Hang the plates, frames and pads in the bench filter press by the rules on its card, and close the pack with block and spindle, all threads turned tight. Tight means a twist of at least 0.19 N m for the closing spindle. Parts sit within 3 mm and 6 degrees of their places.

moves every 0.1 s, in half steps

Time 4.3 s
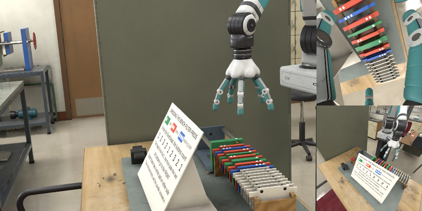C513 R561586615500600500533500406158t500410647i585472647m553573647r447573647l415472647e623463670

R502498502
Ri502499499l498499499
Ri510497495l490497495
Ri519494489l481494489
Ri518494489l482494489
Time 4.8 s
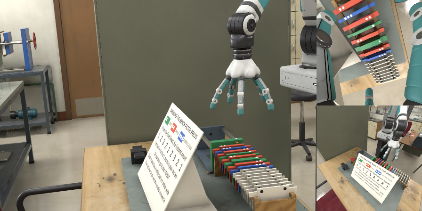C513 R561586615500600500533500406158t500410647i598468640m553573647r447573647l402468640e623463670

Ri516495489l484495489
Ri512496491l488496491
hold
hold
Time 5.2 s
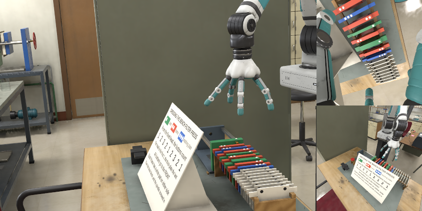C513 R561586615500600500533500406158t500410647i612463630m553573647r447573647l388463630e623463670

R498496502500502500500
R481490492498516500500t500504500m498497500r502497500
R464484482496534500500t500507500m496494500r504494500
R450480476494550499500t500510500m494492500r506492500
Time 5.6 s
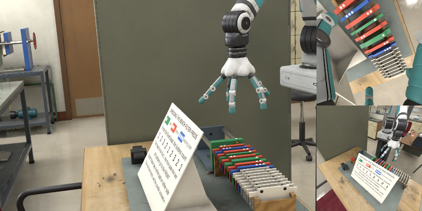C513 R556584612500600499517498401153t500416647i613463629m550568647r450568647l387463629e620464669

R449478474494560499500t500510500m494492500r506492500
R450478474494564499500t500509500m494492500r506492500
R454480477492564499500t500507500m494492500r506492500
R456482479492564499500t500505500m494491500r506491500
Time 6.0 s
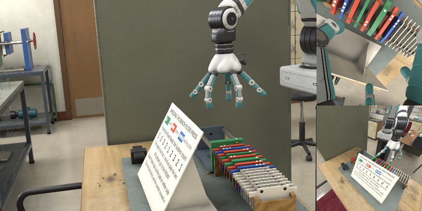C513 R545580606500600494469494405128t500427647i613463629m542558647r458558647l387463629e615467666

R458482479494564501500t500505500m494491500r506491500
R460484480494564501500t500506500m494491500r506491500
R462484480492564499500t500507500m493491500r507491500
R462486482492564499500t500508500m493491500r507491500
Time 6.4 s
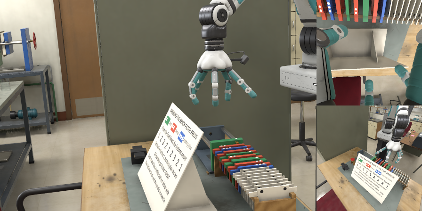C513 R536577601496599490428491431106t500434647i613463629m534547647r466547647l387463629e611470664

R464486484492564499500t500508500m493491500r507491500
R464486482494564499500t500508500m497496500r503496500
R466486482494564499500t500508500m497496500r503496500
R466486482492564501500t500509500
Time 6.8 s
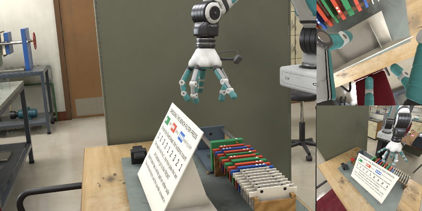C513 R528575596492599489404489473088t500445647i613463629m530541647r470541647l387463629e608473662

R464486482492566501500t500505500
R464486482494566499500t500505500
R464486482494564499500t500503499m498497499r502497499
R462486482492564499500t500506499i498501502m496495499r504495499l502501502
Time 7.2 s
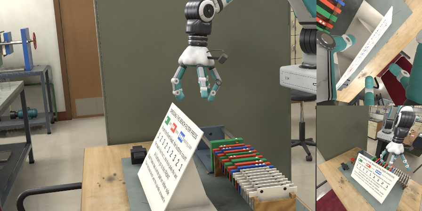C513 R519572592487599489403489522080t500451646i613463629m528538647r472538647l387463629e604476659

R462486482492564499500t500501500i500500499m500499500r500499500l500500499
R460486480494564499500i500500499m501502500r499502500l500500499
R460484478494564501500t500499500i501500499l499500499
R456484477494566501500
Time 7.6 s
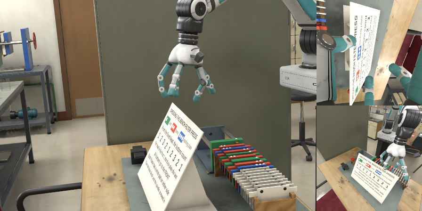C513 R510569587483598492424492565080t500452646i613463629m528539646r472539646l387463629e599482654

R454484477492566499500
R449484474492564499500
R447482474494560501500
R452482475496548502500
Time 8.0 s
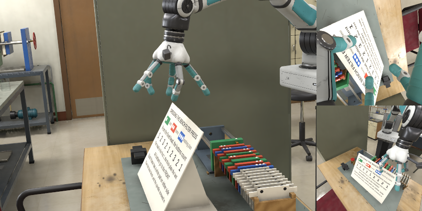C513 R498566581481598496462496592081t500452646i613464629m528539646r472539646l387464629e591493648

R462486480496536500500
R479492492
R494496501498506502500
hold
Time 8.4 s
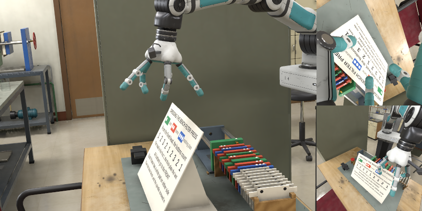C513 R494565579480598497474497596081t500452646i613464629m528539646r472539646l387464629e587503644

hold
hold
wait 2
R503496506
hold
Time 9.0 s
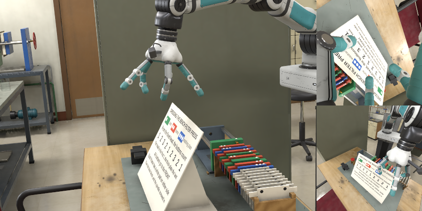C513 R494565579480598497473497596081t500452646i613464629m528539646r472539646l387464629e587502644

hold
hold
B500501500
B502509500
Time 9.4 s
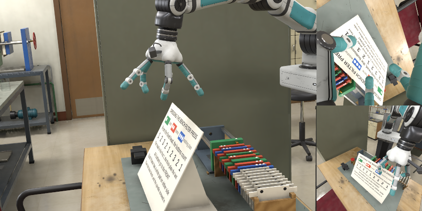C513 R495565579480598497473498596081t500452646i613464629m528539646r472539646l387464629e587502644

B504524500
B507539500
B508546501
B508544501
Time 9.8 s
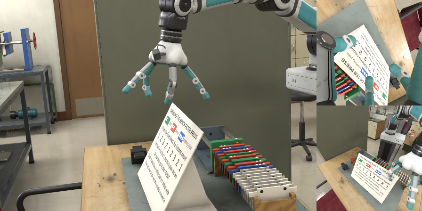C513 R498565561480598497473497596081t500452646i613464629m528539646r472539646l387464629e589502630

B506534501
B503517500
hold
hold
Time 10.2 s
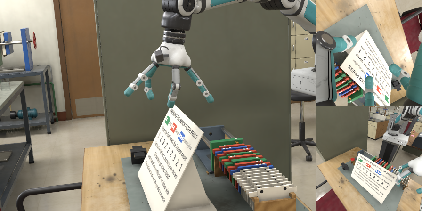C513 R498564556480598497473498596081t500452646i613464629m528539646r472539646l387464629e591501621

hold
hold
hold
hold
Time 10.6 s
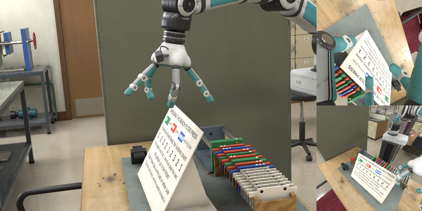C513 R499565555480598497473497596081t500452646i613464629m528539646r472539646l387464629e591502621

hold
R502498504
R502504502e498512498
R502518502e498526498
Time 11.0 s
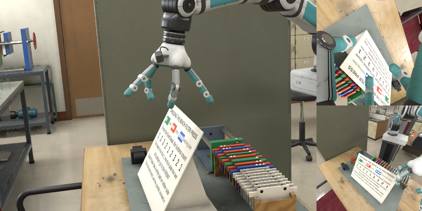C513 R499566555480598497473498596081t500452646i613464629m528539646r472539646l387464629e591502621

R504534504e498540498
R504546504e498548498
R502550502e498550498
R502546502e498548498
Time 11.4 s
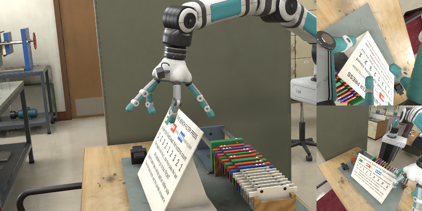C513 R499576555480598497473497596081t500452646i613464629m528539646r472539646l387464629e591511621

R502540504e498548498
R502532504e498548498
R502520504e498542498
Re498522498
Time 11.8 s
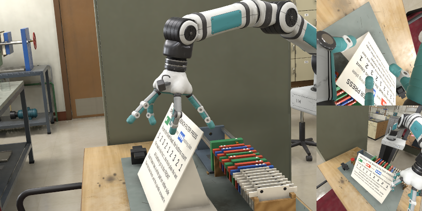C513 R499583555480598497473497596081t500452646i613464629m528539646r472539646l387464629e591520621

hold
hold
hold
hold
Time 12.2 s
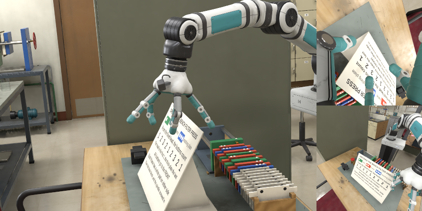C513 R499583555480598497473497596081t500452646i613464629m528539646r472539646l387464629e591520621

R531504491500500498500t500503500m499497500r501497500
R561508479500502496500t500506500m496495500r504495500
R586512467500504496500t500509500m495492500r505492500
R596518466501506494500t500510500m493491500r507491500
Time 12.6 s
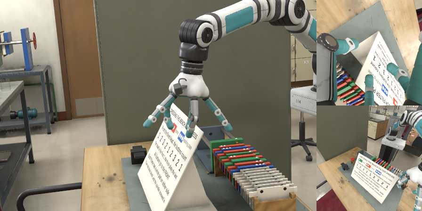C513 R513585550483598498475498597067t500459646i613464629m524533646r476533646l387464629e597514620

R602524473501506492500t500511500m493491500r507491500
R603528481499506490500t500511500m493491500r507491500
R602534489499506490500t500511500m493490500r507490500
R601540495501506490500t500511500m493490500r507490500
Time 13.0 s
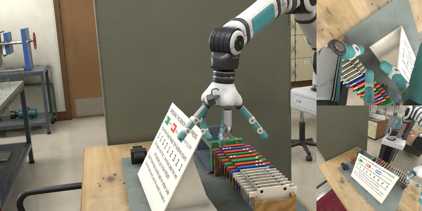C513 R535593545489599499479499598039t500473646i613464629m516523647r484523647l387464629e606505620

R600546501501506490500t500511500m493490500r507490500
R598548503501506490500t500511500m493490500r507490500
R592554506499506490500t500503498m498497498r502497498
R588562506499506490500t500511494i496501503m493491494r507491494l504501503
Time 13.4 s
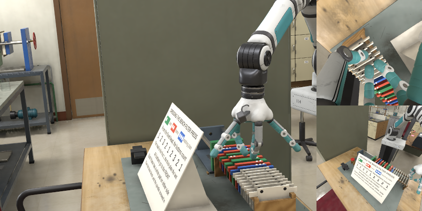C513 R555604546496600499484500599017t500484645i612464629m510513646r490513646l388464629e614500620

R580570507501506492500t500502501i500499500m498498500r502498500l500499500
R570576506501504492500i501499499l499499499
R544570505t500497503m501502502r499502502
R518556504t500508495i498501502m496494496r504494496l502501502
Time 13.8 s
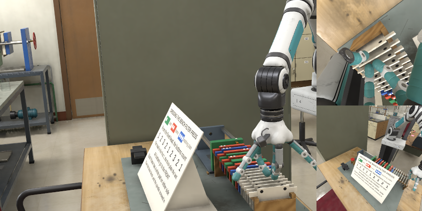C513 R567620546500600500486500599012t500486647i612463629m508512646r492511646l388463629e616501617

R506532505t500501500i501500500m500499500r500499500l499500500
Rt500503499i499501501m498497499r502497499l501501501
R502498502500502500500t500505497i496501503m496496497r504496497l504501503
Rt500498501i501500499m500501501r500501501l499500499
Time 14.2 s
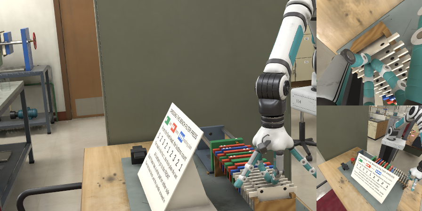C513 R568623547500600500487500599002t500493643i608465634m507507644r493507644l392465634e615502616

Ri502499498l498499498
Ri506498495l494498495
R500504502
R500512500498500500500
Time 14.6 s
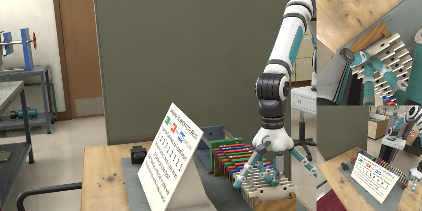C513 R568624546500600500487500599010t500487646i612463630m508510646r492510646l388463630e615503616

R500516500
R500514500
R500510502
R502506502
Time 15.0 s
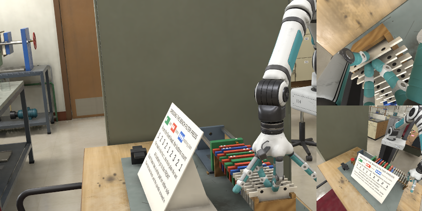C513 R567627546500600500487500599010t500487646i613463629m508510646r492510646l387463629e614504615

R502502502
R502500502
Rt500501500m499499500r501499500
Rt500504500m497496500r503496500
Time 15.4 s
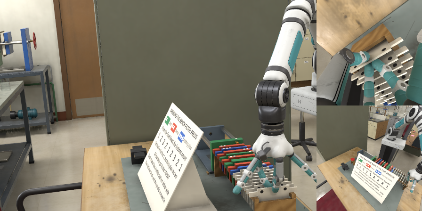C513 R567628546500600500487500599009t500488646i613463629m507510647r492510647l387463629e614505615

hold
Rt500504500m496496500r504496500
Rt500501500m496496501r503497500
Rt500505497i498501502m496496496r504496496l502501502
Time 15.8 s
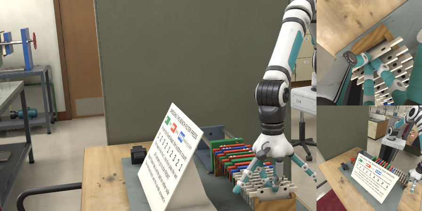C513 R567627546500600500487500599005t500490647i613463629m506507649r493508649l387463629e614505615

Rt500510494i495502504m493492493r507492493l505502504
Rt500513491i494502505m492490490r509490491l506502505
Ri494502505l506502505
Rt500512493i494502505l506502505
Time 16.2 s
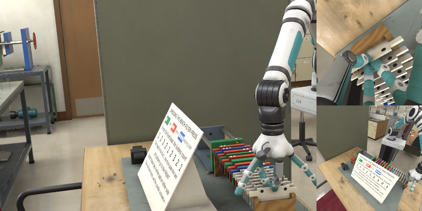C513 R567628546500600500487500599002t500492645i606465635m506507647r494507647l394465635e614505614

R502494502i494502505l506502505
R502478502t500511494i494502504m491490493l506502504
R502456502i494502504l506502504
R500426504i494502504r508490492l506502504
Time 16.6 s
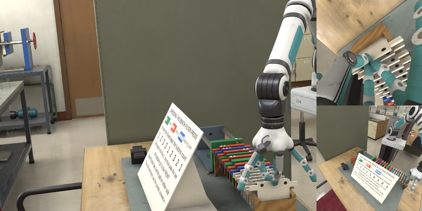C513 R568621546500600500487500599002t500492646i599468640m506507647r494507647l401468640e615503616

R499406506i493502504m491490492l507502504
R498400520
R495408542i495501502r509490492l505501502
R492438572i496501502l504501502
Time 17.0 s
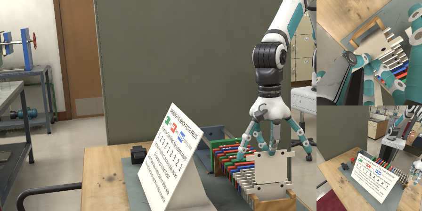C513 R566602552500600499487501599002t500492646i592470644m506507647r494507647l408470644e620494625

R487468595i496501502l504501502
R486488605
R488496607
R488498609
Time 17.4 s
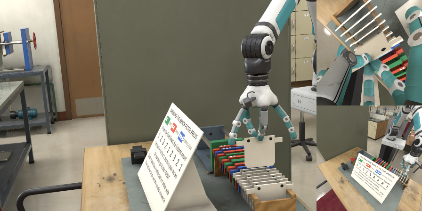C513 R564600574500600499487501599002t500492646i589471645m506507647r494507647l411471645e623486638

R488498609
R488498609
R488498607
R486498607
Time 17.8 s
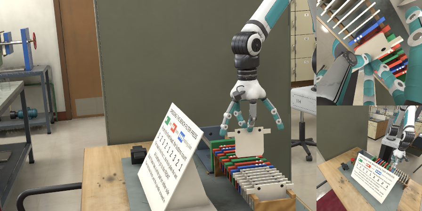C513 R561600597500600499487501599002t500492646i589471645m506507647r494507647l411471645e627481649

R486500609
R488500609
R488498609
R486498607
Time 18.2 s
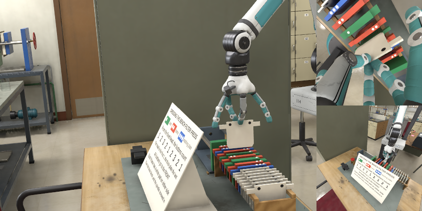C513 R558600621500600499487501599002t500492646i589471645m506507647r494507647l411471645e631478658

R486498607
R488498609
R488498609
R486500609
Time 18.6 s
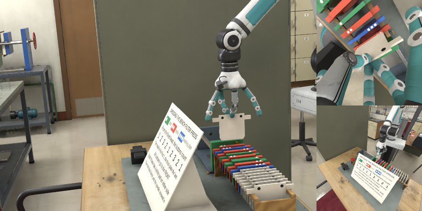C513 R554600644500600499487501599002t500492646i589471645m506507647r494507647l411471645e634477664

R486500607
R486504605
R487510599
R490528569
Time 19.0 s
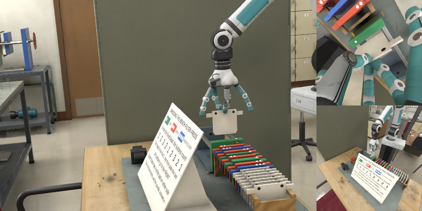C513 R552602665500600499487501599002t500492646i589471645m506507647r494507647l411471645e633477668

R496540536
R501530512
R500508504
hold
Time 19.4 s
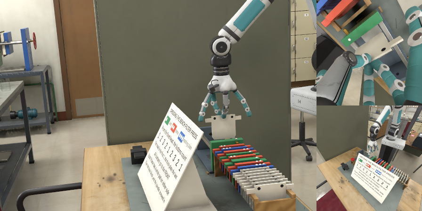C513 R551607668500600499487501599002t500492646i589471645m506507647r494507647l411471645e629478669

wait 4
R500498500
hold
R502500500
hold
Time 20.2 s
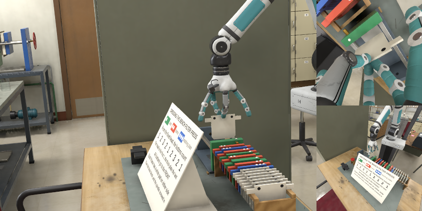C513 R551607668500600500487500599002t500492646i589471645m506507647r494507647l411471645e629478669

hold
R502524502t500512493m492491493r510490492
R502552502502498500500
R502572502
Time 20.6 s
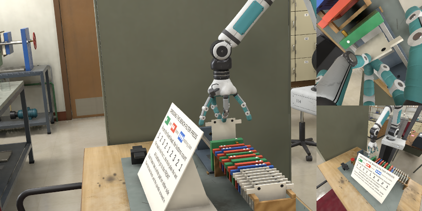C513 R551612668500600500487500599002t500492646i589471645m506507647r494507647l411471645e624479669

R500576500
R502568500
R502552502t500508495m493493495r508492494
R502528502t500503498m498498498r503497498
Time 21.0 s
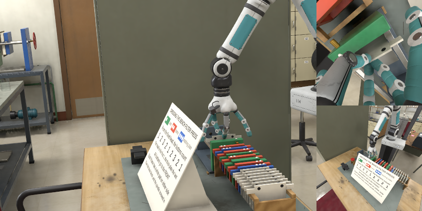C513 R551627668501600501486499599002t500492646i589471645m506507647r494507647l411471645e613484668

Rt500499500m501500500r500501500
Rm501500500
Rt500499500m500501500r499501500
Rm500501500
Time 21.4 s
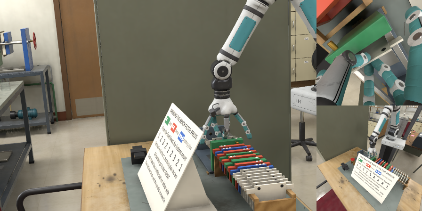C513 R551628668500600501486499599006t500490646i589471645m507508648r493509647l411471645e612484668

Rt500498499m501502499r499502499
Rt500498499
Rt500498500
Ri511497494l489497494
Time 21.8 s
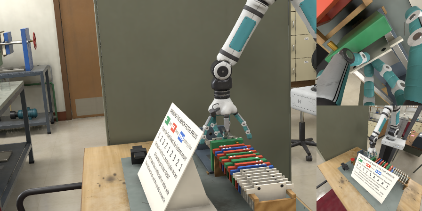C513 R551628668500600501486499599009t500488645i589471645m508510647r492510646l411471645e612484668

Ri515495491m500501500l485495491
Ri515495490l485495490
Rt500500501i512496491l488496491
Ri510497492l490497492
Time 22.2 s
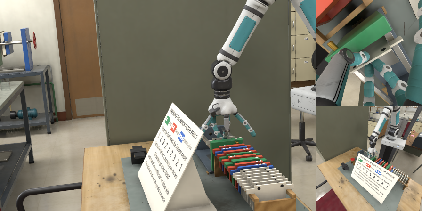C513 R551628668500600501486499599011t500487646i605465635m508511647r492510646l395465635e612484668

hold
R502494500m499500500
R502472498i502500498l498500498
R503452488t500498500m500501500r499501500
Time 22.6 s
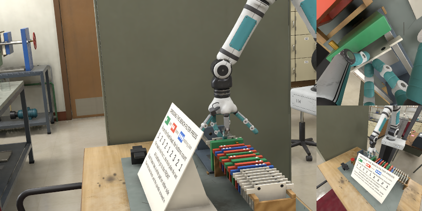C513 R551626667500600501486499599010t500488647i612464630m508511647r492511646l388464630e614483668

R509452459t500495500i501500499m503504500r497504500l499500499
R512466429t500494500r497504500
R512490413
R512512411
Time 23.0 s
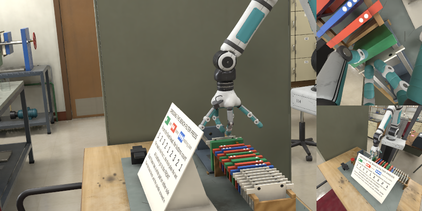C513 R553619654500600501486499599020t500482647i613464629m510514647r489514646l387464629e620481664

R510520427
R510520451r500501500
R507512477
hold
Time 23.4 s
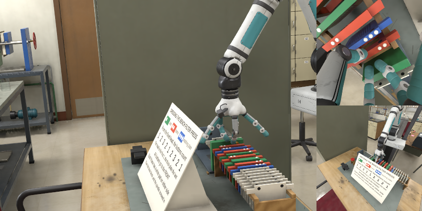C513 R555623642500600501486499599021t500481647i613464629m511515647r489515646l387464629e618482660

hold
R502498502
R500500502
R500506502498502500500
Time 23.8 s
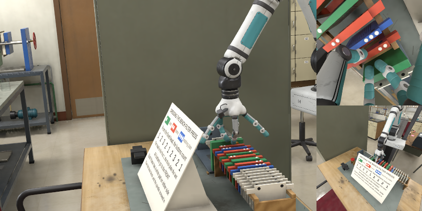C513 R555623642500600501486499599021t500481647i613464629m511515647r489515646l387464629e618482660

R500512504
R502514504
R502514502498500502500
R501510506
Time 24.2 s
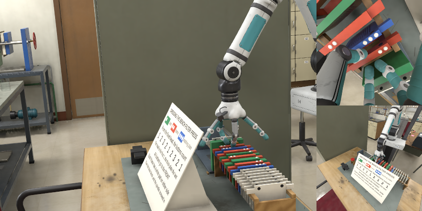C513 R554626642500600499487501599021t500481647i613464629m511515647r489515646l387464629e615483659

R501506510
R501504510
R499504508
hold
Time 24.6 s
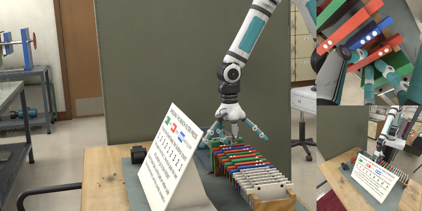C513 R554628644500600499487501599022t500481647i613464629m511515647r489515646l387464629e614484660

Rt500502500m499498500r501499500
Rt500506500m497495500r503496500
hold
Rt500506499m496495499r503496500
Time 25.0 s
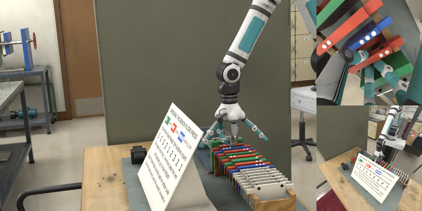C513 R554628644500600499487501599015t500485647i613464629m509512648r491513647l387464629e614484660

Rt500500499m499499499r503496500
Rt500504498m498496498r501498499
Rt500509495i497501503m496492495r503495496l503501503
Rt500515493i495501505m493489494r505492494l505501505
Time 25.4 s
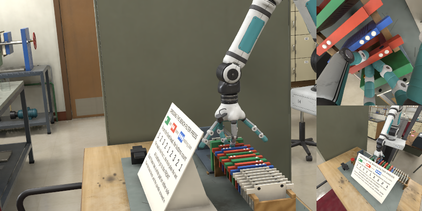C513 R554628644500600499487501599012t500485647i612464630m508511647r493511646l388464630e614484660

Rt500515492i494502505m493489493r506491494l506502505
Ri494502505l506502505
R502496502i494502505m494488493r505490494l506502505
R502478502i494502505l506502505
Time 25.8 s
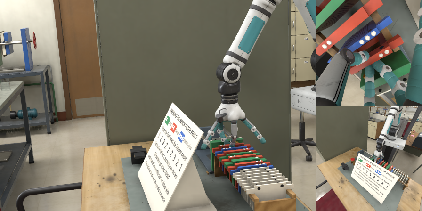C513 R554627644500600499487501599011t500486647i605466636m507511647r493511646l395466636e614484660

R502456502i494502504l506502504
R504430502i494502504l506502504
R502408504i495501503l505501503
R501400510500498498500i494502503l506502503
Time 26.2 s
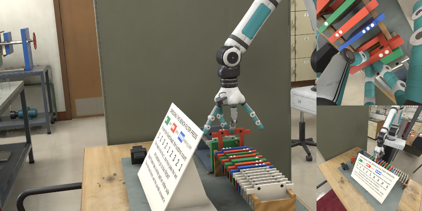C513 R554611644499600499487501599011t500486647i598468641m507511647r493511646l402468641e625479662

R498408516500490498500
R498442520500466500500i496502502l505502502
R498474520500440500500i495502502r504490494l505502502
R498490520500428500500
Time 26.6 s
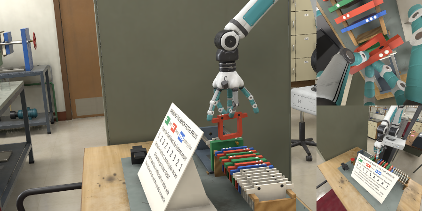C513 R554600648500600499457501590011t500486647i591471644m507511647r493511646l409471644e634477665

R498492522500424500500
R499496524502424500500
R499498526502424500500
R497498528500424500500
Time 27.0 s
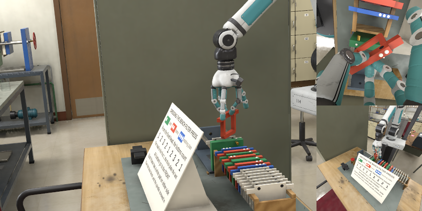C513 R553600653500600499415500552011t500486647i590471644m507511647r493511646l410471644e634477666

R497498528500424500500
R499498528500424500500m495488493
R499500528500424502500
R497500528500424502500
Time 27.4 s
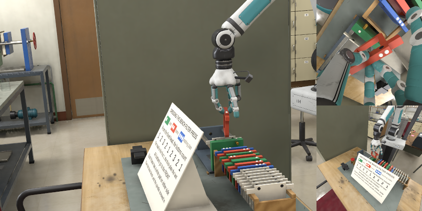C513 R552600659500600499400500498011t500486647i590471644m507511647r493511646l410471644e634477667

R497498528502424500500
R497498528502424500500
R499498528500424500500
R499498528500424500500
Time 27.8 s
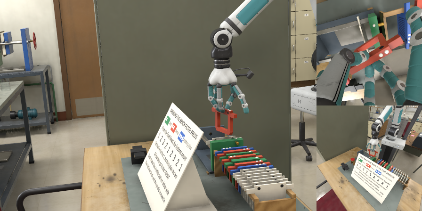C513 R552600664500600499417500444011t500486647i590471644m507511647r493511646l410471644e633477668

R499498526500424502500
R497500526500424502500m496487493r503489494
R497500526502424500500
R497502526502424500500
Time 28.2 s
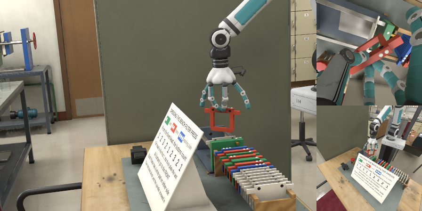C513 R551600670500600500460500408011t500486647i590471644m508511647r493511646l410471644e633477669

R500504522500426500500
R500506520500428500500
R500510516500434502500
R498524516500458502500
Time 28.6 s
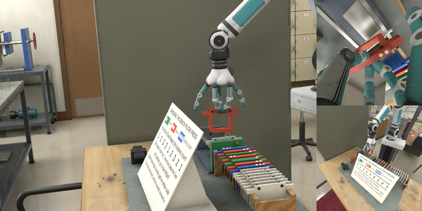C513 R550602674500600499509499400011t500486647i590471644m508511647r493511646l410471644e631477670

R498534516500484500500
R501526510
hold
hold
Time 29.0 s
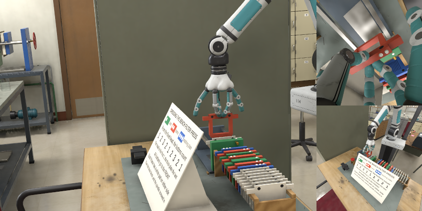C513 R550607675500600499512499401011t500486647i590471644m508511647r493511646l410471644e627478671

hold
hold
R500528502502498500500
R500560502
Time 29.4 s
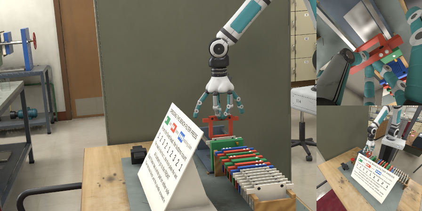C513 R550611675500600500513500401011t500486647i590471644m508511647r493511646l410471644e626479671

R500580500
R500580498
R503560490
R506536483
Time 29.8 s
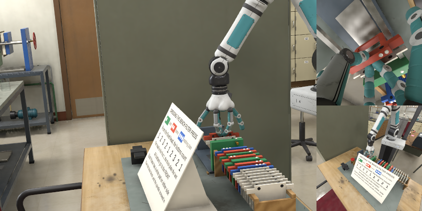C513 R550626674501600500513500401011t500486647i590471644m508511647r493511646l410471644e614483671

R507516475
R505506470t500511494m497491495r502492496
R504500480t500504498m499497498r501497498
Rt500499500m500501500r500501500
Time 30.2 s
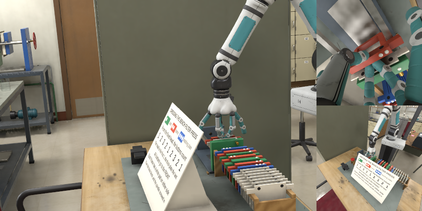C513 R551628669500600500513500401012t500485647i590471644m508511647r493511646l410471644e612484669

hold
Rt500499500m501500500r499500500
Rm501500500r499500500
Rt500497500i502499499m503502500r497502500l498499499
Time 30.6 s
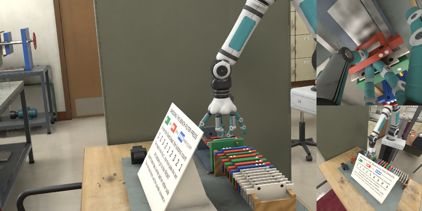C513 R551628669500600500513500401015t500484648i590471644m508513647r492512646l410471644e612484669

Rt500497499m503503499r497503499
hold
Rm501502500r499502500
Rm500501501
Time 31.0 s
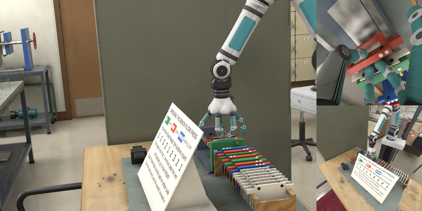C513 R551628669500600500513500401022t500481647i591471644m511515647r490515646l409470644e612484669

Rr500500501
hold
hold
hold
hold
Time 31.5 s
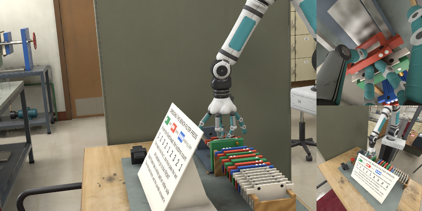C513 R551628669500600500513500401022t500481647i591470644m511515647r490515646l409470644e612484669

R502472496
R504446486t500502500i522493485m498497499r501499500l478493485
R509448455t500505500m497495499r502496500
R513468421t500505500
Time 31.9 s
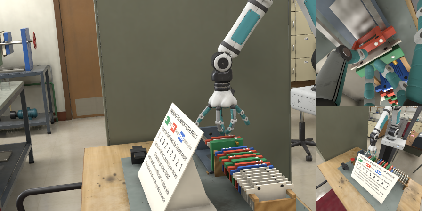C513 R552620664500600500513500401018t500483647i607465634m509513647r490514647l393465634e619481668

R515484401t500502499i506498495m499498499r501499499l494498495
R513494399t500505497i499500501m497495497r503496497l501500501
R515498399t500501500i500499500m500499500r501500500l500499500
R516500397t500504499i499500501m498497499r502497499l501500501
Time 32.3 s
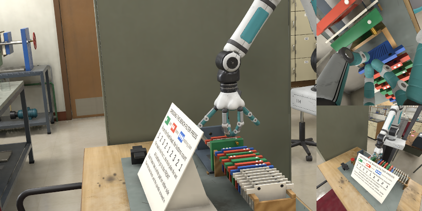C513 R554618643500600501513501401009t500488645i612464630m507509645r492510645l388463630e621481661

R516500397t500507497i496501503m496495497r504495497l503501503
R516500397t500510494i493503506m494493495r506492495l507503506
R515498399t500497502i502500498m501503502r499502502l499500499
R515498399
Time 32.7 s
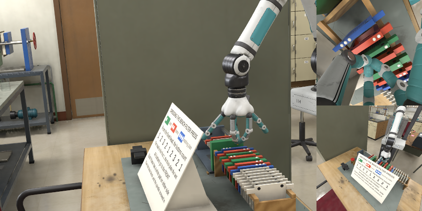C513 R558618620500600501513501401001t500493643i608465633m506506644r493507644l392465634e621482653

R515500399
R515500399
R513498399
R513498399
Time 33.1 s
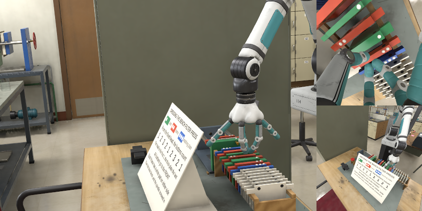C513 R561618597500600501513501401010t500488646i613464629m508510647r492511647l388463630e619485643

R515498399
R515498399
R515498399
R515500399
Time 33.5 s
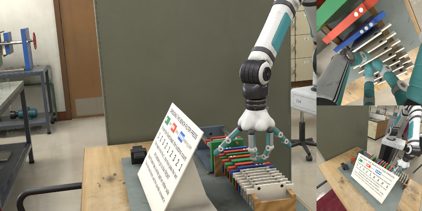C513 R564618575500600501513501401010t500487646i613464629m508510647r492511647l388463630e617491632

R515508401
R514516407
R512520425
R510518447
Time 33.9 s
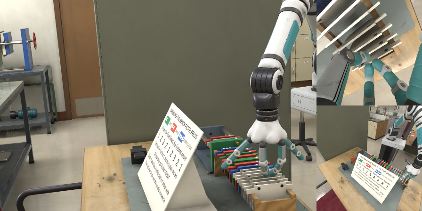C513 R566621555500600501513501401010t500487646i613464629m508510647r492511647l388463630e616498621

R505510474
hold
R500496502
hold
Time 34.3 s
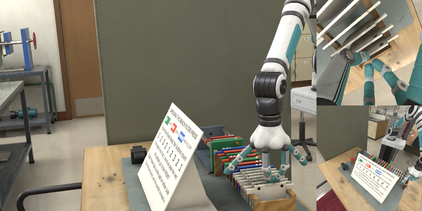C513 R567623551500600500513500401010t500487646i613464629m508510647r492511647l388463630e615500619

hold
hold
R502504502
R500512502
R500516502
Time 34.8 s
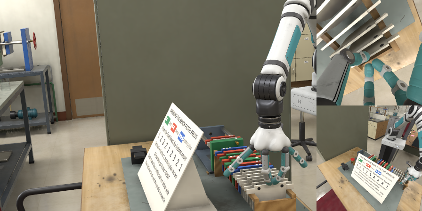C513 R567625551500600500513500401010t500487646i613464629m508510647r492511647l388463630e615501618

R500514502
R502510502
R502506502
hold
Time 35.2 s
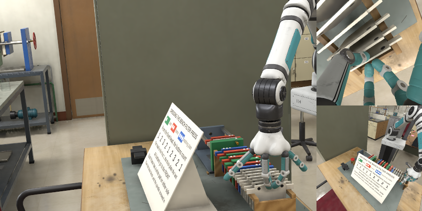C513 R567627551500600500513500401010t500487646i613464629m508510647r492511647l388463630e614502617

R502500502
Rt500501500m499498500r501498500
Rt500505500m497496500r503496500
Rm497495500
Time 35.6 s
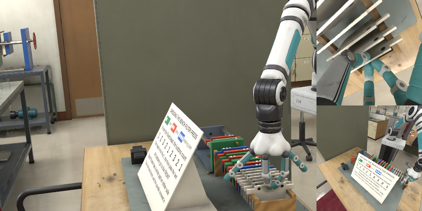C513 R567627551500600500513500401006t500490647i613464629m507509647r493509647l388463630e614502617

Rt500505500m496495501r504495499
Rt500499500m498498500r505494502
Rt500505497i499500501m495495496r504496497l501500501
Rt500510494i495501504m493492492r507492492l505502504
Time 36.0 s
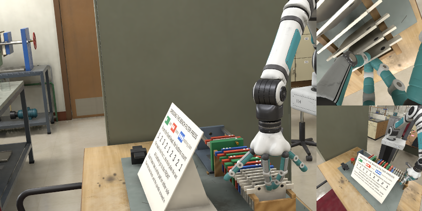C513 R567627551500600500513500401003t500491647i612464629m506507648r494507650l388463630e614502617

Rt500515491i494502505m491489490r509490488l506502505
Rt500513492i494502505l506502505
Rt500513493i494502505m491488492r509489491l506502505
R500494502i494502505l506502505
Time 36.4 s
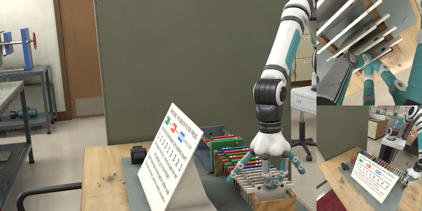C513 R567627551500600500513500401002t500493646i605466636m506507647r494507648l396466636e614502617

R500476502i494502504l506502504
R502454502i494502504m491488491l506502504
R502424504t500513492i494502504l506502504
R501404508i493502504r509489492l507502504
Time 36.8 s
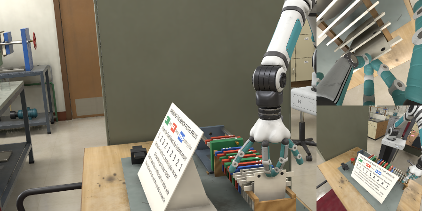C513 R567616551500600500513500401002t500493647i598468641m506507648r494507648l403468641e616499620

R497398524i493502504
R495410546i494502503
R492440576i495502503l503501502
R489472599500500500500
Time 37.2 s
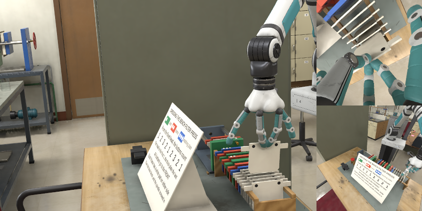C513 R565600563500600500513500401002t500493647i591471644m506507648r494508648l408470644e621489631

R486490611
R485496613
R488500611l499500499
R488500611
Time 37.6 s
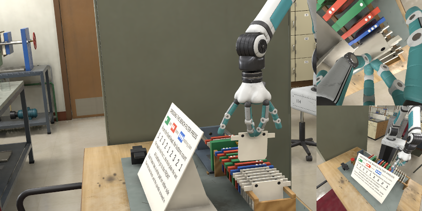C513 R562600587500600499513499401002t500493647i589471645m506507648r494508648l409470645e625483644

R486498611
R486498611l502501501
R488498611
R488498611
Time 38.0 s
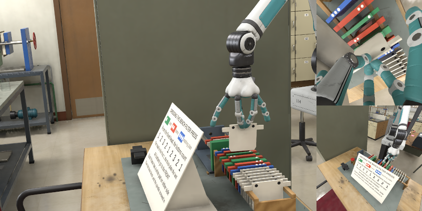C513 R559600611500600499513499401002t500493647i589471645m506507648r494508648l410471645e629479655

R486498611r509490493
R486500611
R486500611
R486498611
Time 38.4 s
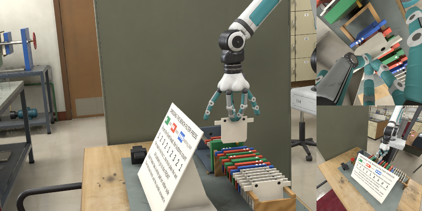C513 R556600634500600499513499401002t500493647i589471645m506507648r494508648l410471645e633477662

R486498611
R486500611
R486500611
R486500611
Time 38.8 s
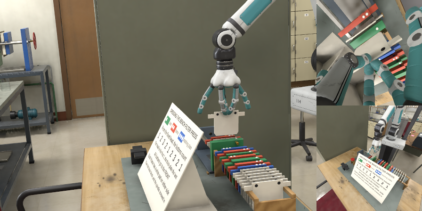C513 R552600658500600499513499401002t500493647i589471645m506507648r494508648l410471645e634477667

R486502609
R486510603
R490528573
R496540538
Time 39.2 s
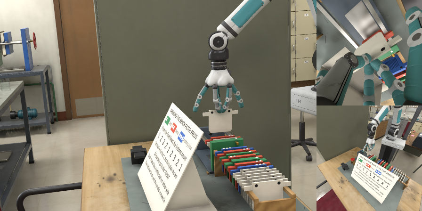C513 R550604676500600499513499401002t500493647i589471645m506507648r494508648l410471645e630478671

R498530514
R500510504
Rt500513491m490487490l501500500
hold
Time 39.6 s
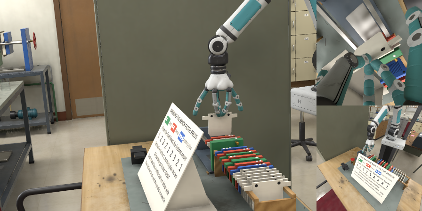C513 R550607677500600500513500401002t500493646i589471645m506507648r494508648l411471645e627478671

R502504500
R502528500500502500500
R502554500500504500500
R502572500
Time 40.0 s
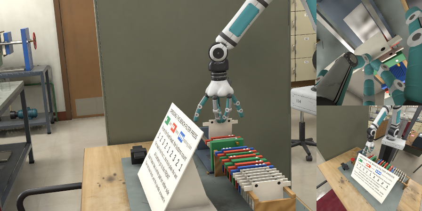C513 R550615677500600500512500401002t500493646i589471645m506507648r494508648l411471645e623480671

R502576498r508491493
R503562492
R504542486
R505520476
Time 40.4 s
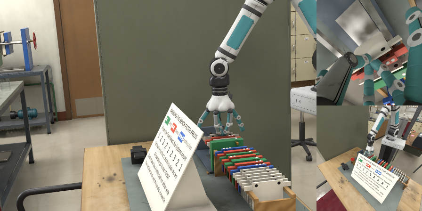C513 R550627675500600500511500401002t500493646i589471645m506507648r494507648l411471645e613484671

R505506472t500510494m492490493r506493495
R504500482t500504498m497497498r502498498
Rt500499500m500501500r500501500
hold
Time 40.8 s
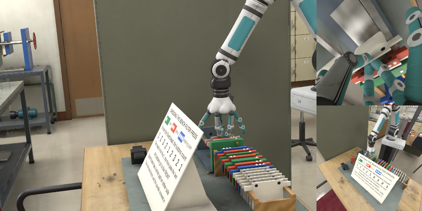C513 R550628671500600500512500401005t500491647i589471645m506508648r493509648l411471645e612484670

Rm500500499r500501500
Rt500500499m501501499
Rt500497499m502502499r498502499
Rt500496500m502502500r498503500
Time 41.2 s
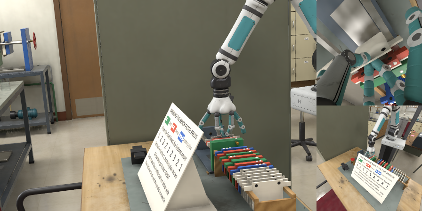C513 R550628671500600500511500401008t500489646i589471645m508509647r492510648l411471645e612484670

Rt500497500
Rt500500501
Rt500501500m500501500
hold
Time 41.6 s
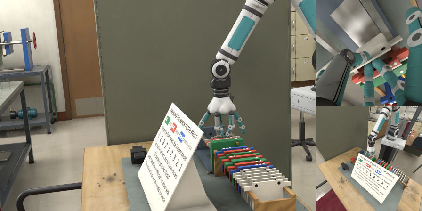C513 R550628671500600500511500401011t500488646i589471645m509511647r491511648l411471645e612484670

hold
hold
R502472496r499502500
R504448486t500499500i502499499m501501500r498503500l498499499
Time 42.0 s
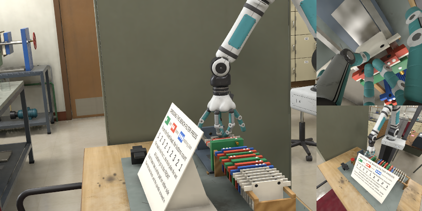C513 R550624671500600500512500401012t500488646i589471645m508511647r491512648l411471645e614483670

R509448457t500496500i512496493m502503500r498503499l488496493
R512466425500498500500i516495490r499501499l487496492
R512484407i516495489r500500499l487496492
R513498403500498500500i512496491m500501500l489497492
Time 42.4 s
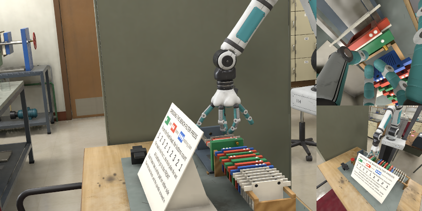C513 R553618654500600501512501401017t500484646i605466635m510514647r490513647l397467637e621480665

R513510403i508497493r501500500l491497494
R512516409i505498495l493498494
R510520427t500499500l495498496
R510518449l498499498
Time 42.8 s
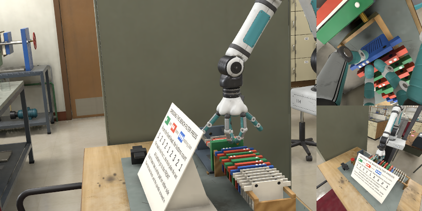C513 R555622636500600501513501401018t500484646i612464630m510514647r490514647l390464632e619482658

R505510474i501500499l496499496
Rl498499498
R502500502
Rl498499498
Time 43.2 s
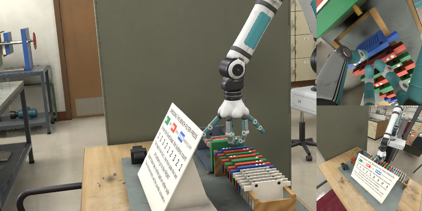C513 R556623634500600500513500401018t500483646i612464629m510514647r490514647l388463629e618482657

Rl499500499
hold
R500502502
R502510504498498500500
R502516504
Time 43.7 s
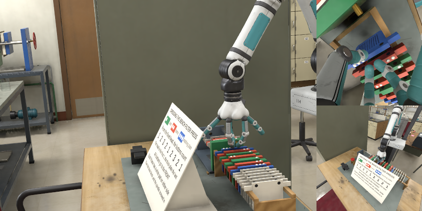C513 R555624634500600500514500401018t500483646i612464629m510514647r490514647l387463629e617483657

R502516502
R502512504
R501508508
R501506510
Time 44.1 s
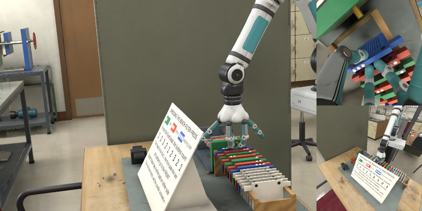C513 R555627635500600499514500401018t500483646i612464629m510514647r490514647l387463629e615484656

R501504508
R501502506
hold
Rt500503501m498496500r502497500
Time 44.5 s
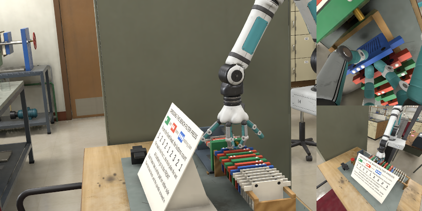C513 R555628636500600499514500401018t500483646i612464629m510514647r490514647l387463629e614484656

Rt500504501m497495500r503495500
Rt500505500m496495499
Rt500506499m496494499r503495499
Rt500503498m498497498r502497498
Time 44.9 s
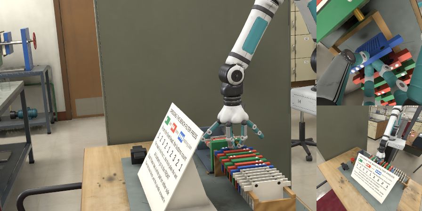C513 R555628636500600500514500401010t500487648i612464629m507510648r493510648l387463629e614484656

Rt500507495i499500502m496494495r504494495l503501503
Rt500512493i496501503m493490493r507491493l506502505
Rt500514492i494502505m493490493r507490493l506502505
Ri494502505r507491494l506502505
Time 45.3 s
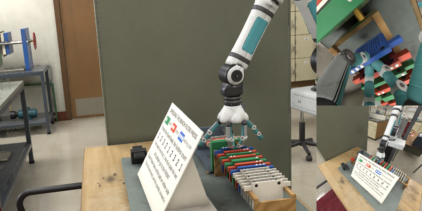C513 R555628636500600500514500401007t500488646i608465633m507509647r493509646l393465634e614484656

Ri494502505l506502505
R500488502i494502505l506502505
R500468502i494502504l506502504
R502442502i494502504l505502504
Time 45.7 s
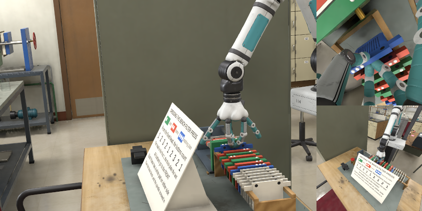C513 R555623636500600500514500401007t500488646i601467638m507509647r494509646l400468640e616483657

R502416502i494502504l504501503
R501402506500502498500i493502504l504501502
R498402514500504498500i493502504l500500499
R496422522500520500500i493502504l499500499
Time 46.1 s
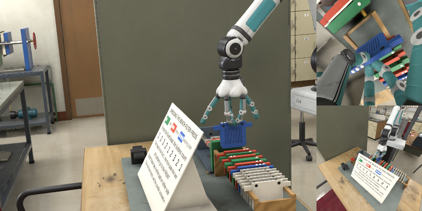C513 R555603637500600499511499401007t500488646i593469643m507509647r494509646l403469641e630478662

R497456526500548500500i495502503l503501501
R497482528500568498500l506502503
R496494532500574498500
R496496536500576500500l505502503
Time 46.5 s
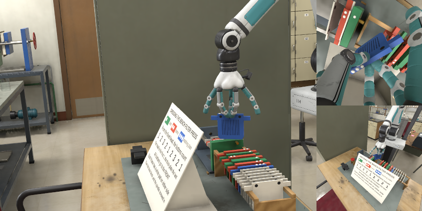C513 R554600643500600499462500408007t500488646i590471645m507509647r494509646l408470644e633477664

R496498538500576500500
R496498538500576500500
R496498538502576498500
R498498538502574500500
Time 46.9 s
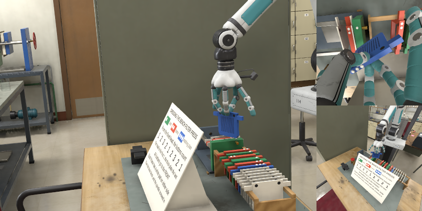C513 R553600651501600500418501443007t500488646i589471645m507509647r494509646l410471645e634477666

R496498538500574500500
R496498540500576500500
R496498540500576500500
R498498538500576500500
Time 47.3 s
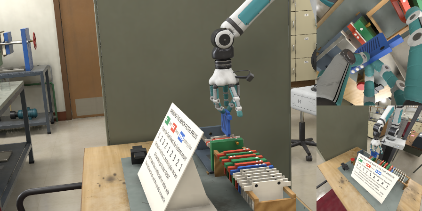C513 R552600659500600499400500497007t500488646i589471645m507509647r494509646l410471645e634477667

R498498538502576500500
R496500538502576500500
R496500540500576500500
R496498538500576500500
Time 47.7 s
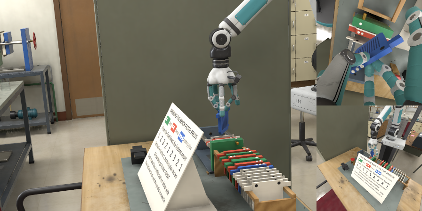C513 R551600668500600500414501551007t500488646i589471645m507509647r494509646l410471645e633477669

R496498538500574500500
R496498538500574500500
R496500536502576500500
R496504532502574500500
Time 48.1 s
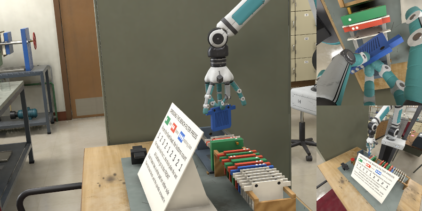C513 R550600675501600500455500589007t500488646i589471645m507509647r494509646l410471645e632477670

R499508528500572500500
R500518522500554500500
R500534518500528500500
R500534514r506490493
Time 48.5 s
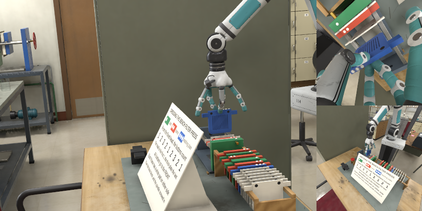C513 R549606679501600499487501599007t500488646i589471645m507509647r494509646l410471645e628478671

R499516508
hold
hold
hold
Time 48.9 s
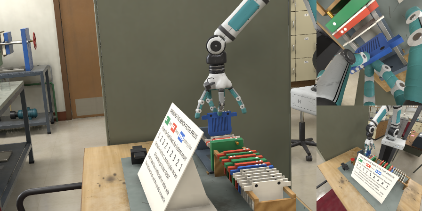C513 R549607680501600500486500599007t500488646i589471645m507509647r493509646l410471645e626479672

R504528498502500502500
R504558498502502502500
R502576498
R502578498
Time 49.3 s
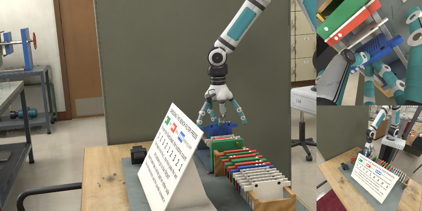C513 R549620680500600500487500599007t500488646i589471645m507509647r493509646l410471645e619481672

R503564492
R504540484
R505518476
R505506472t500510495m495492495r504493496
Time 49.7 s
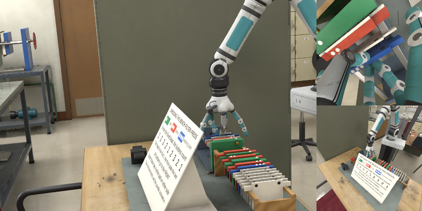C513 R550628676500600501487499599007t500488646i589471645m507509647r493509646l410471645e612484672

R506502481t500503498m498497498r501498498
Rt500499500m500501500r500501500
hold
Rt500499500m501501500r499500500
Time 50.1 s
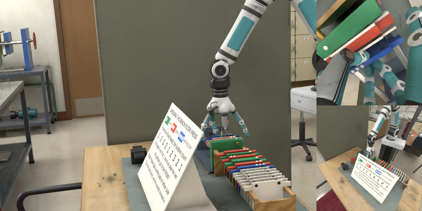C513 R550628674500600501487499599011t500487647i589471645m507511647r493511647l410471645e612484671

Rr499500500
Rt500498500m502502500r498502500
Rt500497499m502502499
hold
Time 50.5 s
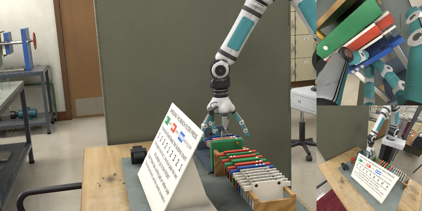C513 R550628674500600500487500599015t500484646i589471645m509512646r491512647l410471645e612484671

Rt500499500
Ri507498496l493498496
Ri508497496m500500501l492497496
hold
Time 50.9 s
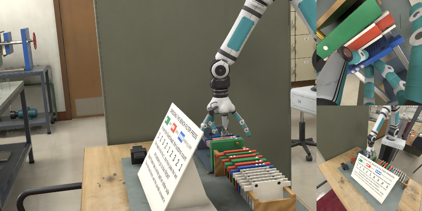C513 R550628674500600500487500599016t500484646i596469642m510513647r491513647l404469642e612484671

hold
R500470496
R504444486t500501500i515495488m499498499r501498500l485495488
R509446455r501499500
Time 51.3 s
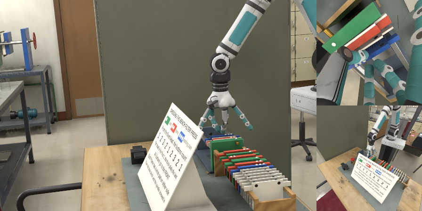C513 R550621671499600500487499599015t500484646i604466636m509512647r491512647l396466637e617482670

R513466423t500505497i510497492m497495497r503496497l490496492
R513484403t500502500i505498495m499499500r501499500l495498495
R513494399t500503499i502500499m498498499r502497499l499500499
R515500399t500505497i496501503m497496497r504495497l502501502
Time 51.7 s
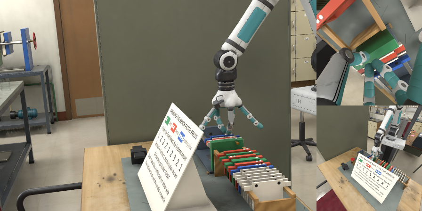C513 R553618650500600501487499599009t500488645i612464630m507510646r493510646l390464632e621480664

R515500399t500499501i501500499m500501501r500500501l497499497
R516500397t500500501i501500499m499500500r501500500l497499497
R516500397t500503499i498501502m497498498r503498498l500500499
R515500399t500499501i502499499m500501501r499501501l496499497
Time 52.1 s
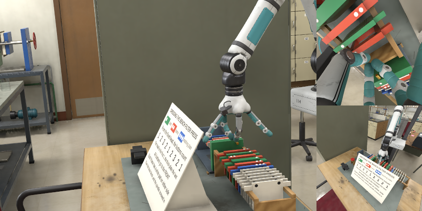C513 R556618628500600501487499599005t500491644i610464631m507508645r494508645l392465633e621481657

R513498399r499502501l496499496
R513498399l496499496
R515500399l496499496
R515500399
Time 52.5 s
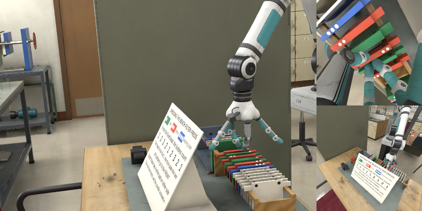C513 R559618605500600501487499599010t500487646i612463629m508510647r492510647l390465632e619484648

R515498401l496498496
R515498401
R515498401
R515498399
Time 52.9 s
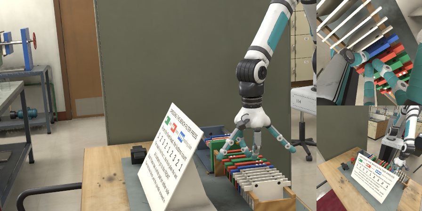C513 R562618583500600501487499599010t500487646i612463629m508510647r492510647l389464630e618488638

R515500399
R515508401
R514516407
R510520427
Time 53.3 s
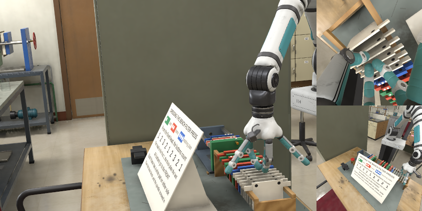C513 R565621562500600501487499599010t500487646i612463629m508510647r492510647l388463630e616495626

R508518449
R505510474
hold
hold
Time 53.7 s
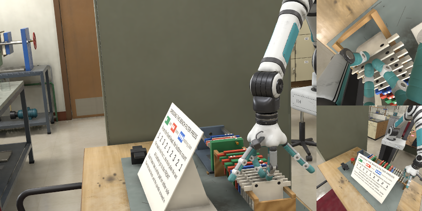C513 R566623557500600501487499599010t500487646i612463629m508510647r492510647l388463630e615498621

hold
hold
hold
hold
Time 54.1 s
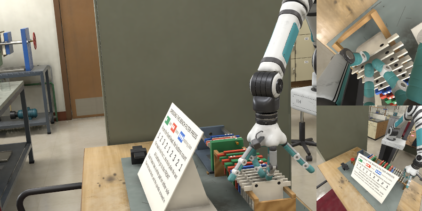C513 R566623557500600501487499599010t500487646i612463629m508510647r492510647l388463630e615498621

R502496502
hold
hold
hold
R502506504
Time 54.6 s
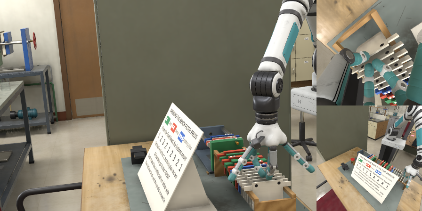C513 R566623557500600501487499599010t500487646i612463629m508510647r492510647l388463630e615498621

R502512504498500500500
R502516504
R502514502
R502512502
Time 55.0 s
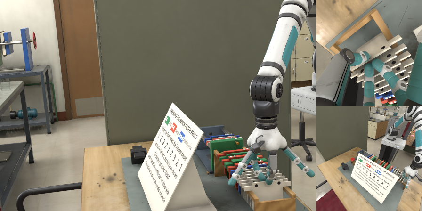C513 R566627557500600500487500599010t500487646i612463629m508510647r492510647l388463630e614499620

R500508502
hold
hold
Rt500501500m499499500r501499500l499500499
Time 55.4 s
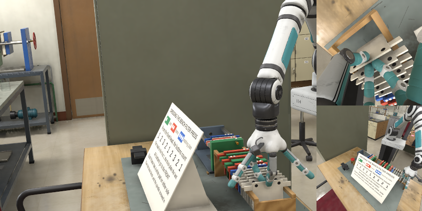C513 R566628557500600500487500599010t500487646i612463629m508510647r492510647l388463630e614500620

Rt500505500m497496500r503496500
hold
Rt500505500m496495500r504496500
Rt500501499m496496500r504496500
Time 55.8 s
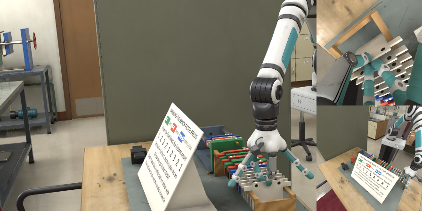C513 R566627557500600500487500599005t500491647i612463629m507508649r493508648l390464631e614500620

Rt500505496i498501501m496495496r504495496l499500499
R502496502t500510493i495502505m493492492r507492492l502501501
R502478502t500514492i494502505m491490491r508490491l505502504
R502454502t500512493i494502505r508491492l506502505
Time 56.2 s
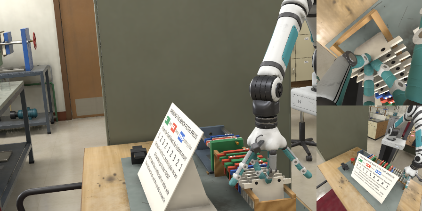C513 R566625557500600500487500599002t500492646i608465634m506507647r494507647l396466637e614499621

R502426502i493502506m492490492l504501503
R501404506i496501503l502500501
R497398524i498501501l501500501
R495408546
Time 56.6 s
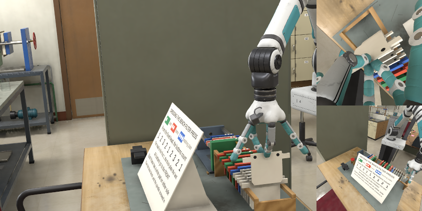C513 R565605560500600499487500599002t500492646i600467640m506507647r494507647l401468641e620492628

R492440576i497501502l499500499
R489472597i495502503
R486490609
R486496611l503501502
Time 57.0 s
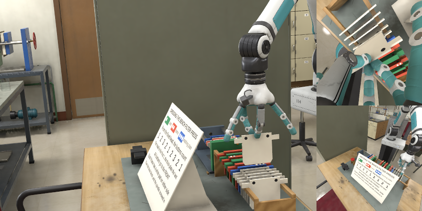C513 R563599581500600499487501599002t500492646i596469642m506507647r494507647l401468640e624484641

R486500609i496501502l504501503
R488500609
R488498611i497501502l501500500
R488498611i497501501l497499498
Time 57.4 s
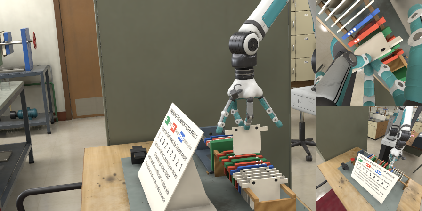C513 R560600604500600499487501599002t500492646i592470644m506507647r494507647l405469643e628480652

R486498611
R486498609
R486498609i499500500
R486498609
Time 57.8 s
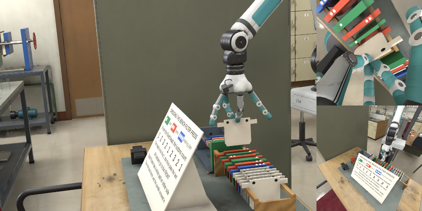C513 R556600627500600499487501599002t500492646i590471645m506507647r494507647l401468641e632478660

R488500611
R488500611
R486498611
R486498611
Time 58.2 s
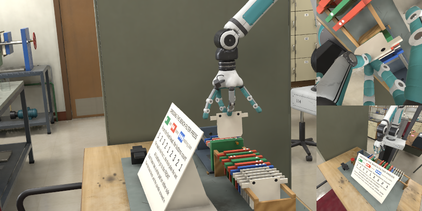C513 R553600651500600499487501599002t500492646i589471645m506507647r494507647l401468640e634477665

R486498611
R486500609
R486504607
R487512601
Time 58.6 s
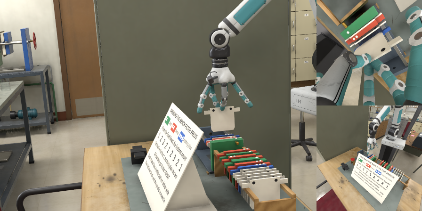C513 R550600674500600499487501599002t500492646i589471645m506507647r494507647l401468640e633477670

R490528571
R494540538
R498530514
hold
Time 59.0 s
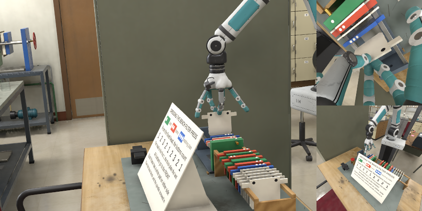C513 R549607682500600499487501599002t500492646i589471645m506507647r494507647l401468640e627479672

hold
hold
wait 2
R500500500
hold
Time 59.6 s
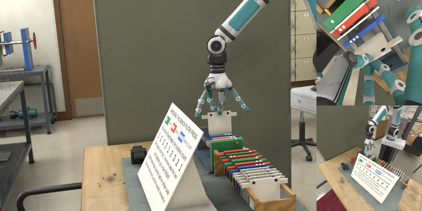C513 R549607682500600500487500599002t500492646i589471645m506507647r494507647l401468640e626479672

hold
hold
R500526498
R500556498
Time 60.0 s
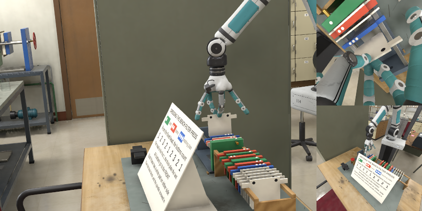C513 R549611681500600500487500599002t500492646i589471645m506507647r494507647l401468640e625479672

R500576500
R500578500
R503562492500500500500
R506542485
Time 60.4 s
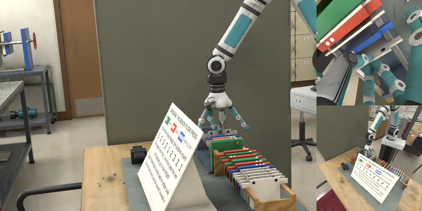C513 R549626680501600500487500599002t500492646i589471645m506507647r494507647l401468640e613484673

R507522477
R507508473t500509495m494493495r506493495
R504500482t500503498m498498498r502498498
R503498494500500500500t500499500m500501500r499500500
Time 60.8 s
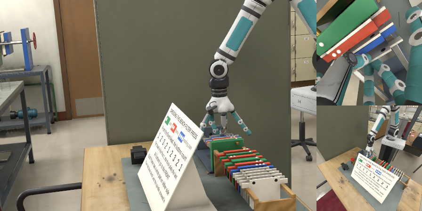C513 R550628676500600500487500599004t500492646i589471645m506508647r493508647l401468640e611485672

hold
Rt500499500m501500500r500500499
Rt500499500m501500500r500501500
Rt500498500m501501500r499501500
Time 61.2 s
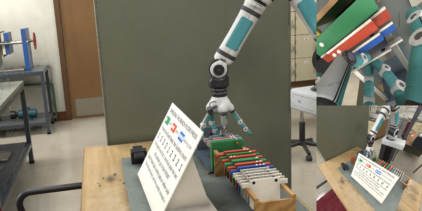C513 R550628676500600500487500599007t500490646i589471645m508509648r493509647l401468640e611485672

Rr499501500
Rt500498499m500501499
Rt500498500
Rt500499500
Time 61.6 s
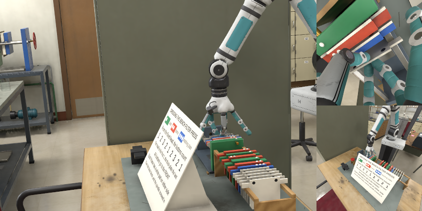C513 R550628676500600500487500599009t500488645i589471645m508510647r492510647l401468640e611485672

hold
hold
R502472498
R503448488t500498501m502502501r499502500
R507448456t500494501i511496494m504505500r497505500l494498495
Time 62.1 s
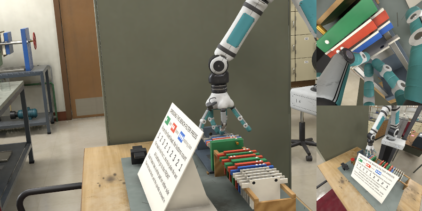C513 R550623674500600500487500599010t500488646i589471645m508510647r492510647l401468640e616482671

R512464425i513496492m503505500l495498496
R514482407i516495490l490497492
R515494403t500498500i514496490l490497492
R515500401i510497492r500501500l493498494
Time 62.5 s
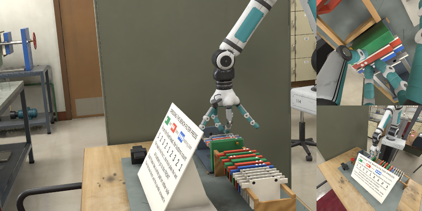C513 R552618656500600501487499599021t500482646i606466635m511515647r489515647l394465635e621481665

R515502401i506498495l496499497
R517508405498498500500l496499496
R516516409
R512520427i501500499l497499497
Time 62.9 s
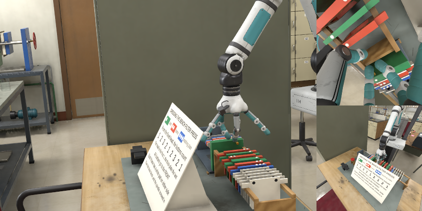C513 R556620635500600501486499599021t500482646i612464630m511515647r489515647l389464631e620482658

R508518449
R503510474
hold
R502498502
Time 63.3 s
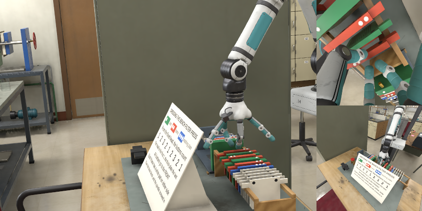C513 R556623627500600500486500599021t500482646i613464629m511515647r489515647l388464629e618483654

hold
hold
hold
R502500504
hold
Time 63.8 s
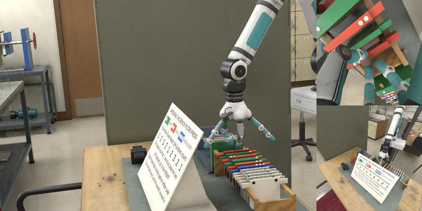C513 R556623628500600500486500599021t500482646i613464629m511515647r489515647l388464629e618483654

R502498504
hold
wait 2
R502506502
R502514502500502500500
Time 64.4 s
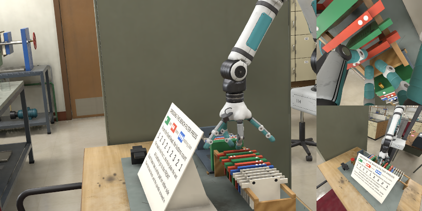C513 R556624628500600500486500599021t500482646i613464629m511515647r489515647l388464629e617483654

R502516502
R500514502
R499510506
R501506510
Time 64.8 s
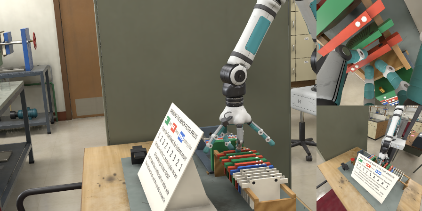C513 R556627628501600500487500599022t500482646i613464629m511515647r489515647l388464629e615485653

R501504510
R501504508
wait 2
Rt500501500m499498500r501498500
Rt500505500m497496500r503496500
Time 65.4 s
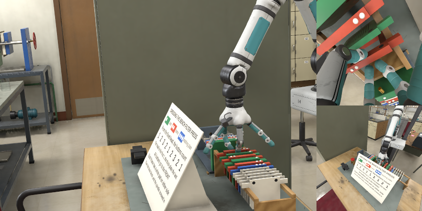C513 R556628629500600500487500599021t500482646i613464629m511515647r489515647l388464629e614485654

Rm497496500r503496500
Rt500505500m497496500r503495500
Rt500499500m499499500
Rt500505497i499500501m497496497r503496497l501500501
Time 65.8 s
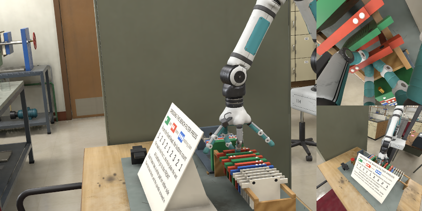C513 R556628629500600500487500599014t500484647i613464629m509512648r492511648l388464629e614485654

Rt500510494i495501504m495492494r505493494l505502505
Rt500515492i494502505m494490493r507491493l506502505
Rt500514492i494502505l506502505
Ri494502505r505491494l506502505
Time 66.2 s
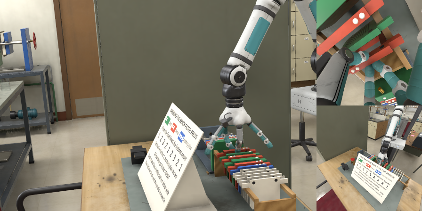C513 R556628629500600500487500599011t500486646i607465634m507511646r493511646l394466635e614485654

R502494504i494502505m495491495l506502505
R502478504i494502504l506502504
R500458504i494502504m496491495l506502504
R499432510i493502504r504490494l505501503
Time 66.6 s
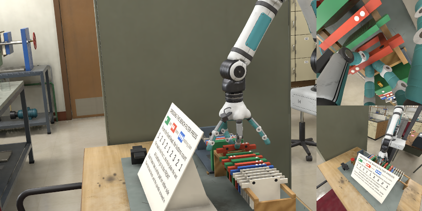C513 R556622630500600500487500599011t500486646i600468639m507511646r493511646l401468640e617483655

R498412520i493502504l506502504
R496408540i493502504
R493418560
R491440580i495502503
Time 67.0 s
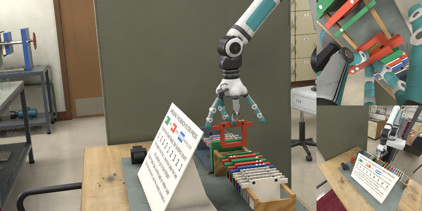C513 R555603639500600500487500599011t500486646i592470643m507511646r493511646l406470643e630478662

R490460593
R489478601
R486490605
R486496605
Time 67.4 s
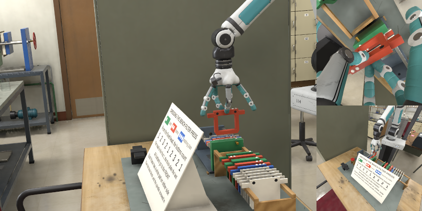C513 R552599661500600499487501599011t500486646i590471645m507511646r493511646l406470644e634477667

R486500605
R486506603
R487514597m497490494r503490494
R492530568
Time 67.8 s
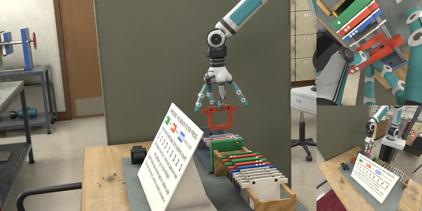C513 R549601682500600499487501599011t500486646i589471645m507511646r493511646l406470644e630478671

R498540534
R501528512
hold
R502500500
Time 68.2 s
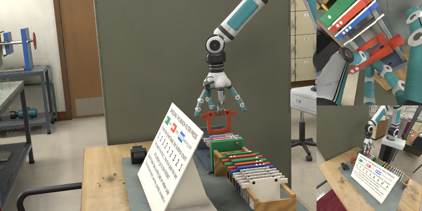C513 R549606684501600500487500599011t500486646i589471645m507511646r493511646l406470644e626479673

Rm498490496
hold
hold
R500498500m498490495r502489495
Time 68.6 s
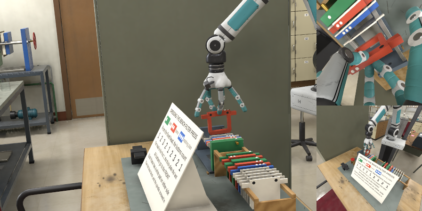C513 R549607684501600500487500599011t500486646i589471645m508511646r493511646l406470644e626479673

hold
hold
R502498500
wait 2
R500528500500498502500
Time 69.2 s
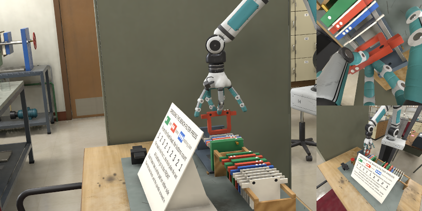C513 R549606684500600500487500599011t500486646i589471645m508511646r492510646l406470644e626479673

R500560500
R500578500500498500500
R500578500
R503562492
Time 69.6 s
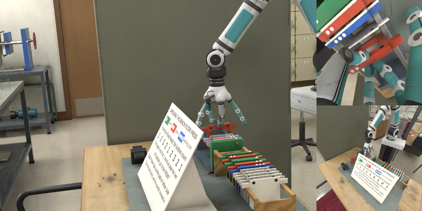C513 R549622684500600500486500599011t500486646i589471645m508511646r492510646l406470644e615483674

R504540482
R505520474
R507508473t500510494m499493496r502492496
R506500483t500504498m500497499r500497499
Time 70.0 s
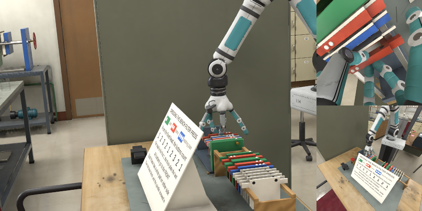C513 R549628679500600500486500599011t500486646i589471645m508511646r492510646l406470644e611485673

R503498492t500499500m501500500r500501500
Rm500501500
Rt500499500m501501500r499501500
R502500502
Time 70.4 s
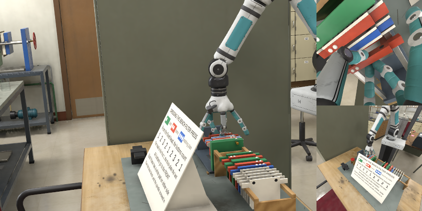C513 R549628678500600500486500599015t500484647i589471645m508512646r492512647l406470644e612485672

Rt500498500m502501500r498501500
Rm502501500
Rt500498500m501501500
Rt500498500
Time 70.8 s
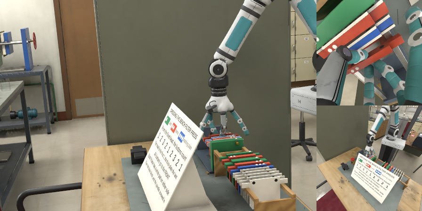C513 R549628678500600500486500599018t500483646i589471645m510513646r490513647l406470644e611485673

hold
hold
Rt500499500
hold
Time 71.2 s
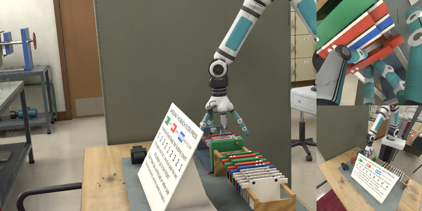C513 R549628678500600500486500599019t500481646i589471645m510513646r490513647l406470644e611485673

hold
hold
R502470496
R504446486t500501500i523492484m499499500r501499500l481494485
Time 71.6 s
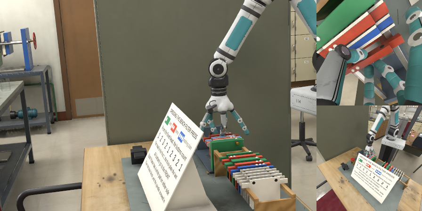C513 R549626678500600500486500599019t500481646i589471645m510513646r490513647l406470644e613484672

R507448455t500504500m498497500r502497500
R513466423
R515484405t500504501
R515496399t500502499m498498499r502498499l498499499
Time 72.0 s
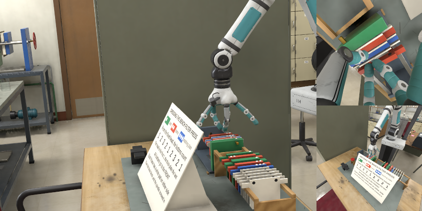C513 R551618663500600501486499599012t500485646i612464630m508511647r492511647l388464629e621481667

R515500399t500505497i497501503m496495497r504495497l501500502
R515498399t500501500i501500499m500500501r500501500l500500501
R515498399i501500499m501501501r499501501
R515498399r499502501
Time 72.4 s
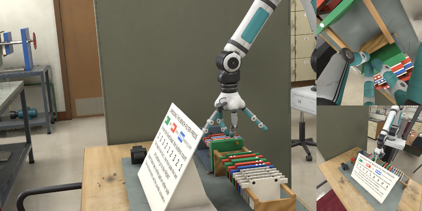C513 R554618641500600501486499599009t500487646i612464630m508510647r492510646l388464630e621481660

R515500399
R515500399
R515500401
R513498401
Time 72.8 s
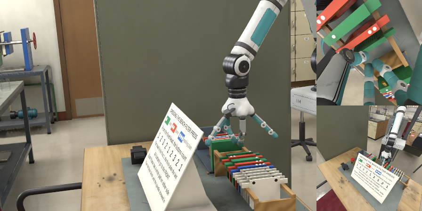C513 R558618619500600501486499599011t500487647i613464629m508510647r492510647l388464630e620482652

R515498401
R515498401498502500500
R515498401
R515498401
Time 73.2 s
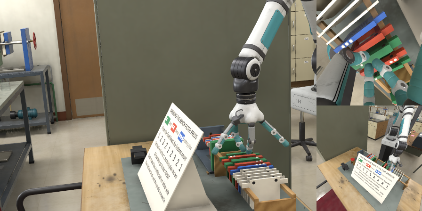C513 R561618596500600501487499599011t500487647i613464629m508510647r492510647l388464630e619486643

R515500401
R515502401
R515508403
R514514409
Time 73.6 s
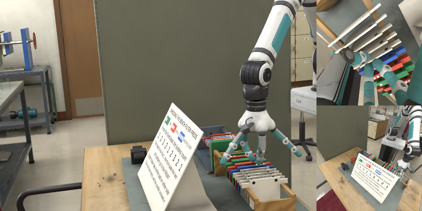C513 R564619574500600501487499599011t500487647i613464629m508510647r492510647l388464630e617491632

R512518427
R508518447
R505510474
R503502494
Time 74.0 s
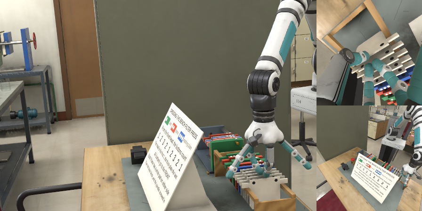C513 R565623562500600501487499599011t500487647i613464629m508510647r492510647l388464630e615496624

hold
hold
hold
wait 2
R500496504
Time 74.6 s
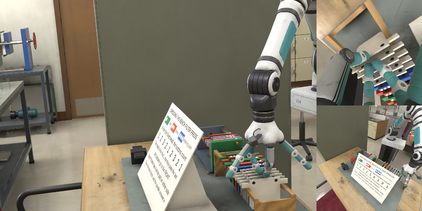C513 R565623562500600500487500599011t500487647i613464629m508510647r492510647l388464630e615496624

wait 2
R502498502
hold
R502502502
R502510502
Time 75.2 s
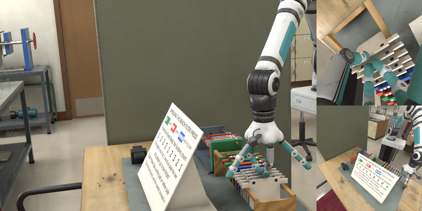C513 R565623562500600500487500599011t500487647i613464629m508510647r492510647l388464630e615496624

R502516502
R502516502
R502514504
R502510504
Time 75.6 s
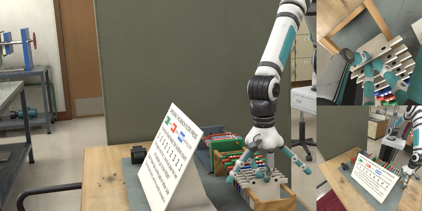C513 R565627562500600500487500599011t500487647i613464629m508510647r492510647l388464630e614498623

hold
hold
R502498502t500502500m498498500r502499500
Rt500505500m496496500r504496500
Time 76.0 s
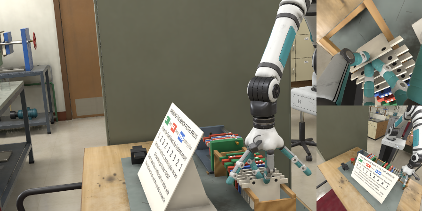C513 R565628562500600500487500599009t500488647i613464629m507510647r493510647l388464630e614498623

Rt500505500m496496500
Rt500505500m495494502r504495501
Rt500501499m495495501r505494501
Rt500506496i498501502m495494494r505494495l502500501
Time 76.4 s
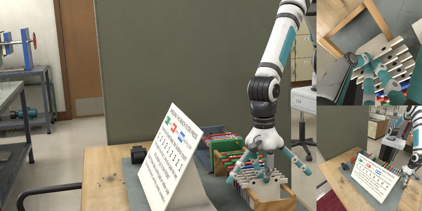C513 R565627562500600500487500599004t500490647i613464629m506507651r493507651l388464630e614498623

Rt500511493i496501504m492490489r508491490l505501504
Rt500514491i494502505m491489487r509490488l506502505
Rt500512493i494502505m491489490l506502505
Rt500510494i494502505l506502505
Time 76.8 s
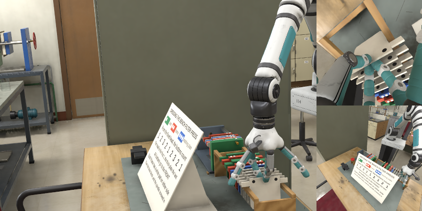C513 R565628562500600500487500599002t500493645i606466634m506508648r494508647l394465635e614498623

R500494502i494502505r508489492l506502505
R500478502i494502504l506502504
R502454502i494502504l506502504
R502426502i493502504l506502504
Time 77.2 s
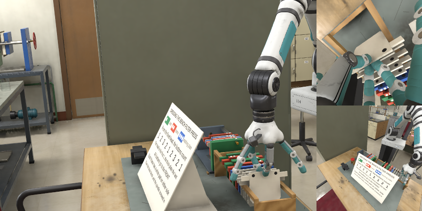C513 R565621562500600500487500599002t500493645i599468640m506508648r494508647l401468640e615496624

R501406506i493502504l507502504
R500400522i493502504
R495408544i493502504
R490438573t500510494l503501502
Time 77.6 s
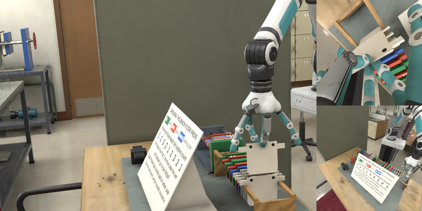C513 R564601568500600500487500599002t500493645i591470644m506508648r494508647l407469644e622488634

R489470597
R488490609
R486496609
R486500609m491489491r507489492l500500499
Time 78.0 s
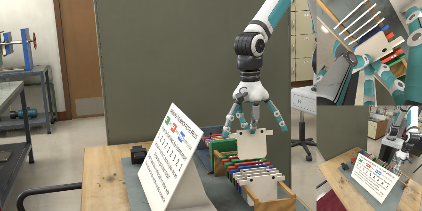C513 R561599591500600499487500599002t500493645i589471645m506508648r494508647l409470645e626482646

R488500609
R488498609
R488498611l501501501
R488498611
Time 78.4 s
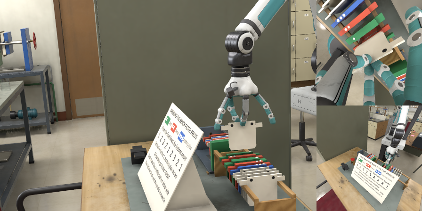C513 R558600615500600499487501599002t500493645i589471645m506508648r494508647l409470644e630479656

R486498609
R486498609
R486500609
R486498609
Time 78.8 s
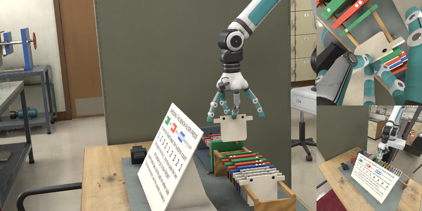C513 R555600638500600499487501599002t500493645i589471645m506508648r494508647l411471645e633477663

R488498611
R488498611
R486500609
R486500609
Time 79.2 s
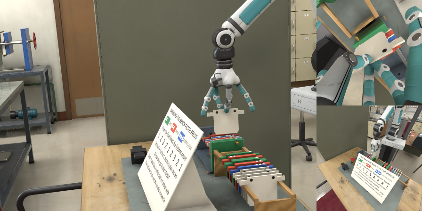C513 R552600661500600499487501599002t500493645i589471645m506508648r494508647l411471645e634477667

R486500609
R486502609t500511493m491489492r508490493
R487510601
R490528571
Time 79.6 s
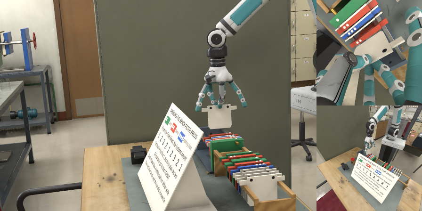C513 R549602683500600499487501599002t500494645i589471645m506508648r494508648l411471645e631477672

R494540538
R498530514
hold
hold
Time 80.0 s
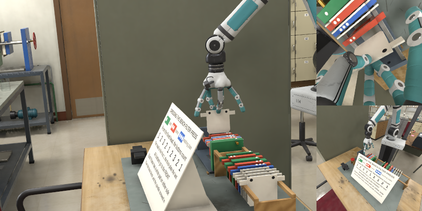C513 R549607686500600500487500599002t500494645i589471645m506508648r494508648l411471645e626479673

hold
hold
hold
R500500498
hold
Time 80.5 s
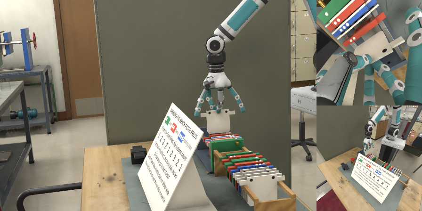C513 R549607686500600500487500599002t500494645i589471645m506508648r494508648l411471645e626479673

hold
hold
R502528500
R500558500
R500578500
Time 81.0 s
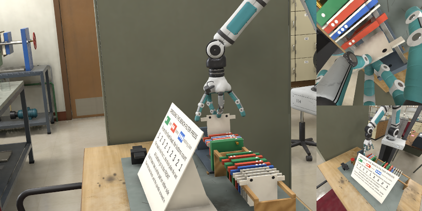C513 R549613686500600500487500599002t500494645i589471645m506508648r494508648l411471645e622480674

R500580500
R503566494
R504546486
R505524476
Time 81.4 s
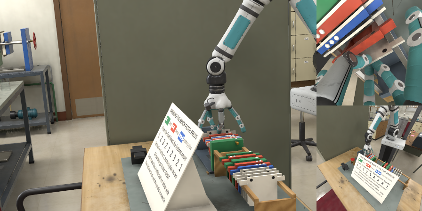C513 R549627684500600500487500599002t500494645i589471645m506508648r494508648l411471645e611485675

R507508473t500508495m493492494r506492495
R506500483t500503498m498497498r502497498
Rt500499500m501500500r500501500
R502500500
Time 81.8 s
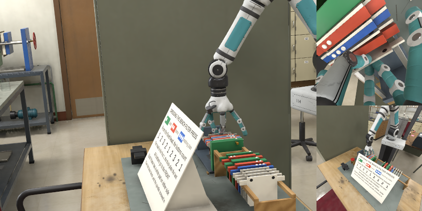C513 R549629680500600500487500599004t500493645i589471645m507509648r494509648l411471645e611485674

Rt500499500m500500499r499500500
R502500500t500499500m500500499r499500499
Rt500497500m501502499r498502499
Rt500497500
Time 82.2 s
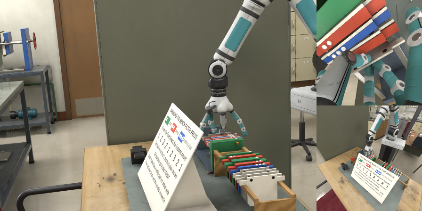C513 R549629680500600500487500599007t500491645i589471645m508510648r492510647l411471645e611485674

Rt500497500
hold
hold
hold
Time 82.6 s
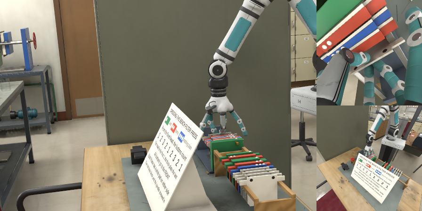C513 R549629680500600500487500599011t500489645i589471645m508512647r491512647l411471645e611485674

hold
R502470498
R503444490t500497501i504499498m502503500r499502500l496499498
R507444458t500496501i513496492m502502500l487496492
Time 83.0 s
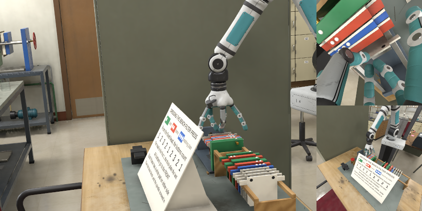C513 R550621678500600500487500599014t500487645i591470645m509513647r491513647l409471645e615483673

R510462425i516495490l487496492
R513480405t500498501i515495490l487496492
R515494401t500499501i511496492m500500499l488496491
R515498399i508498493r500500499l491497492
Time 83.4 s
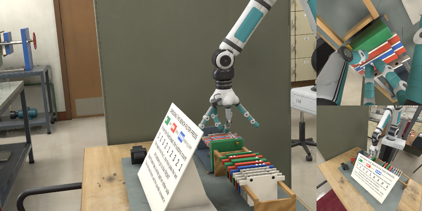C513 R552618658500600501487499599017t500484647i609464633m510513647r490514647l392465634e621480666

R513500399i505499496
R513500399i502499498
R515502399i504499496l496498496
R515508401i502499497l495498495
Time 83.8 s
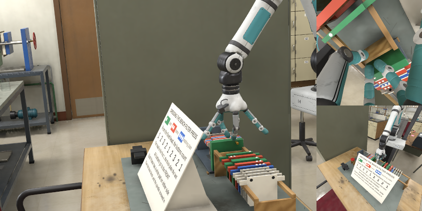C513 R555618636500600501487499599017t500484647i611464631m510514646r490514646l392465633e621481659

R512516407i502499498
R510520425i502499498l498499498
R508518447i504499497l498499498
R505510472i501500498
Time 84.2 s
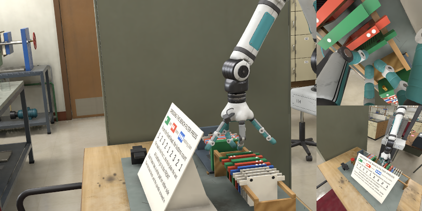C513 R557622621500600501487499599017t500484647i612463630m510514646r490514646l392465633e618484652

Rl496499496
hold
Ri501500500
Ri499500501
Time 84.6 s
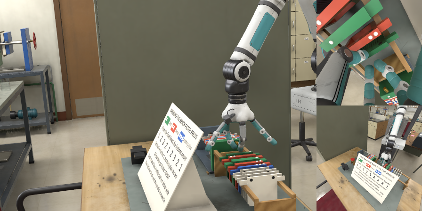C513 R557623620500600500487500599017t500484647i613463628m510514646r490514646l391465633e617484651

Ri500500501
hold
R502498504
hold
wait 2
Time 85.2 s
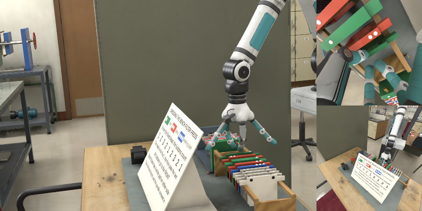C513 R557623620500600500487500599017t500484647i613463629m510514646r490514646l391465633e617484652

R502508502
R504514502498502500500
R504516502
R502514504
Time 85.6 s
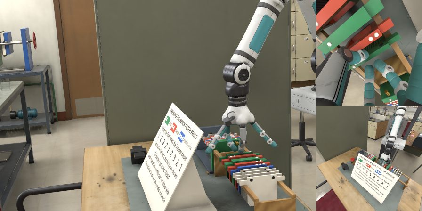C513 R557625620500600499487501599017t500484647i613463629m510514646r490514646l391465633e616485651

R501510506
R501506510
R499504510
R499504508
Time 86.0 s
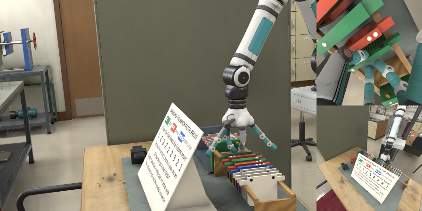C513 R557627622500600499488501599017t500484647i613463629m510514646r490514646l391465633e614485651

R499502506
hold
hold
Rt500502500m499499500r500499500
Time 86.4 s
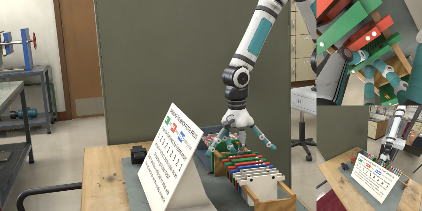C513 R557628622500600499487501599017t500484647i613463629m510514646r490514646l391465633e614485651

Rt500505500m497496500r502497500
Rt500505500
Rt500506500m497496500r503497500
Rt500501499r500500501
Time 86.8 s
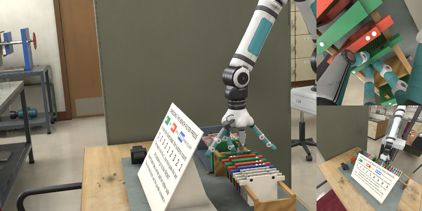C513 R557628622500600499487501599011t500488648i613463629m508511647r492512647l391465633e614485651

R502498502t500506496i499500501m497496497r502497497l497499497
Rt500510493i496501503m495493494r504493495l500500499
Rt500514492i494502505m494490493r506490493l503501502
Ri494502505l505501504
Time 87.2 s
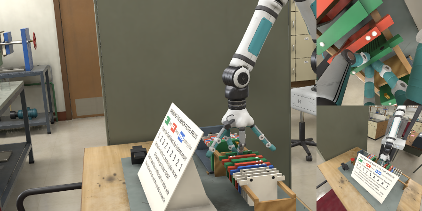C513 R557628622500600499487501599008t500489646i609465633m507510646r493511646l394466636e614485651

Ri494502505l504501503
R502494502t500512493i494502505
R502478502i494502504l501501501
R500458504i494502504
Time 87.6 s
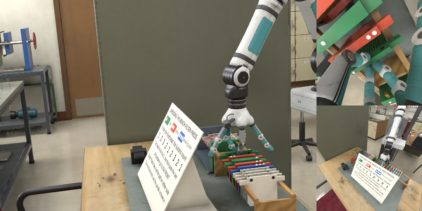C513 R557626622500600499487501599008t500489646i602467638m507510646r493511646l401468640e615485651

R499432512i494502504
R498412522i493502504r505491495
R498408540
R495418560
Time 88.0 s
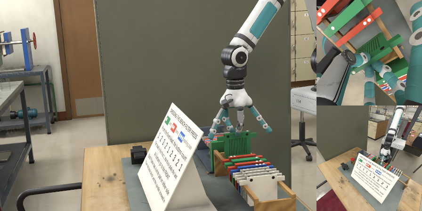C513 R557609627500600499487501599008t500489646i594469643m507510646r493511646l400468640e627479658

R491440580i496502502l501500500
R488460593
R486478603i496501502
R488492605l504501502
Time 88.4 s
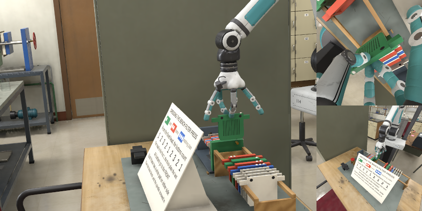C513 R554600645500600499487501599008t500489646i591471644m507510646r493511646l401468640e634477665

R488498605l506502503
R488500605
R488500607m495490494l505502503
R488502607l505502502
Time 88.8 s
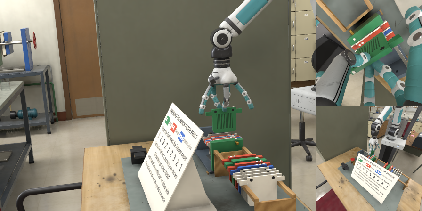C513 R551600668500600498487502599008t500489646i589471645m507510646r493511646l407470643e633477669

R486506603
R487514595
R493530566
R498540534
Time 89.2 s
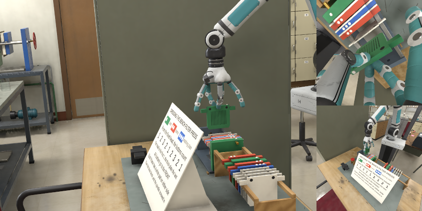C513 R549603687500600498487502599008t500489646i589471645m507510646r493511646l411471645e628478673

R499528512
hold
hold
R502498500
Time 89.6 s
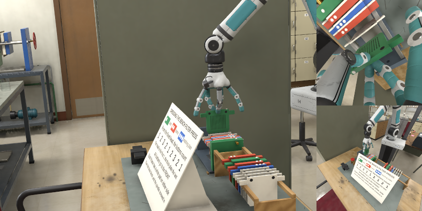C513 R548607688500600499487501599008t500489646i589471645m507510646r493511646l411471645e625479674

hold
hold
Rm496489494r504491495
R502500500
hold
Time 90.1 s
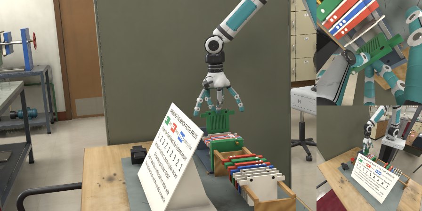C513 R548607688500600499487501599008t500489646i589471645m507510646r493511646l411471645e625479674

hold
R502498500
hold
R500514500500502500500
R498544500502506500500
R498570500502506500500
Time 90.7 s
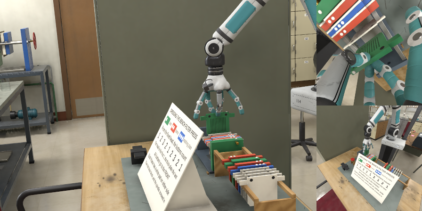C513 R548612688500600500489500599008t500489646i589471645m507510646r493511646l411471645e622480675

R500580500
R502570496
R506548487
R507526477
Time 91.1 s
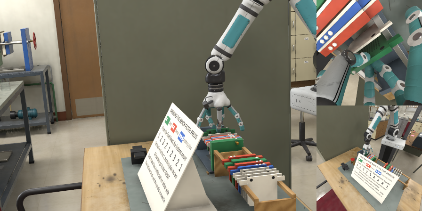C513 R548626687501600500491500600008t500489646i589471645m507510646r493511646l411471645e612485676

R505510470
R505502474t500506497m498494497r502495498
Rt500499500m500499500r500499500
Rm500501500r500501500
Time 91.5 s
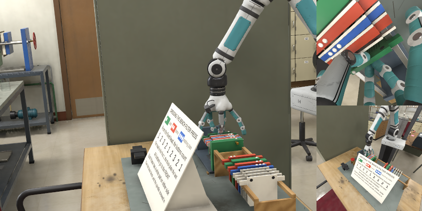C513 R549628682500600500491500600009t500488647i589471645m507510647r493511646l411471645e611485674

R502500500m501501500r499501500
Rt500500499
Rt500499500i502500499m501501500r499501500l498499499
Rt500497500i503499499m501501500r498501500l497499499
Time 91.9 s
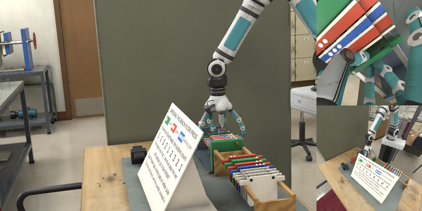C513 R549628682500600500491500600012t500487646i589471645m508512647r492512646l411471645e611485674

Rt500497500
Rt500498500
Rr500500499
Ri501500499r501500500l499500499
Rr501499500
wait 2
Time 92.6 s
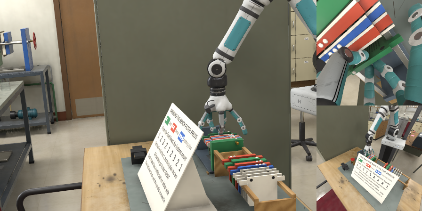C513 R549628682500600500491500600015t500485646i593470643m509512647r491513646l407470643e611485674

R503468494
R504440482t500501500i520494486m499498500r500499500l480493486
R510444449t500502499i519494486m499498499
R514468413t500506497i512496491m497495497r503496498l487495491
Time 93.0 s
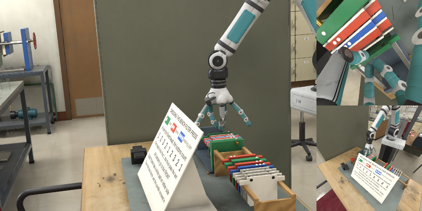C513 R550619677500600500491500600013t500485646i607465634m508511647r491512646l393465634e618481671

R514486395t500501500i506498495m500499500r500499500l494498495
R516496391t500501500i503499498m499499500r501499500
R516500389498498500500t500503498i498500502m497497498r502497498l502501502
R516500389t500499501i500500499m500501501r500500501l499500499
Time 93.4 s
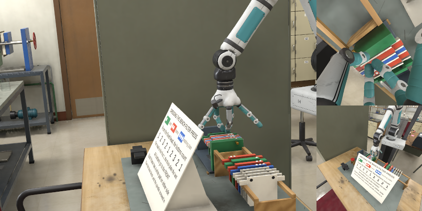C513 R553618653500600501490499600008t500489645i612464630m507509646r492510646l388464630e621480664

R516500391498498500500t500500501i500500499m499500499r501499499l499500500
R516500391498498500500t500503499i499500500m498498498r503498498l503501503
R516500391t500499501i504499496m501501501r500501501l499500499
R516498391498498500500i506498494
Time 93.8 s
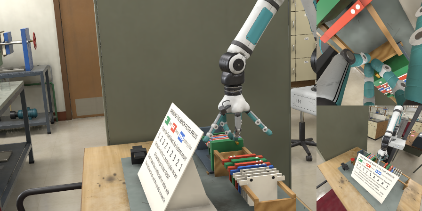C513 R556618629500600501489499599006t500490645i607465634m507508645r493509645l390465632e621481656

R516500391l497499497
R516500389i504499496l496498496
R516500391498498500500i504499496
R516498391l497499497
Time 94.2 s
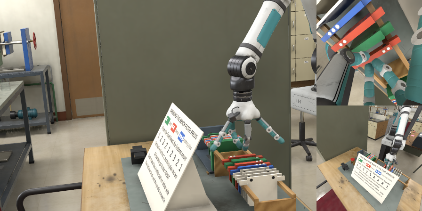C513 R559618605500600501488499599011t500487647i610465632m508510647r492511647l388463630e619484647

R516498391i504499496l500500499
R516500393
R516508395498498500500l499500499
R515516399l498499498
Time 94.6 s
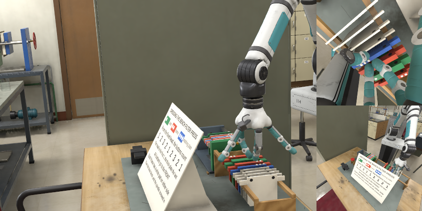C513 R563619581500600501487499599011t500487647i610465632m508510647r492511647l390464632e617489635

R514520415l498499498
R511518441l496499496
R505510470
hold
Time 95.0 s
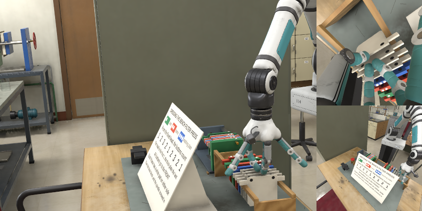C513 R565623567500600501487499599011t500487647i610465632m508510647r492511647l390464631e615495627

hold
hold
hold
hold
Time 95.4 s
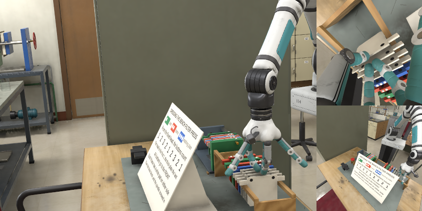C513 R565623567500600500487500599011t500487647i610465632m508510647r492511647l389464631e615495627

hold
hold
R502496504
hold
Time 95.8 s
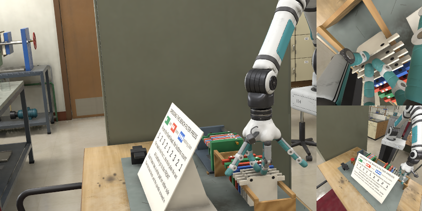C513 R565623567500600500487500599011t500487647i610465632m508510647r492511647l389464631e616494627

hold
hold
R500506502
R500514504
R500518504498500500500
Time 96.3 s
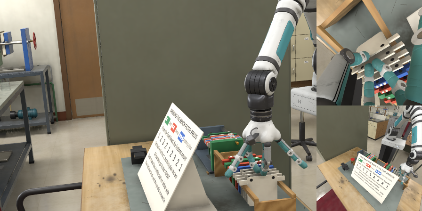C513 R565624567500600500487500599011t500487647i610465632m508510647r492511647l389464631e615495626

R502516502
R502512502
R502508502
hold
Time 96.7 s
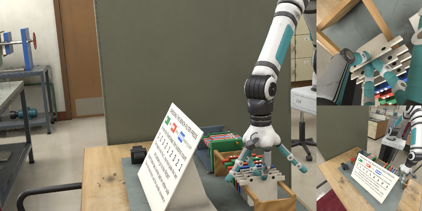C513 R565627567500600500486500599011t500487647i610465632m508510647r492511647l389464631e614496625

hold
Rt500502500i503499497m498499500r502498500l498499498
Rt500505500m496496500r503495500
Rt500505500r504495500
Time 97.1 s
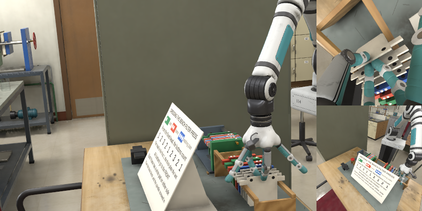C513 R565628567500600500487500599007t500489647i610465632m507509647r493509647l389464631e614496625

Rt500505500m496495501r505494501
Rt500503498m497497499r505494500
Rt500507495i501499499m495494495r506493494l501500500
Rt500512492i498500502m492490491r508490490l504501503
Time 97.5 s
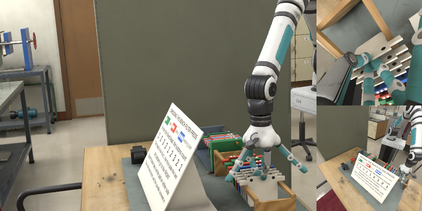C513 R565627568500600500487500599003t500491647i610465632m507507649r494507650l389464631e614496625

Rt500513491i495501504m491490490r508490489l506502505
Rt500513492i493502506m491489491l505502504
Ri494502505r509489492l503501503
R500494502t500512493i494502504m492489492l502501501
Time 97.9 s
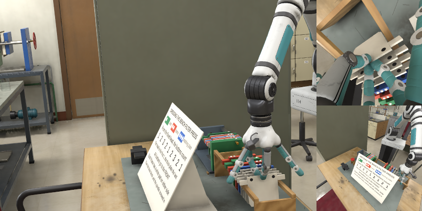C513 R565628567500600500487500599002t500493646i604466637m506507647r494507648l399467639e614496625

R500478502
R502456504i497501502l502501501
R502428504i495502503l505502503
R501406506i495502503r509489492l506502504
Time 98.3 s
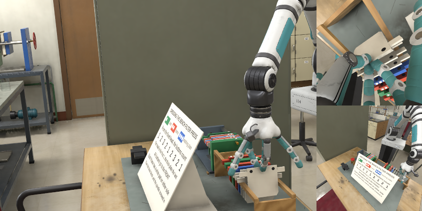C513 R565619568500600499486501599002t500492646i599468640m506507647r494507648l402468640e617493629

R498400520
R495408542i496501502l504501502
R492438572
R489470595i497501502l501500500
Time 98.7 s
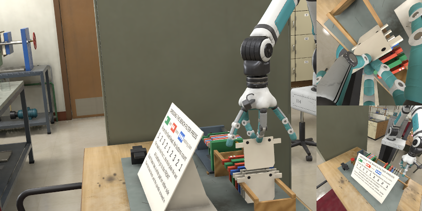C513 R563601576500600499487501599002t500492646i593469643m506507647r494507648l408470644e624485640

R486490605i497501501m491488492r508490492l502500501
R486496607
R488498609
R488498609i499501501m491488491l501501500
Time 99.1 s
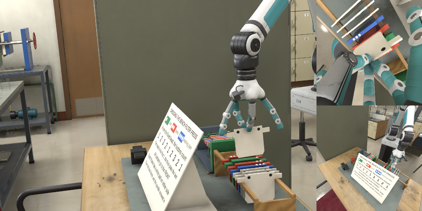C513 R560600599500600499487501599002t500492646i590471645m506507647r494507648l409470645e628480651

R486498609
R486498609
R488500609i499500500r508490493l501500500
R488500607
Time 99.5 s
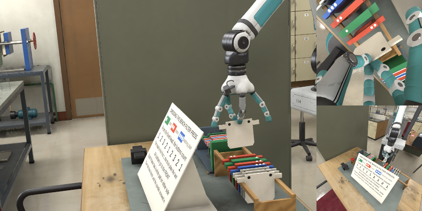C513 R557600622500600499487501599002t500492646i589471645m506507647r494507648l410471645e632478659

R486498607
R486498609
R488500609
R486498609
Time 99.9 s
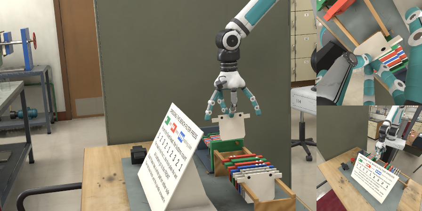C513 R554600645500600499487501599002t500492646i589471645m506507647r494507648l411471645e634477665

R486498609
R486500609
R486500607
R486500607t499513492r508491493
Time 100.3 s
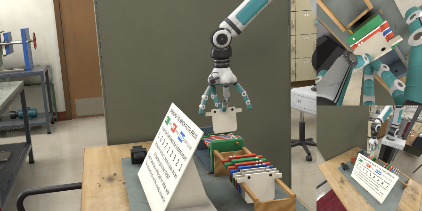C513 R551600668500600499486501599002t500492646i589471645m506507647r494507648l411471645e633477669

R486504607
R487512599
R492528570
R496540536t499513492m490487490
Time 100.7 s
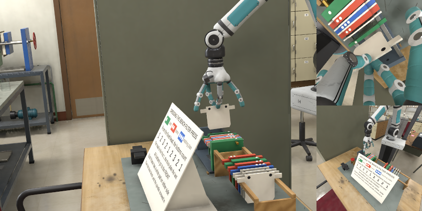C513 R549603688500600499487501599002t500493646i589471645m506507647r494507648l411471645e628478674

R497528512
hold
R502498500
Rt499513492r508492494
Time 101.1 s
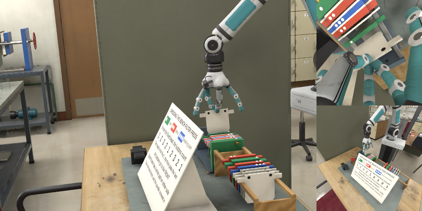C513 R548607690500600499486501599002t500493646i589471645m506507647r494508648l411471645e625479674

hold
hold
R500500500
hold
hold
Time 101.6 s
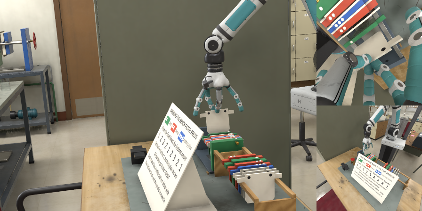C513 R548607690500600500487501599002t500493646i589471645m506507647r494508648l411471645e625479674

hold
R500528500502502500500
R500558500502504500500
R500578500
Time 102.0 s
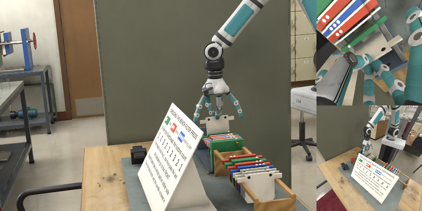C513 R548615689500600500488500599002t500493646i589471645m506507647r494508648l411471645e620481675

R500580500
R503564492
R504540482t499513492m490486489r507492494
R507520475
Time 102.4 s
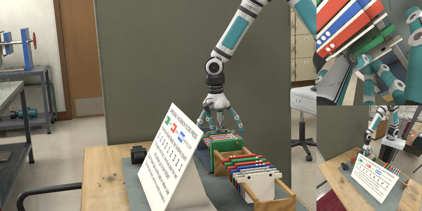C513 R548628687501600500488500599002t500493646i589471645m506507647r494508648l411471645e611485676

R507506473t499510494m492489492r505494496
R504500482t500503498m497496498r502498499
R503500494t500499500m501500500r500501500
Rm501500500
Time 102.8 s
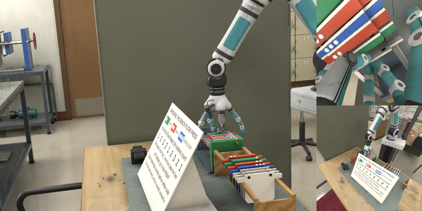C513 R549628684500600501488499599005t500491646i589471645m506508648r493509649l411471645e611485675

Rt500499500m501501500r500501500
Rr500501499
Rt500497500m501502499r498502499
Rt500496500m502502499
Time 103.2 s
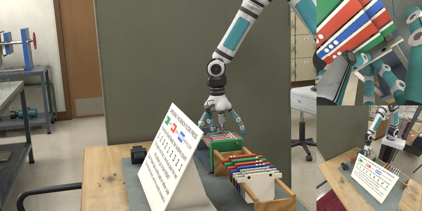C513 R549628684500600500488500599008t500490646i589471645m507510647r492510648l411471645e611485675

Rt500496500m501502499
Rt500497500m501501500
hold
hold
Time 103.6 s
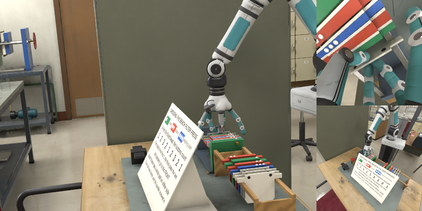C513 R548628684500600500488500599012t500487645i589471645m509511647r491511648l411471645e611485675

Rt500500501
hold
hold
hold
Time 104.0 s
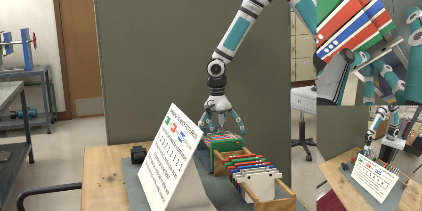C513 R549628684500600500488500599012t500487646i589471645m509511647r491511648l411471645e611485675

R502470496
R504446486t500498500i503499499m501502500r499502500l497499499
R509448457t500494500i512496493m503504500r497504499l487496493
R512466425i516495491r498504499l484495491
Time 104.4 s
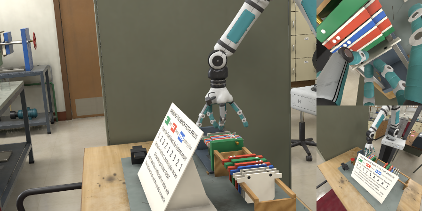C513 R550619677500600501488499599018t500484646i596469642m510513647r489513647l404469641e617482672

R512482407i515495490l485495490
R513494401i512496491l489496491
R515500401498498500500i505498496l492498493
R515498401i507498494
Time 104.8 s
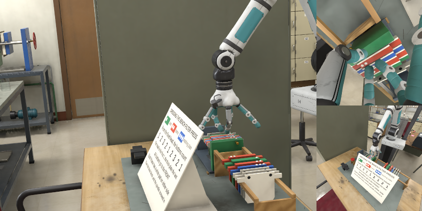C513 R552618656500600501487499599022t500481646i609464633m511515647r489515647l390464631e621481666

R515498401i504499496l497499497
R515500401
R515500401i502499498
R515502401i504499496
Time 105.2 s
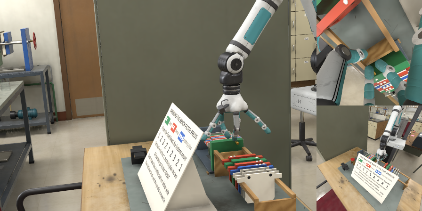C513 R555618634500600501487499599022t500481646i611464631m511515647r489515647l388463629e621481659

R513508403i504499497l499500500
R512516409498498500500
R510520427i501500499
R510520449
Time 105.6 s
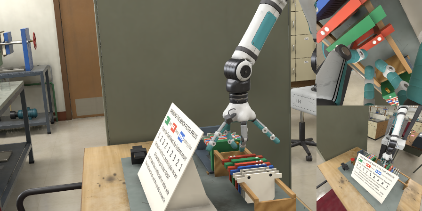C513 R558622615500600501487499599022t500481646i613464629m511515647r489515647l387463629e618484650

R505510474m499500500
R503502494
hold
hold
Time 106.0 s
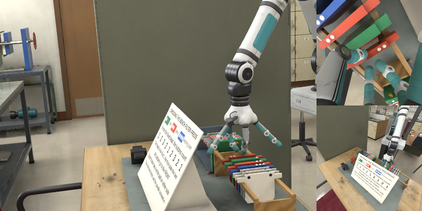C513 R558623613500600500487500599022t500481646i613464629m511515647r489515647l387463629e617485648

hold
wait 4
R502504504
R504510504
R504514504
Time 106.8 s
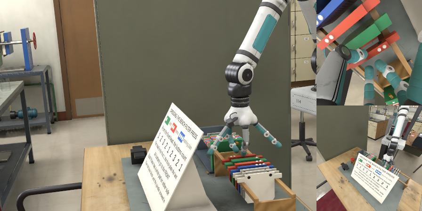C513 R558624614500600500487500599022t500481646i613464629m511515647r489515647l387463629e616485648

R502514504
R501510506
R501506508
R501504510
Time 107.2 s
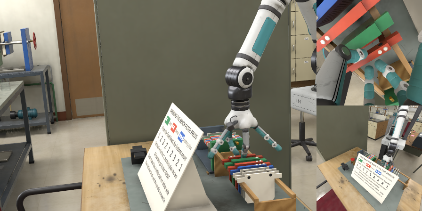C513 R558627614500600500487500599022t500481646i613464629m511515647r489515647l387463629e615486647

R499504508
R499502506
Rt500501501m499498500r501498500
Rt500504501m497495500r503496500
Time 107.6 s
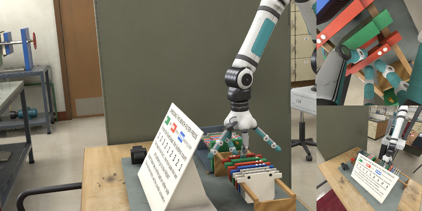C513 R558628615500600500487500599022t500481647i613464629m510515647r489515647l387463629e614486648

Rt500505500r503496500
Rt500506499m496495499r504495499
Rt500502499r504495499
Rt500506497i498500501m497495497r503496497l501500501
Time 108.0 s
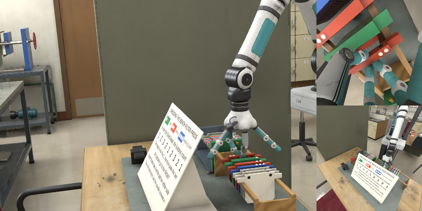C513 R558628615500600500487500599013t500484648i613464629m508511648r492512648l387463629e614486648

Rt500511494i495501505m495492495r504493495l504501503
Rt500515491i494502505m493489492r506491493l506502506
Ri494502505m494490493r505491494l506502505
Ri494502505m494489493l506502505
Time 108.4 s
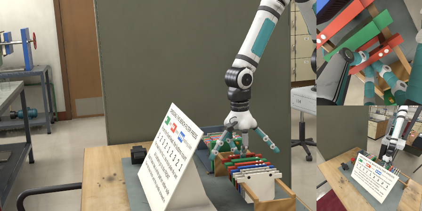C513 R558628615500600500487500599011t500486647i607466634m507510647r493511646l393465634e614486648

R502494502i494502505r505491494l506502505
R502478502i494502504l506502505
R502456502i494502504l506502504
R500428502i493502504m495489494l503501502
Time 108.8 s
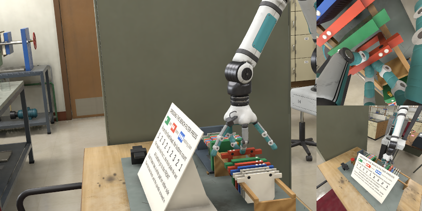C513 R558621615500600500487500599011t500486647i599468640m507510647r493511646l401468640e617484649

R500408504i493502504l502501501
R501400510i493502504l503501502
R500408520500492500500i494502503l504501502
R496438534500466500500
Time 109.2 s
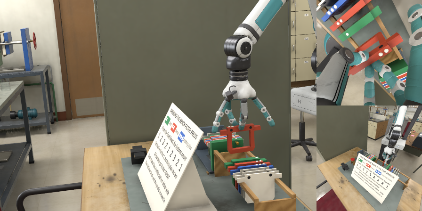C513 R558602618499600500481500598011t500486647i592470644m507510647r493511646l404469642e629479657

R495468546500440498500i497501502m495488493r504490494l503501502
R494488556500426498500r504490495l504501502
R493496564500424500500
R492500568500424500500i499500500m496488493l501501501
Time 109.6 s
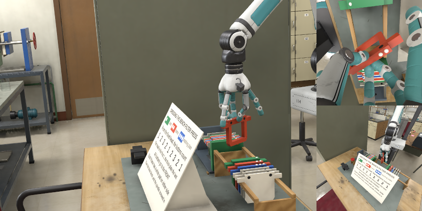C513 R556599630500600499433501574011t500486647i590471645m507510647r492511646l408470644e633477661

R492498568502424500500i500500499l501501500
R493498566502424500500
R493498566500424500500
R493498566500424500500r503490494l502500501
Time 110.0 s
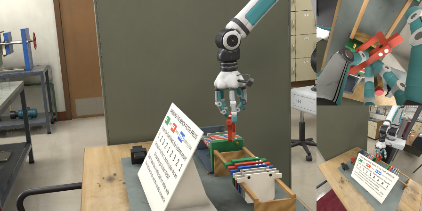C513 R554599644500600499404501527011t500486647i590471645m507510647r493511646l409471644e634477664

R493498566502424502500
R493500566502422502500
R493500566502422500500
R493498566500424500500
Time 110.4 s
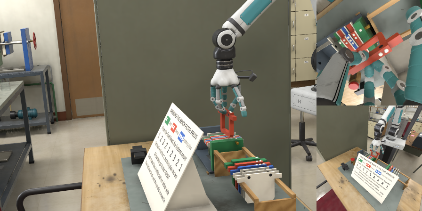C513 R552600658500600500405500470011t500485647i590471644m507510647r492510646l411471645e634477667

R493498566500424500500
R493498566502424500500
R493498564502424500500
R493498564502424500500
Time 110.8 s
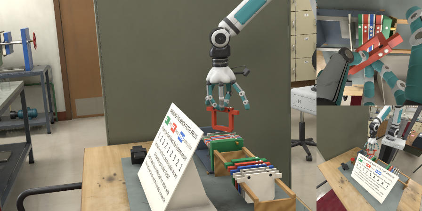C513 R551599672500600499436500423011t500485647i590471644m507510647r492510646l411471645e633477669

R493498566502424500500i499500501m497488493r503490495
R493498566500424500500
R493500564500424500500
R494506556502426502500
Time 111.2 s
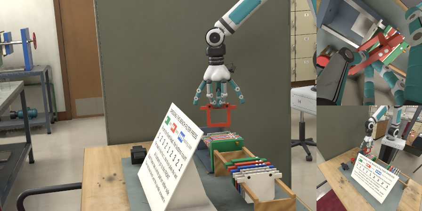C513 R549600685500600499487499401011t500485647i589471645m507510646r492510646l411471645e631478672

R495512546502434502500
R498528532502458500500
R500538520500484500500
R499528510
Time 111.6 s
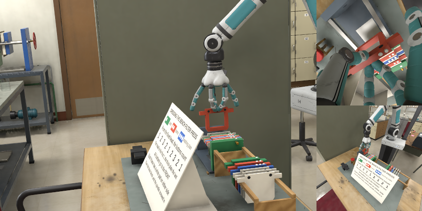C513 R548606691500600499513499401011t500485647i589471645m507510646r492510646l411471645e626479675

hold
R502498500502500500500t500515492m498488494r502490495
hold
hold
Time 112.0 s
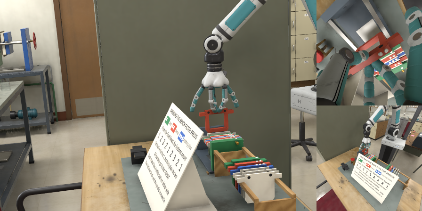C513 R548607691500600500513500401011t500485647i589471645m507510646r492510646l411471645e625479675

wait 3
R502498500
hold
hold
R500528498500504500500
R500560498500506502500
R500580498
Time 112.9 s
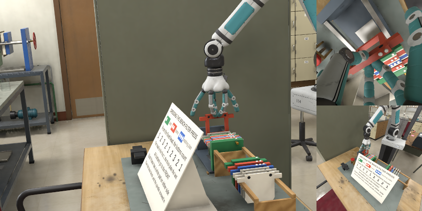C513 R548613691500600500511500401011t500485647i589471645m507510646r492510646l411471645e621481676

R500580498500502500500
R503562490
R504538482
R507518475500500502500
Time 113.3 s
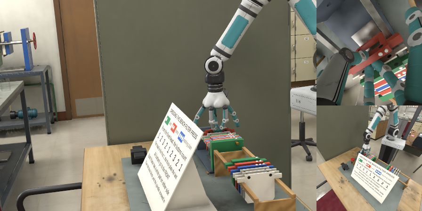C513 R548627689500600500510500400011t500485647i589471645m507510646r492510646l411471645e611485677

R507506471t500512494m498492496r501493497
R504500480t500504498m500497499r500497499
Rt500499500m501500500r500501500
Rm501500500
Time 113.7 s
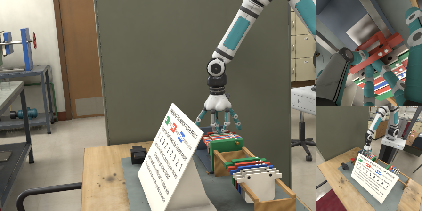C513 R549628685500600500510500400013t500484648i589471645m507510647r492511647l411471645e611485675

R502500500t500499500m501501500r499501500
hold
Rt500498500m502503500r497502500
Rt500498499m503503500r497503500
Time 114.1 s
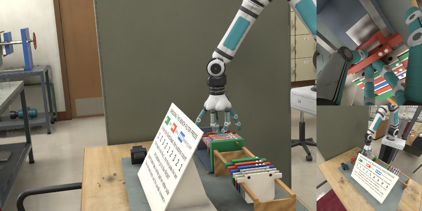C513 R549628685500600500510500400015t500482648i589471645m508511646r491512646l411471645e611485675

Rt500498499m503503500
Rt500499499m503503500
Rr499502500
Rt500501500
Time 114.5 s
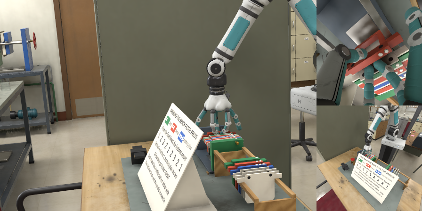C513 R549628685500600500510500400020t500481647i589471645m510513645r489514646l411471645e611485675

Rm502502501
Rm501502502
hold
R502494500
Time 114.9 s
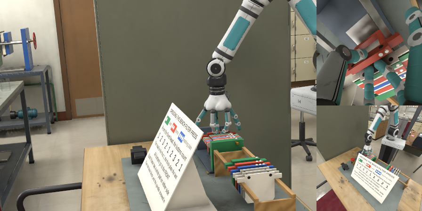C513 R549628685500600500510500400020t500482647i589471645m510513646r489514646l411471645e611485675

R503470494r500500501
R504446482t500502500i524493484m499500501r500500501l476493484
R510448449t500505500m497497500r502497501
R514468415t500505500i519494486m497496499r503496500
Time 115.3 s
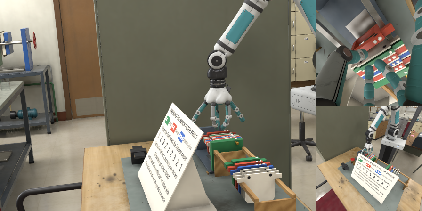C513 R549620679500600500510500400019t500484647i606466635m510514648r489514647l394466635e618482672

R514486395t500501500m498498499r501499500
R514496391498498500500t500504498i501499499m497495498r503497498l499499499
R516500391t500501500i501500499m499499500r502498500l499499499
R516498393
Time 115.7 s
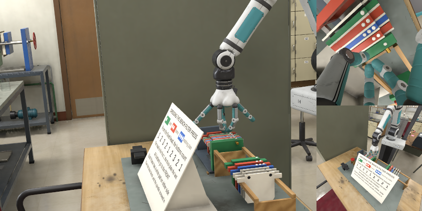C513 R552618656500600500511500401010t500488646i613463629m507510646r492511646l387463629e621480665

R516498393498498500500
R516498391i502499498
R516500391
R514500393
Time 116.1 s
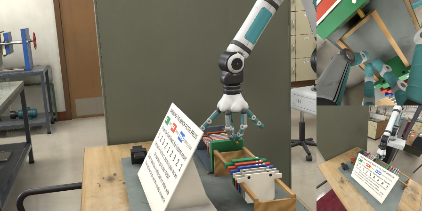C513 R556618633500600500512500401010t500487647i612464630m508510647r492511647l387463629e621481658

R514498393i500500499
R516498391498498500500
R514498391
R514500393
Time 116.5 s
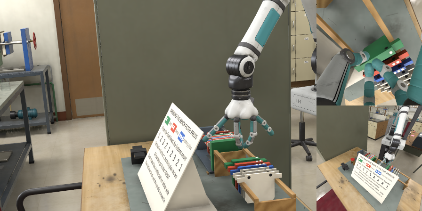C513 R559618609499600501512501401010t500487647i612464629m508510647r492511647l387463629e620483648

R516500393i500500501
R516500395498498500500
R516506397i500500501
R513514401
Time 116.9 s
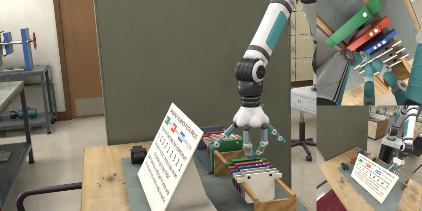C513 R562619586500600501513501401010t500487647i613463629m508510647r492511647l387463629e618488637

R511520417
R509520441i501500499
R505510470
hold
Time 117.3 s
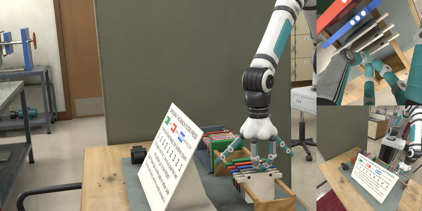C513 R564623572500600501513501401010t500487647i611464631m508510647r492511647l387463629e615493629

Ri502499498
hold
hold
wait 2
R502498504
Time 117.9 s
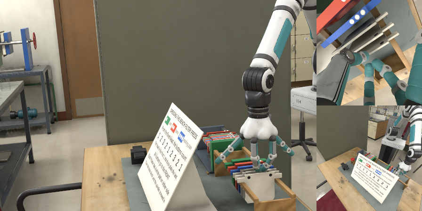C513 R564622572500600500513500401010t500487647i613463629m508510647r492511647l387463629e616493629

hold
hold
hold
R502506502
R504516504
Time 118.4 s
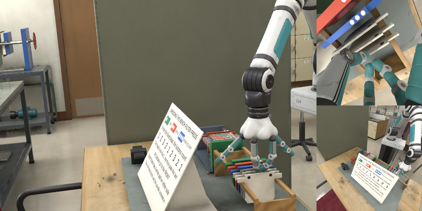C513 R564623572500600500513500401010t500487647i613463629m508510647r492511647l387463629e615493629

R504518504
R502516502
R500512502
R500508502
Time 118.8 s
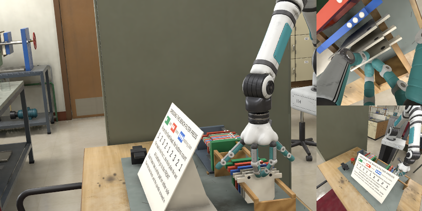C513 R564627572500600500513500401010t500487647i613463629m508510647r492511647l387463629e614495628

hold
hold
Rt500502500m499499500r501498500
Rt500505500m497496500r503495500
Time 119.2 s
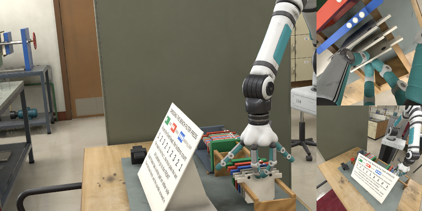C513 R564628572500600500513500401010t500487647i613463629m508510647r492510647l387463629e614495628

Rt500505500
Rt500505500m496495500r505494501
Rt500502499m496495501
Rt500506496i499500501m495495496r505494495l501501501
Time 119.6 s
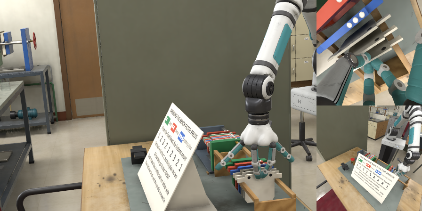C513 R564627572500600500513500401004t500491648i613463629m507508649r494508650l387463629e614495628

Rt500511492i496501504m493492491r508491490l504502504
Rt500515491i493503507m491490490r509489489l507502506
Rt500513492i493503506m492490491
Ri492503506l506502505
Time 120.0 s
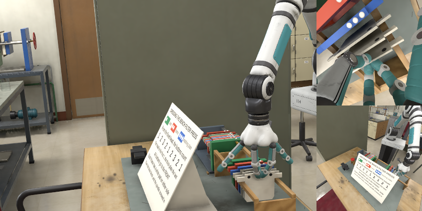C513 R564628572500600500513500401002t500493646i606466635m506507647r494507648l393465634e614495628

R502494502t500511493i495502504l506502505
R502478502i498500502l506502505
R502456502
R502428502
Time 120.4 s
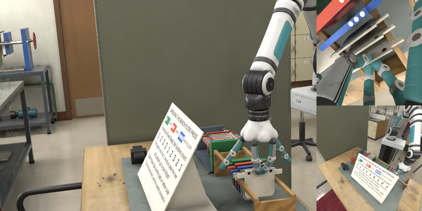C513 R564623572500600500513500401002t500493646i600468640m506507647r494507648l399467639e616493629

R501408506i499500501
R498400520i497501502
R496408540500500498500
R492438570i499500500
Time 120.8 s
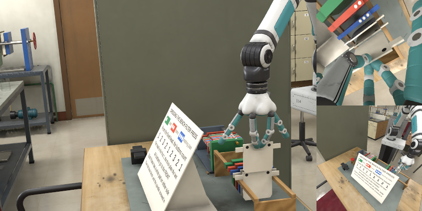C513 R563603576500600499513500401002t500493646i598468641m506507647r494507648l400467640e623485639

R487468595i499500500
R486488607i499501501m492490493
R486496607t500512493i496502502
R488500607
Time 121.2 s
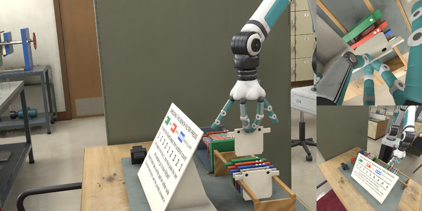C513 R560600597501600499513499401002t500493646i596469642m506507647r494507648l400467640e627481650

R486498607i499500500
R486498609i498501501r509489491
R488498609i497501501
R488498607
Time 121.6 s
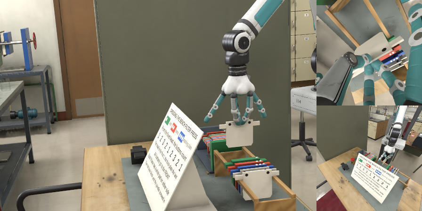C513 R557600620501600499513499401002t500493646i592470644m506508647r494507648l400467640e631478659

R486498607i497501501
R486500609
R486500609
R486498607
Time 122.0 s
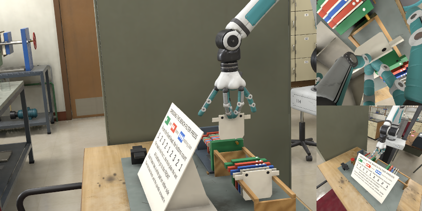C513 R554600643501600499513499401002t500493646i590471645m506508647r494508648l400467640e634477664

R486498607
R486498607
R486500609
R486500609
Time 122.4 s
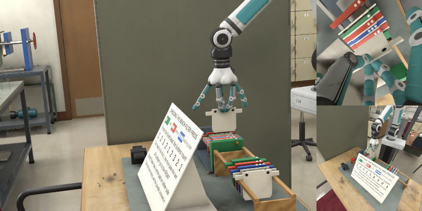C513 R551600666501600499513499401002t500493646i589471645m506508647r494508648l400467640e633477669

R486500607
R486504605
R487512597
R490528569
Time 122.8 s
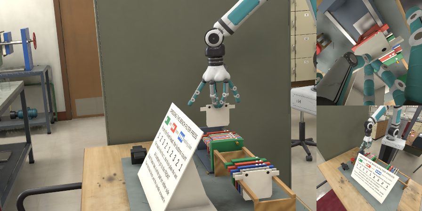C513 R548601688501600499513499401002t500493646i589471645m506508647r494508648l400467640e629478674

R496540536
R499528512
hold
hold
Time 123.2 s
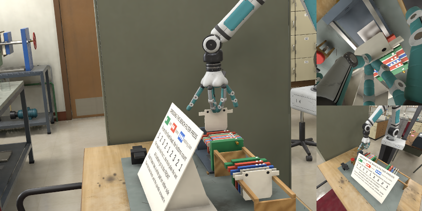C513 R547607693501600499513499401002t500493646i589471645m506508647r494508648l400467640e624480676

R502498500
hold
hold
R500500500
Rt500512492m492491492r509490492
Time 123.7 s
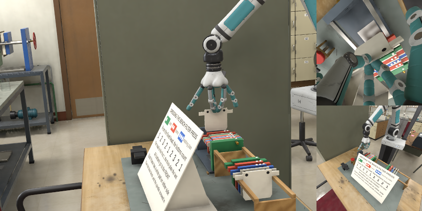C513 R547607693500600500513500401002t500493646i589471645m506508647r494508648l400467640e624480675

hold
R502498500
hold
hold
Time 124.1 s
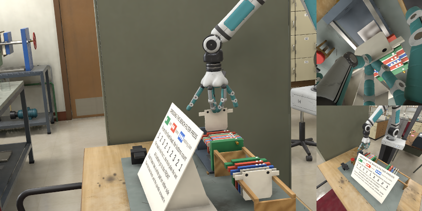C513 R547607693500600500513500401002t500493645i589471645m506508647r494508648l400467640e624480675

R502528500
R500558498500498502500
R500578500
R500578500
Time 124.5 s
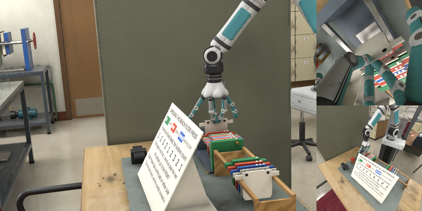C513 R547620693500600500514500401002t500493645i589471645m506508647r494508648l400467640e617482677

R503564494
R504544484
R507522477
R507508473t500509495m493493495r507491494
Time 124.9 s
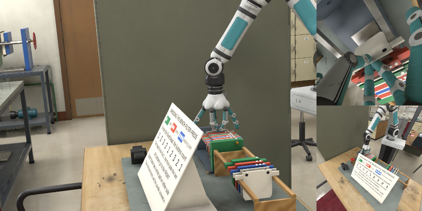C513 R548628689500600500514500401002t500493645i589471645m506508647r494508648l400467640e610486677

R506500481t500503498m498497498r502497498
Rt500499500m501500500r500501500
R502500500500500500500m501500500r500501500
Rt500499500m501501500
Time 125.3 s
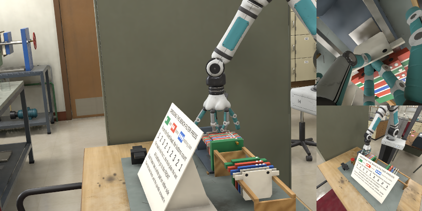C513 R548628687500600500514500401005t500491646i589471645m507509647r493509648l400467640e610485676

Rr500501500
Rt500498500m502502500r499502500
Rt500498499m502503500
Rr499503500
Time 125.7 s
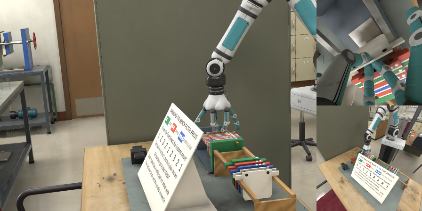C513 R548628687500600500514500401008t500489645i589471645m508510646r493509648l400467640e610486676

Rm502504500
Rt500501500r499503500
Rt500501500
Rm502503502r499503501
hold
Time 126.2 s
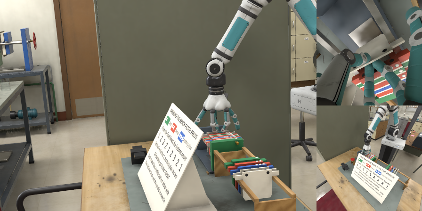C513 R548628687500600500514500401009t500490645i589471645m509511646r492511647l400467640e610486676

hold
Rr498503501
R502484498
R503456492m501503502
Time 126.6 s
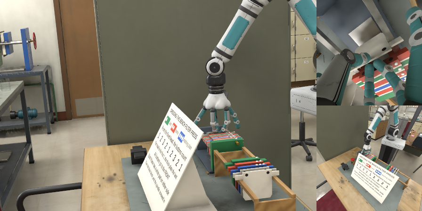C513 R548626687500600500514500401013t500490645i589471645m510513647r491513648l400467640e611485676

R505444470t500496500i508497496m501502500r498503500l496499497
R512456433t500496501i513496492m500500499r499500499l494498495
R515476405t500496501i513496492m499499499r500499499l494498495
R516490395i513496491l492498494
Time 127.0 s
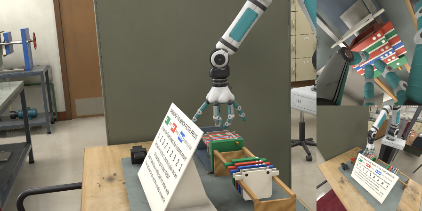C513 R550618672499600500514500401016t500486646i602467638m510513647r490513647l395466636e619481671

R516496395t500498501l492498493
R516498393i507497494l494498495
R516500393i506498495
R516500393l498499498
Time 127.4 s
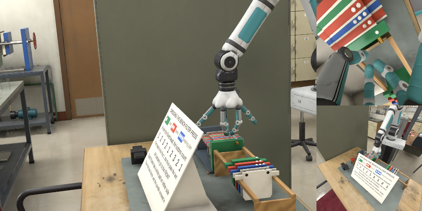C513 R554618648500600501514501401016t500484647i611464630m509513647r490513647l387464629e621480663

R516500393
R516500393
R516500395
R514498395l498499498
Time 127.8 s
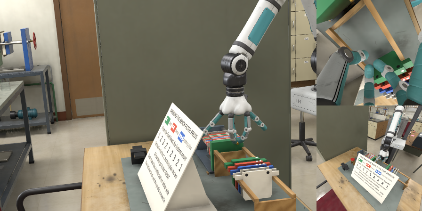C513 R557618625500600501514501401016t500484647i613464629m509513647r490513647l389464631e621481656

R516498395
R516500393
R516506395l499500499
R516512397498502500500
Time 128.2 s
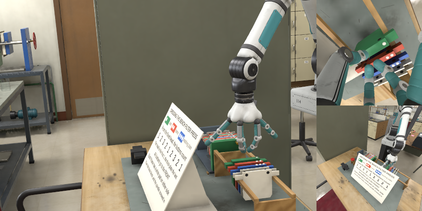C513 R560619602500600501514501401016t500484647i613464629m509513647r490513647l387463629e619484646

R512518411
R510520431498500500500
R507516456
hold
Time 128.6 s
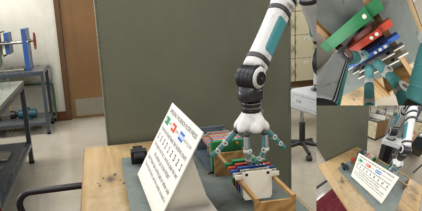C513 R562623588500600501513501401016t500484647i613464629m509513647r490513647l389464631e616489637

hold
hold
R502498502
R502500502
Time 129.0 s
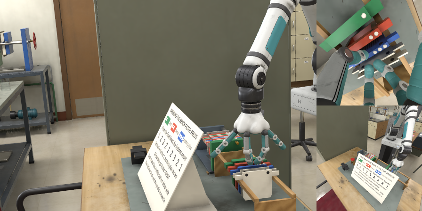C513 R562623588500600500513500401016t500484647i613464629m509513647r490513647l389464631e616489637

R500506502
R500512504
R500516504
R502514504
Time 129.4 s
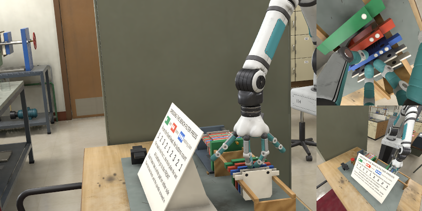C513 R562626589500600500513500401016t500484647i613464629m509513647r490513647l389464631e615490636

R502510502
R502508502
hold
hold
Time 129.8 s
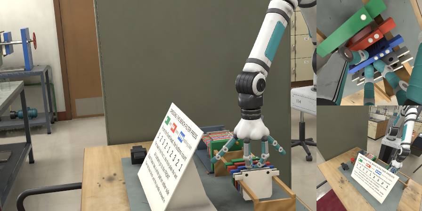C513 R562628588500600500513500401016t500484647i613464629m509513647r490513647l389464631e614491635

Rt500502500m499498500r501498500
Rt500505500m497496500r503496500
Rt500505500m497496500r503496500
Rt500505500m497495500r504495500
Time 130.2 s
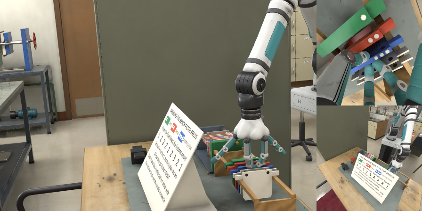C513 R562628589500600500513500401010t500488647i613464629m508511648r492511648l389464631e614491635

Rt500503498m498497498r502497498l499499499
Rt500508495i496501504m496493495r504493495l501500501
Rt500513491i494502505m493490492r507490492l504501504
Ri494502505l507503506
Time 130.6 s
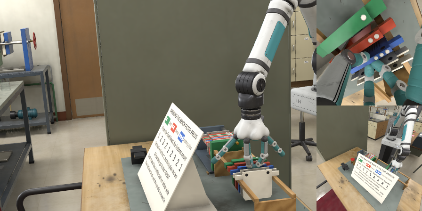C513 R562628589500600500513500401008t500489646i609465633m507510647r493510647l391464633e614491635

Rt500514492i494502505m493490493r507490493l507502506
Ri494502505l506502505
R502494502i494502505l506502505
R502478502i494502504l504501503
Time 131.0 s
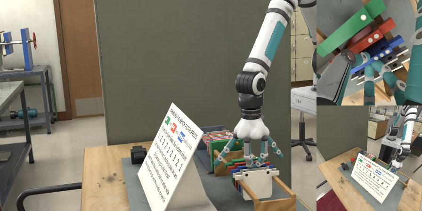C513 R562627589500600500513500401007t500489647i602467638m506510646r493510647l399467639e614491636

R502458502i495502504m494490493
R500430502
R500408504i496501502r506490493
R498400518i500500499
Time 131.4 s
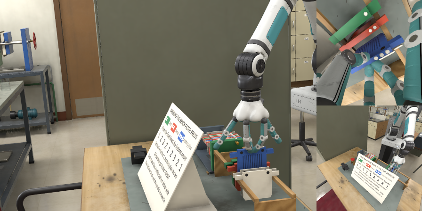C513 R562611589499600500514500401007t500489647i596469642m507510646r493510647l400467640e620486641

R496408538
R492436568500500498500
R490466591
R487486601
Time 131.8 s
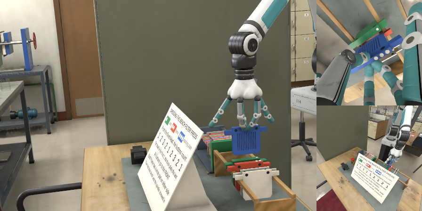C513 R560600604500600500513499401007t500489647i595470643m507510646r493509646l400467640e628480652

R486496605
R488500607
R488498607
R486498605
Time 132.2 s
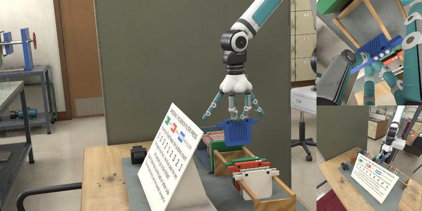C513 R557600627500600499514499401007t500489647i595470643m506510646r493509646l400467640e632478660

R486500605
R486500605
R488498607
R486498607m495490494r505490494l501501501
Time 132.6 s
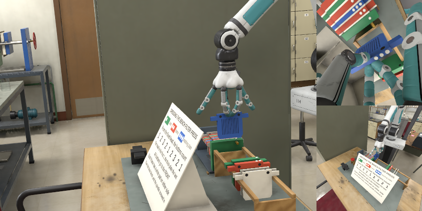C513 R554600649500600499514499401007t500489647i595470643m507510646r493509646l400467640e634477665

R486498607
R486500605
R486500605
R486498605
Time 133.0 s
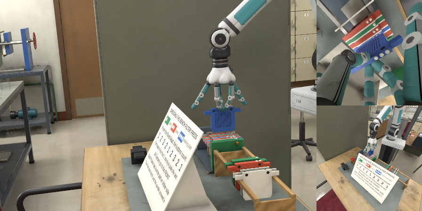C513 R551600672500600499514499401007t500489647i595470643m507510646r493509647l401468640e633477669

R486500605
R486506605
R487514597
R490528567
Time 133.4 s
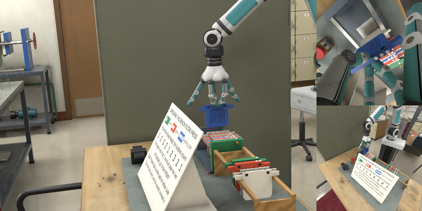C513 R548602693500600499513499401007t500489647i595470643m507510646r493509647l401468640e628478674

R496538534
R499526512
R502508502
hold
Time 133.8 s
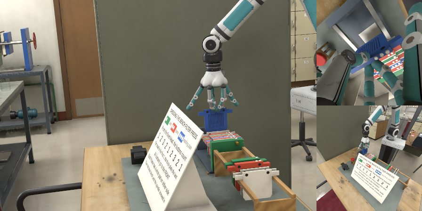C513 R547607695501600500514500401008t500489647i595470643m507510646r493509647l401468640e624480676

hold
R500528498
R498560498500500502500
R500580498
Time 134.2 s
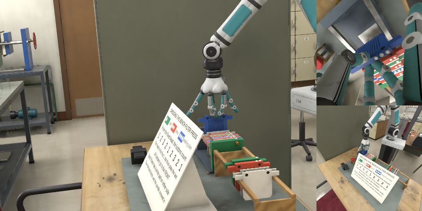C513 R547615695500600500514500401008t500489647i595470643m507510646r493509647l401468640e620481677

R502578498
R503560492
R504538482
R505518474m496489494r504489494
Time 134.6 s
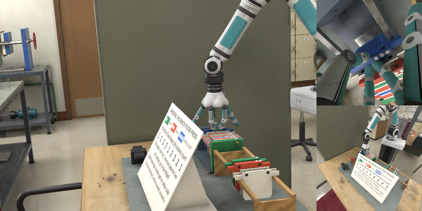C513 R547627692500600500514500401008t500489647i595470643m507510646r493509647l401468640e611486679

R507506471t500511494i504498497m497492496r503492496
R506500481t500504498i501499499m499497499r501497499
Rt500499500i501500500m500501500r500501500
hold
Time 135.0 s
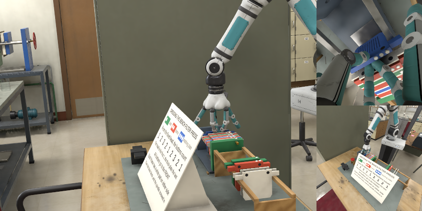C513 R548628689500600500514500401010t500487647i593470644m507511647r492511647l401468640e611485677

Rt500499499i502500499m501501499r499501499
hold
Rt500497500i503499498m502502500r498502500l498499498
Rt500497500i503499498m502502500r498502500
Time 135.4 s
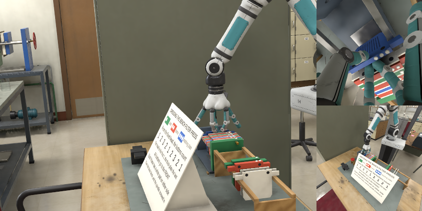C513 R548628689500600500514500401014t500485647i596469643m508512646r491512647l401468641e610485677

Rt500498500m502502500
Rr500501500
hold
hold
R503470494
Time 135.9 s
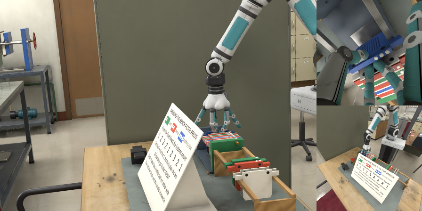C513 R548627689500600500514500401017t500484646i596469643m509513646r491513647l403469642e610485677

R504442482t500502500i515495488m500500501r501499500l484495487
R508446449t500501500i517494486r500499500
R514470415t500504498i514495489m498497498r502497498l487496489
R516488397t500501500i509497492m499499500r500499500l492497493
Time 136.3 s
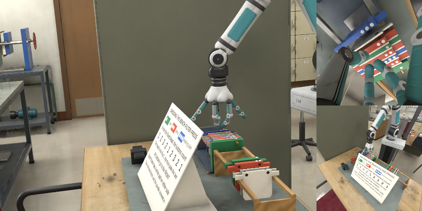C513 R550618676499600500514500401013t500486646i609464632m509512646r492512646l392465634e619481672

R516494393t500501500m499499500r501499500
R516498393t500505498i500500499m497496498r503496498l498499498
R516500393t500510494i495501504m494492495r506492495l503501503
R514500393t500499500i501500499m501500500r499500500l499500499
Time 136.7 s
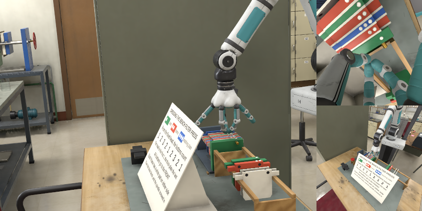C513 R553618652499600501514501401002t500493642i609464632m507508644r494507644l390464632e621480665

R514500393t500499501i501500500m499499500r501500500l499500499
R516500393t500502499i496502504m497498498r503498498l502501502
R516498393t500507497i494502505m495495497r504495497l506502505
R516498393t500496503i502499498m501502502r499503502l498499498
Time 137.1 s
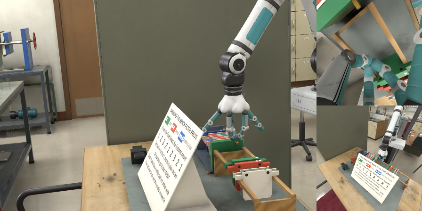C513 R556618629499600501514501401000t500494643i607466635m506507644r493506644l393465634e621481657

R514500393t500496503i504498496m500502502r500503502l497499497
R514500393t500494503i506498495m501503502r499504502l495498495
R514500393m500502501
R516498393
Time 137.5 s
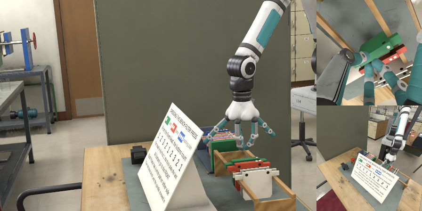C513 R559618605499600501513501401010t500487646i613463629m508510647r492510646l388463629e619484648

R516500395
R516508397498502500500
R515516401
R511520419498500500500
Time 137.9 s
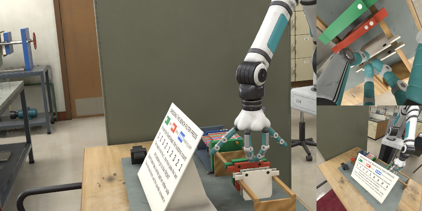C513 R562621583500600501513501401010t500487646i613463629m508510647r492511646l387463629e617489637

R508518443
R505510472
hold
hold
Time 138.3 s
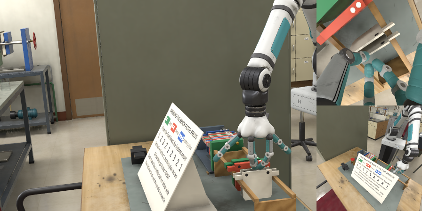C513 R563623577500600500513500401010t500487646i613463629m508510647r492511646l387463629e615492632

hold
hold
hold
hold
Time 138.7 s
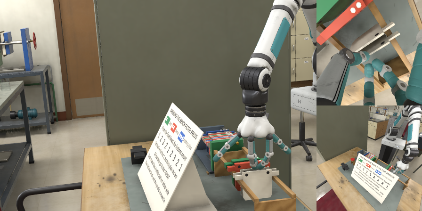C513 R563623577500600500513500401010t500487646i613463629m508510647r492511646l387463629e615492632

hold
hold
R504506504
R506514505
R504518504
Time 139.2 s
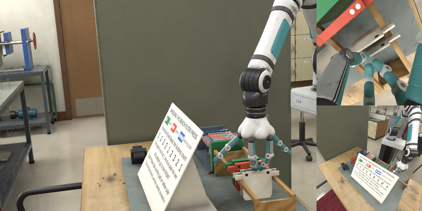C513 R563624577500600500513500401010t500487646i613463629m508510647r492511646l387463629e615492631

R502516502
R502510502
R502506502
hold
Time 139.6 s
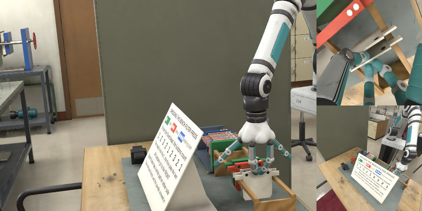C513 R563627577500600500513500401010t500487646i613463629m508510647r492511646l387463629e614493630

hold
Rt500501500m499498500r501499500
Rt500505500m497496500r503497500
hold
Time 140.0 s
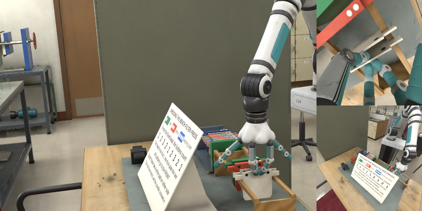C513 R563628577500600500513500401008t500488646i613463629m507509647r492510647l387463629e614493630

Rt500505500m496495501r503496500
Rt500499500m496496501r504495500
Rt500501499m497497498r503496500
Rt500507496i499500501m495494494r504496496l502501502
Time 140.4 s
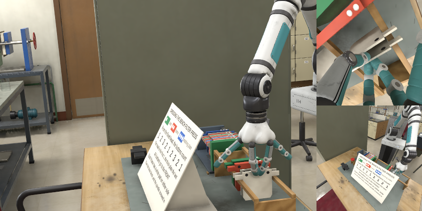C513 R563627577500600500513500401004t500489647i613463629m506507650r493507649l387463629e614493630

Rt500512493i496501504m492491491r507493492l504502504
Rt500514491i493502506m491489490r508491491l506502505
Rt500513492i493502506l506502505
R502496502t500512493i494502505l506502505
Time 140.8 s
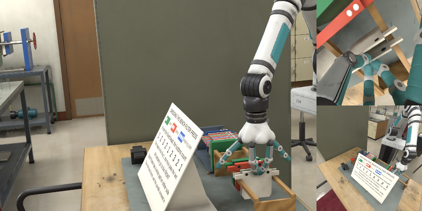C513 R563628577500600500513500401002t500492646i607465634m506507647r494507647l393465634e614493630

R502478502i494502505l506502505
R502456502i494502505l506502504
R500428502i495502504l506502504
R499410506i497501502l507502504
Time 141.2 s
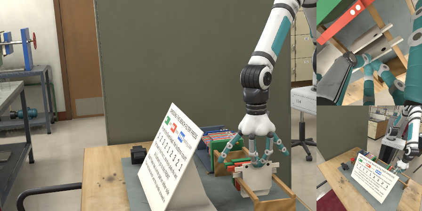C513 R563619577499600500513500401002t500492646i601467639m506507647r494507647l400468639e617490634

R498402520l507502504
R498408538500500498500r508491493l507502504
R492436568l507502503
R488466591
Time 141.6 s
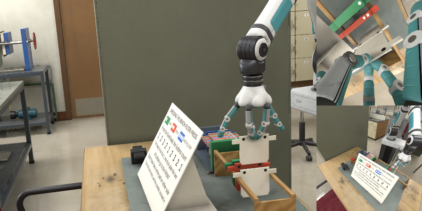C513 R562601585500600500513500401002t500492646i597469642m506507647r494507647l408470644e625483644

R486488605
R488496607
R488498607
R488498607
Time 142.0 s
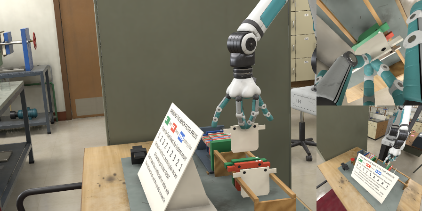C513 R559599608500600499513499401002t500492646i597469642m506507647r494507647l411471644e629479654

R488500607
R486500607
R486498607
R486498607
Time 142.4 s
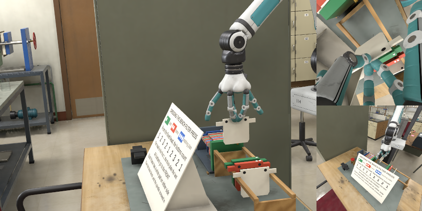C513 R556600630501600499513499401002t500492646i597469642m506507647r494507647l411471644e633477662

R486498607
R488500607
R488498607
R486498607
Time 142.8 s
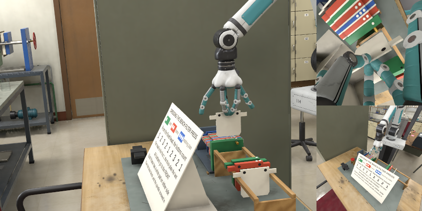C513 R553600653500600499513499401002t500492646i597469642m506507647r494507647l411471644e634477666

R486498607
R486500605
R486500605
R486500607
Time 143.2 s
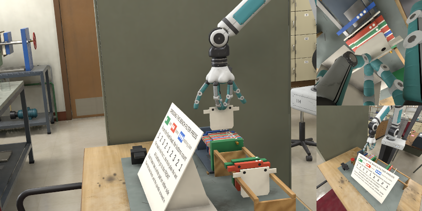C513 R550600676500600499513499401002t500492646i597469642m506507647r494507647l411471644e632477670

R486504605
R487512597
R490528567
R496540536
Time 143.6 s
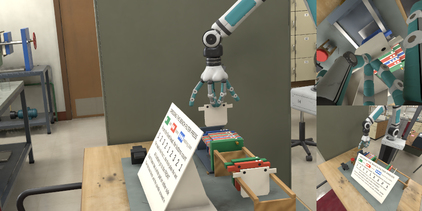C513 R548603695500600499513499401002t500492646i597469642m506507647r494507647l411471644e626479676

R499528512
hold
hold
hold
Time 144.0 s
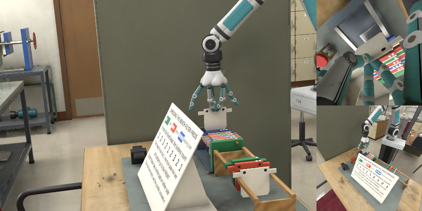C513 R547607697500600500513500401002t500492646i597469642m506507647r494507647l411471644e623480677

hold
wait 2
R500500498
Rm490489492r509492493l500500501
hold
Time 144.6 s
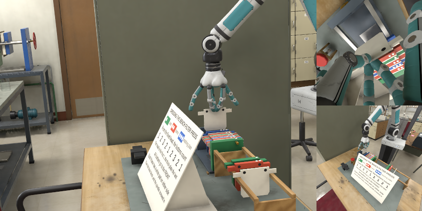C513 R547607697500600500513500401002t500492646i597469642m506507648r494507647l410471645e623480676

hold
R502526500
R500556500
R500578500
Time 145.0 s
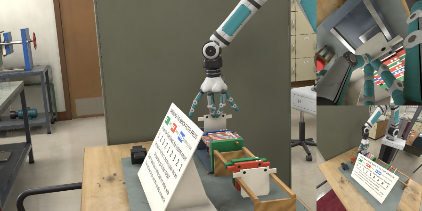C513 R547615696500600500513500401002t500492646i597469642m506507648r494507647l411471645e619481677

R500580498
R503564492
R506542485
R507520477
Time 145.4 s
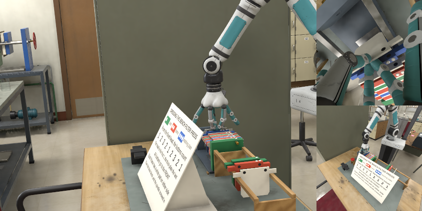C513 R547627694501600500513500401002t500492646i597468642m506507648r494507647l411471645e610486679

R507506473500500502500t500509495i502499499m492491493r507493495
R504500480t500503498i501500500m497497498r502498498
Rt500499500m500501500r500501500
Ri499500501
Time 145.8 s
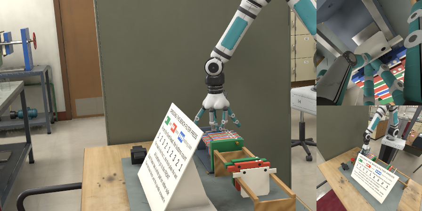C513 R548628691500600500513500401005t500491646i597469642m506508648r493509647l411471645e610486678

Rt500499500m500501500r500501500
Rm501501499r500501499
Rt500497499i502500499m502502499r499502499l498500499
Rr499501500
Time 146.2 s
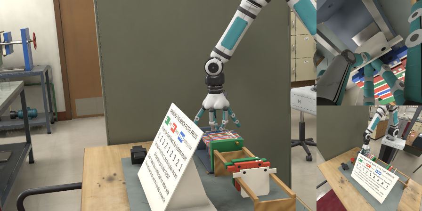C513 R548628691500600500513500401008t500489646i598468642m508509647r492510646l410471645e610486678

hold
Rt500500501
Rm501502501
Rt500501500
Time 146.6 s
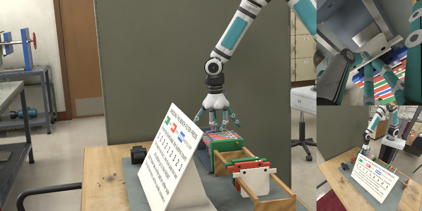C513 R548628691500600500513500401010t500488646i598468641m508510647r492510647l409471645e610486678

hold
hold
hold
R502470496m500502501
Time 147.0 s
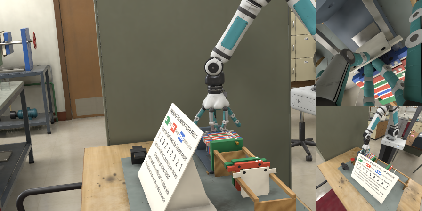C513 R548627691500600500513500401010t500489646i598468641m508511647r492510647l409471644e610486678

R504444486t500499500m501503501r499501500
R509446455t500494501i507497495m503505500r498504500l489496494
R515466421t500494501i506498496m503504499r498505500l487495492
R515484401t500495501i510496492r498504500l487496492
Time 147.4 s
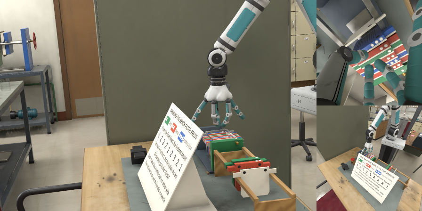C513 R550618679500600500513500401019t500483647i603467638m511515647r490514647l399467639e619481673

R516494397i506498495m501501499l490497493
R514500397i505498495l491497493
R516500397i505498495
R516498397i505498495l496499496
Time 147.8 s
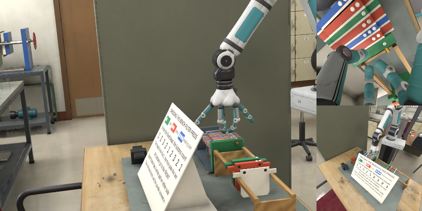C513 R553618656500600501513501401021t500482647i610464632m511515646r489515647l390464632e621480666

R516498397l497499497
R514500397
R514500397
R516498397
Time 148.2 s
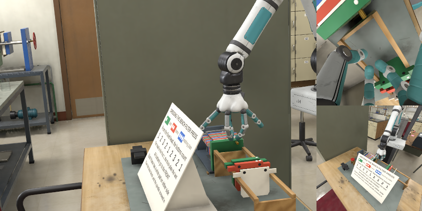C513 R556618633500600501513501401022t500482647i612463629m511515646r489515647l387464629e621481659

R516498397
R516500397
R513502399
R515508401
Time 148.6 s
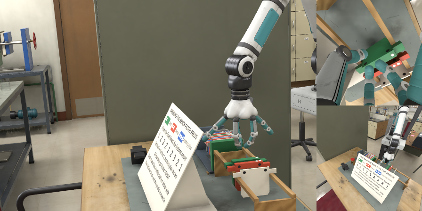C513 R559618611500600501513501401022t500482647i612463629m511515646r489515647l387464629e620483650

R515516405498498500500
R511520423
R508518445
R505510472
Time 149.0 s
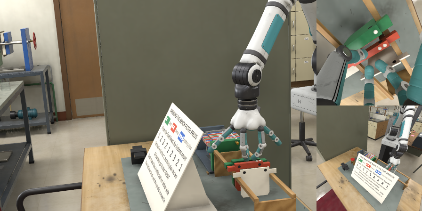C513 R561622595500600501514501401022t500482647i612463629m511515646r489515647l387464629e617487641

hold
hold
hold
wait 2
R502498504
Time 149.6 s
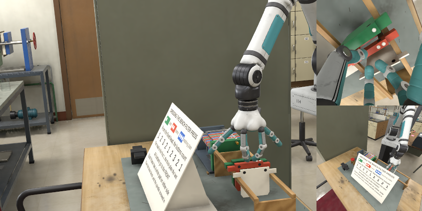C513 R561623595500600500514500401022t500482647i612463629m511515646r489515647l387464629e616487641

hold
hold
hold
R499506506
R499514508500502500500
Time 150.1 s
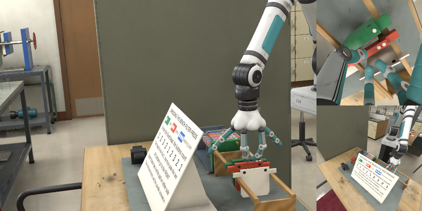C513 R561623596500600500514500401022t500482647i612463629m511515646r489515647l387464629e616487641

R499516506
R502514502
R502510496
R503506492
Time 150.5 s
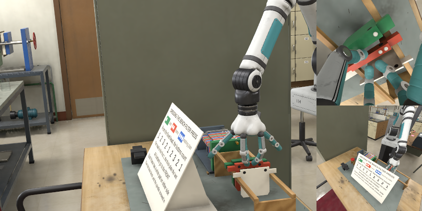C513 R561626596500600500513500401021t500482647i612463629m511515646r489515647l387464629e614489639

R503504492t500499500
R503504494
hold
R500498500
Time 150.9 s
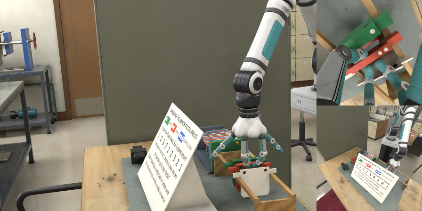C513 R561628594500600500513500401022t500481647i612463629m511515646r489515647l387464629e614490638

Rt500502500m499499500r501498500
Rt500506500m497496500r503496500
Rr503496500
Rt500506499m497496500r504495499
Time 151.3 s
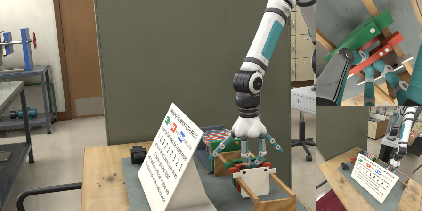C513 R561628594500600500513500401015t500485648i612463629m509512647r491513648l387464629e614490638

Rt500500499m497496500r501499499
Rt500503498m499499499r501497498
Rt500508496i498501502m497496497r504494496l502501502
Rt500513494i496502504m496493495r506491495l506502505
R502498502t500515492i494502505m494490494r507489494
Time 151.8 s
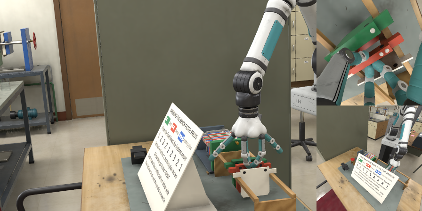C513 R561628594500600500513500401012t500486647i611464631m508512646r492512647l389464631e614490638

Ri494502505l506502505
R502494502i494502505m495490493r506489493l506502505
R502478502i494502505l506502505
R502458502i494502504r505489493l506502504
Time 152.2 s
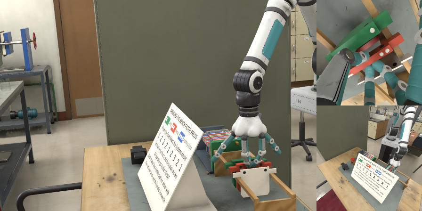C513 R561626594500600500513500401011t500487647i604466637m507511646r493512647l397467637e615489639

R502430502i494502504m495490494r505489494l506502504
R500410504i494502504l507502504
R498400514i493502504l507502504
R497406530i493502504l506502503
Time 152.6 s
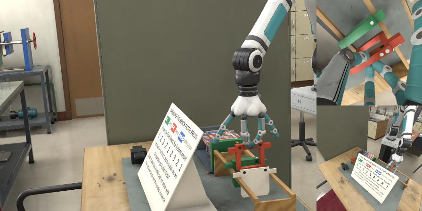C513 R561609595500600500513500401011t500487647i596469641m507511646r493512647l404469642e623483646

R493436562i494502503m496490494l505502503
R490468589i495502502l504501502
R486488603
R486494605
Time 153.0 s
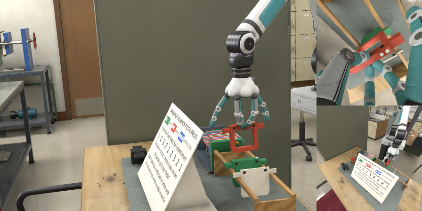C513 R559600611500600500513500401011t500487647i589471645m507511646r493512647l410471645e630479656

R488498605
R488500605
R488498607
R486498607
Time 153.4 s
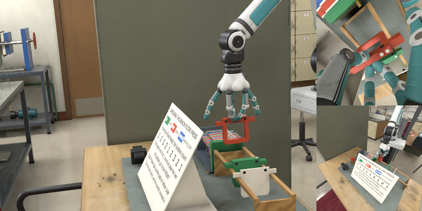C513 R556599634500600499513499401011t500487647i589471645m507511646r493512647l410471645e633477662

R488498605r504488493l501500500
R488498605
R488498605
R486500607
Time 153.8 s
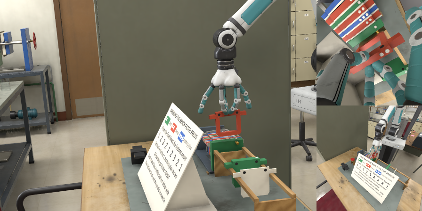C513 R553599656500600499513499401011t500486647i589471645m507511646r493511647l411471645e634477667

R486500607
R486500605m497489494r504489494
R486498605
R486500605
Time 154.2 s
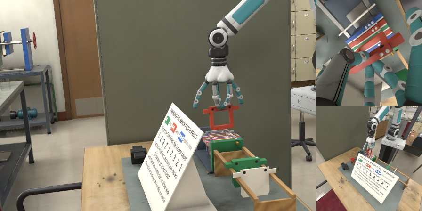C513 R550599679500600499513499401011t500486647i589471645m508511646r493511647l411471645e632477671

R488506603
R489512595
R493528566
R494538534
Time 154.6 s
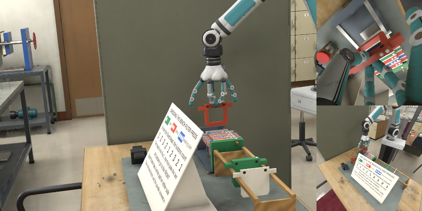C513 R547603698500600499513499401011t500486647i589471645m508511646r493511647l411471645e626479676

R499528512
hold
hold
hold
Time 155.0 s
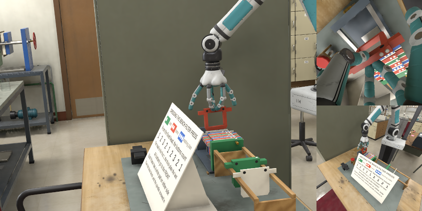C513 R547607699500600500513500401011t500486647i589471645m508511646r493511647l411471645e623480677

hold
Rm497489494r503488494
hold
R500498498
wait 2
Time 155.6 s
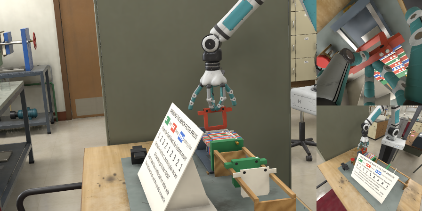C513 R547607699500600500513500401011t500486647i589471645m508511646r492511647l411471645e623480677

hold
R500528500500502500500
R498560500500506500500
R498580500
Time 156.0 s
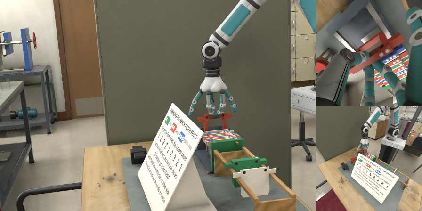C513 R546615699500600500510500401011t500486647i589471645m508511646r492511647l411471645e619482678

R500580500
R503562492
R504538482m498489495r502488494
R505518472
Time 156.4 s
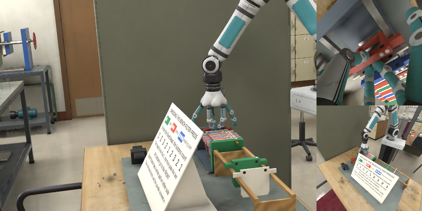C513 R547627696500600500510500401011t500486647i589471645m508511646r492511647l411471645e610486680

R508506469t500511494m498492496r502491496
R506500481t500504498m499497498r501497498
Rt500499500m500500499r500501500
R502500500m501501500
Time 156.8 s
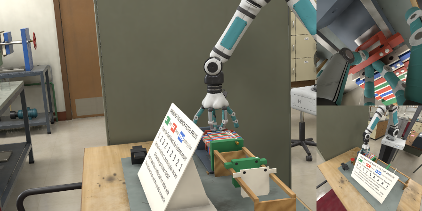C513 R547628693500600500510500401014t500485647i589471645m508512646r492512647l411471645e610486679

Rr499501500
Rt500500499m501501500
Rt500497499i502499499m502502500r497503500l498500499
Rm503503500
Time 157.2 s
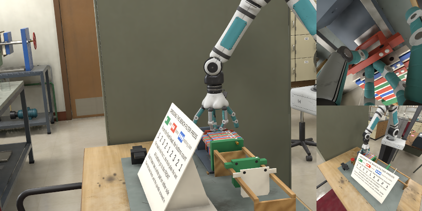C513 R547628693500600500510500401018t500483647i590471644m509513646r491514647l410471645e610486679

hold
Rm501501500r499501500
hold
hold
R503468494
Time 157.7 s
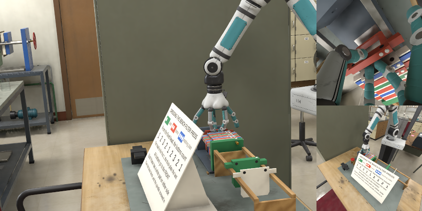C513 R547628693500600500510500401021t500481646i591470644m510514646r489515647l409471644e610486679

R504442482t500501500i522493485m500500501r501498500l478493485
R510448449t500505500m498497501r503496500
R513470417
R513486399t500502499i506498495m499498499r501498499l494498495
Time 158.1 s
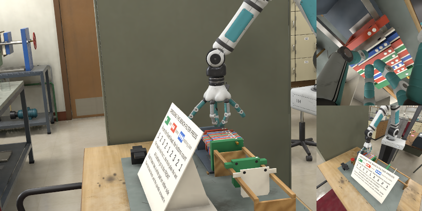C513 R549618682500600500510500401015t500485647i611464631m509513647r491512647l389464631e618482673

R516494393500498500500t500506497i499500501m497495497r504495497l501500501
R518500393t500501500i501500499m499499500r500499500l499499499
R516500395498498500500t500500501m500500501
R516500395
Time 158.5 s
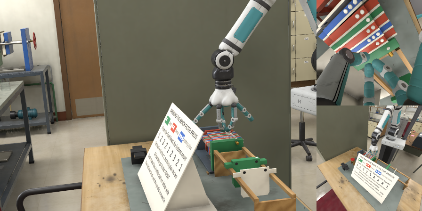C513 R552618659500600501511501401010t500487646i612464630m508511646r492510646l388463630e621481666

R516498395
R516498395r500501500
R516498395498498500500
R516500395
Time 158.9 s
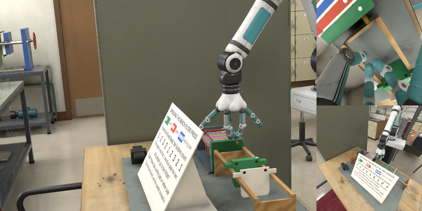C513 R555618636500600501512501401012t500487646i613464629m508511647r492511646l387463629e621481659

R516500395
R516500395
R516498395498498500500
R516498395
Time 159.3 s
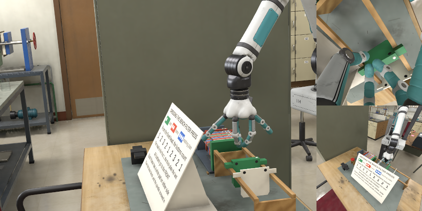C513 R558618613500600501513501401012t500487646i613464629m508511647r492511646l387463629e620483650

R516500395
R516508397
R515516403
R511520421
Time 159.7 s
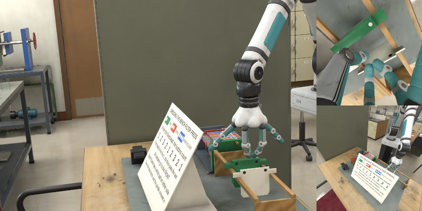C513 R562620590500600501513501401012t500487646i613464629m508511647r492511646l387463629e617488639

R508518445
R505510472
hold
hold
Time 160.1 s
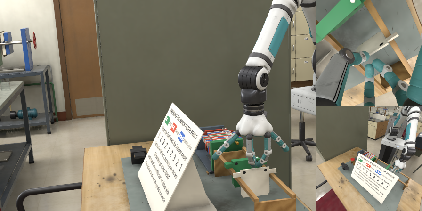C513 R563623582500600501513501401012t500487646i613464629m508511647r492511646l387463629e616490634

hold
hold
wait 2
R502498504
hold
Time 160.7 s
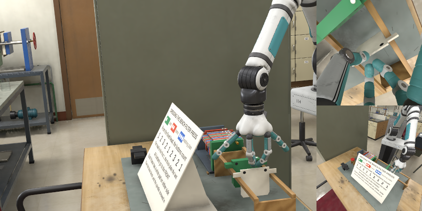C513 R563623583500600500513500401012t500487646i613464629m508511647r492511646l387463629e616490634

hold
hold
R500506502498498500500
R500514502
R500516502
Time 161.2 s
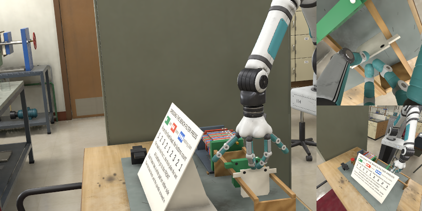C513 R563625583500600500514500401012t500487646i613464629m508511647r492511646l387463629e615491634

R500514502
R502510502
R502508502
hold
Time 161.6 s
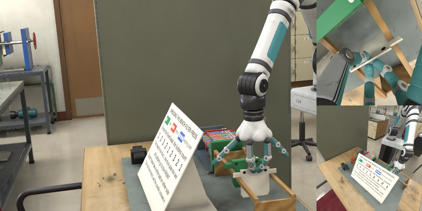C513 R562628582500600500514500401012t500487646i613464629m508511647r492511646l387463629e614492633

hold
Rt500501500m499499500r501499500
Rt500504500m497496500r502496500
hold
Rt500504500m497496500r503496500
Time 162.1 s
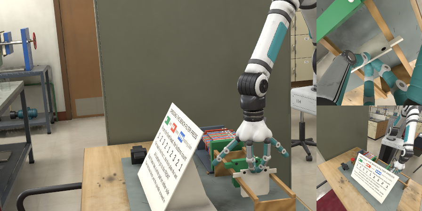C513 R562628582500600500514500401006t500490647i613464629m507509647r493509647l387463629e614492633

Rt500505500m496495501r504496500
Rt500499500m496496502r505495502
Rt500503497i499500501m497496496r503497497l500500501
Rt500508494i497501503m494493492r506493493l504502504
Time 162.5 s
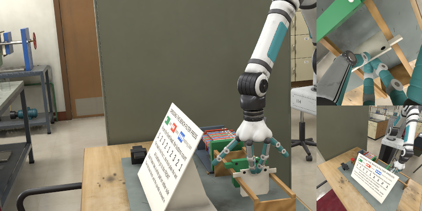C513 R562628582500600500514500401003t500490646i612464629m506506649r494506649l387463629e614492633

Rt500514492i495502505m491490489r508491489l506502505
Ri494502505l508503507
Rt500511494i494502505r508490492l506502505
Ri494502505l504501503
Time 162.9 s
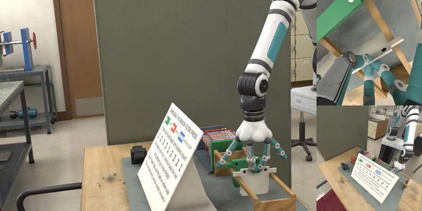C513 R562628582500600500514500401002t500493645i606466635m506507647r494508647l398467638e614492633

R502494502i494502505m492488491
R502478504i494502504l502501501
R501456506i494502504
R499426512i493502504m492489492l502501502
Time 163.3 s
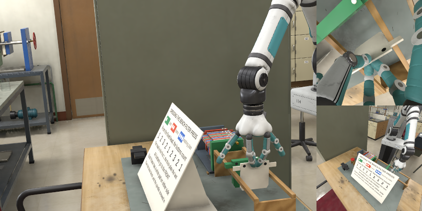C513 R562621583500600500514500401002t500493645i599468640m506507647r494508647l400468640e616490635

R497406524i493502504l505501503
R495406546
R492420570i495501502l502501501
R488442589i496501502l502501501
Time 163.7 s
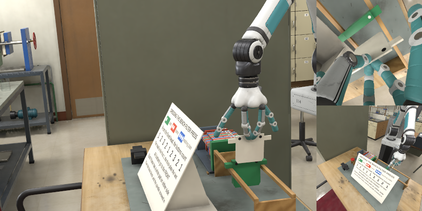C513 R561603594500600499514499401002t500493645i592470644m506507647r494508647l405469642e624482646

R487464601
R486482607i498501501l503501501
R486494609
R486498611l503501501
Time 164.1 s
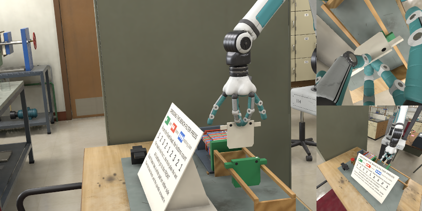C513 R558600617500600499514499401002t500493645i589471645m506507647r494508647l408470644e630479657

R486500611m491489492l504501502
R486500611
R488500611
R486498611
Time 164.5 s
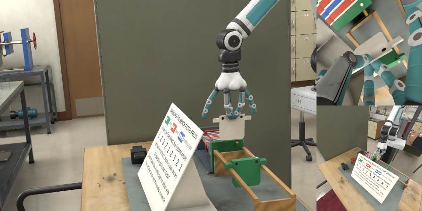C513 R554600640500600499514499401002t500493645i589471645m506508647r494508647l411471645e633477663

R486500611
R486500611
R486500611
R486498611
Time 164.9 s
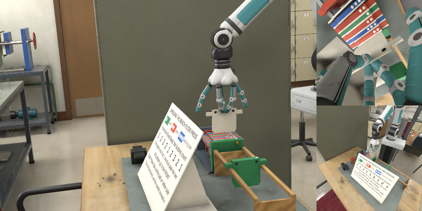C513 R551600664500600499514499401002t500493645i589471645m506508647r494508647l411471646e633477668

R486500611
R486500611
R484500611
R486504609
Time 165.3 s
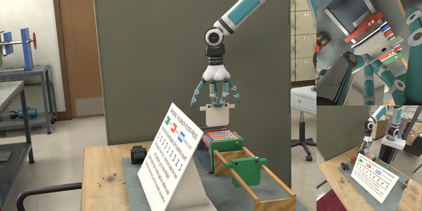C513 R548600688500600499514499401002t500493645i589471645m506508647r494508647l411471646e630478673

R486512603
R490528571m491489491r509491493
R494542538
R498530514
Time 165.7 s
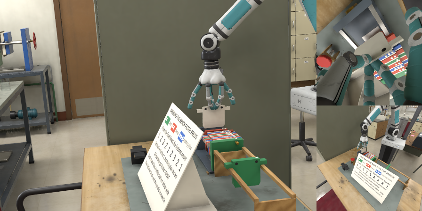C513 R546607701501600499514499401002t500493645i589471645m506508647r494508647l411471646e623480678

R500510504
hold
hold
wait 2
R502498498
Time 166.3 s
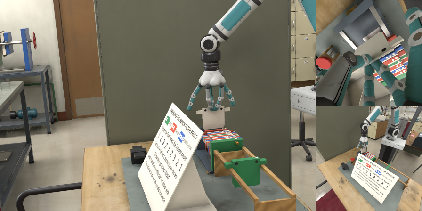C513 R546607701500600500514499401002t500493645i589471645m506508647r494508647l411471646e622481678

hold
hold
R500500500
hold
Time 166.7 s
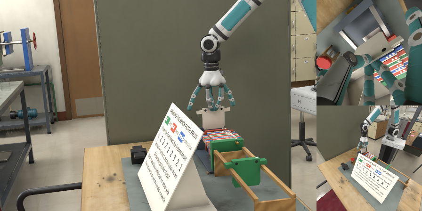C513 R546607701500600500514500401002t500493645i589471645m506508647r494508647l411471646e622481678

R502504500
R502526500500502500500
R504554500502504500500
R504574500
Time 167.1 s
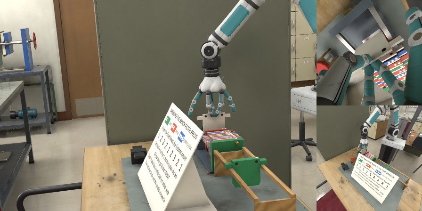C513 R546615701500600500512500401002t500493645i589471645m506508647r494508647l411471646e618482679

R502578500
R503564494
R504544484
R505522476
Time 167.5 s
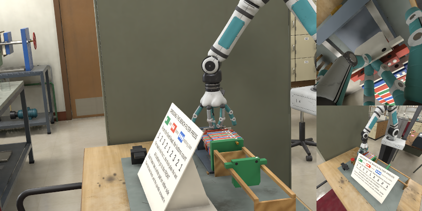C513 R546628699501600500512500401002t500493645i589471645m506508647r494508647l411471646e609487681

R505508472t500508496m493491494r507493495
R506500481t500503498m497497498r502498498
Rt500499500m500501500r499500500
Rr499500500
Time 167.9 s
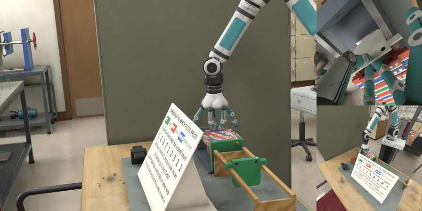C513 R547628695500600501512501401005t500492646i589471645m507509648r493509648l411471646e609486680

Rt500499500m500501500r499500500
Rt500499499m500501499r500501499
Rt500498499m501502499r499502499
Rt500498500
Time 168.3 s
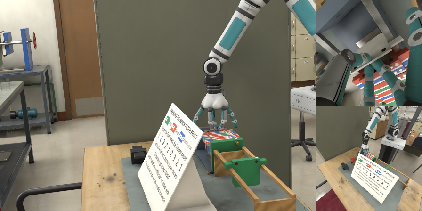C513 R547628695500600500512500401008t500490645i589471645m507509647r492510647l411471646e609486680

hold
Rt500500501
Rt500501500m501501501r499501501
Rm501502501
hold
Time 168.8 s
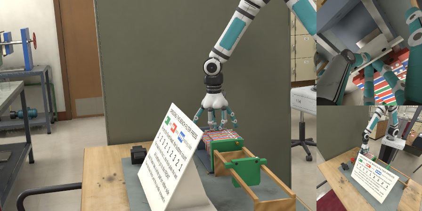C513 R547628695500600500512500401009t500490645i589471645m508510647r492511647l411471646e609486680

R502494500
R500472496
R503450488t500498500i506498497m501502500r499501500l494498497
R507448458t500493501i513496492m503504500r498504500l487496492
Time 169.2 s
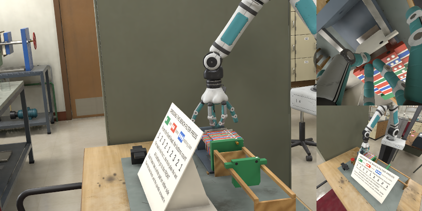C513 R547621693500600501512500401012t500489645i592470644m509512647r491511647l409470644e613484678

R512462427t500490501i513496492m504506499r496506499l484495490
R514480407t500490501i513496492m504506500r496506500l487496492
R515494401i510497493m503504500l490497492
R515500401i509497493l492497493
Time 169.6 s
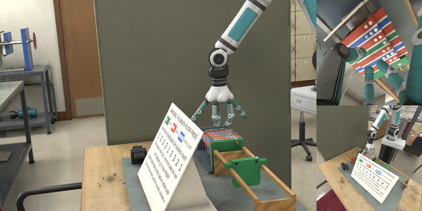C513 R550618673500600501512501401028t500478647i608465634m513518647r487517647l392465634e619481671

R515500401r499501500l496499496
R515500401i506498494
R515500401i503499497
R513498401i502499498
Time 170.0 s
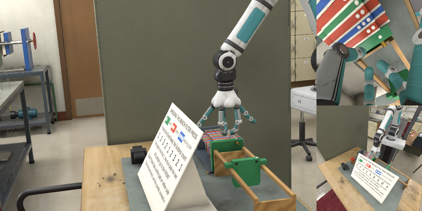C513 R553618651500600501512501401030t500477647i611464631m513518647r487518647l392465634e621481664

R513498401i503499497
R515500401498498500500i503499497
R515500401
R513500401
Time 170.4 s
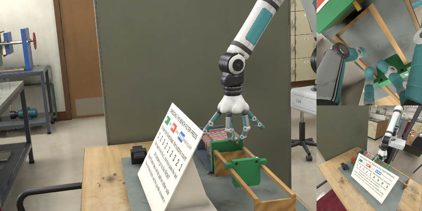C513 R556618629500600501513501401030t500477647i612464630m513518647r487518647l392465634e621481657

R513502403
R515508405
R514516409
R510520427
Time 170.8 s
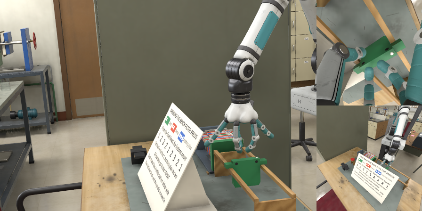C513 R558621609500600501513501401030t500477647i612464630m513518647r487518647l392465634e618484648

R508518449
R505510474
hold
hold
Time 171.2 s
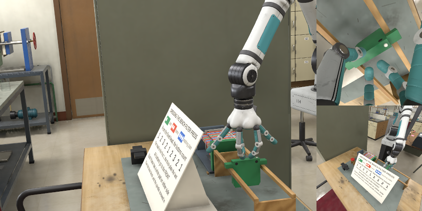C513 R559623604500600501513501401030t500477647i612464630m513518647r487518647l392465634e616486644

hold
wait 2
R502498504
hold
hold
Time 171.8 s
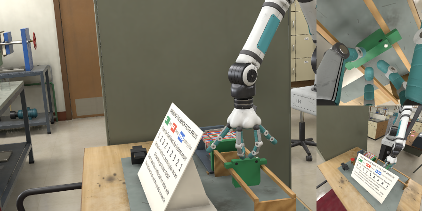C513 R559623604500600501513501401030t500477647i612464630m513518647r487518647l392465634e616486644

hold
R504506502498500500500
R504512502
R504516502
R502514502
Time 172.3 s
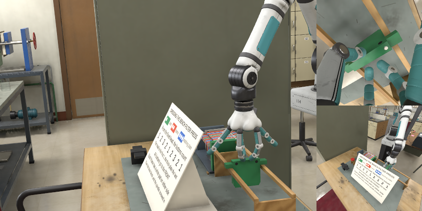C513 R560625604500600500513500401030t500477647i612464630m513518647r487518647l392465634e615487643

R502512502
R502508502
hold
hold
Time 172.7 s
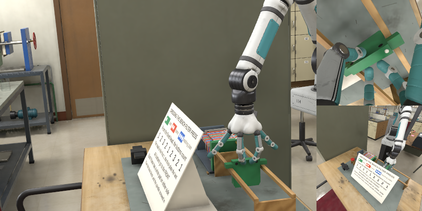C513 R560628604500600500513500401030t500477647i612464630m513518647r487518647l392465634e614488643

Rt500502500i501500499m499498500r502498500l495498495
Rt500505500m497496500r504496500
Rt500505500m497496500r504496500
Rt500505500i502499498m496495500r504495500
Rt500500499m496495500
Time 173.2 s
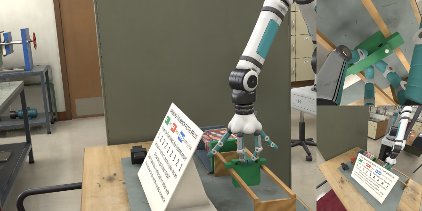C513 R560628604500600500513500401021t500481647i611464631m511515647r490515648l391465633e614488643

Rt500504498m498497498r502496498
Rt500509495i499500501m497494495r504493495l498500498
Rt500514493i495502505m495491493r506490493l502501501
Rt500514493i492502507l504501504
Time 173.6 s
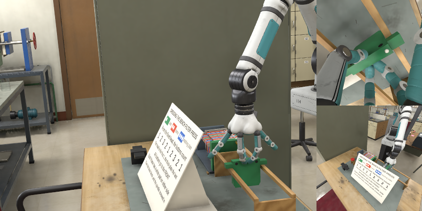C513 R560628604500600500513500401018t500483646i609465632m509514646r492514647l395466636e614488643

Ri493502506m496491495r505490494l504501503
R502494502i493502505m496490495r504489494l503501502
R502478502i495502504l504501503
R500456504i496501503l505502503
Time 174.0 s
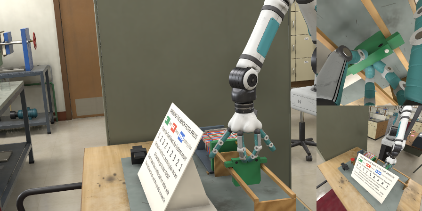C513 R560625604500600500513500401017t500483647i602467639m508514646r492514646l399467639e615487643

R499428510i496502503m497490495
R498406522i498501501r503489494l502501501
R495402542t500514492l504501502
R493414562i499500500m498490495l505501503
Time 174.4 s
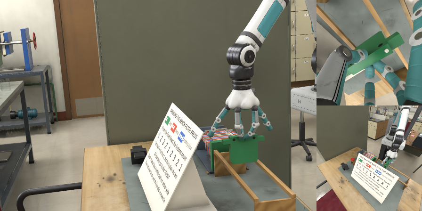C513 R559607610500600499513499401017t500482647i599468640m509513646r492513646l404469642e625481652

R491438580i496501502
R488458593i495502503r502489494l504501502
R486476603i495502503l502501501
R488488607
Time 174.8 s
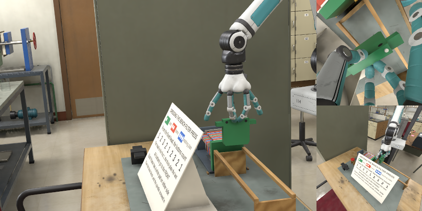C513 R556600630500600499513499401017t500482647i594470643m509513646r492513646l408470644e632478661

R488496607i497501501m498490495r502489495l501501500
R486498605
R486498605i498500501m499490495r501489495l502500500
R486496607i498500501
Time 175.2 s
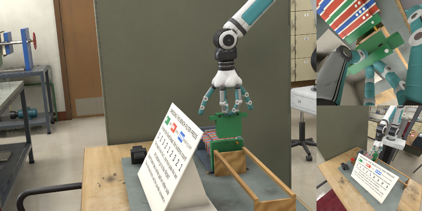C513 R553600653500600499513499401017t500482647i591470644m509513646r492513646l410471645e634477666

R488496607
R488498607
R486498607
R486498607
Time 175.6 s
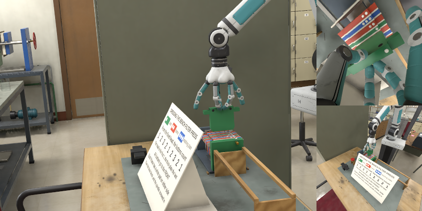C513 R550600675500600499513499401017t500482647i590471645m509513646r492513646l411471645e632477670

R486496607
R486498605m500489496r501488495
R486502603
R489512595
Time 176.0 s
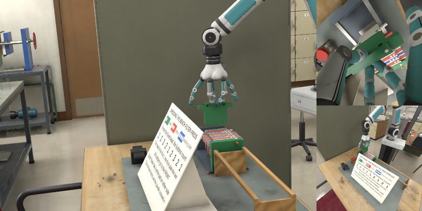C513 R547601698500600499513499401017t500482647i590471645m509513646r492513646l411471645e628479675

R492526568
R494538536
R499526512
Rm500489495r500488495
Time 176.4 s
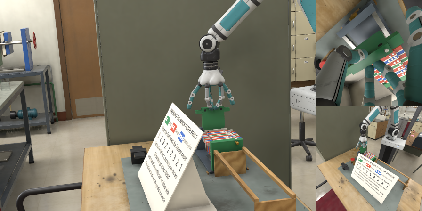C513 R546607705501600499513499401017t500482647i590471645m509513646r492513647l411471645e621481679

R502496498
hold
hold
hold
hold
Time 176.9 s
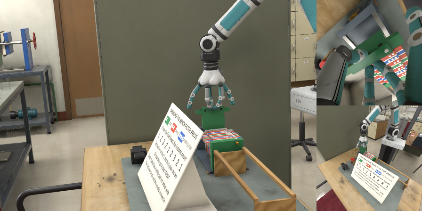C513 R546607705500600500513500401017t500482647i590471645m509513646r491513647l411471645e621481679

R502496498m501489496r499488495
hold
hold
hold
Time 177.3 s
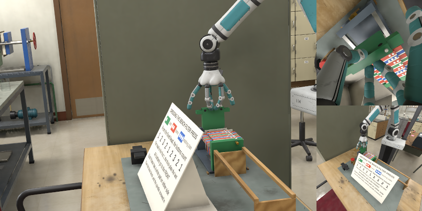C513 R546607704500600500513500401017t500482647i590471645m509512647r491512647l411471645e621481679

R502524498
R502556498
R502576500
R502574500
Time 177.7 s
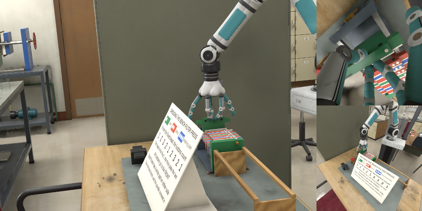C513 R546620704501600500513499401017t500482647i590471645m509512647r491512647l411471645e615484681

R505556491502498502500t500515491m502489495r499489495
R506532481
R507512473
R505506470t500512494m500494497r499492497
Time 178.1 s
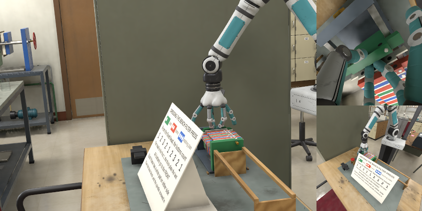C513 R547627700500600500514500401017t500481647i590471645m510512646r491512646l411471645e610486682

R504500480t500504498m500498499r499497499
Rt500499500m500500501r500501500
Rm501500500
R502498500m501500500r499501500
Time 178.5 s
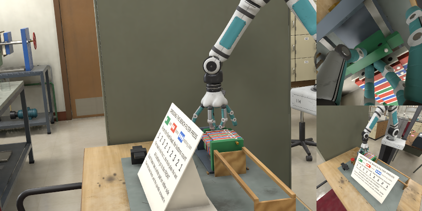C513 R547627698500600501514501401020t500479647i590471645m510513647r491514647l411471645e610486680

Rt500500499m501501500
Rt500498500i501500499m503502500r497502500l498500499
Rm503503500
Rt500498500m502502500
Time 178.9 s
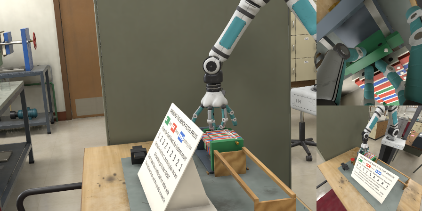C513 R547627698500600500514500401025t500478647i590471644m512515647r488515647l409471644e610486681

Rt500500499r500501500
Rt500501500
hold
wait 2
R502498502486500498500
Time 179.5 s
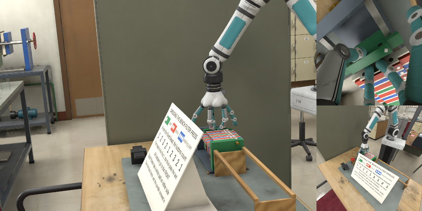C513 R547627698500600499514499401025t500478647i591471644m512516647r489516647l409471644e610486681

R501496506474500495500
R501496510468500494500
R499496508468500496500i503499499r499501500l497499499
R499496506466502496500i512496494m500501500l489496494
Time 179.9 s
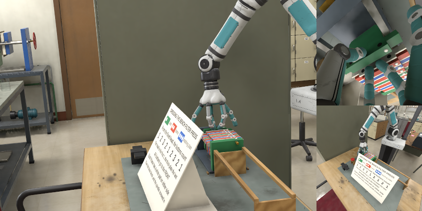C513 R547627699503597476513476404026t500478647i593470643m512516647r488516647l407470643e607489687

R502496504468500496500i515495491l485495491
R502498500472500497500t500501499i513496491l485495490
R503498494478500498500i506498495l489497492
R504498484486500498500i505498496l494498495
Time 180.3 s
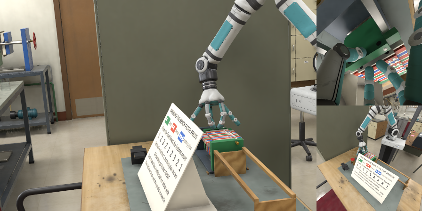C513 R547626698506591459512458410027t500478647i605466636m512517647r488517647l390464632e604493693

R507498477
R507498471
R505498472i504499497
R504498482i504499497
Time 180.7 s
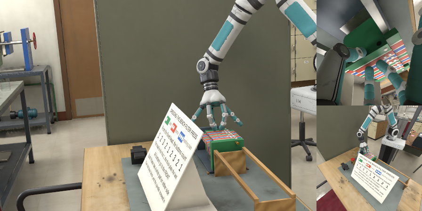C513 R548626692506590458512457410027t500478647i609464633m512517647r488517647l389464631e604492691

hold
Rt500502499
Rt500503499i502499498
R500494498500502500500t500501499m501502500r499502500
R494476501498508498500t500497499m503505500r497505500l499500499
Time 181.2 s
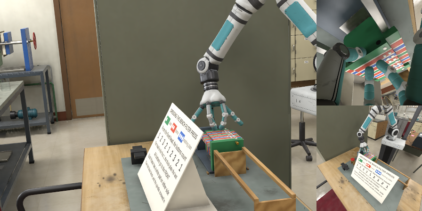C513 R547625692506590458511457410029t500477647i611464631m513518647r487518647l389464631e604492691

R483456506496516496500t500492499m505507500r495507500
R464454514493536491500t500489499m506509500r493509500
R450462519489556487500t500488500i501500499m507509500r493509500
R445470520488564485500t500489501m507510500r493510500l499499499
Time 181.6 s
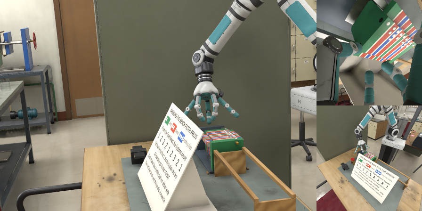C513 R539617695498588452480452414053t500465646i612463630m520527647r480527646l388464630e606491692

R447470520486566484500t500490501m507510500r493510500
R454472517486568484500t500489500i502499498m507510500r493510500
R458476515488568485500t500489500m507509500r493509500
R460478514488568485500t500493500
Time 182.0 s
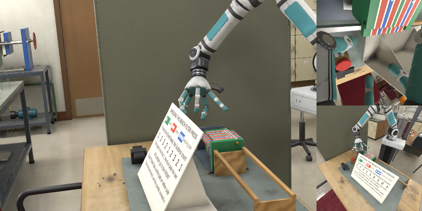C513 R527611698483584448436451441080t500451646i612463629m528539647r472539647l387463629e606492694

R460480512486566484500i501500499
R460480512486566484500
R461482510488568485500
R463486508488568485500
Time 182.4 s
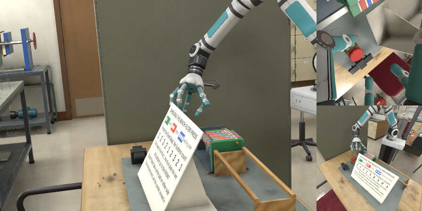C513 R518608701468582452411457486085t500450647i611464631m530540647r470541647l387463629e607491694

R463488506488566485500
R463490506488566485500
R461490506488568485500
R461494504488568485500
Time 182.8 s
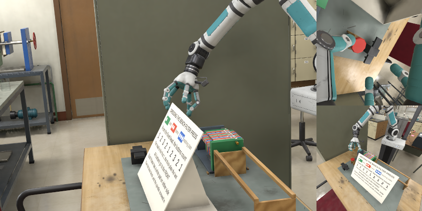C513 R509606703457583464412469535085t500450647i611464631m530541647r470541647l387463629e607490691

R460494502486568484500
R462496500486568484500
R462500500488566485500
R464502498490562485500
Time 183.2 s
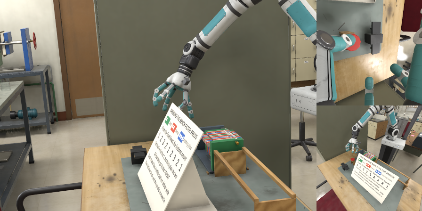C513 R500606703453585478437484576085t500450647i611464631m530541647r470541647l387463629e605490688

R466502500490558485500
R468504500489556487500
R468504498489554489500
R470506497489554489500
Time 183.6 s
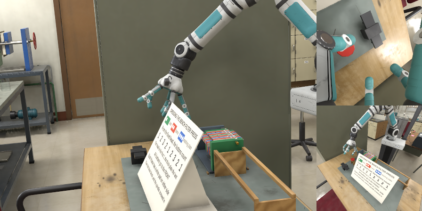C513 R493608703455589490472496596085t500450647i611464631m530541647r470541647l387463629e601493685

R470508497489554487500
R468508496489554487500
R468510496489556487500
R468514496489558487500
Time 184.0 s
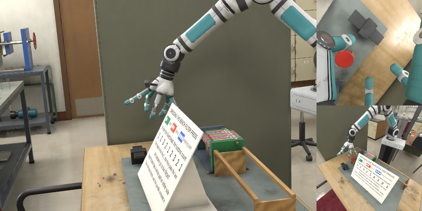C513 R485610703463593500513505599085t500450647i611464631m530541647r470541647l387463629e594497683

R466518496489560487500
R464520494488562485500
R462524494488566485500
R463530492488568485500
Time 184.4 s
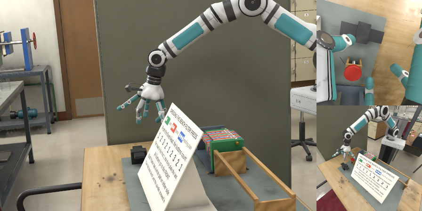C513 R477616702476597506557509581085t500450647i611464631m530541647r470541647l387463629e584508682

R463536492488568485500
R465540492486568484500
R467544490488566485500
R471550491488562485500
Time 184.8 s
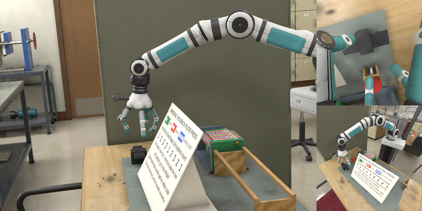C513 R470625700492600505590505543085t500450647i611464631m530541647r470541647l387463629e572526682

R475552491489556487500
R483546492491546491500
R489536493493534493500
R496518496496518496500
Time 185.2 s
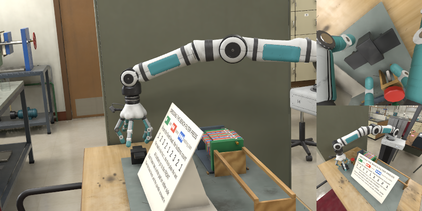C513 R466635698500600500599500513085t500450647i611464631m530541647r470541647l387463629e565548683

R500506498
hold
hold
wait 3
R504496498
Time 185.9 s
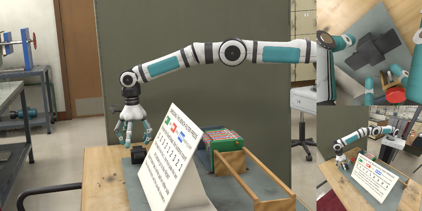C513 R466635698501600500599499512085t500450647i611464631m530541647r470541647l387463629e565551683

hold
hold
hold
R502516500
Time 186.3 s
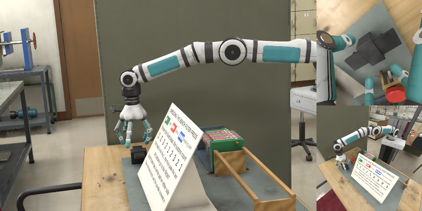C513 R466635698500600500599500512085t500450647i611464631m530541647r470541647l387463629e565550683

R502530500
R502534500
R502528498
R502528498
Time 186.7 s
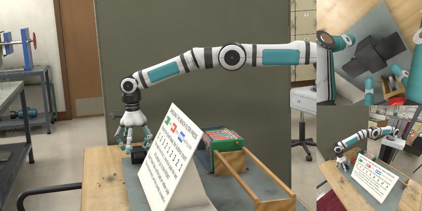C513 R466642698501600500599499512085t500450647i611464631m530541647r470541647l387463629e564556683

R502524498
R504514500
hold
hold
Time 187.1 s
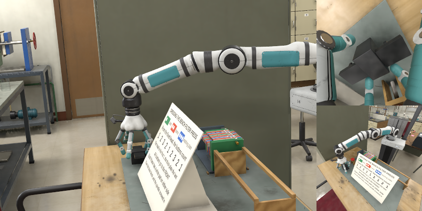C513 R466646698501600500599499512085t500450647i611464631m530541647r470541647l387463629e564558683

hold
Rt500502500m499499500r501499500
Rt500505500m497496500r503496500
Rt500505500
Rt500505500m497496500r503496500
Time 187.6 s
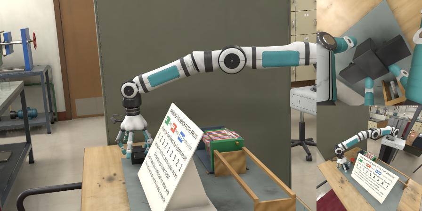C513 R466646698501600500599499512077t500454647i611464631m527537647r472538647l387463629e564558683

Rt500505500m497496500r501500500
Rt500505500m497496500r500501500
Rt500505500m500501500
R502498498500500502500t500505500m500501500
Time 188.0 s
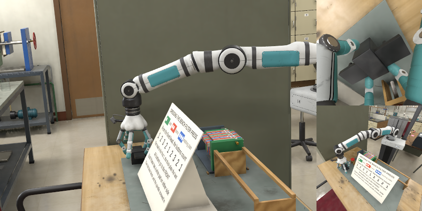C513 R466646698500600500599500512072t500461647i611464631m527536647r472538647l387463629e564558683

R502498498t500505500
Rt500505500
Rt500505500
Rt500505500
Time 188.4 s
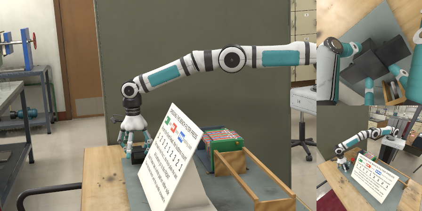C513 R466646698500600500599500512068t500467647i611464631m527537647r472538647l387463629e564557683

Rt500505500
Rt500505500
Rt500505500
Rt500503498m497497499r502497499
Rt500508496i499500501m494492498r505492498l503501503
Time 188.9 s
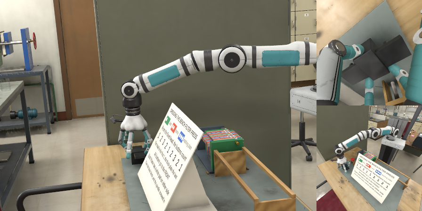C513 R466646698500600500599500512065t500472646i611464631m527537647r473538646l387463629e564557683

Rt500513493i496501503m490486496r509488497l506502505
Rt500515493i493502506m490486496r509488497l506502505
Rt500515493i494502505m490487495l506502505
Ri494502505l506502505
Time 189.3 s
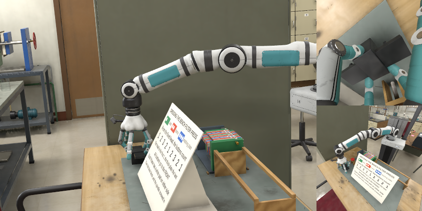C513 R466646698500600500599500512061t500472646i605466636m526535646r473536646l394465635e564557683

Ri495502504l506502505
R502492500r509489497l506502504
R504478500i497501502l506502504
R504460500500494500500
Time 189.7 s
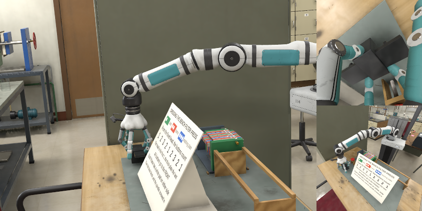C513 R466643698500600500599500513061t500472646i600467640m526535646r473536646l401468640e564556683

R510442503500472500500l505502503
R515434506500450500500i498501501r510490496
R521432510500438500500
R527440511500434500500i497501502l503501502
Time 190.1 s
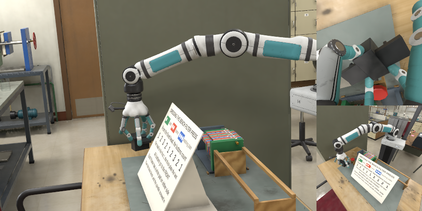C513 R469631700500600500587500549061t500472646i598468641m526535646r474536646l405469643e566543683

R529446509500432500500i496501502l503501501
R529452509502432500500
R531458510502432500500
R533460510500432498500i497501501l503501501
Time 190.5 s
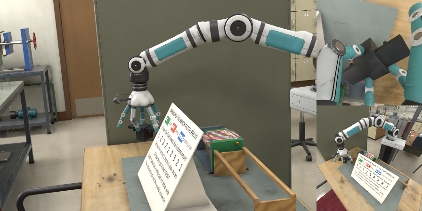C513 R475621702499600500552500585061t500472646i594469643m526535646r474536646l409470644e571529684

R535464510500432498500
R535468508500432500500i497501501
R538472506500432500500i497501501m491487495
R538472506500432498500
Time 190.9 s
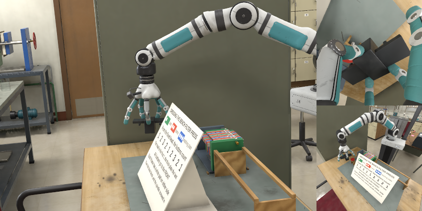C513 R483616704499600500504500600061t500472646i590471645m526535646r474536646l411471645e577519684

R538476506500432498500
R536478506500434500500
R538480504500434500500
R540480504500432500500
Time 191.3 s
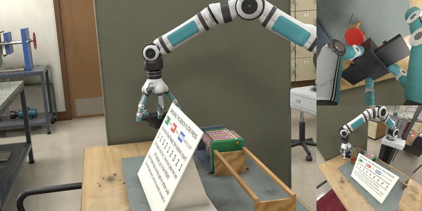C513 R491612705500600500455500589061t500472646i589471645m527534646r475536646l411471645e582511684

R538482504500432500500
R538484504500432498500
R540486502502432498500
R540486502500432500500
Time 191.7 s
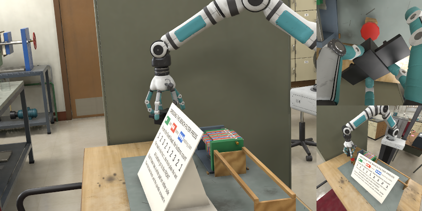C513 R498609706500600500417500555061t500472646i589471645m527534646r475536646l411471645e588504684

R540486502500432500500
R540488502500432500500
R540490502500432500500
R542490503500432500500
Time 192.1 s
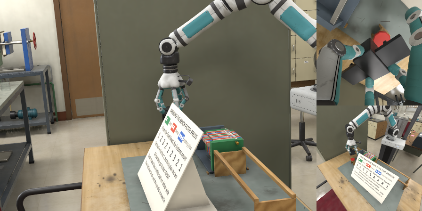C513 R507607707500600500400500507061t500472646i589471645m527534646r475536646l411471645e594498684

R542490503500432498500m489488496r508489497
R542492501502432498500
R544494501500432500500
R544494501500432500500
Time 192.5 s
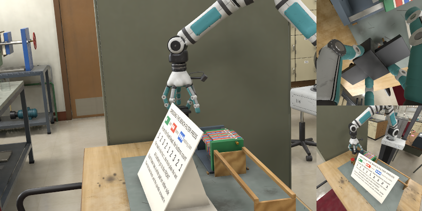C513 R516607707500600500410500457061t500473646i589471645m526535646r474536646l411471645e600493683

R546496503500432500500
R548498503500432500500
R548498501500432500500
R550500502500432498500
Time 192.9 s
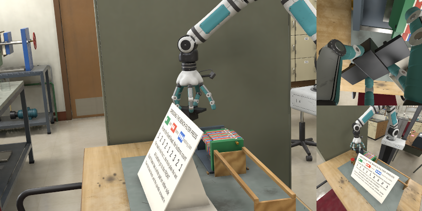C513 R526607707500600500442500418061t500473646i589471645m526535647r474536646l411471645e607488683

R552502502500432498500
R556504504500434500500
R560506505500434500500
R562508503500436500500
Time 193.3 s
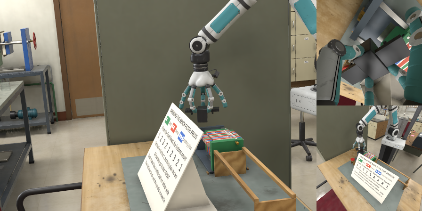C513 R538609708500600500489500401061t500473646i589471645m526535647r474536646l411471645e614485682

R554508502500448500500
R544506503500462500500
R526504503500480500500
Rt501514494m491487495r510489496
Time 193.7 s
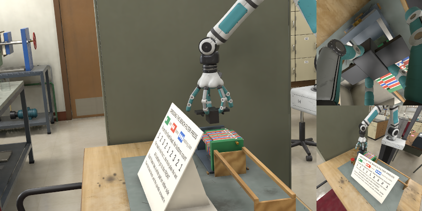C513 R545610709500600500513500401061t500473646i589471645m526535647r474536646l411471645e619482681

R502498500
hold
R502496498500500500500
hold
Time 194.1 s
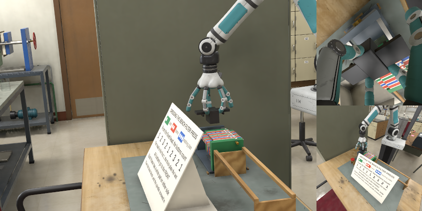C513 R545610708500600500513500401061t500472646i589471645m527534646r474536646l411471645e619482681

R502502502504500504500
R504514504511502513500
R504526504514502518500
R504534502512502515500
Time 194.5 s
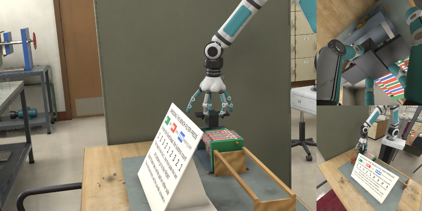C513 R545615709491599508511509401061t500472646i589471645m527534646r475536646l411471645e620482680

R504544500507500509500
R502550500
R502546500
R502534502
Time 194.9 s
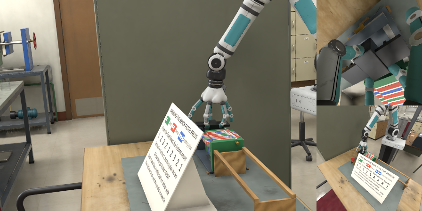C513 R545625710489599510511511401061t500472646i589471645m527534646r475536646l411471645e614484682

R504520500
R508510501
R508504501500500498500
R504504500501500492500
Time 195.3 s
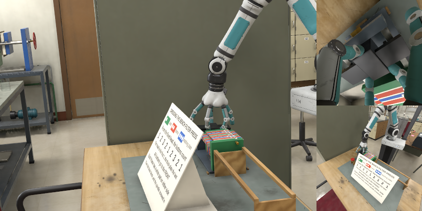C513 R546628710490599510511511401061t500472646i589471645m526534646r474536646l411471645e612486683

R498506500501500488500
R498508500504500486500
R498504500
R500500500500500496500
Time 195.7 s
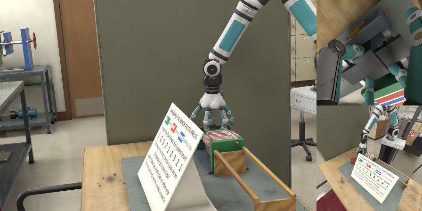C513 R545630710498599511512512401061t500472646i589471645m527534646r474536646l411471645e608488683

hold
R502496500t501514494m489488496r509489496
hold
R502498500t501507497m494494498r504494498
R502498500t500499500m500499500r501500500
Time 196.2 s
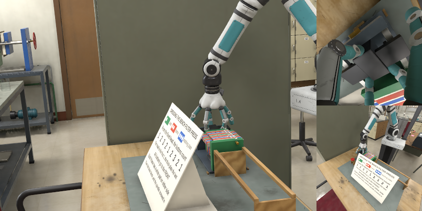C513 R545630710498599511512511401062t500472646i589471645m526535646r474536646l411471645e607488683

Rm501500500r500501500
Rm501500500
Rt500500499m500501500r500501500
Rt500499500i502499499m500501500r499501500l498500499
Rt500498500m501502500r498503500
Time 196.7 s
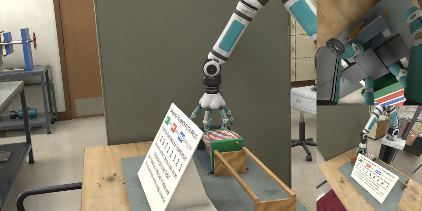C513 R545630710498599511512511401066t500469646i589471645m528536647r473538646l410471645e607488683

Rt500497500m502503500
Rt500499500r499502500
Rt500499500i503499499m500501500r500501500l497499499
R502482500m499499500r501500500
R500454502l498499499
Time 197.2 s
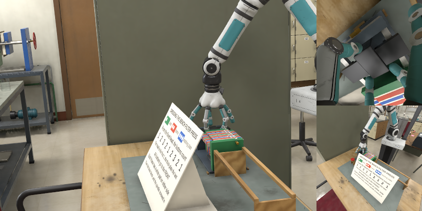C513 R545627710498599511512511401070t500467646i593469643m529538647r472539646l407470643e608488683

R494438503496510500500t500493500i520494486m497498500r501497500l480493486
R481442504486526498500m496496500r502496500
R473460505476542495500r502496500
R469478507468556494500m497496500r503496500
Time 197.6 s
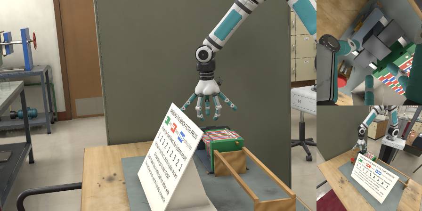C513 R541617710501600499489499401068t500460646i612464630m525534647r474536646l388464630e612486683

R467488506464564494500r503496500
R465494506464568494500t500503499m498498499r501498499
R465496506464568494500t500499500m499500500r500499500
R465498504462566494500t500499500r500499500
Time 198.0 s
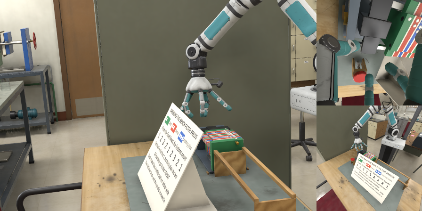C513 R533616711499596472442477422064t500461646i613464630m523532646r476533646l387463629e606491691

R465498504462566496500
R463498504464568496500
R465496504464568494500
R468496502464566494500
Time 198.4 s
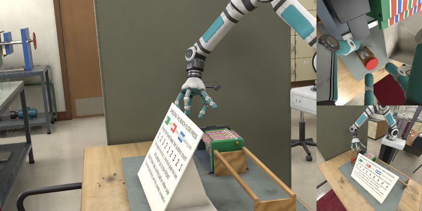C513 R524615711484586452412465469065t500460646i613464630m523533647r476532646l387463629e602496699

R468498502464566496500
R468498500464568496500
R468500498464568494500
R470504499464566494500
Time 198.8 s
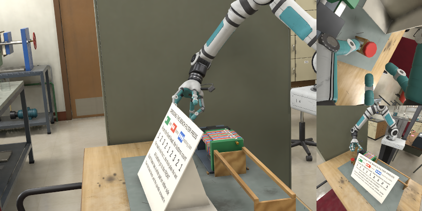C513 R516615711460573445408469525065t500460646i613464630m523533647r476532646l387463629e602499703

R468514494468558496500
R463526486476546497500
R462536482486528498500
R466542478
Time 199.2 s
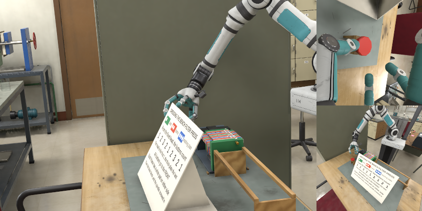C513 R507621708447566447419477554065t500460646i613464630m523533647r476532646l387463629e598502704

R480534484500502502500
R493516491
hold
hold
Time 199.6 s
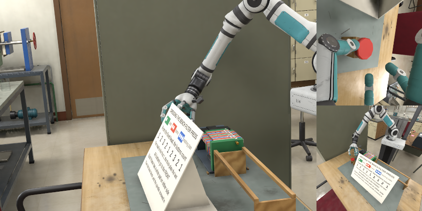C513 R505625707446566448419477554065t500460646i613464630m523533647r476532646l387463629e595506705

R493510489
R484524478500502500500
R479530473
R481528476
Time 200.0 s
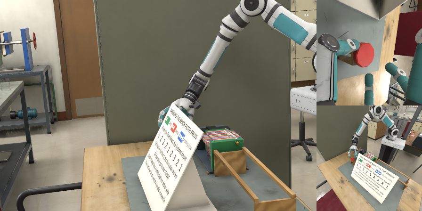C513 R501630702446566448420477555065t500460646i613464630m523533647r476532646l387463629e591508704

R482524480
R486520482
R491510489
hold
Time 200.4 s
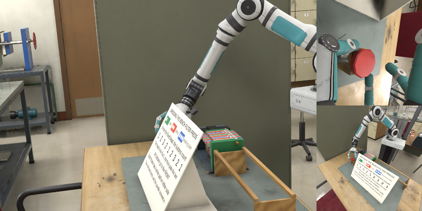C513 R498634700445566448420477555065t500460646i613464630m523533647r476532646l387463629e588512703

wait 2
Rt500502500m498497500r502498500
Rt500504500m497496500r503497500
Rm497496500
Rt500504500m497496500r502497500
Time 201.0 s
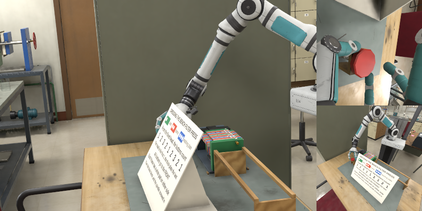C513 R498634700445566448420477555057t500464646i613464630m521529647r479530646l387463629e588512703

Rt500504500m497496500r502497500
Rt500504500m497496500r502497500
Rt500499500m497496500r499501500
Rm497496500
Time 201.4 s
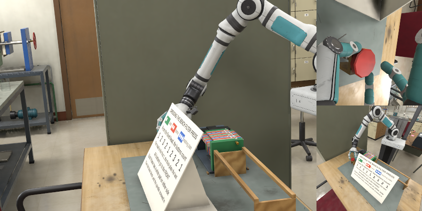C513 R498634700445566448420477555052t500465647i613464630m517525647r479529647l387463629e588512703

Rm497496500
Rm497495500
Rm497495500
Rm497495500
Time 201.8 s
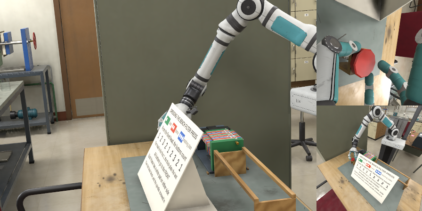C513 R498634700445566448420477555049t500464646i613464630m514519647r478530646l387463629e588512703

Rm497495500
Rm497495500
Rm497495499
Rm496495499
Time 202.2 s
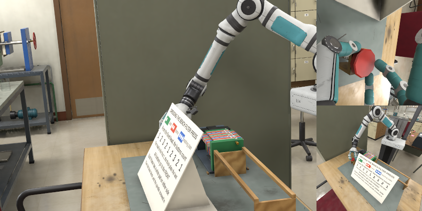C513 R498634700445566448420477555045t500464646i613464630m510514647r478530646l387463629e588512703

Rm497496500
Rm497497500
Rm497496500
Rm497496500
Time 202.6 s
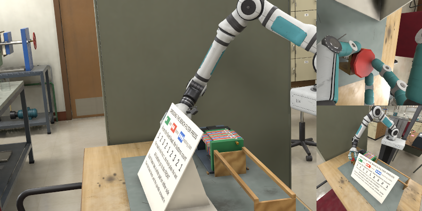C513 R498634700445566448420477555041t500464646i613464630m507510647r478530646l387463629e588512703

Rm497496500
Rt500502500m499498499r501499500
Rt500505498i498500501m497496496r503496498l502501502
Ri497501503l504501503
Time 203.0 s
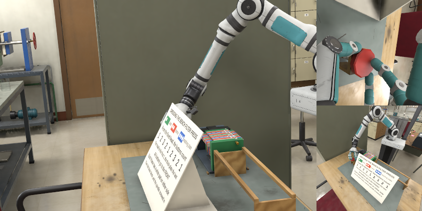C513 R498634700445566448420477555038t500466646i611464631m506508646r479529646l388464630e588512703

R502492500498500504500t500505499i496501504m497496497r503496499l504501504
R504484500491500511500i494502505m497497498l504501503
R506470503484500516500t500505499i496501503m498498499r503496499l506502504
R506456503482500518500t500505498i496501503m498498499r504494498l506502504
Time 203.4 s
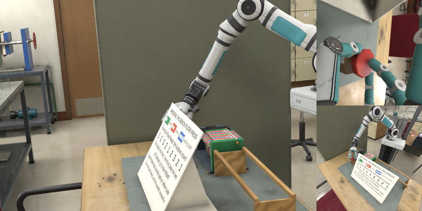C513 R499629700440557443422475557034t500467646i606465635m504505644r479529646l395466636e589512705

R504438502486500517500t500506498i495502504m498497499r505493498l506502505
R504422500491500509500t500507497i494502504m498497498r505492497l505502504
R506418503494504501500t500508497i494502504m497497498r506492497l506502504
R511424511493512491500t500509497i495502503r506491497l505502503
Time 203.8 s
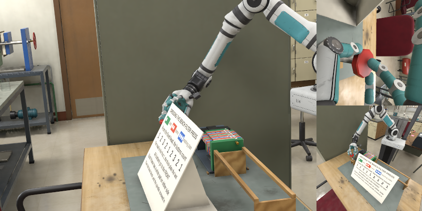C513 R499614701436550441425475561032t500468646i599468640m503503644r480529646l402468640e594506704

R520444522488524481500i494502504m497497498r506490496l505502503
R526474533485536470500t500509497i493502504l506502503
R530496540482544462500r507490496l506502503
R531502544480548460500
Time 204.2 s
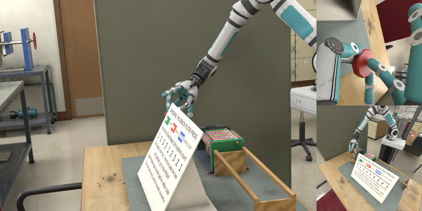C513 R504609709435559453442500581032t500468646i593470644m502503644r479529647l408470644e602497701

R531502544480548460500i497501501m497498498l503501502
R531502544481548458500
R531502544481548458500i497501501m496498498r506489496
R531500546480548460500
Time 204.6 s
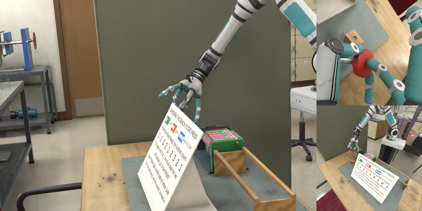C513 R511611719441573466478526594031t500468646i589471645m502503644r479529647l410471645e607493699

R531502544480548460500
R531502544481546458500
R529502546481548458500
R529502546481548458500
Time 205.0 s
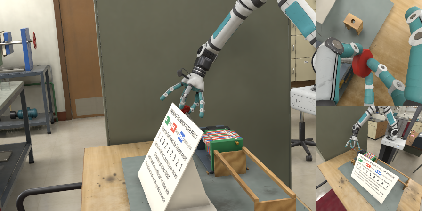C513 R518612729454585473522540589031t500468646i589471645m502503644r479529647l410471645e609492700

R529504544481548458500
R531504544481548458500
R530506542481548458500
R530510540483548458500m496499497r508489495
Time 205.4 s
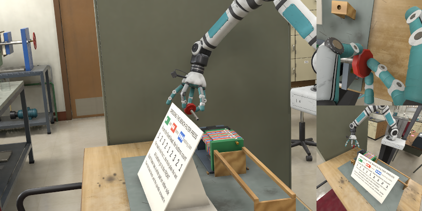C513 R525614738473592473563538568031t500469646i589471645m502503644r479529647l410471645e607495704

R532518538482546462500
R534526536484540466500
R542542535489528475500
R551562532
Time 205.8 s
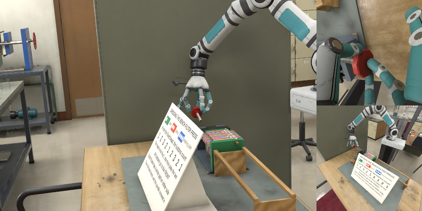C513 R533622746486594468585528546032t500469646i589471645m502503643r479529647l410471645e603502711

R552568524
R541558515t500508497m495499498
R525536507
R512514501
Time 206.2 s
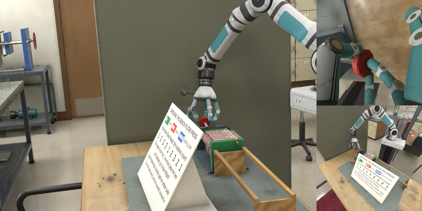C513 R540633749486594468584528546032t500469646i589471645m502503643r479529647l410471645e603506716

hold
R502496498
hold
R500498498m495500499r508488495
R498500496502498502500
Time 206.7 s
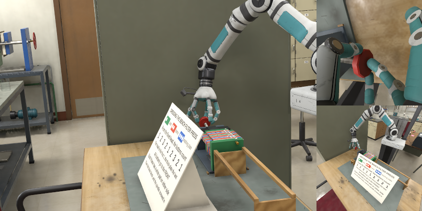C513 R540633749486594469584528546031t500469646i589471645m502503644r479529647l410471645e603506716

R497502494
R499502490498498500500
R501502490494498499500
R503504490492500499500
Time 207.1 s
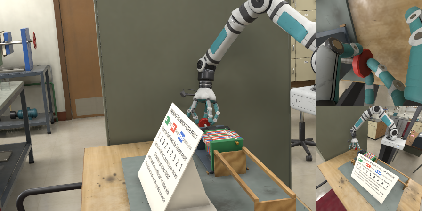C513 R539634748487593467584529547031t500469646i589471645m502503644r479529647l410471645e602507716

R503504488494500499500
R503504488494500499500
R503502488492500499500
R503504490492500499500
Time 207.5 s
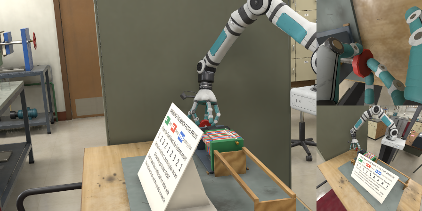C513 R540636745487592462584530545031t500469646i589471645m502503644r479529647l410471645e602508717

R503504492492500499500
R503502490492500499500t500507497m495501498r508487494
R503502490494500501500
R503502488494500501500
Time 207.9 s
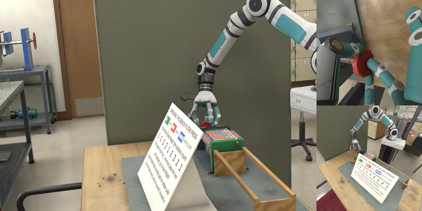C513 R540637743487589457584533544031t500469646i589471645m502503644r480529646l410471645e601510718

R505504489494500499500
R503502488494500499500
R503502488494502499500
R503502490
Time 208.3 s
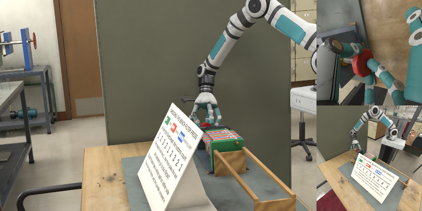C513 R540638741488588453584534542031t500469646i589471645m502503644r480529646l410471645e600511719

R503502488496500500500
R503502488494500499500
R503502488494500499500
R503500488496500500500
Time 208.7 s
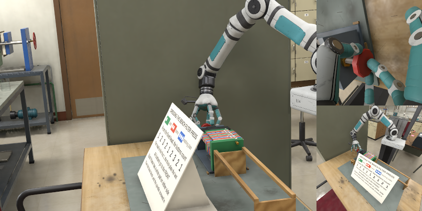C513 R541639739488586450585535540031t500469646i589471645m502504644r480529646l410471645e600512720

R503498488
R503498488t500506498r507489495
R500498500r509487494
hold
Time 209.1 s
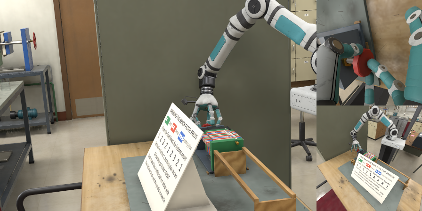C513 R541639738488586450585535540031t500469646i589471645m501504644r480529646l410471645e600512719

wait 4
Rt500503499m498500499r504493497
Rt500499500m500499500r500499500
R500496498m500501500r500501500
Rt500499500m501501500
R500494498t500499500m501502500r500500499
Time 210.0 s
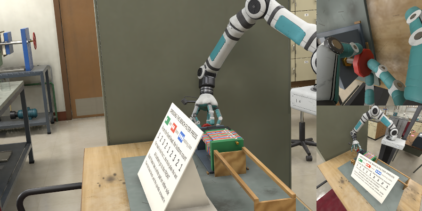C513 R541638738488586450585535540034t500468646i589471645m502505644r479531647l410471645e600512719

R502492498t500498500m501502500r499500500
R502476500t500495500i502500499m504505501r497503500l499500499
R499462506502498500500t500491501i511496494m509511502r494507500l488496493
R485460523512490503500t500490501i513496492m513516502r494507500l484495490
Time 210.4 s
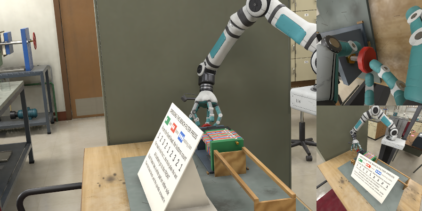C513 R541634739488586451584535541044t500463646i592470643m505510644r476534646l408470644e601510718

R468468539521482508500t500494501i516495490m513516502r496504500l485495490
R454484551531476512500t500498500i514496490m511514501r499501500l488496491
R447498557539472512500t500501500i510497492m509512501r501499500l492497493
R445502560541470513500t500502500i506498495m507509501r501498500l495498495
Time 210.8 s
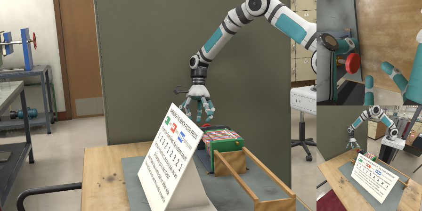C513 R531631750489594468573530561066t500457647i609465632m519527646r473537646l389464631e599510716

R445502558541470513500t500502500r502498500l498499498
R452502553539474512500t500502500m502502500r502498500l496499496
R459506544531478512500r502498500l496499496
R474522519519486506500r502497500l497499497
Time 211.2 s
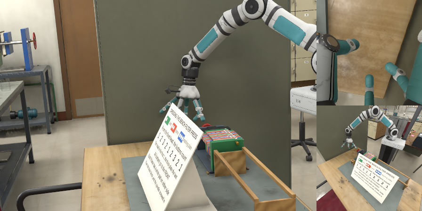C513 R520632762485598491557516580066t500460647i613464629m523532647r475535646l390464631e595513715

R486540496
R492546483l498499498
R496544483l497499497
R509538491
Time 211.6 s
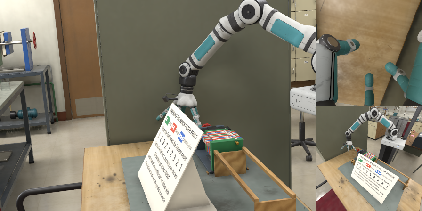C513 R517641761484599494555514582064t500460647i612464629m523532647r476533646l390465632e592517715

R525536495
R538522498
R546506501l496497495
R546482503l494497494
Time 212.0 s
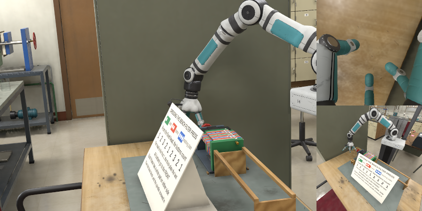C513 R524646761484599494555514582064t500460647i612464629m523532647r476533646l393465634e593517716

R538466502
R518454500l492497491
R498454496l490496490
R479460492l490495489
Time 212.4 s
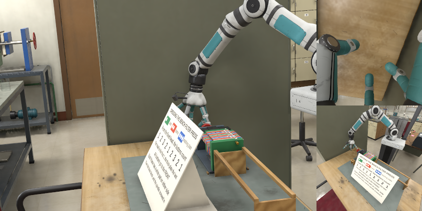C513 R527639762483598495555514583064t500460647i612464629m523532647r476533646l391466633e597511715

R465472490l492495491
R457492487498502500500l493494491
R459512487l494493491
R471530489l494493491
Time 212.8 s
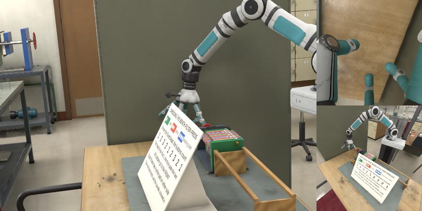C513 R519637761484598494554514583064t500460647i612464629m523532647r476533646l388467630e594513714

R485542490l495492491
R507546493l495492491
R525540495l495492491
R539524496l495492490
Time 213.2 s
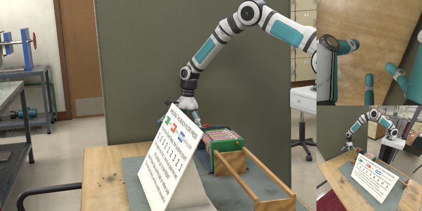C513 R519645761484598493554514583064t500460647i612464629m523532647r476533646l388465630e592518716

R547508497l494492490
R547488497l493493489
R539472494l491494487
R519458492l488495484
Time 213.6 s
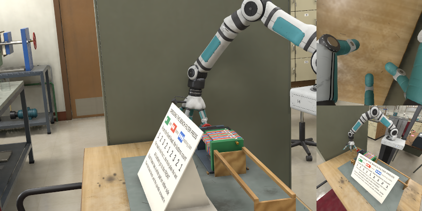C513 R527643761483598494554514583064t500460647i612464629m523532647r476533646l393463634e596513716

R499454492l486494482
R479460490l486493481
R465472488l486492481
R459492485l488492482
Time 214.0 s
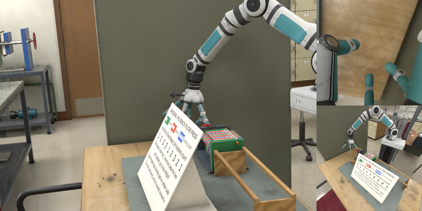C513 R524636761483598495553514583064t500460647i612464629m523532647r476533646l389465631e596510714

R459512485l489491483
R471530487l492491486
R485542486l493491486
R507546489l493491487
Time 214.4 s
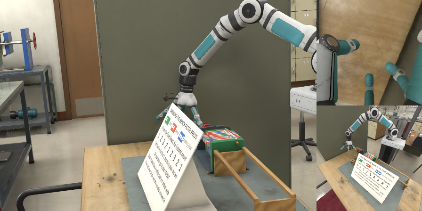C513 R517640760484598494553514584064t500460647i612464629m523532647r476533646l385464627e592517715

R527544489l493492486
R543528493l492492486
R549508493l492493486
R547488493l492493486
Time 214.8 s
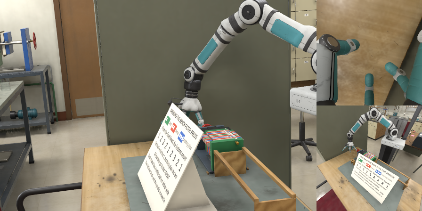C513 R523646761484598493553514583064t500460647i612464629m523532647r476533646l388462630e593516716

R539472492l491494486
R521460490l490495486
R501456488l489495485
R479462488l489494484
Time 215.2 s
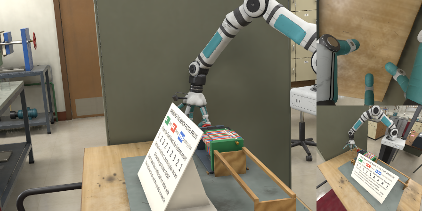C513 R527639761483598495554514583064t500460647i612464629m523532647r476533646l391464632e597510714

R465472486l489493484
R459492485l490492485
R461510488l491491486
R475510489l492491486
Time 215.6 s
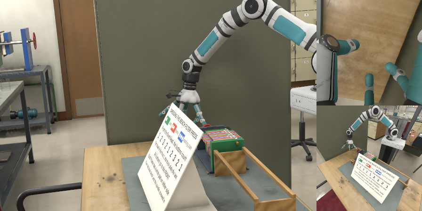C513 R520636760483598494553514584064t500460647i612464629m523532647r476533646l387465629e594513713

R491504489l492491486
Rl491490484
Rl493490486
R499502492l493490486
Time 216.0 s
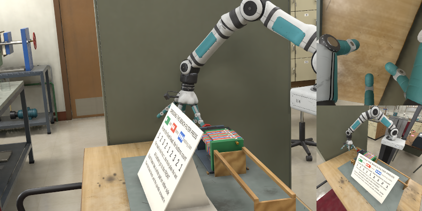C513 R518637759483598494552514584064t500460647i612464629m523532647r476533646l386465629e593513713

R495518491l493490486
R495536489l493489486
R509546489l493490486
R527544491l493491486
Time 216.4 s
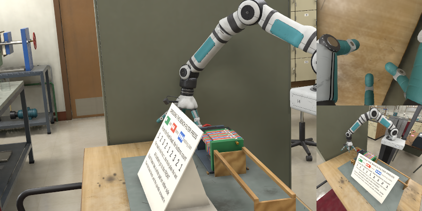C513 R518644760484598493553514584064t500460647i612464629m523532647r476533646l387462629e591517715

R541526493l492492486
R549508493l492493486
R547488491l491494486
R539472492l490494486
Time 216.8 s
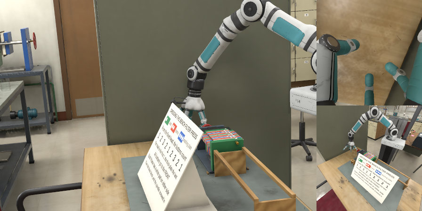C513 R527644760483598494554514583064t500460647i612464629m523532647r476533646l392461633e595514716

R519460490l489494484
R501454490l488494484
R479460488l488494484
R463472486l488494484
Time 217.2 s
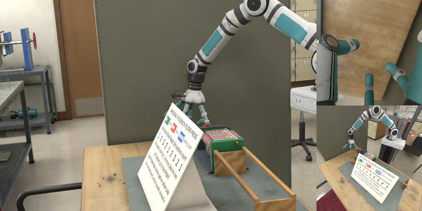C513 R525636760483598495553514584064t500460647i612464629m523532647r476533646l390465632e597509713

R459494485l489493485
R459512487l491492486
R469530487l492491486
R485542488l492491486
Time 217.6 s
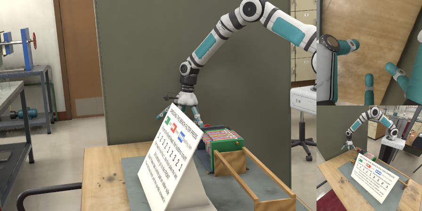C513 R518639759484598494553514584064t500460647i612464629m523532647r476533646l386465629e593514713

R507544491l493491487
R527540493l493491487
R543526493l492492486
R549510493l492493486
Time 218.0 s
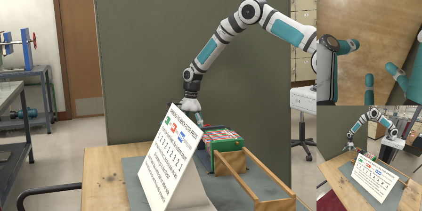C513 R523646759484598493553514583064t500460647i612464629m523532647r476533646l389462630e592517716

R545488493l491494486
R537472492l491494486
R521460492l490495485
R501454490l488494484
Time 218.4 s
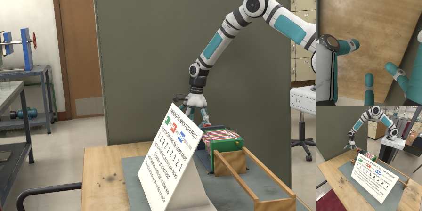C513 R528640759483598495554514583064t500460647i612464629m523532647r476533646l391464632e597511714

R481460488l488494484
R465472488l489493484
R459494487l490492485
R459512487l491492486
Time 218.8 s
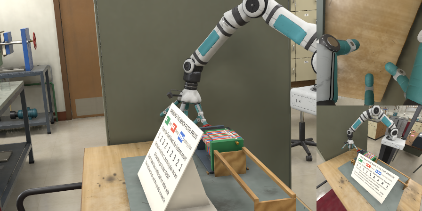C513 R521636758483598495553514584064t500460647i612464629m523532647r476533646l387465629e596510713

R469530487l492491486
R485542488l493491487
R507546489l493491487
R527544489l494491487
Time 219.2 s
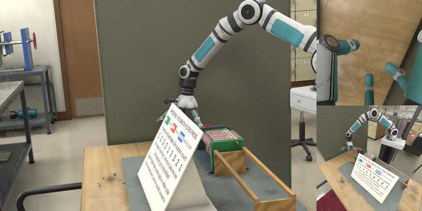C513 R518643759485598492553515584064t500460647i612464629m523532647r476533646l385463627e591517715

R541532490l493492487
R551516492l492493487
R549494491l491495486
R541474491l488495482
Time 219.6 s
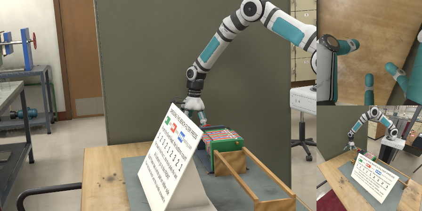C513 R526644759484598493554515583064t500460647i612464629m523532647r476533646l394460634e594514716

R523460491l485495480
R505454492l484495480
R490454501l484495480
R485456508l485495480
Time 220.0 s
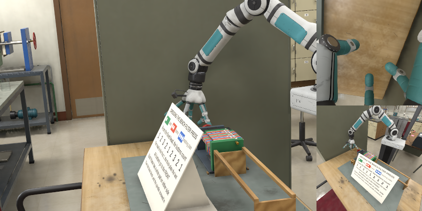C513 R526635760483598495554514583064t500460647i612464629m523532647r476533646l387461628e598509713

R498454500492504501500l488495483
R518456486485506504500l499501499
R542476466470512513500l505504506
R556498452458518519500l506504507
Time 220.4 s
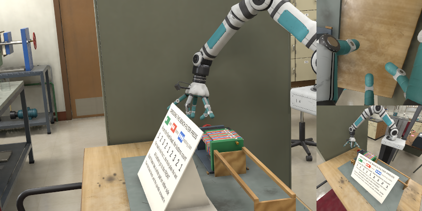C513 R531629755476595481558530576064t500460647i612464629m523532647r476533646l386462628e603504713

R562508447451518523500
R561510442451518525500
R561510442451518525500
R559510444453518523500l498500498
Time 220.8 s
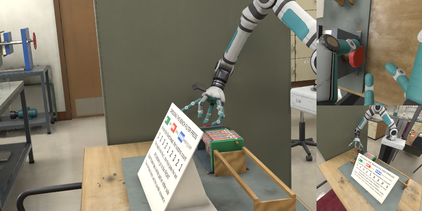C513 R543631742456578455559563551064t500460647i612464629m523532647r476533646l390464632e610503719

R547508455462514518500
R536506466470510513500
R520504480483506508500l498499498
R507502493l495499496
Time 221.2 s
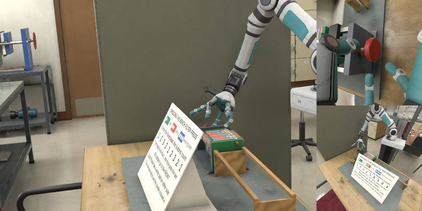C513 R549632736446564445556576534064t500460647i612464629m523532647r476533646l392465634e614505724

hold
Rl496499496
Rl497499497
hold
Rl496498496
R500500498
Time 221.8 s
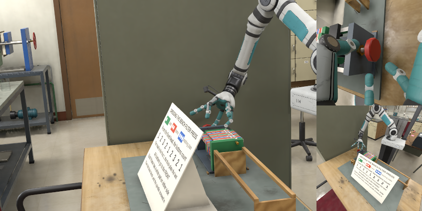C513 R549632736447564445556576535064t500460647i612464629m523532647r476533646l389464631e614506725

Rl498499498
hold
hold
R486514496
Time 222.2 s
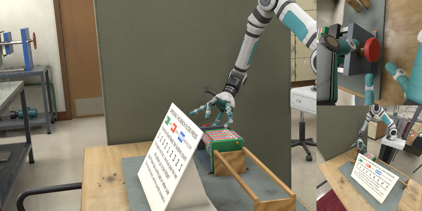C513 R549632736447564445556576535064t500460647i612464629m523532647r476533646l387463629e614506725

R470530495502500500500
R466536494
R472530495
R484516496
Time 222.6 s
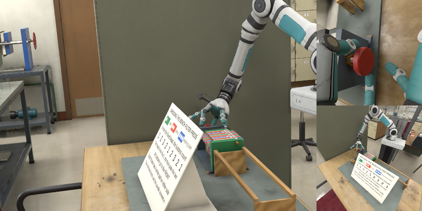C513 R542639735447565445556575535064t500460647i612464629m523532647r476533646l387463629e608512726

R496504498
hold
R502498498
Rt500502500m499499500r501499500
Rt500505500m497496500r503496500
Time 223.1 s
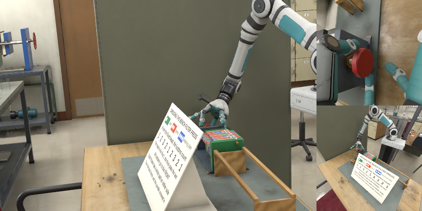C513 R542640735447565446556575535063t500461647i612464629m523532647r477532646l387463629e608512727

Rt500508500m495493500r505493500
Rt500505500m497496500r506492500
Rt500505500m497496500r503496500
Rt500503499m499498499r501498499
Rt500510496i496501503m496494497r504494497l503501503
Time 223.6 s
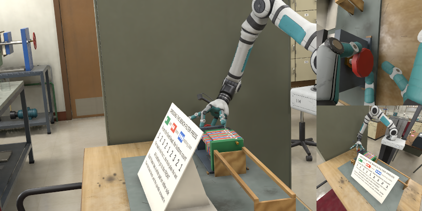C513 R542640735447565446556575535051t500466647i612464629m519526647r480528647l387463629e608512727

Rt500515493i494502505m493490495r507489494l506502505
Rt500517493i494502505m493490495r509487494l508503507
Ri494502505m495493497r508486494
R502498500500500498500i494502505l506502505
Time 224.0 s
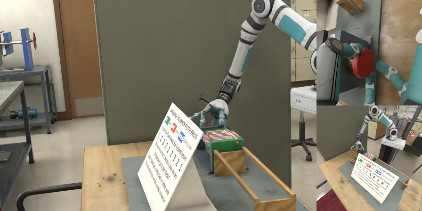C513 R542639735447565446556575535041t500469646i606466635m512516641r481528646l394466635e608512726

R502498500501500492500i494502504m499499500l506502505
R502498500502500484500i494502504l506502504
R500498500505498474500i494502504r507485494
R500498500506500466500i493502504r507484493
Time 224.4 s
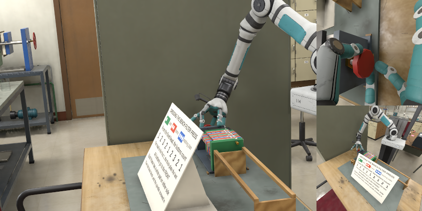C513 R542639735454571446563569536040t500469646i599468640m511515641r482529647l401468640e607511724

R500498500508502461500t500514494i493502504l504501502
R500498500511502459500i494502503l505502503
R500498500511500459500i495502503l506502503
R500498500509500459500
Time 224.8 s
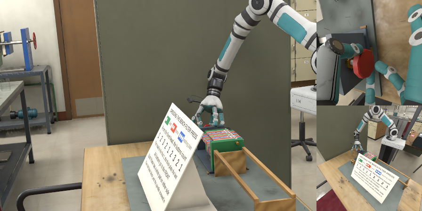C513 R542639735475584451580546539040t500469646i591470644m511515641r482529647l405469643e603509719

R500498500509500459500r506483493l504501502
R500498502509500459500l504501502
R502502500510500461500
R500504500510500467500
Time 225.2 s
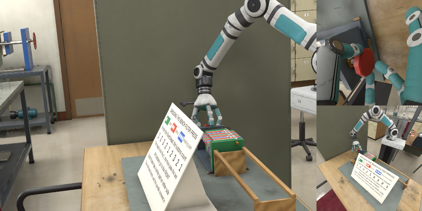C513 R541638735499590456589521540039t500470645i589471645m511515641r482529647l410471645e597511715

R502506500507500475500
R504508500506500483500
Rt500512496r506482493
hold
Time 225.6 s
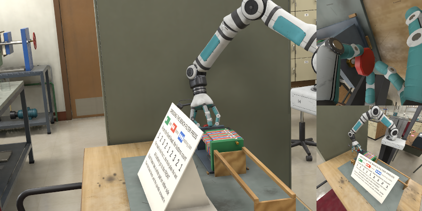C513 R541638735509591459591509541039t500471645i589471645m511515641r482529647l411471645e595513714

hold
Rt500506498r503491497
R508508501t500501500r501500500
R506506501500500496500t500500499m500501500r500501500
R506500499t500501499m501501500
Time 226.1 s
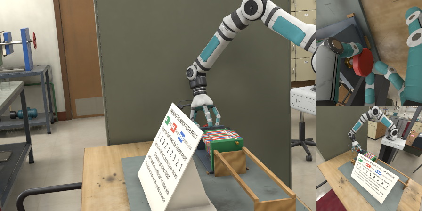C513 R541639735510591459591508541042t500467646i589471645m511515641r481529647l411471645e594513714

Rt500501499m501502500r500501500
R504492498t500501499m501502500r499501500
R504472498t500498499i502499499m504505501r497504500l498499499
R506452497502500502500t500492500i512496493m510513504r494506500l488496493
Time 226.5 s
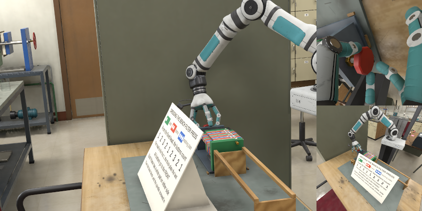C513 R542637735511591459591508541046t500466645i590471645m512517642r481531647l411471645e595512714

R510444497507500511500t500488501i513496492m512516504r494506500l482494489
R515448496510502519500t500492501i513496492m510514503r496503499l483494488
R519450494513502526500t500497501i512496491m506508502r498501500l488496491
R521450494515500528500i510497492m503504501l493498494
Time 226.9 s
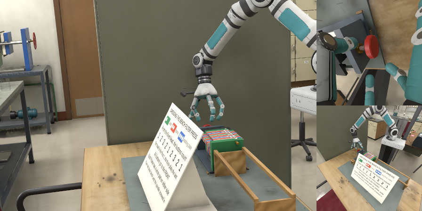C513 R544626734499594465590516541070t500456646i606466635m524533646r475536646l392465633e604499708

R521454494513500526500i505498496
R519462496512502521500i504499496m501501500l498500498
R510478497507502513500i503499497l497499497
hold
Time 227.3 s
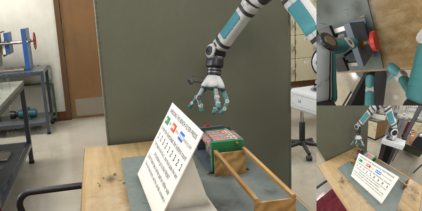C513 R547618734483595474587527542072t500456647i611464631m526535646r475536647l390464632e614490701

Rm500501500
hold
hold
hold
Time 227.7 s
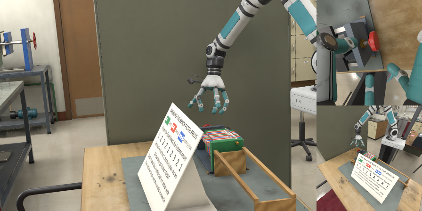C513 R547618734483595473587527542072t500456647i612464630m526536646r475536647l388464630e614490701

hold
hold
hold
hold
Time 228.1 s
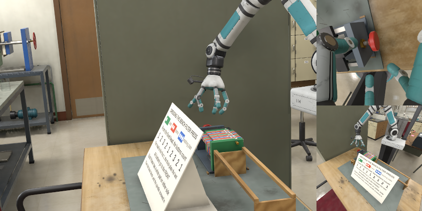C513 R547618734484595473587527542072t500456647i612464630m526536646r475536647l388464630e614490701

hold
hold
hold
hold
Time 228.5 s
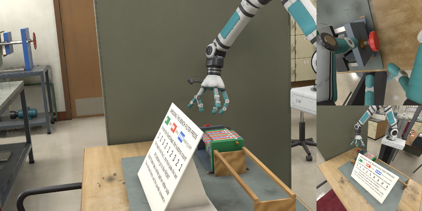C513 R547618734484595473587527542072t500456647i612464630m526536646r475536647l388464630e614490701

done
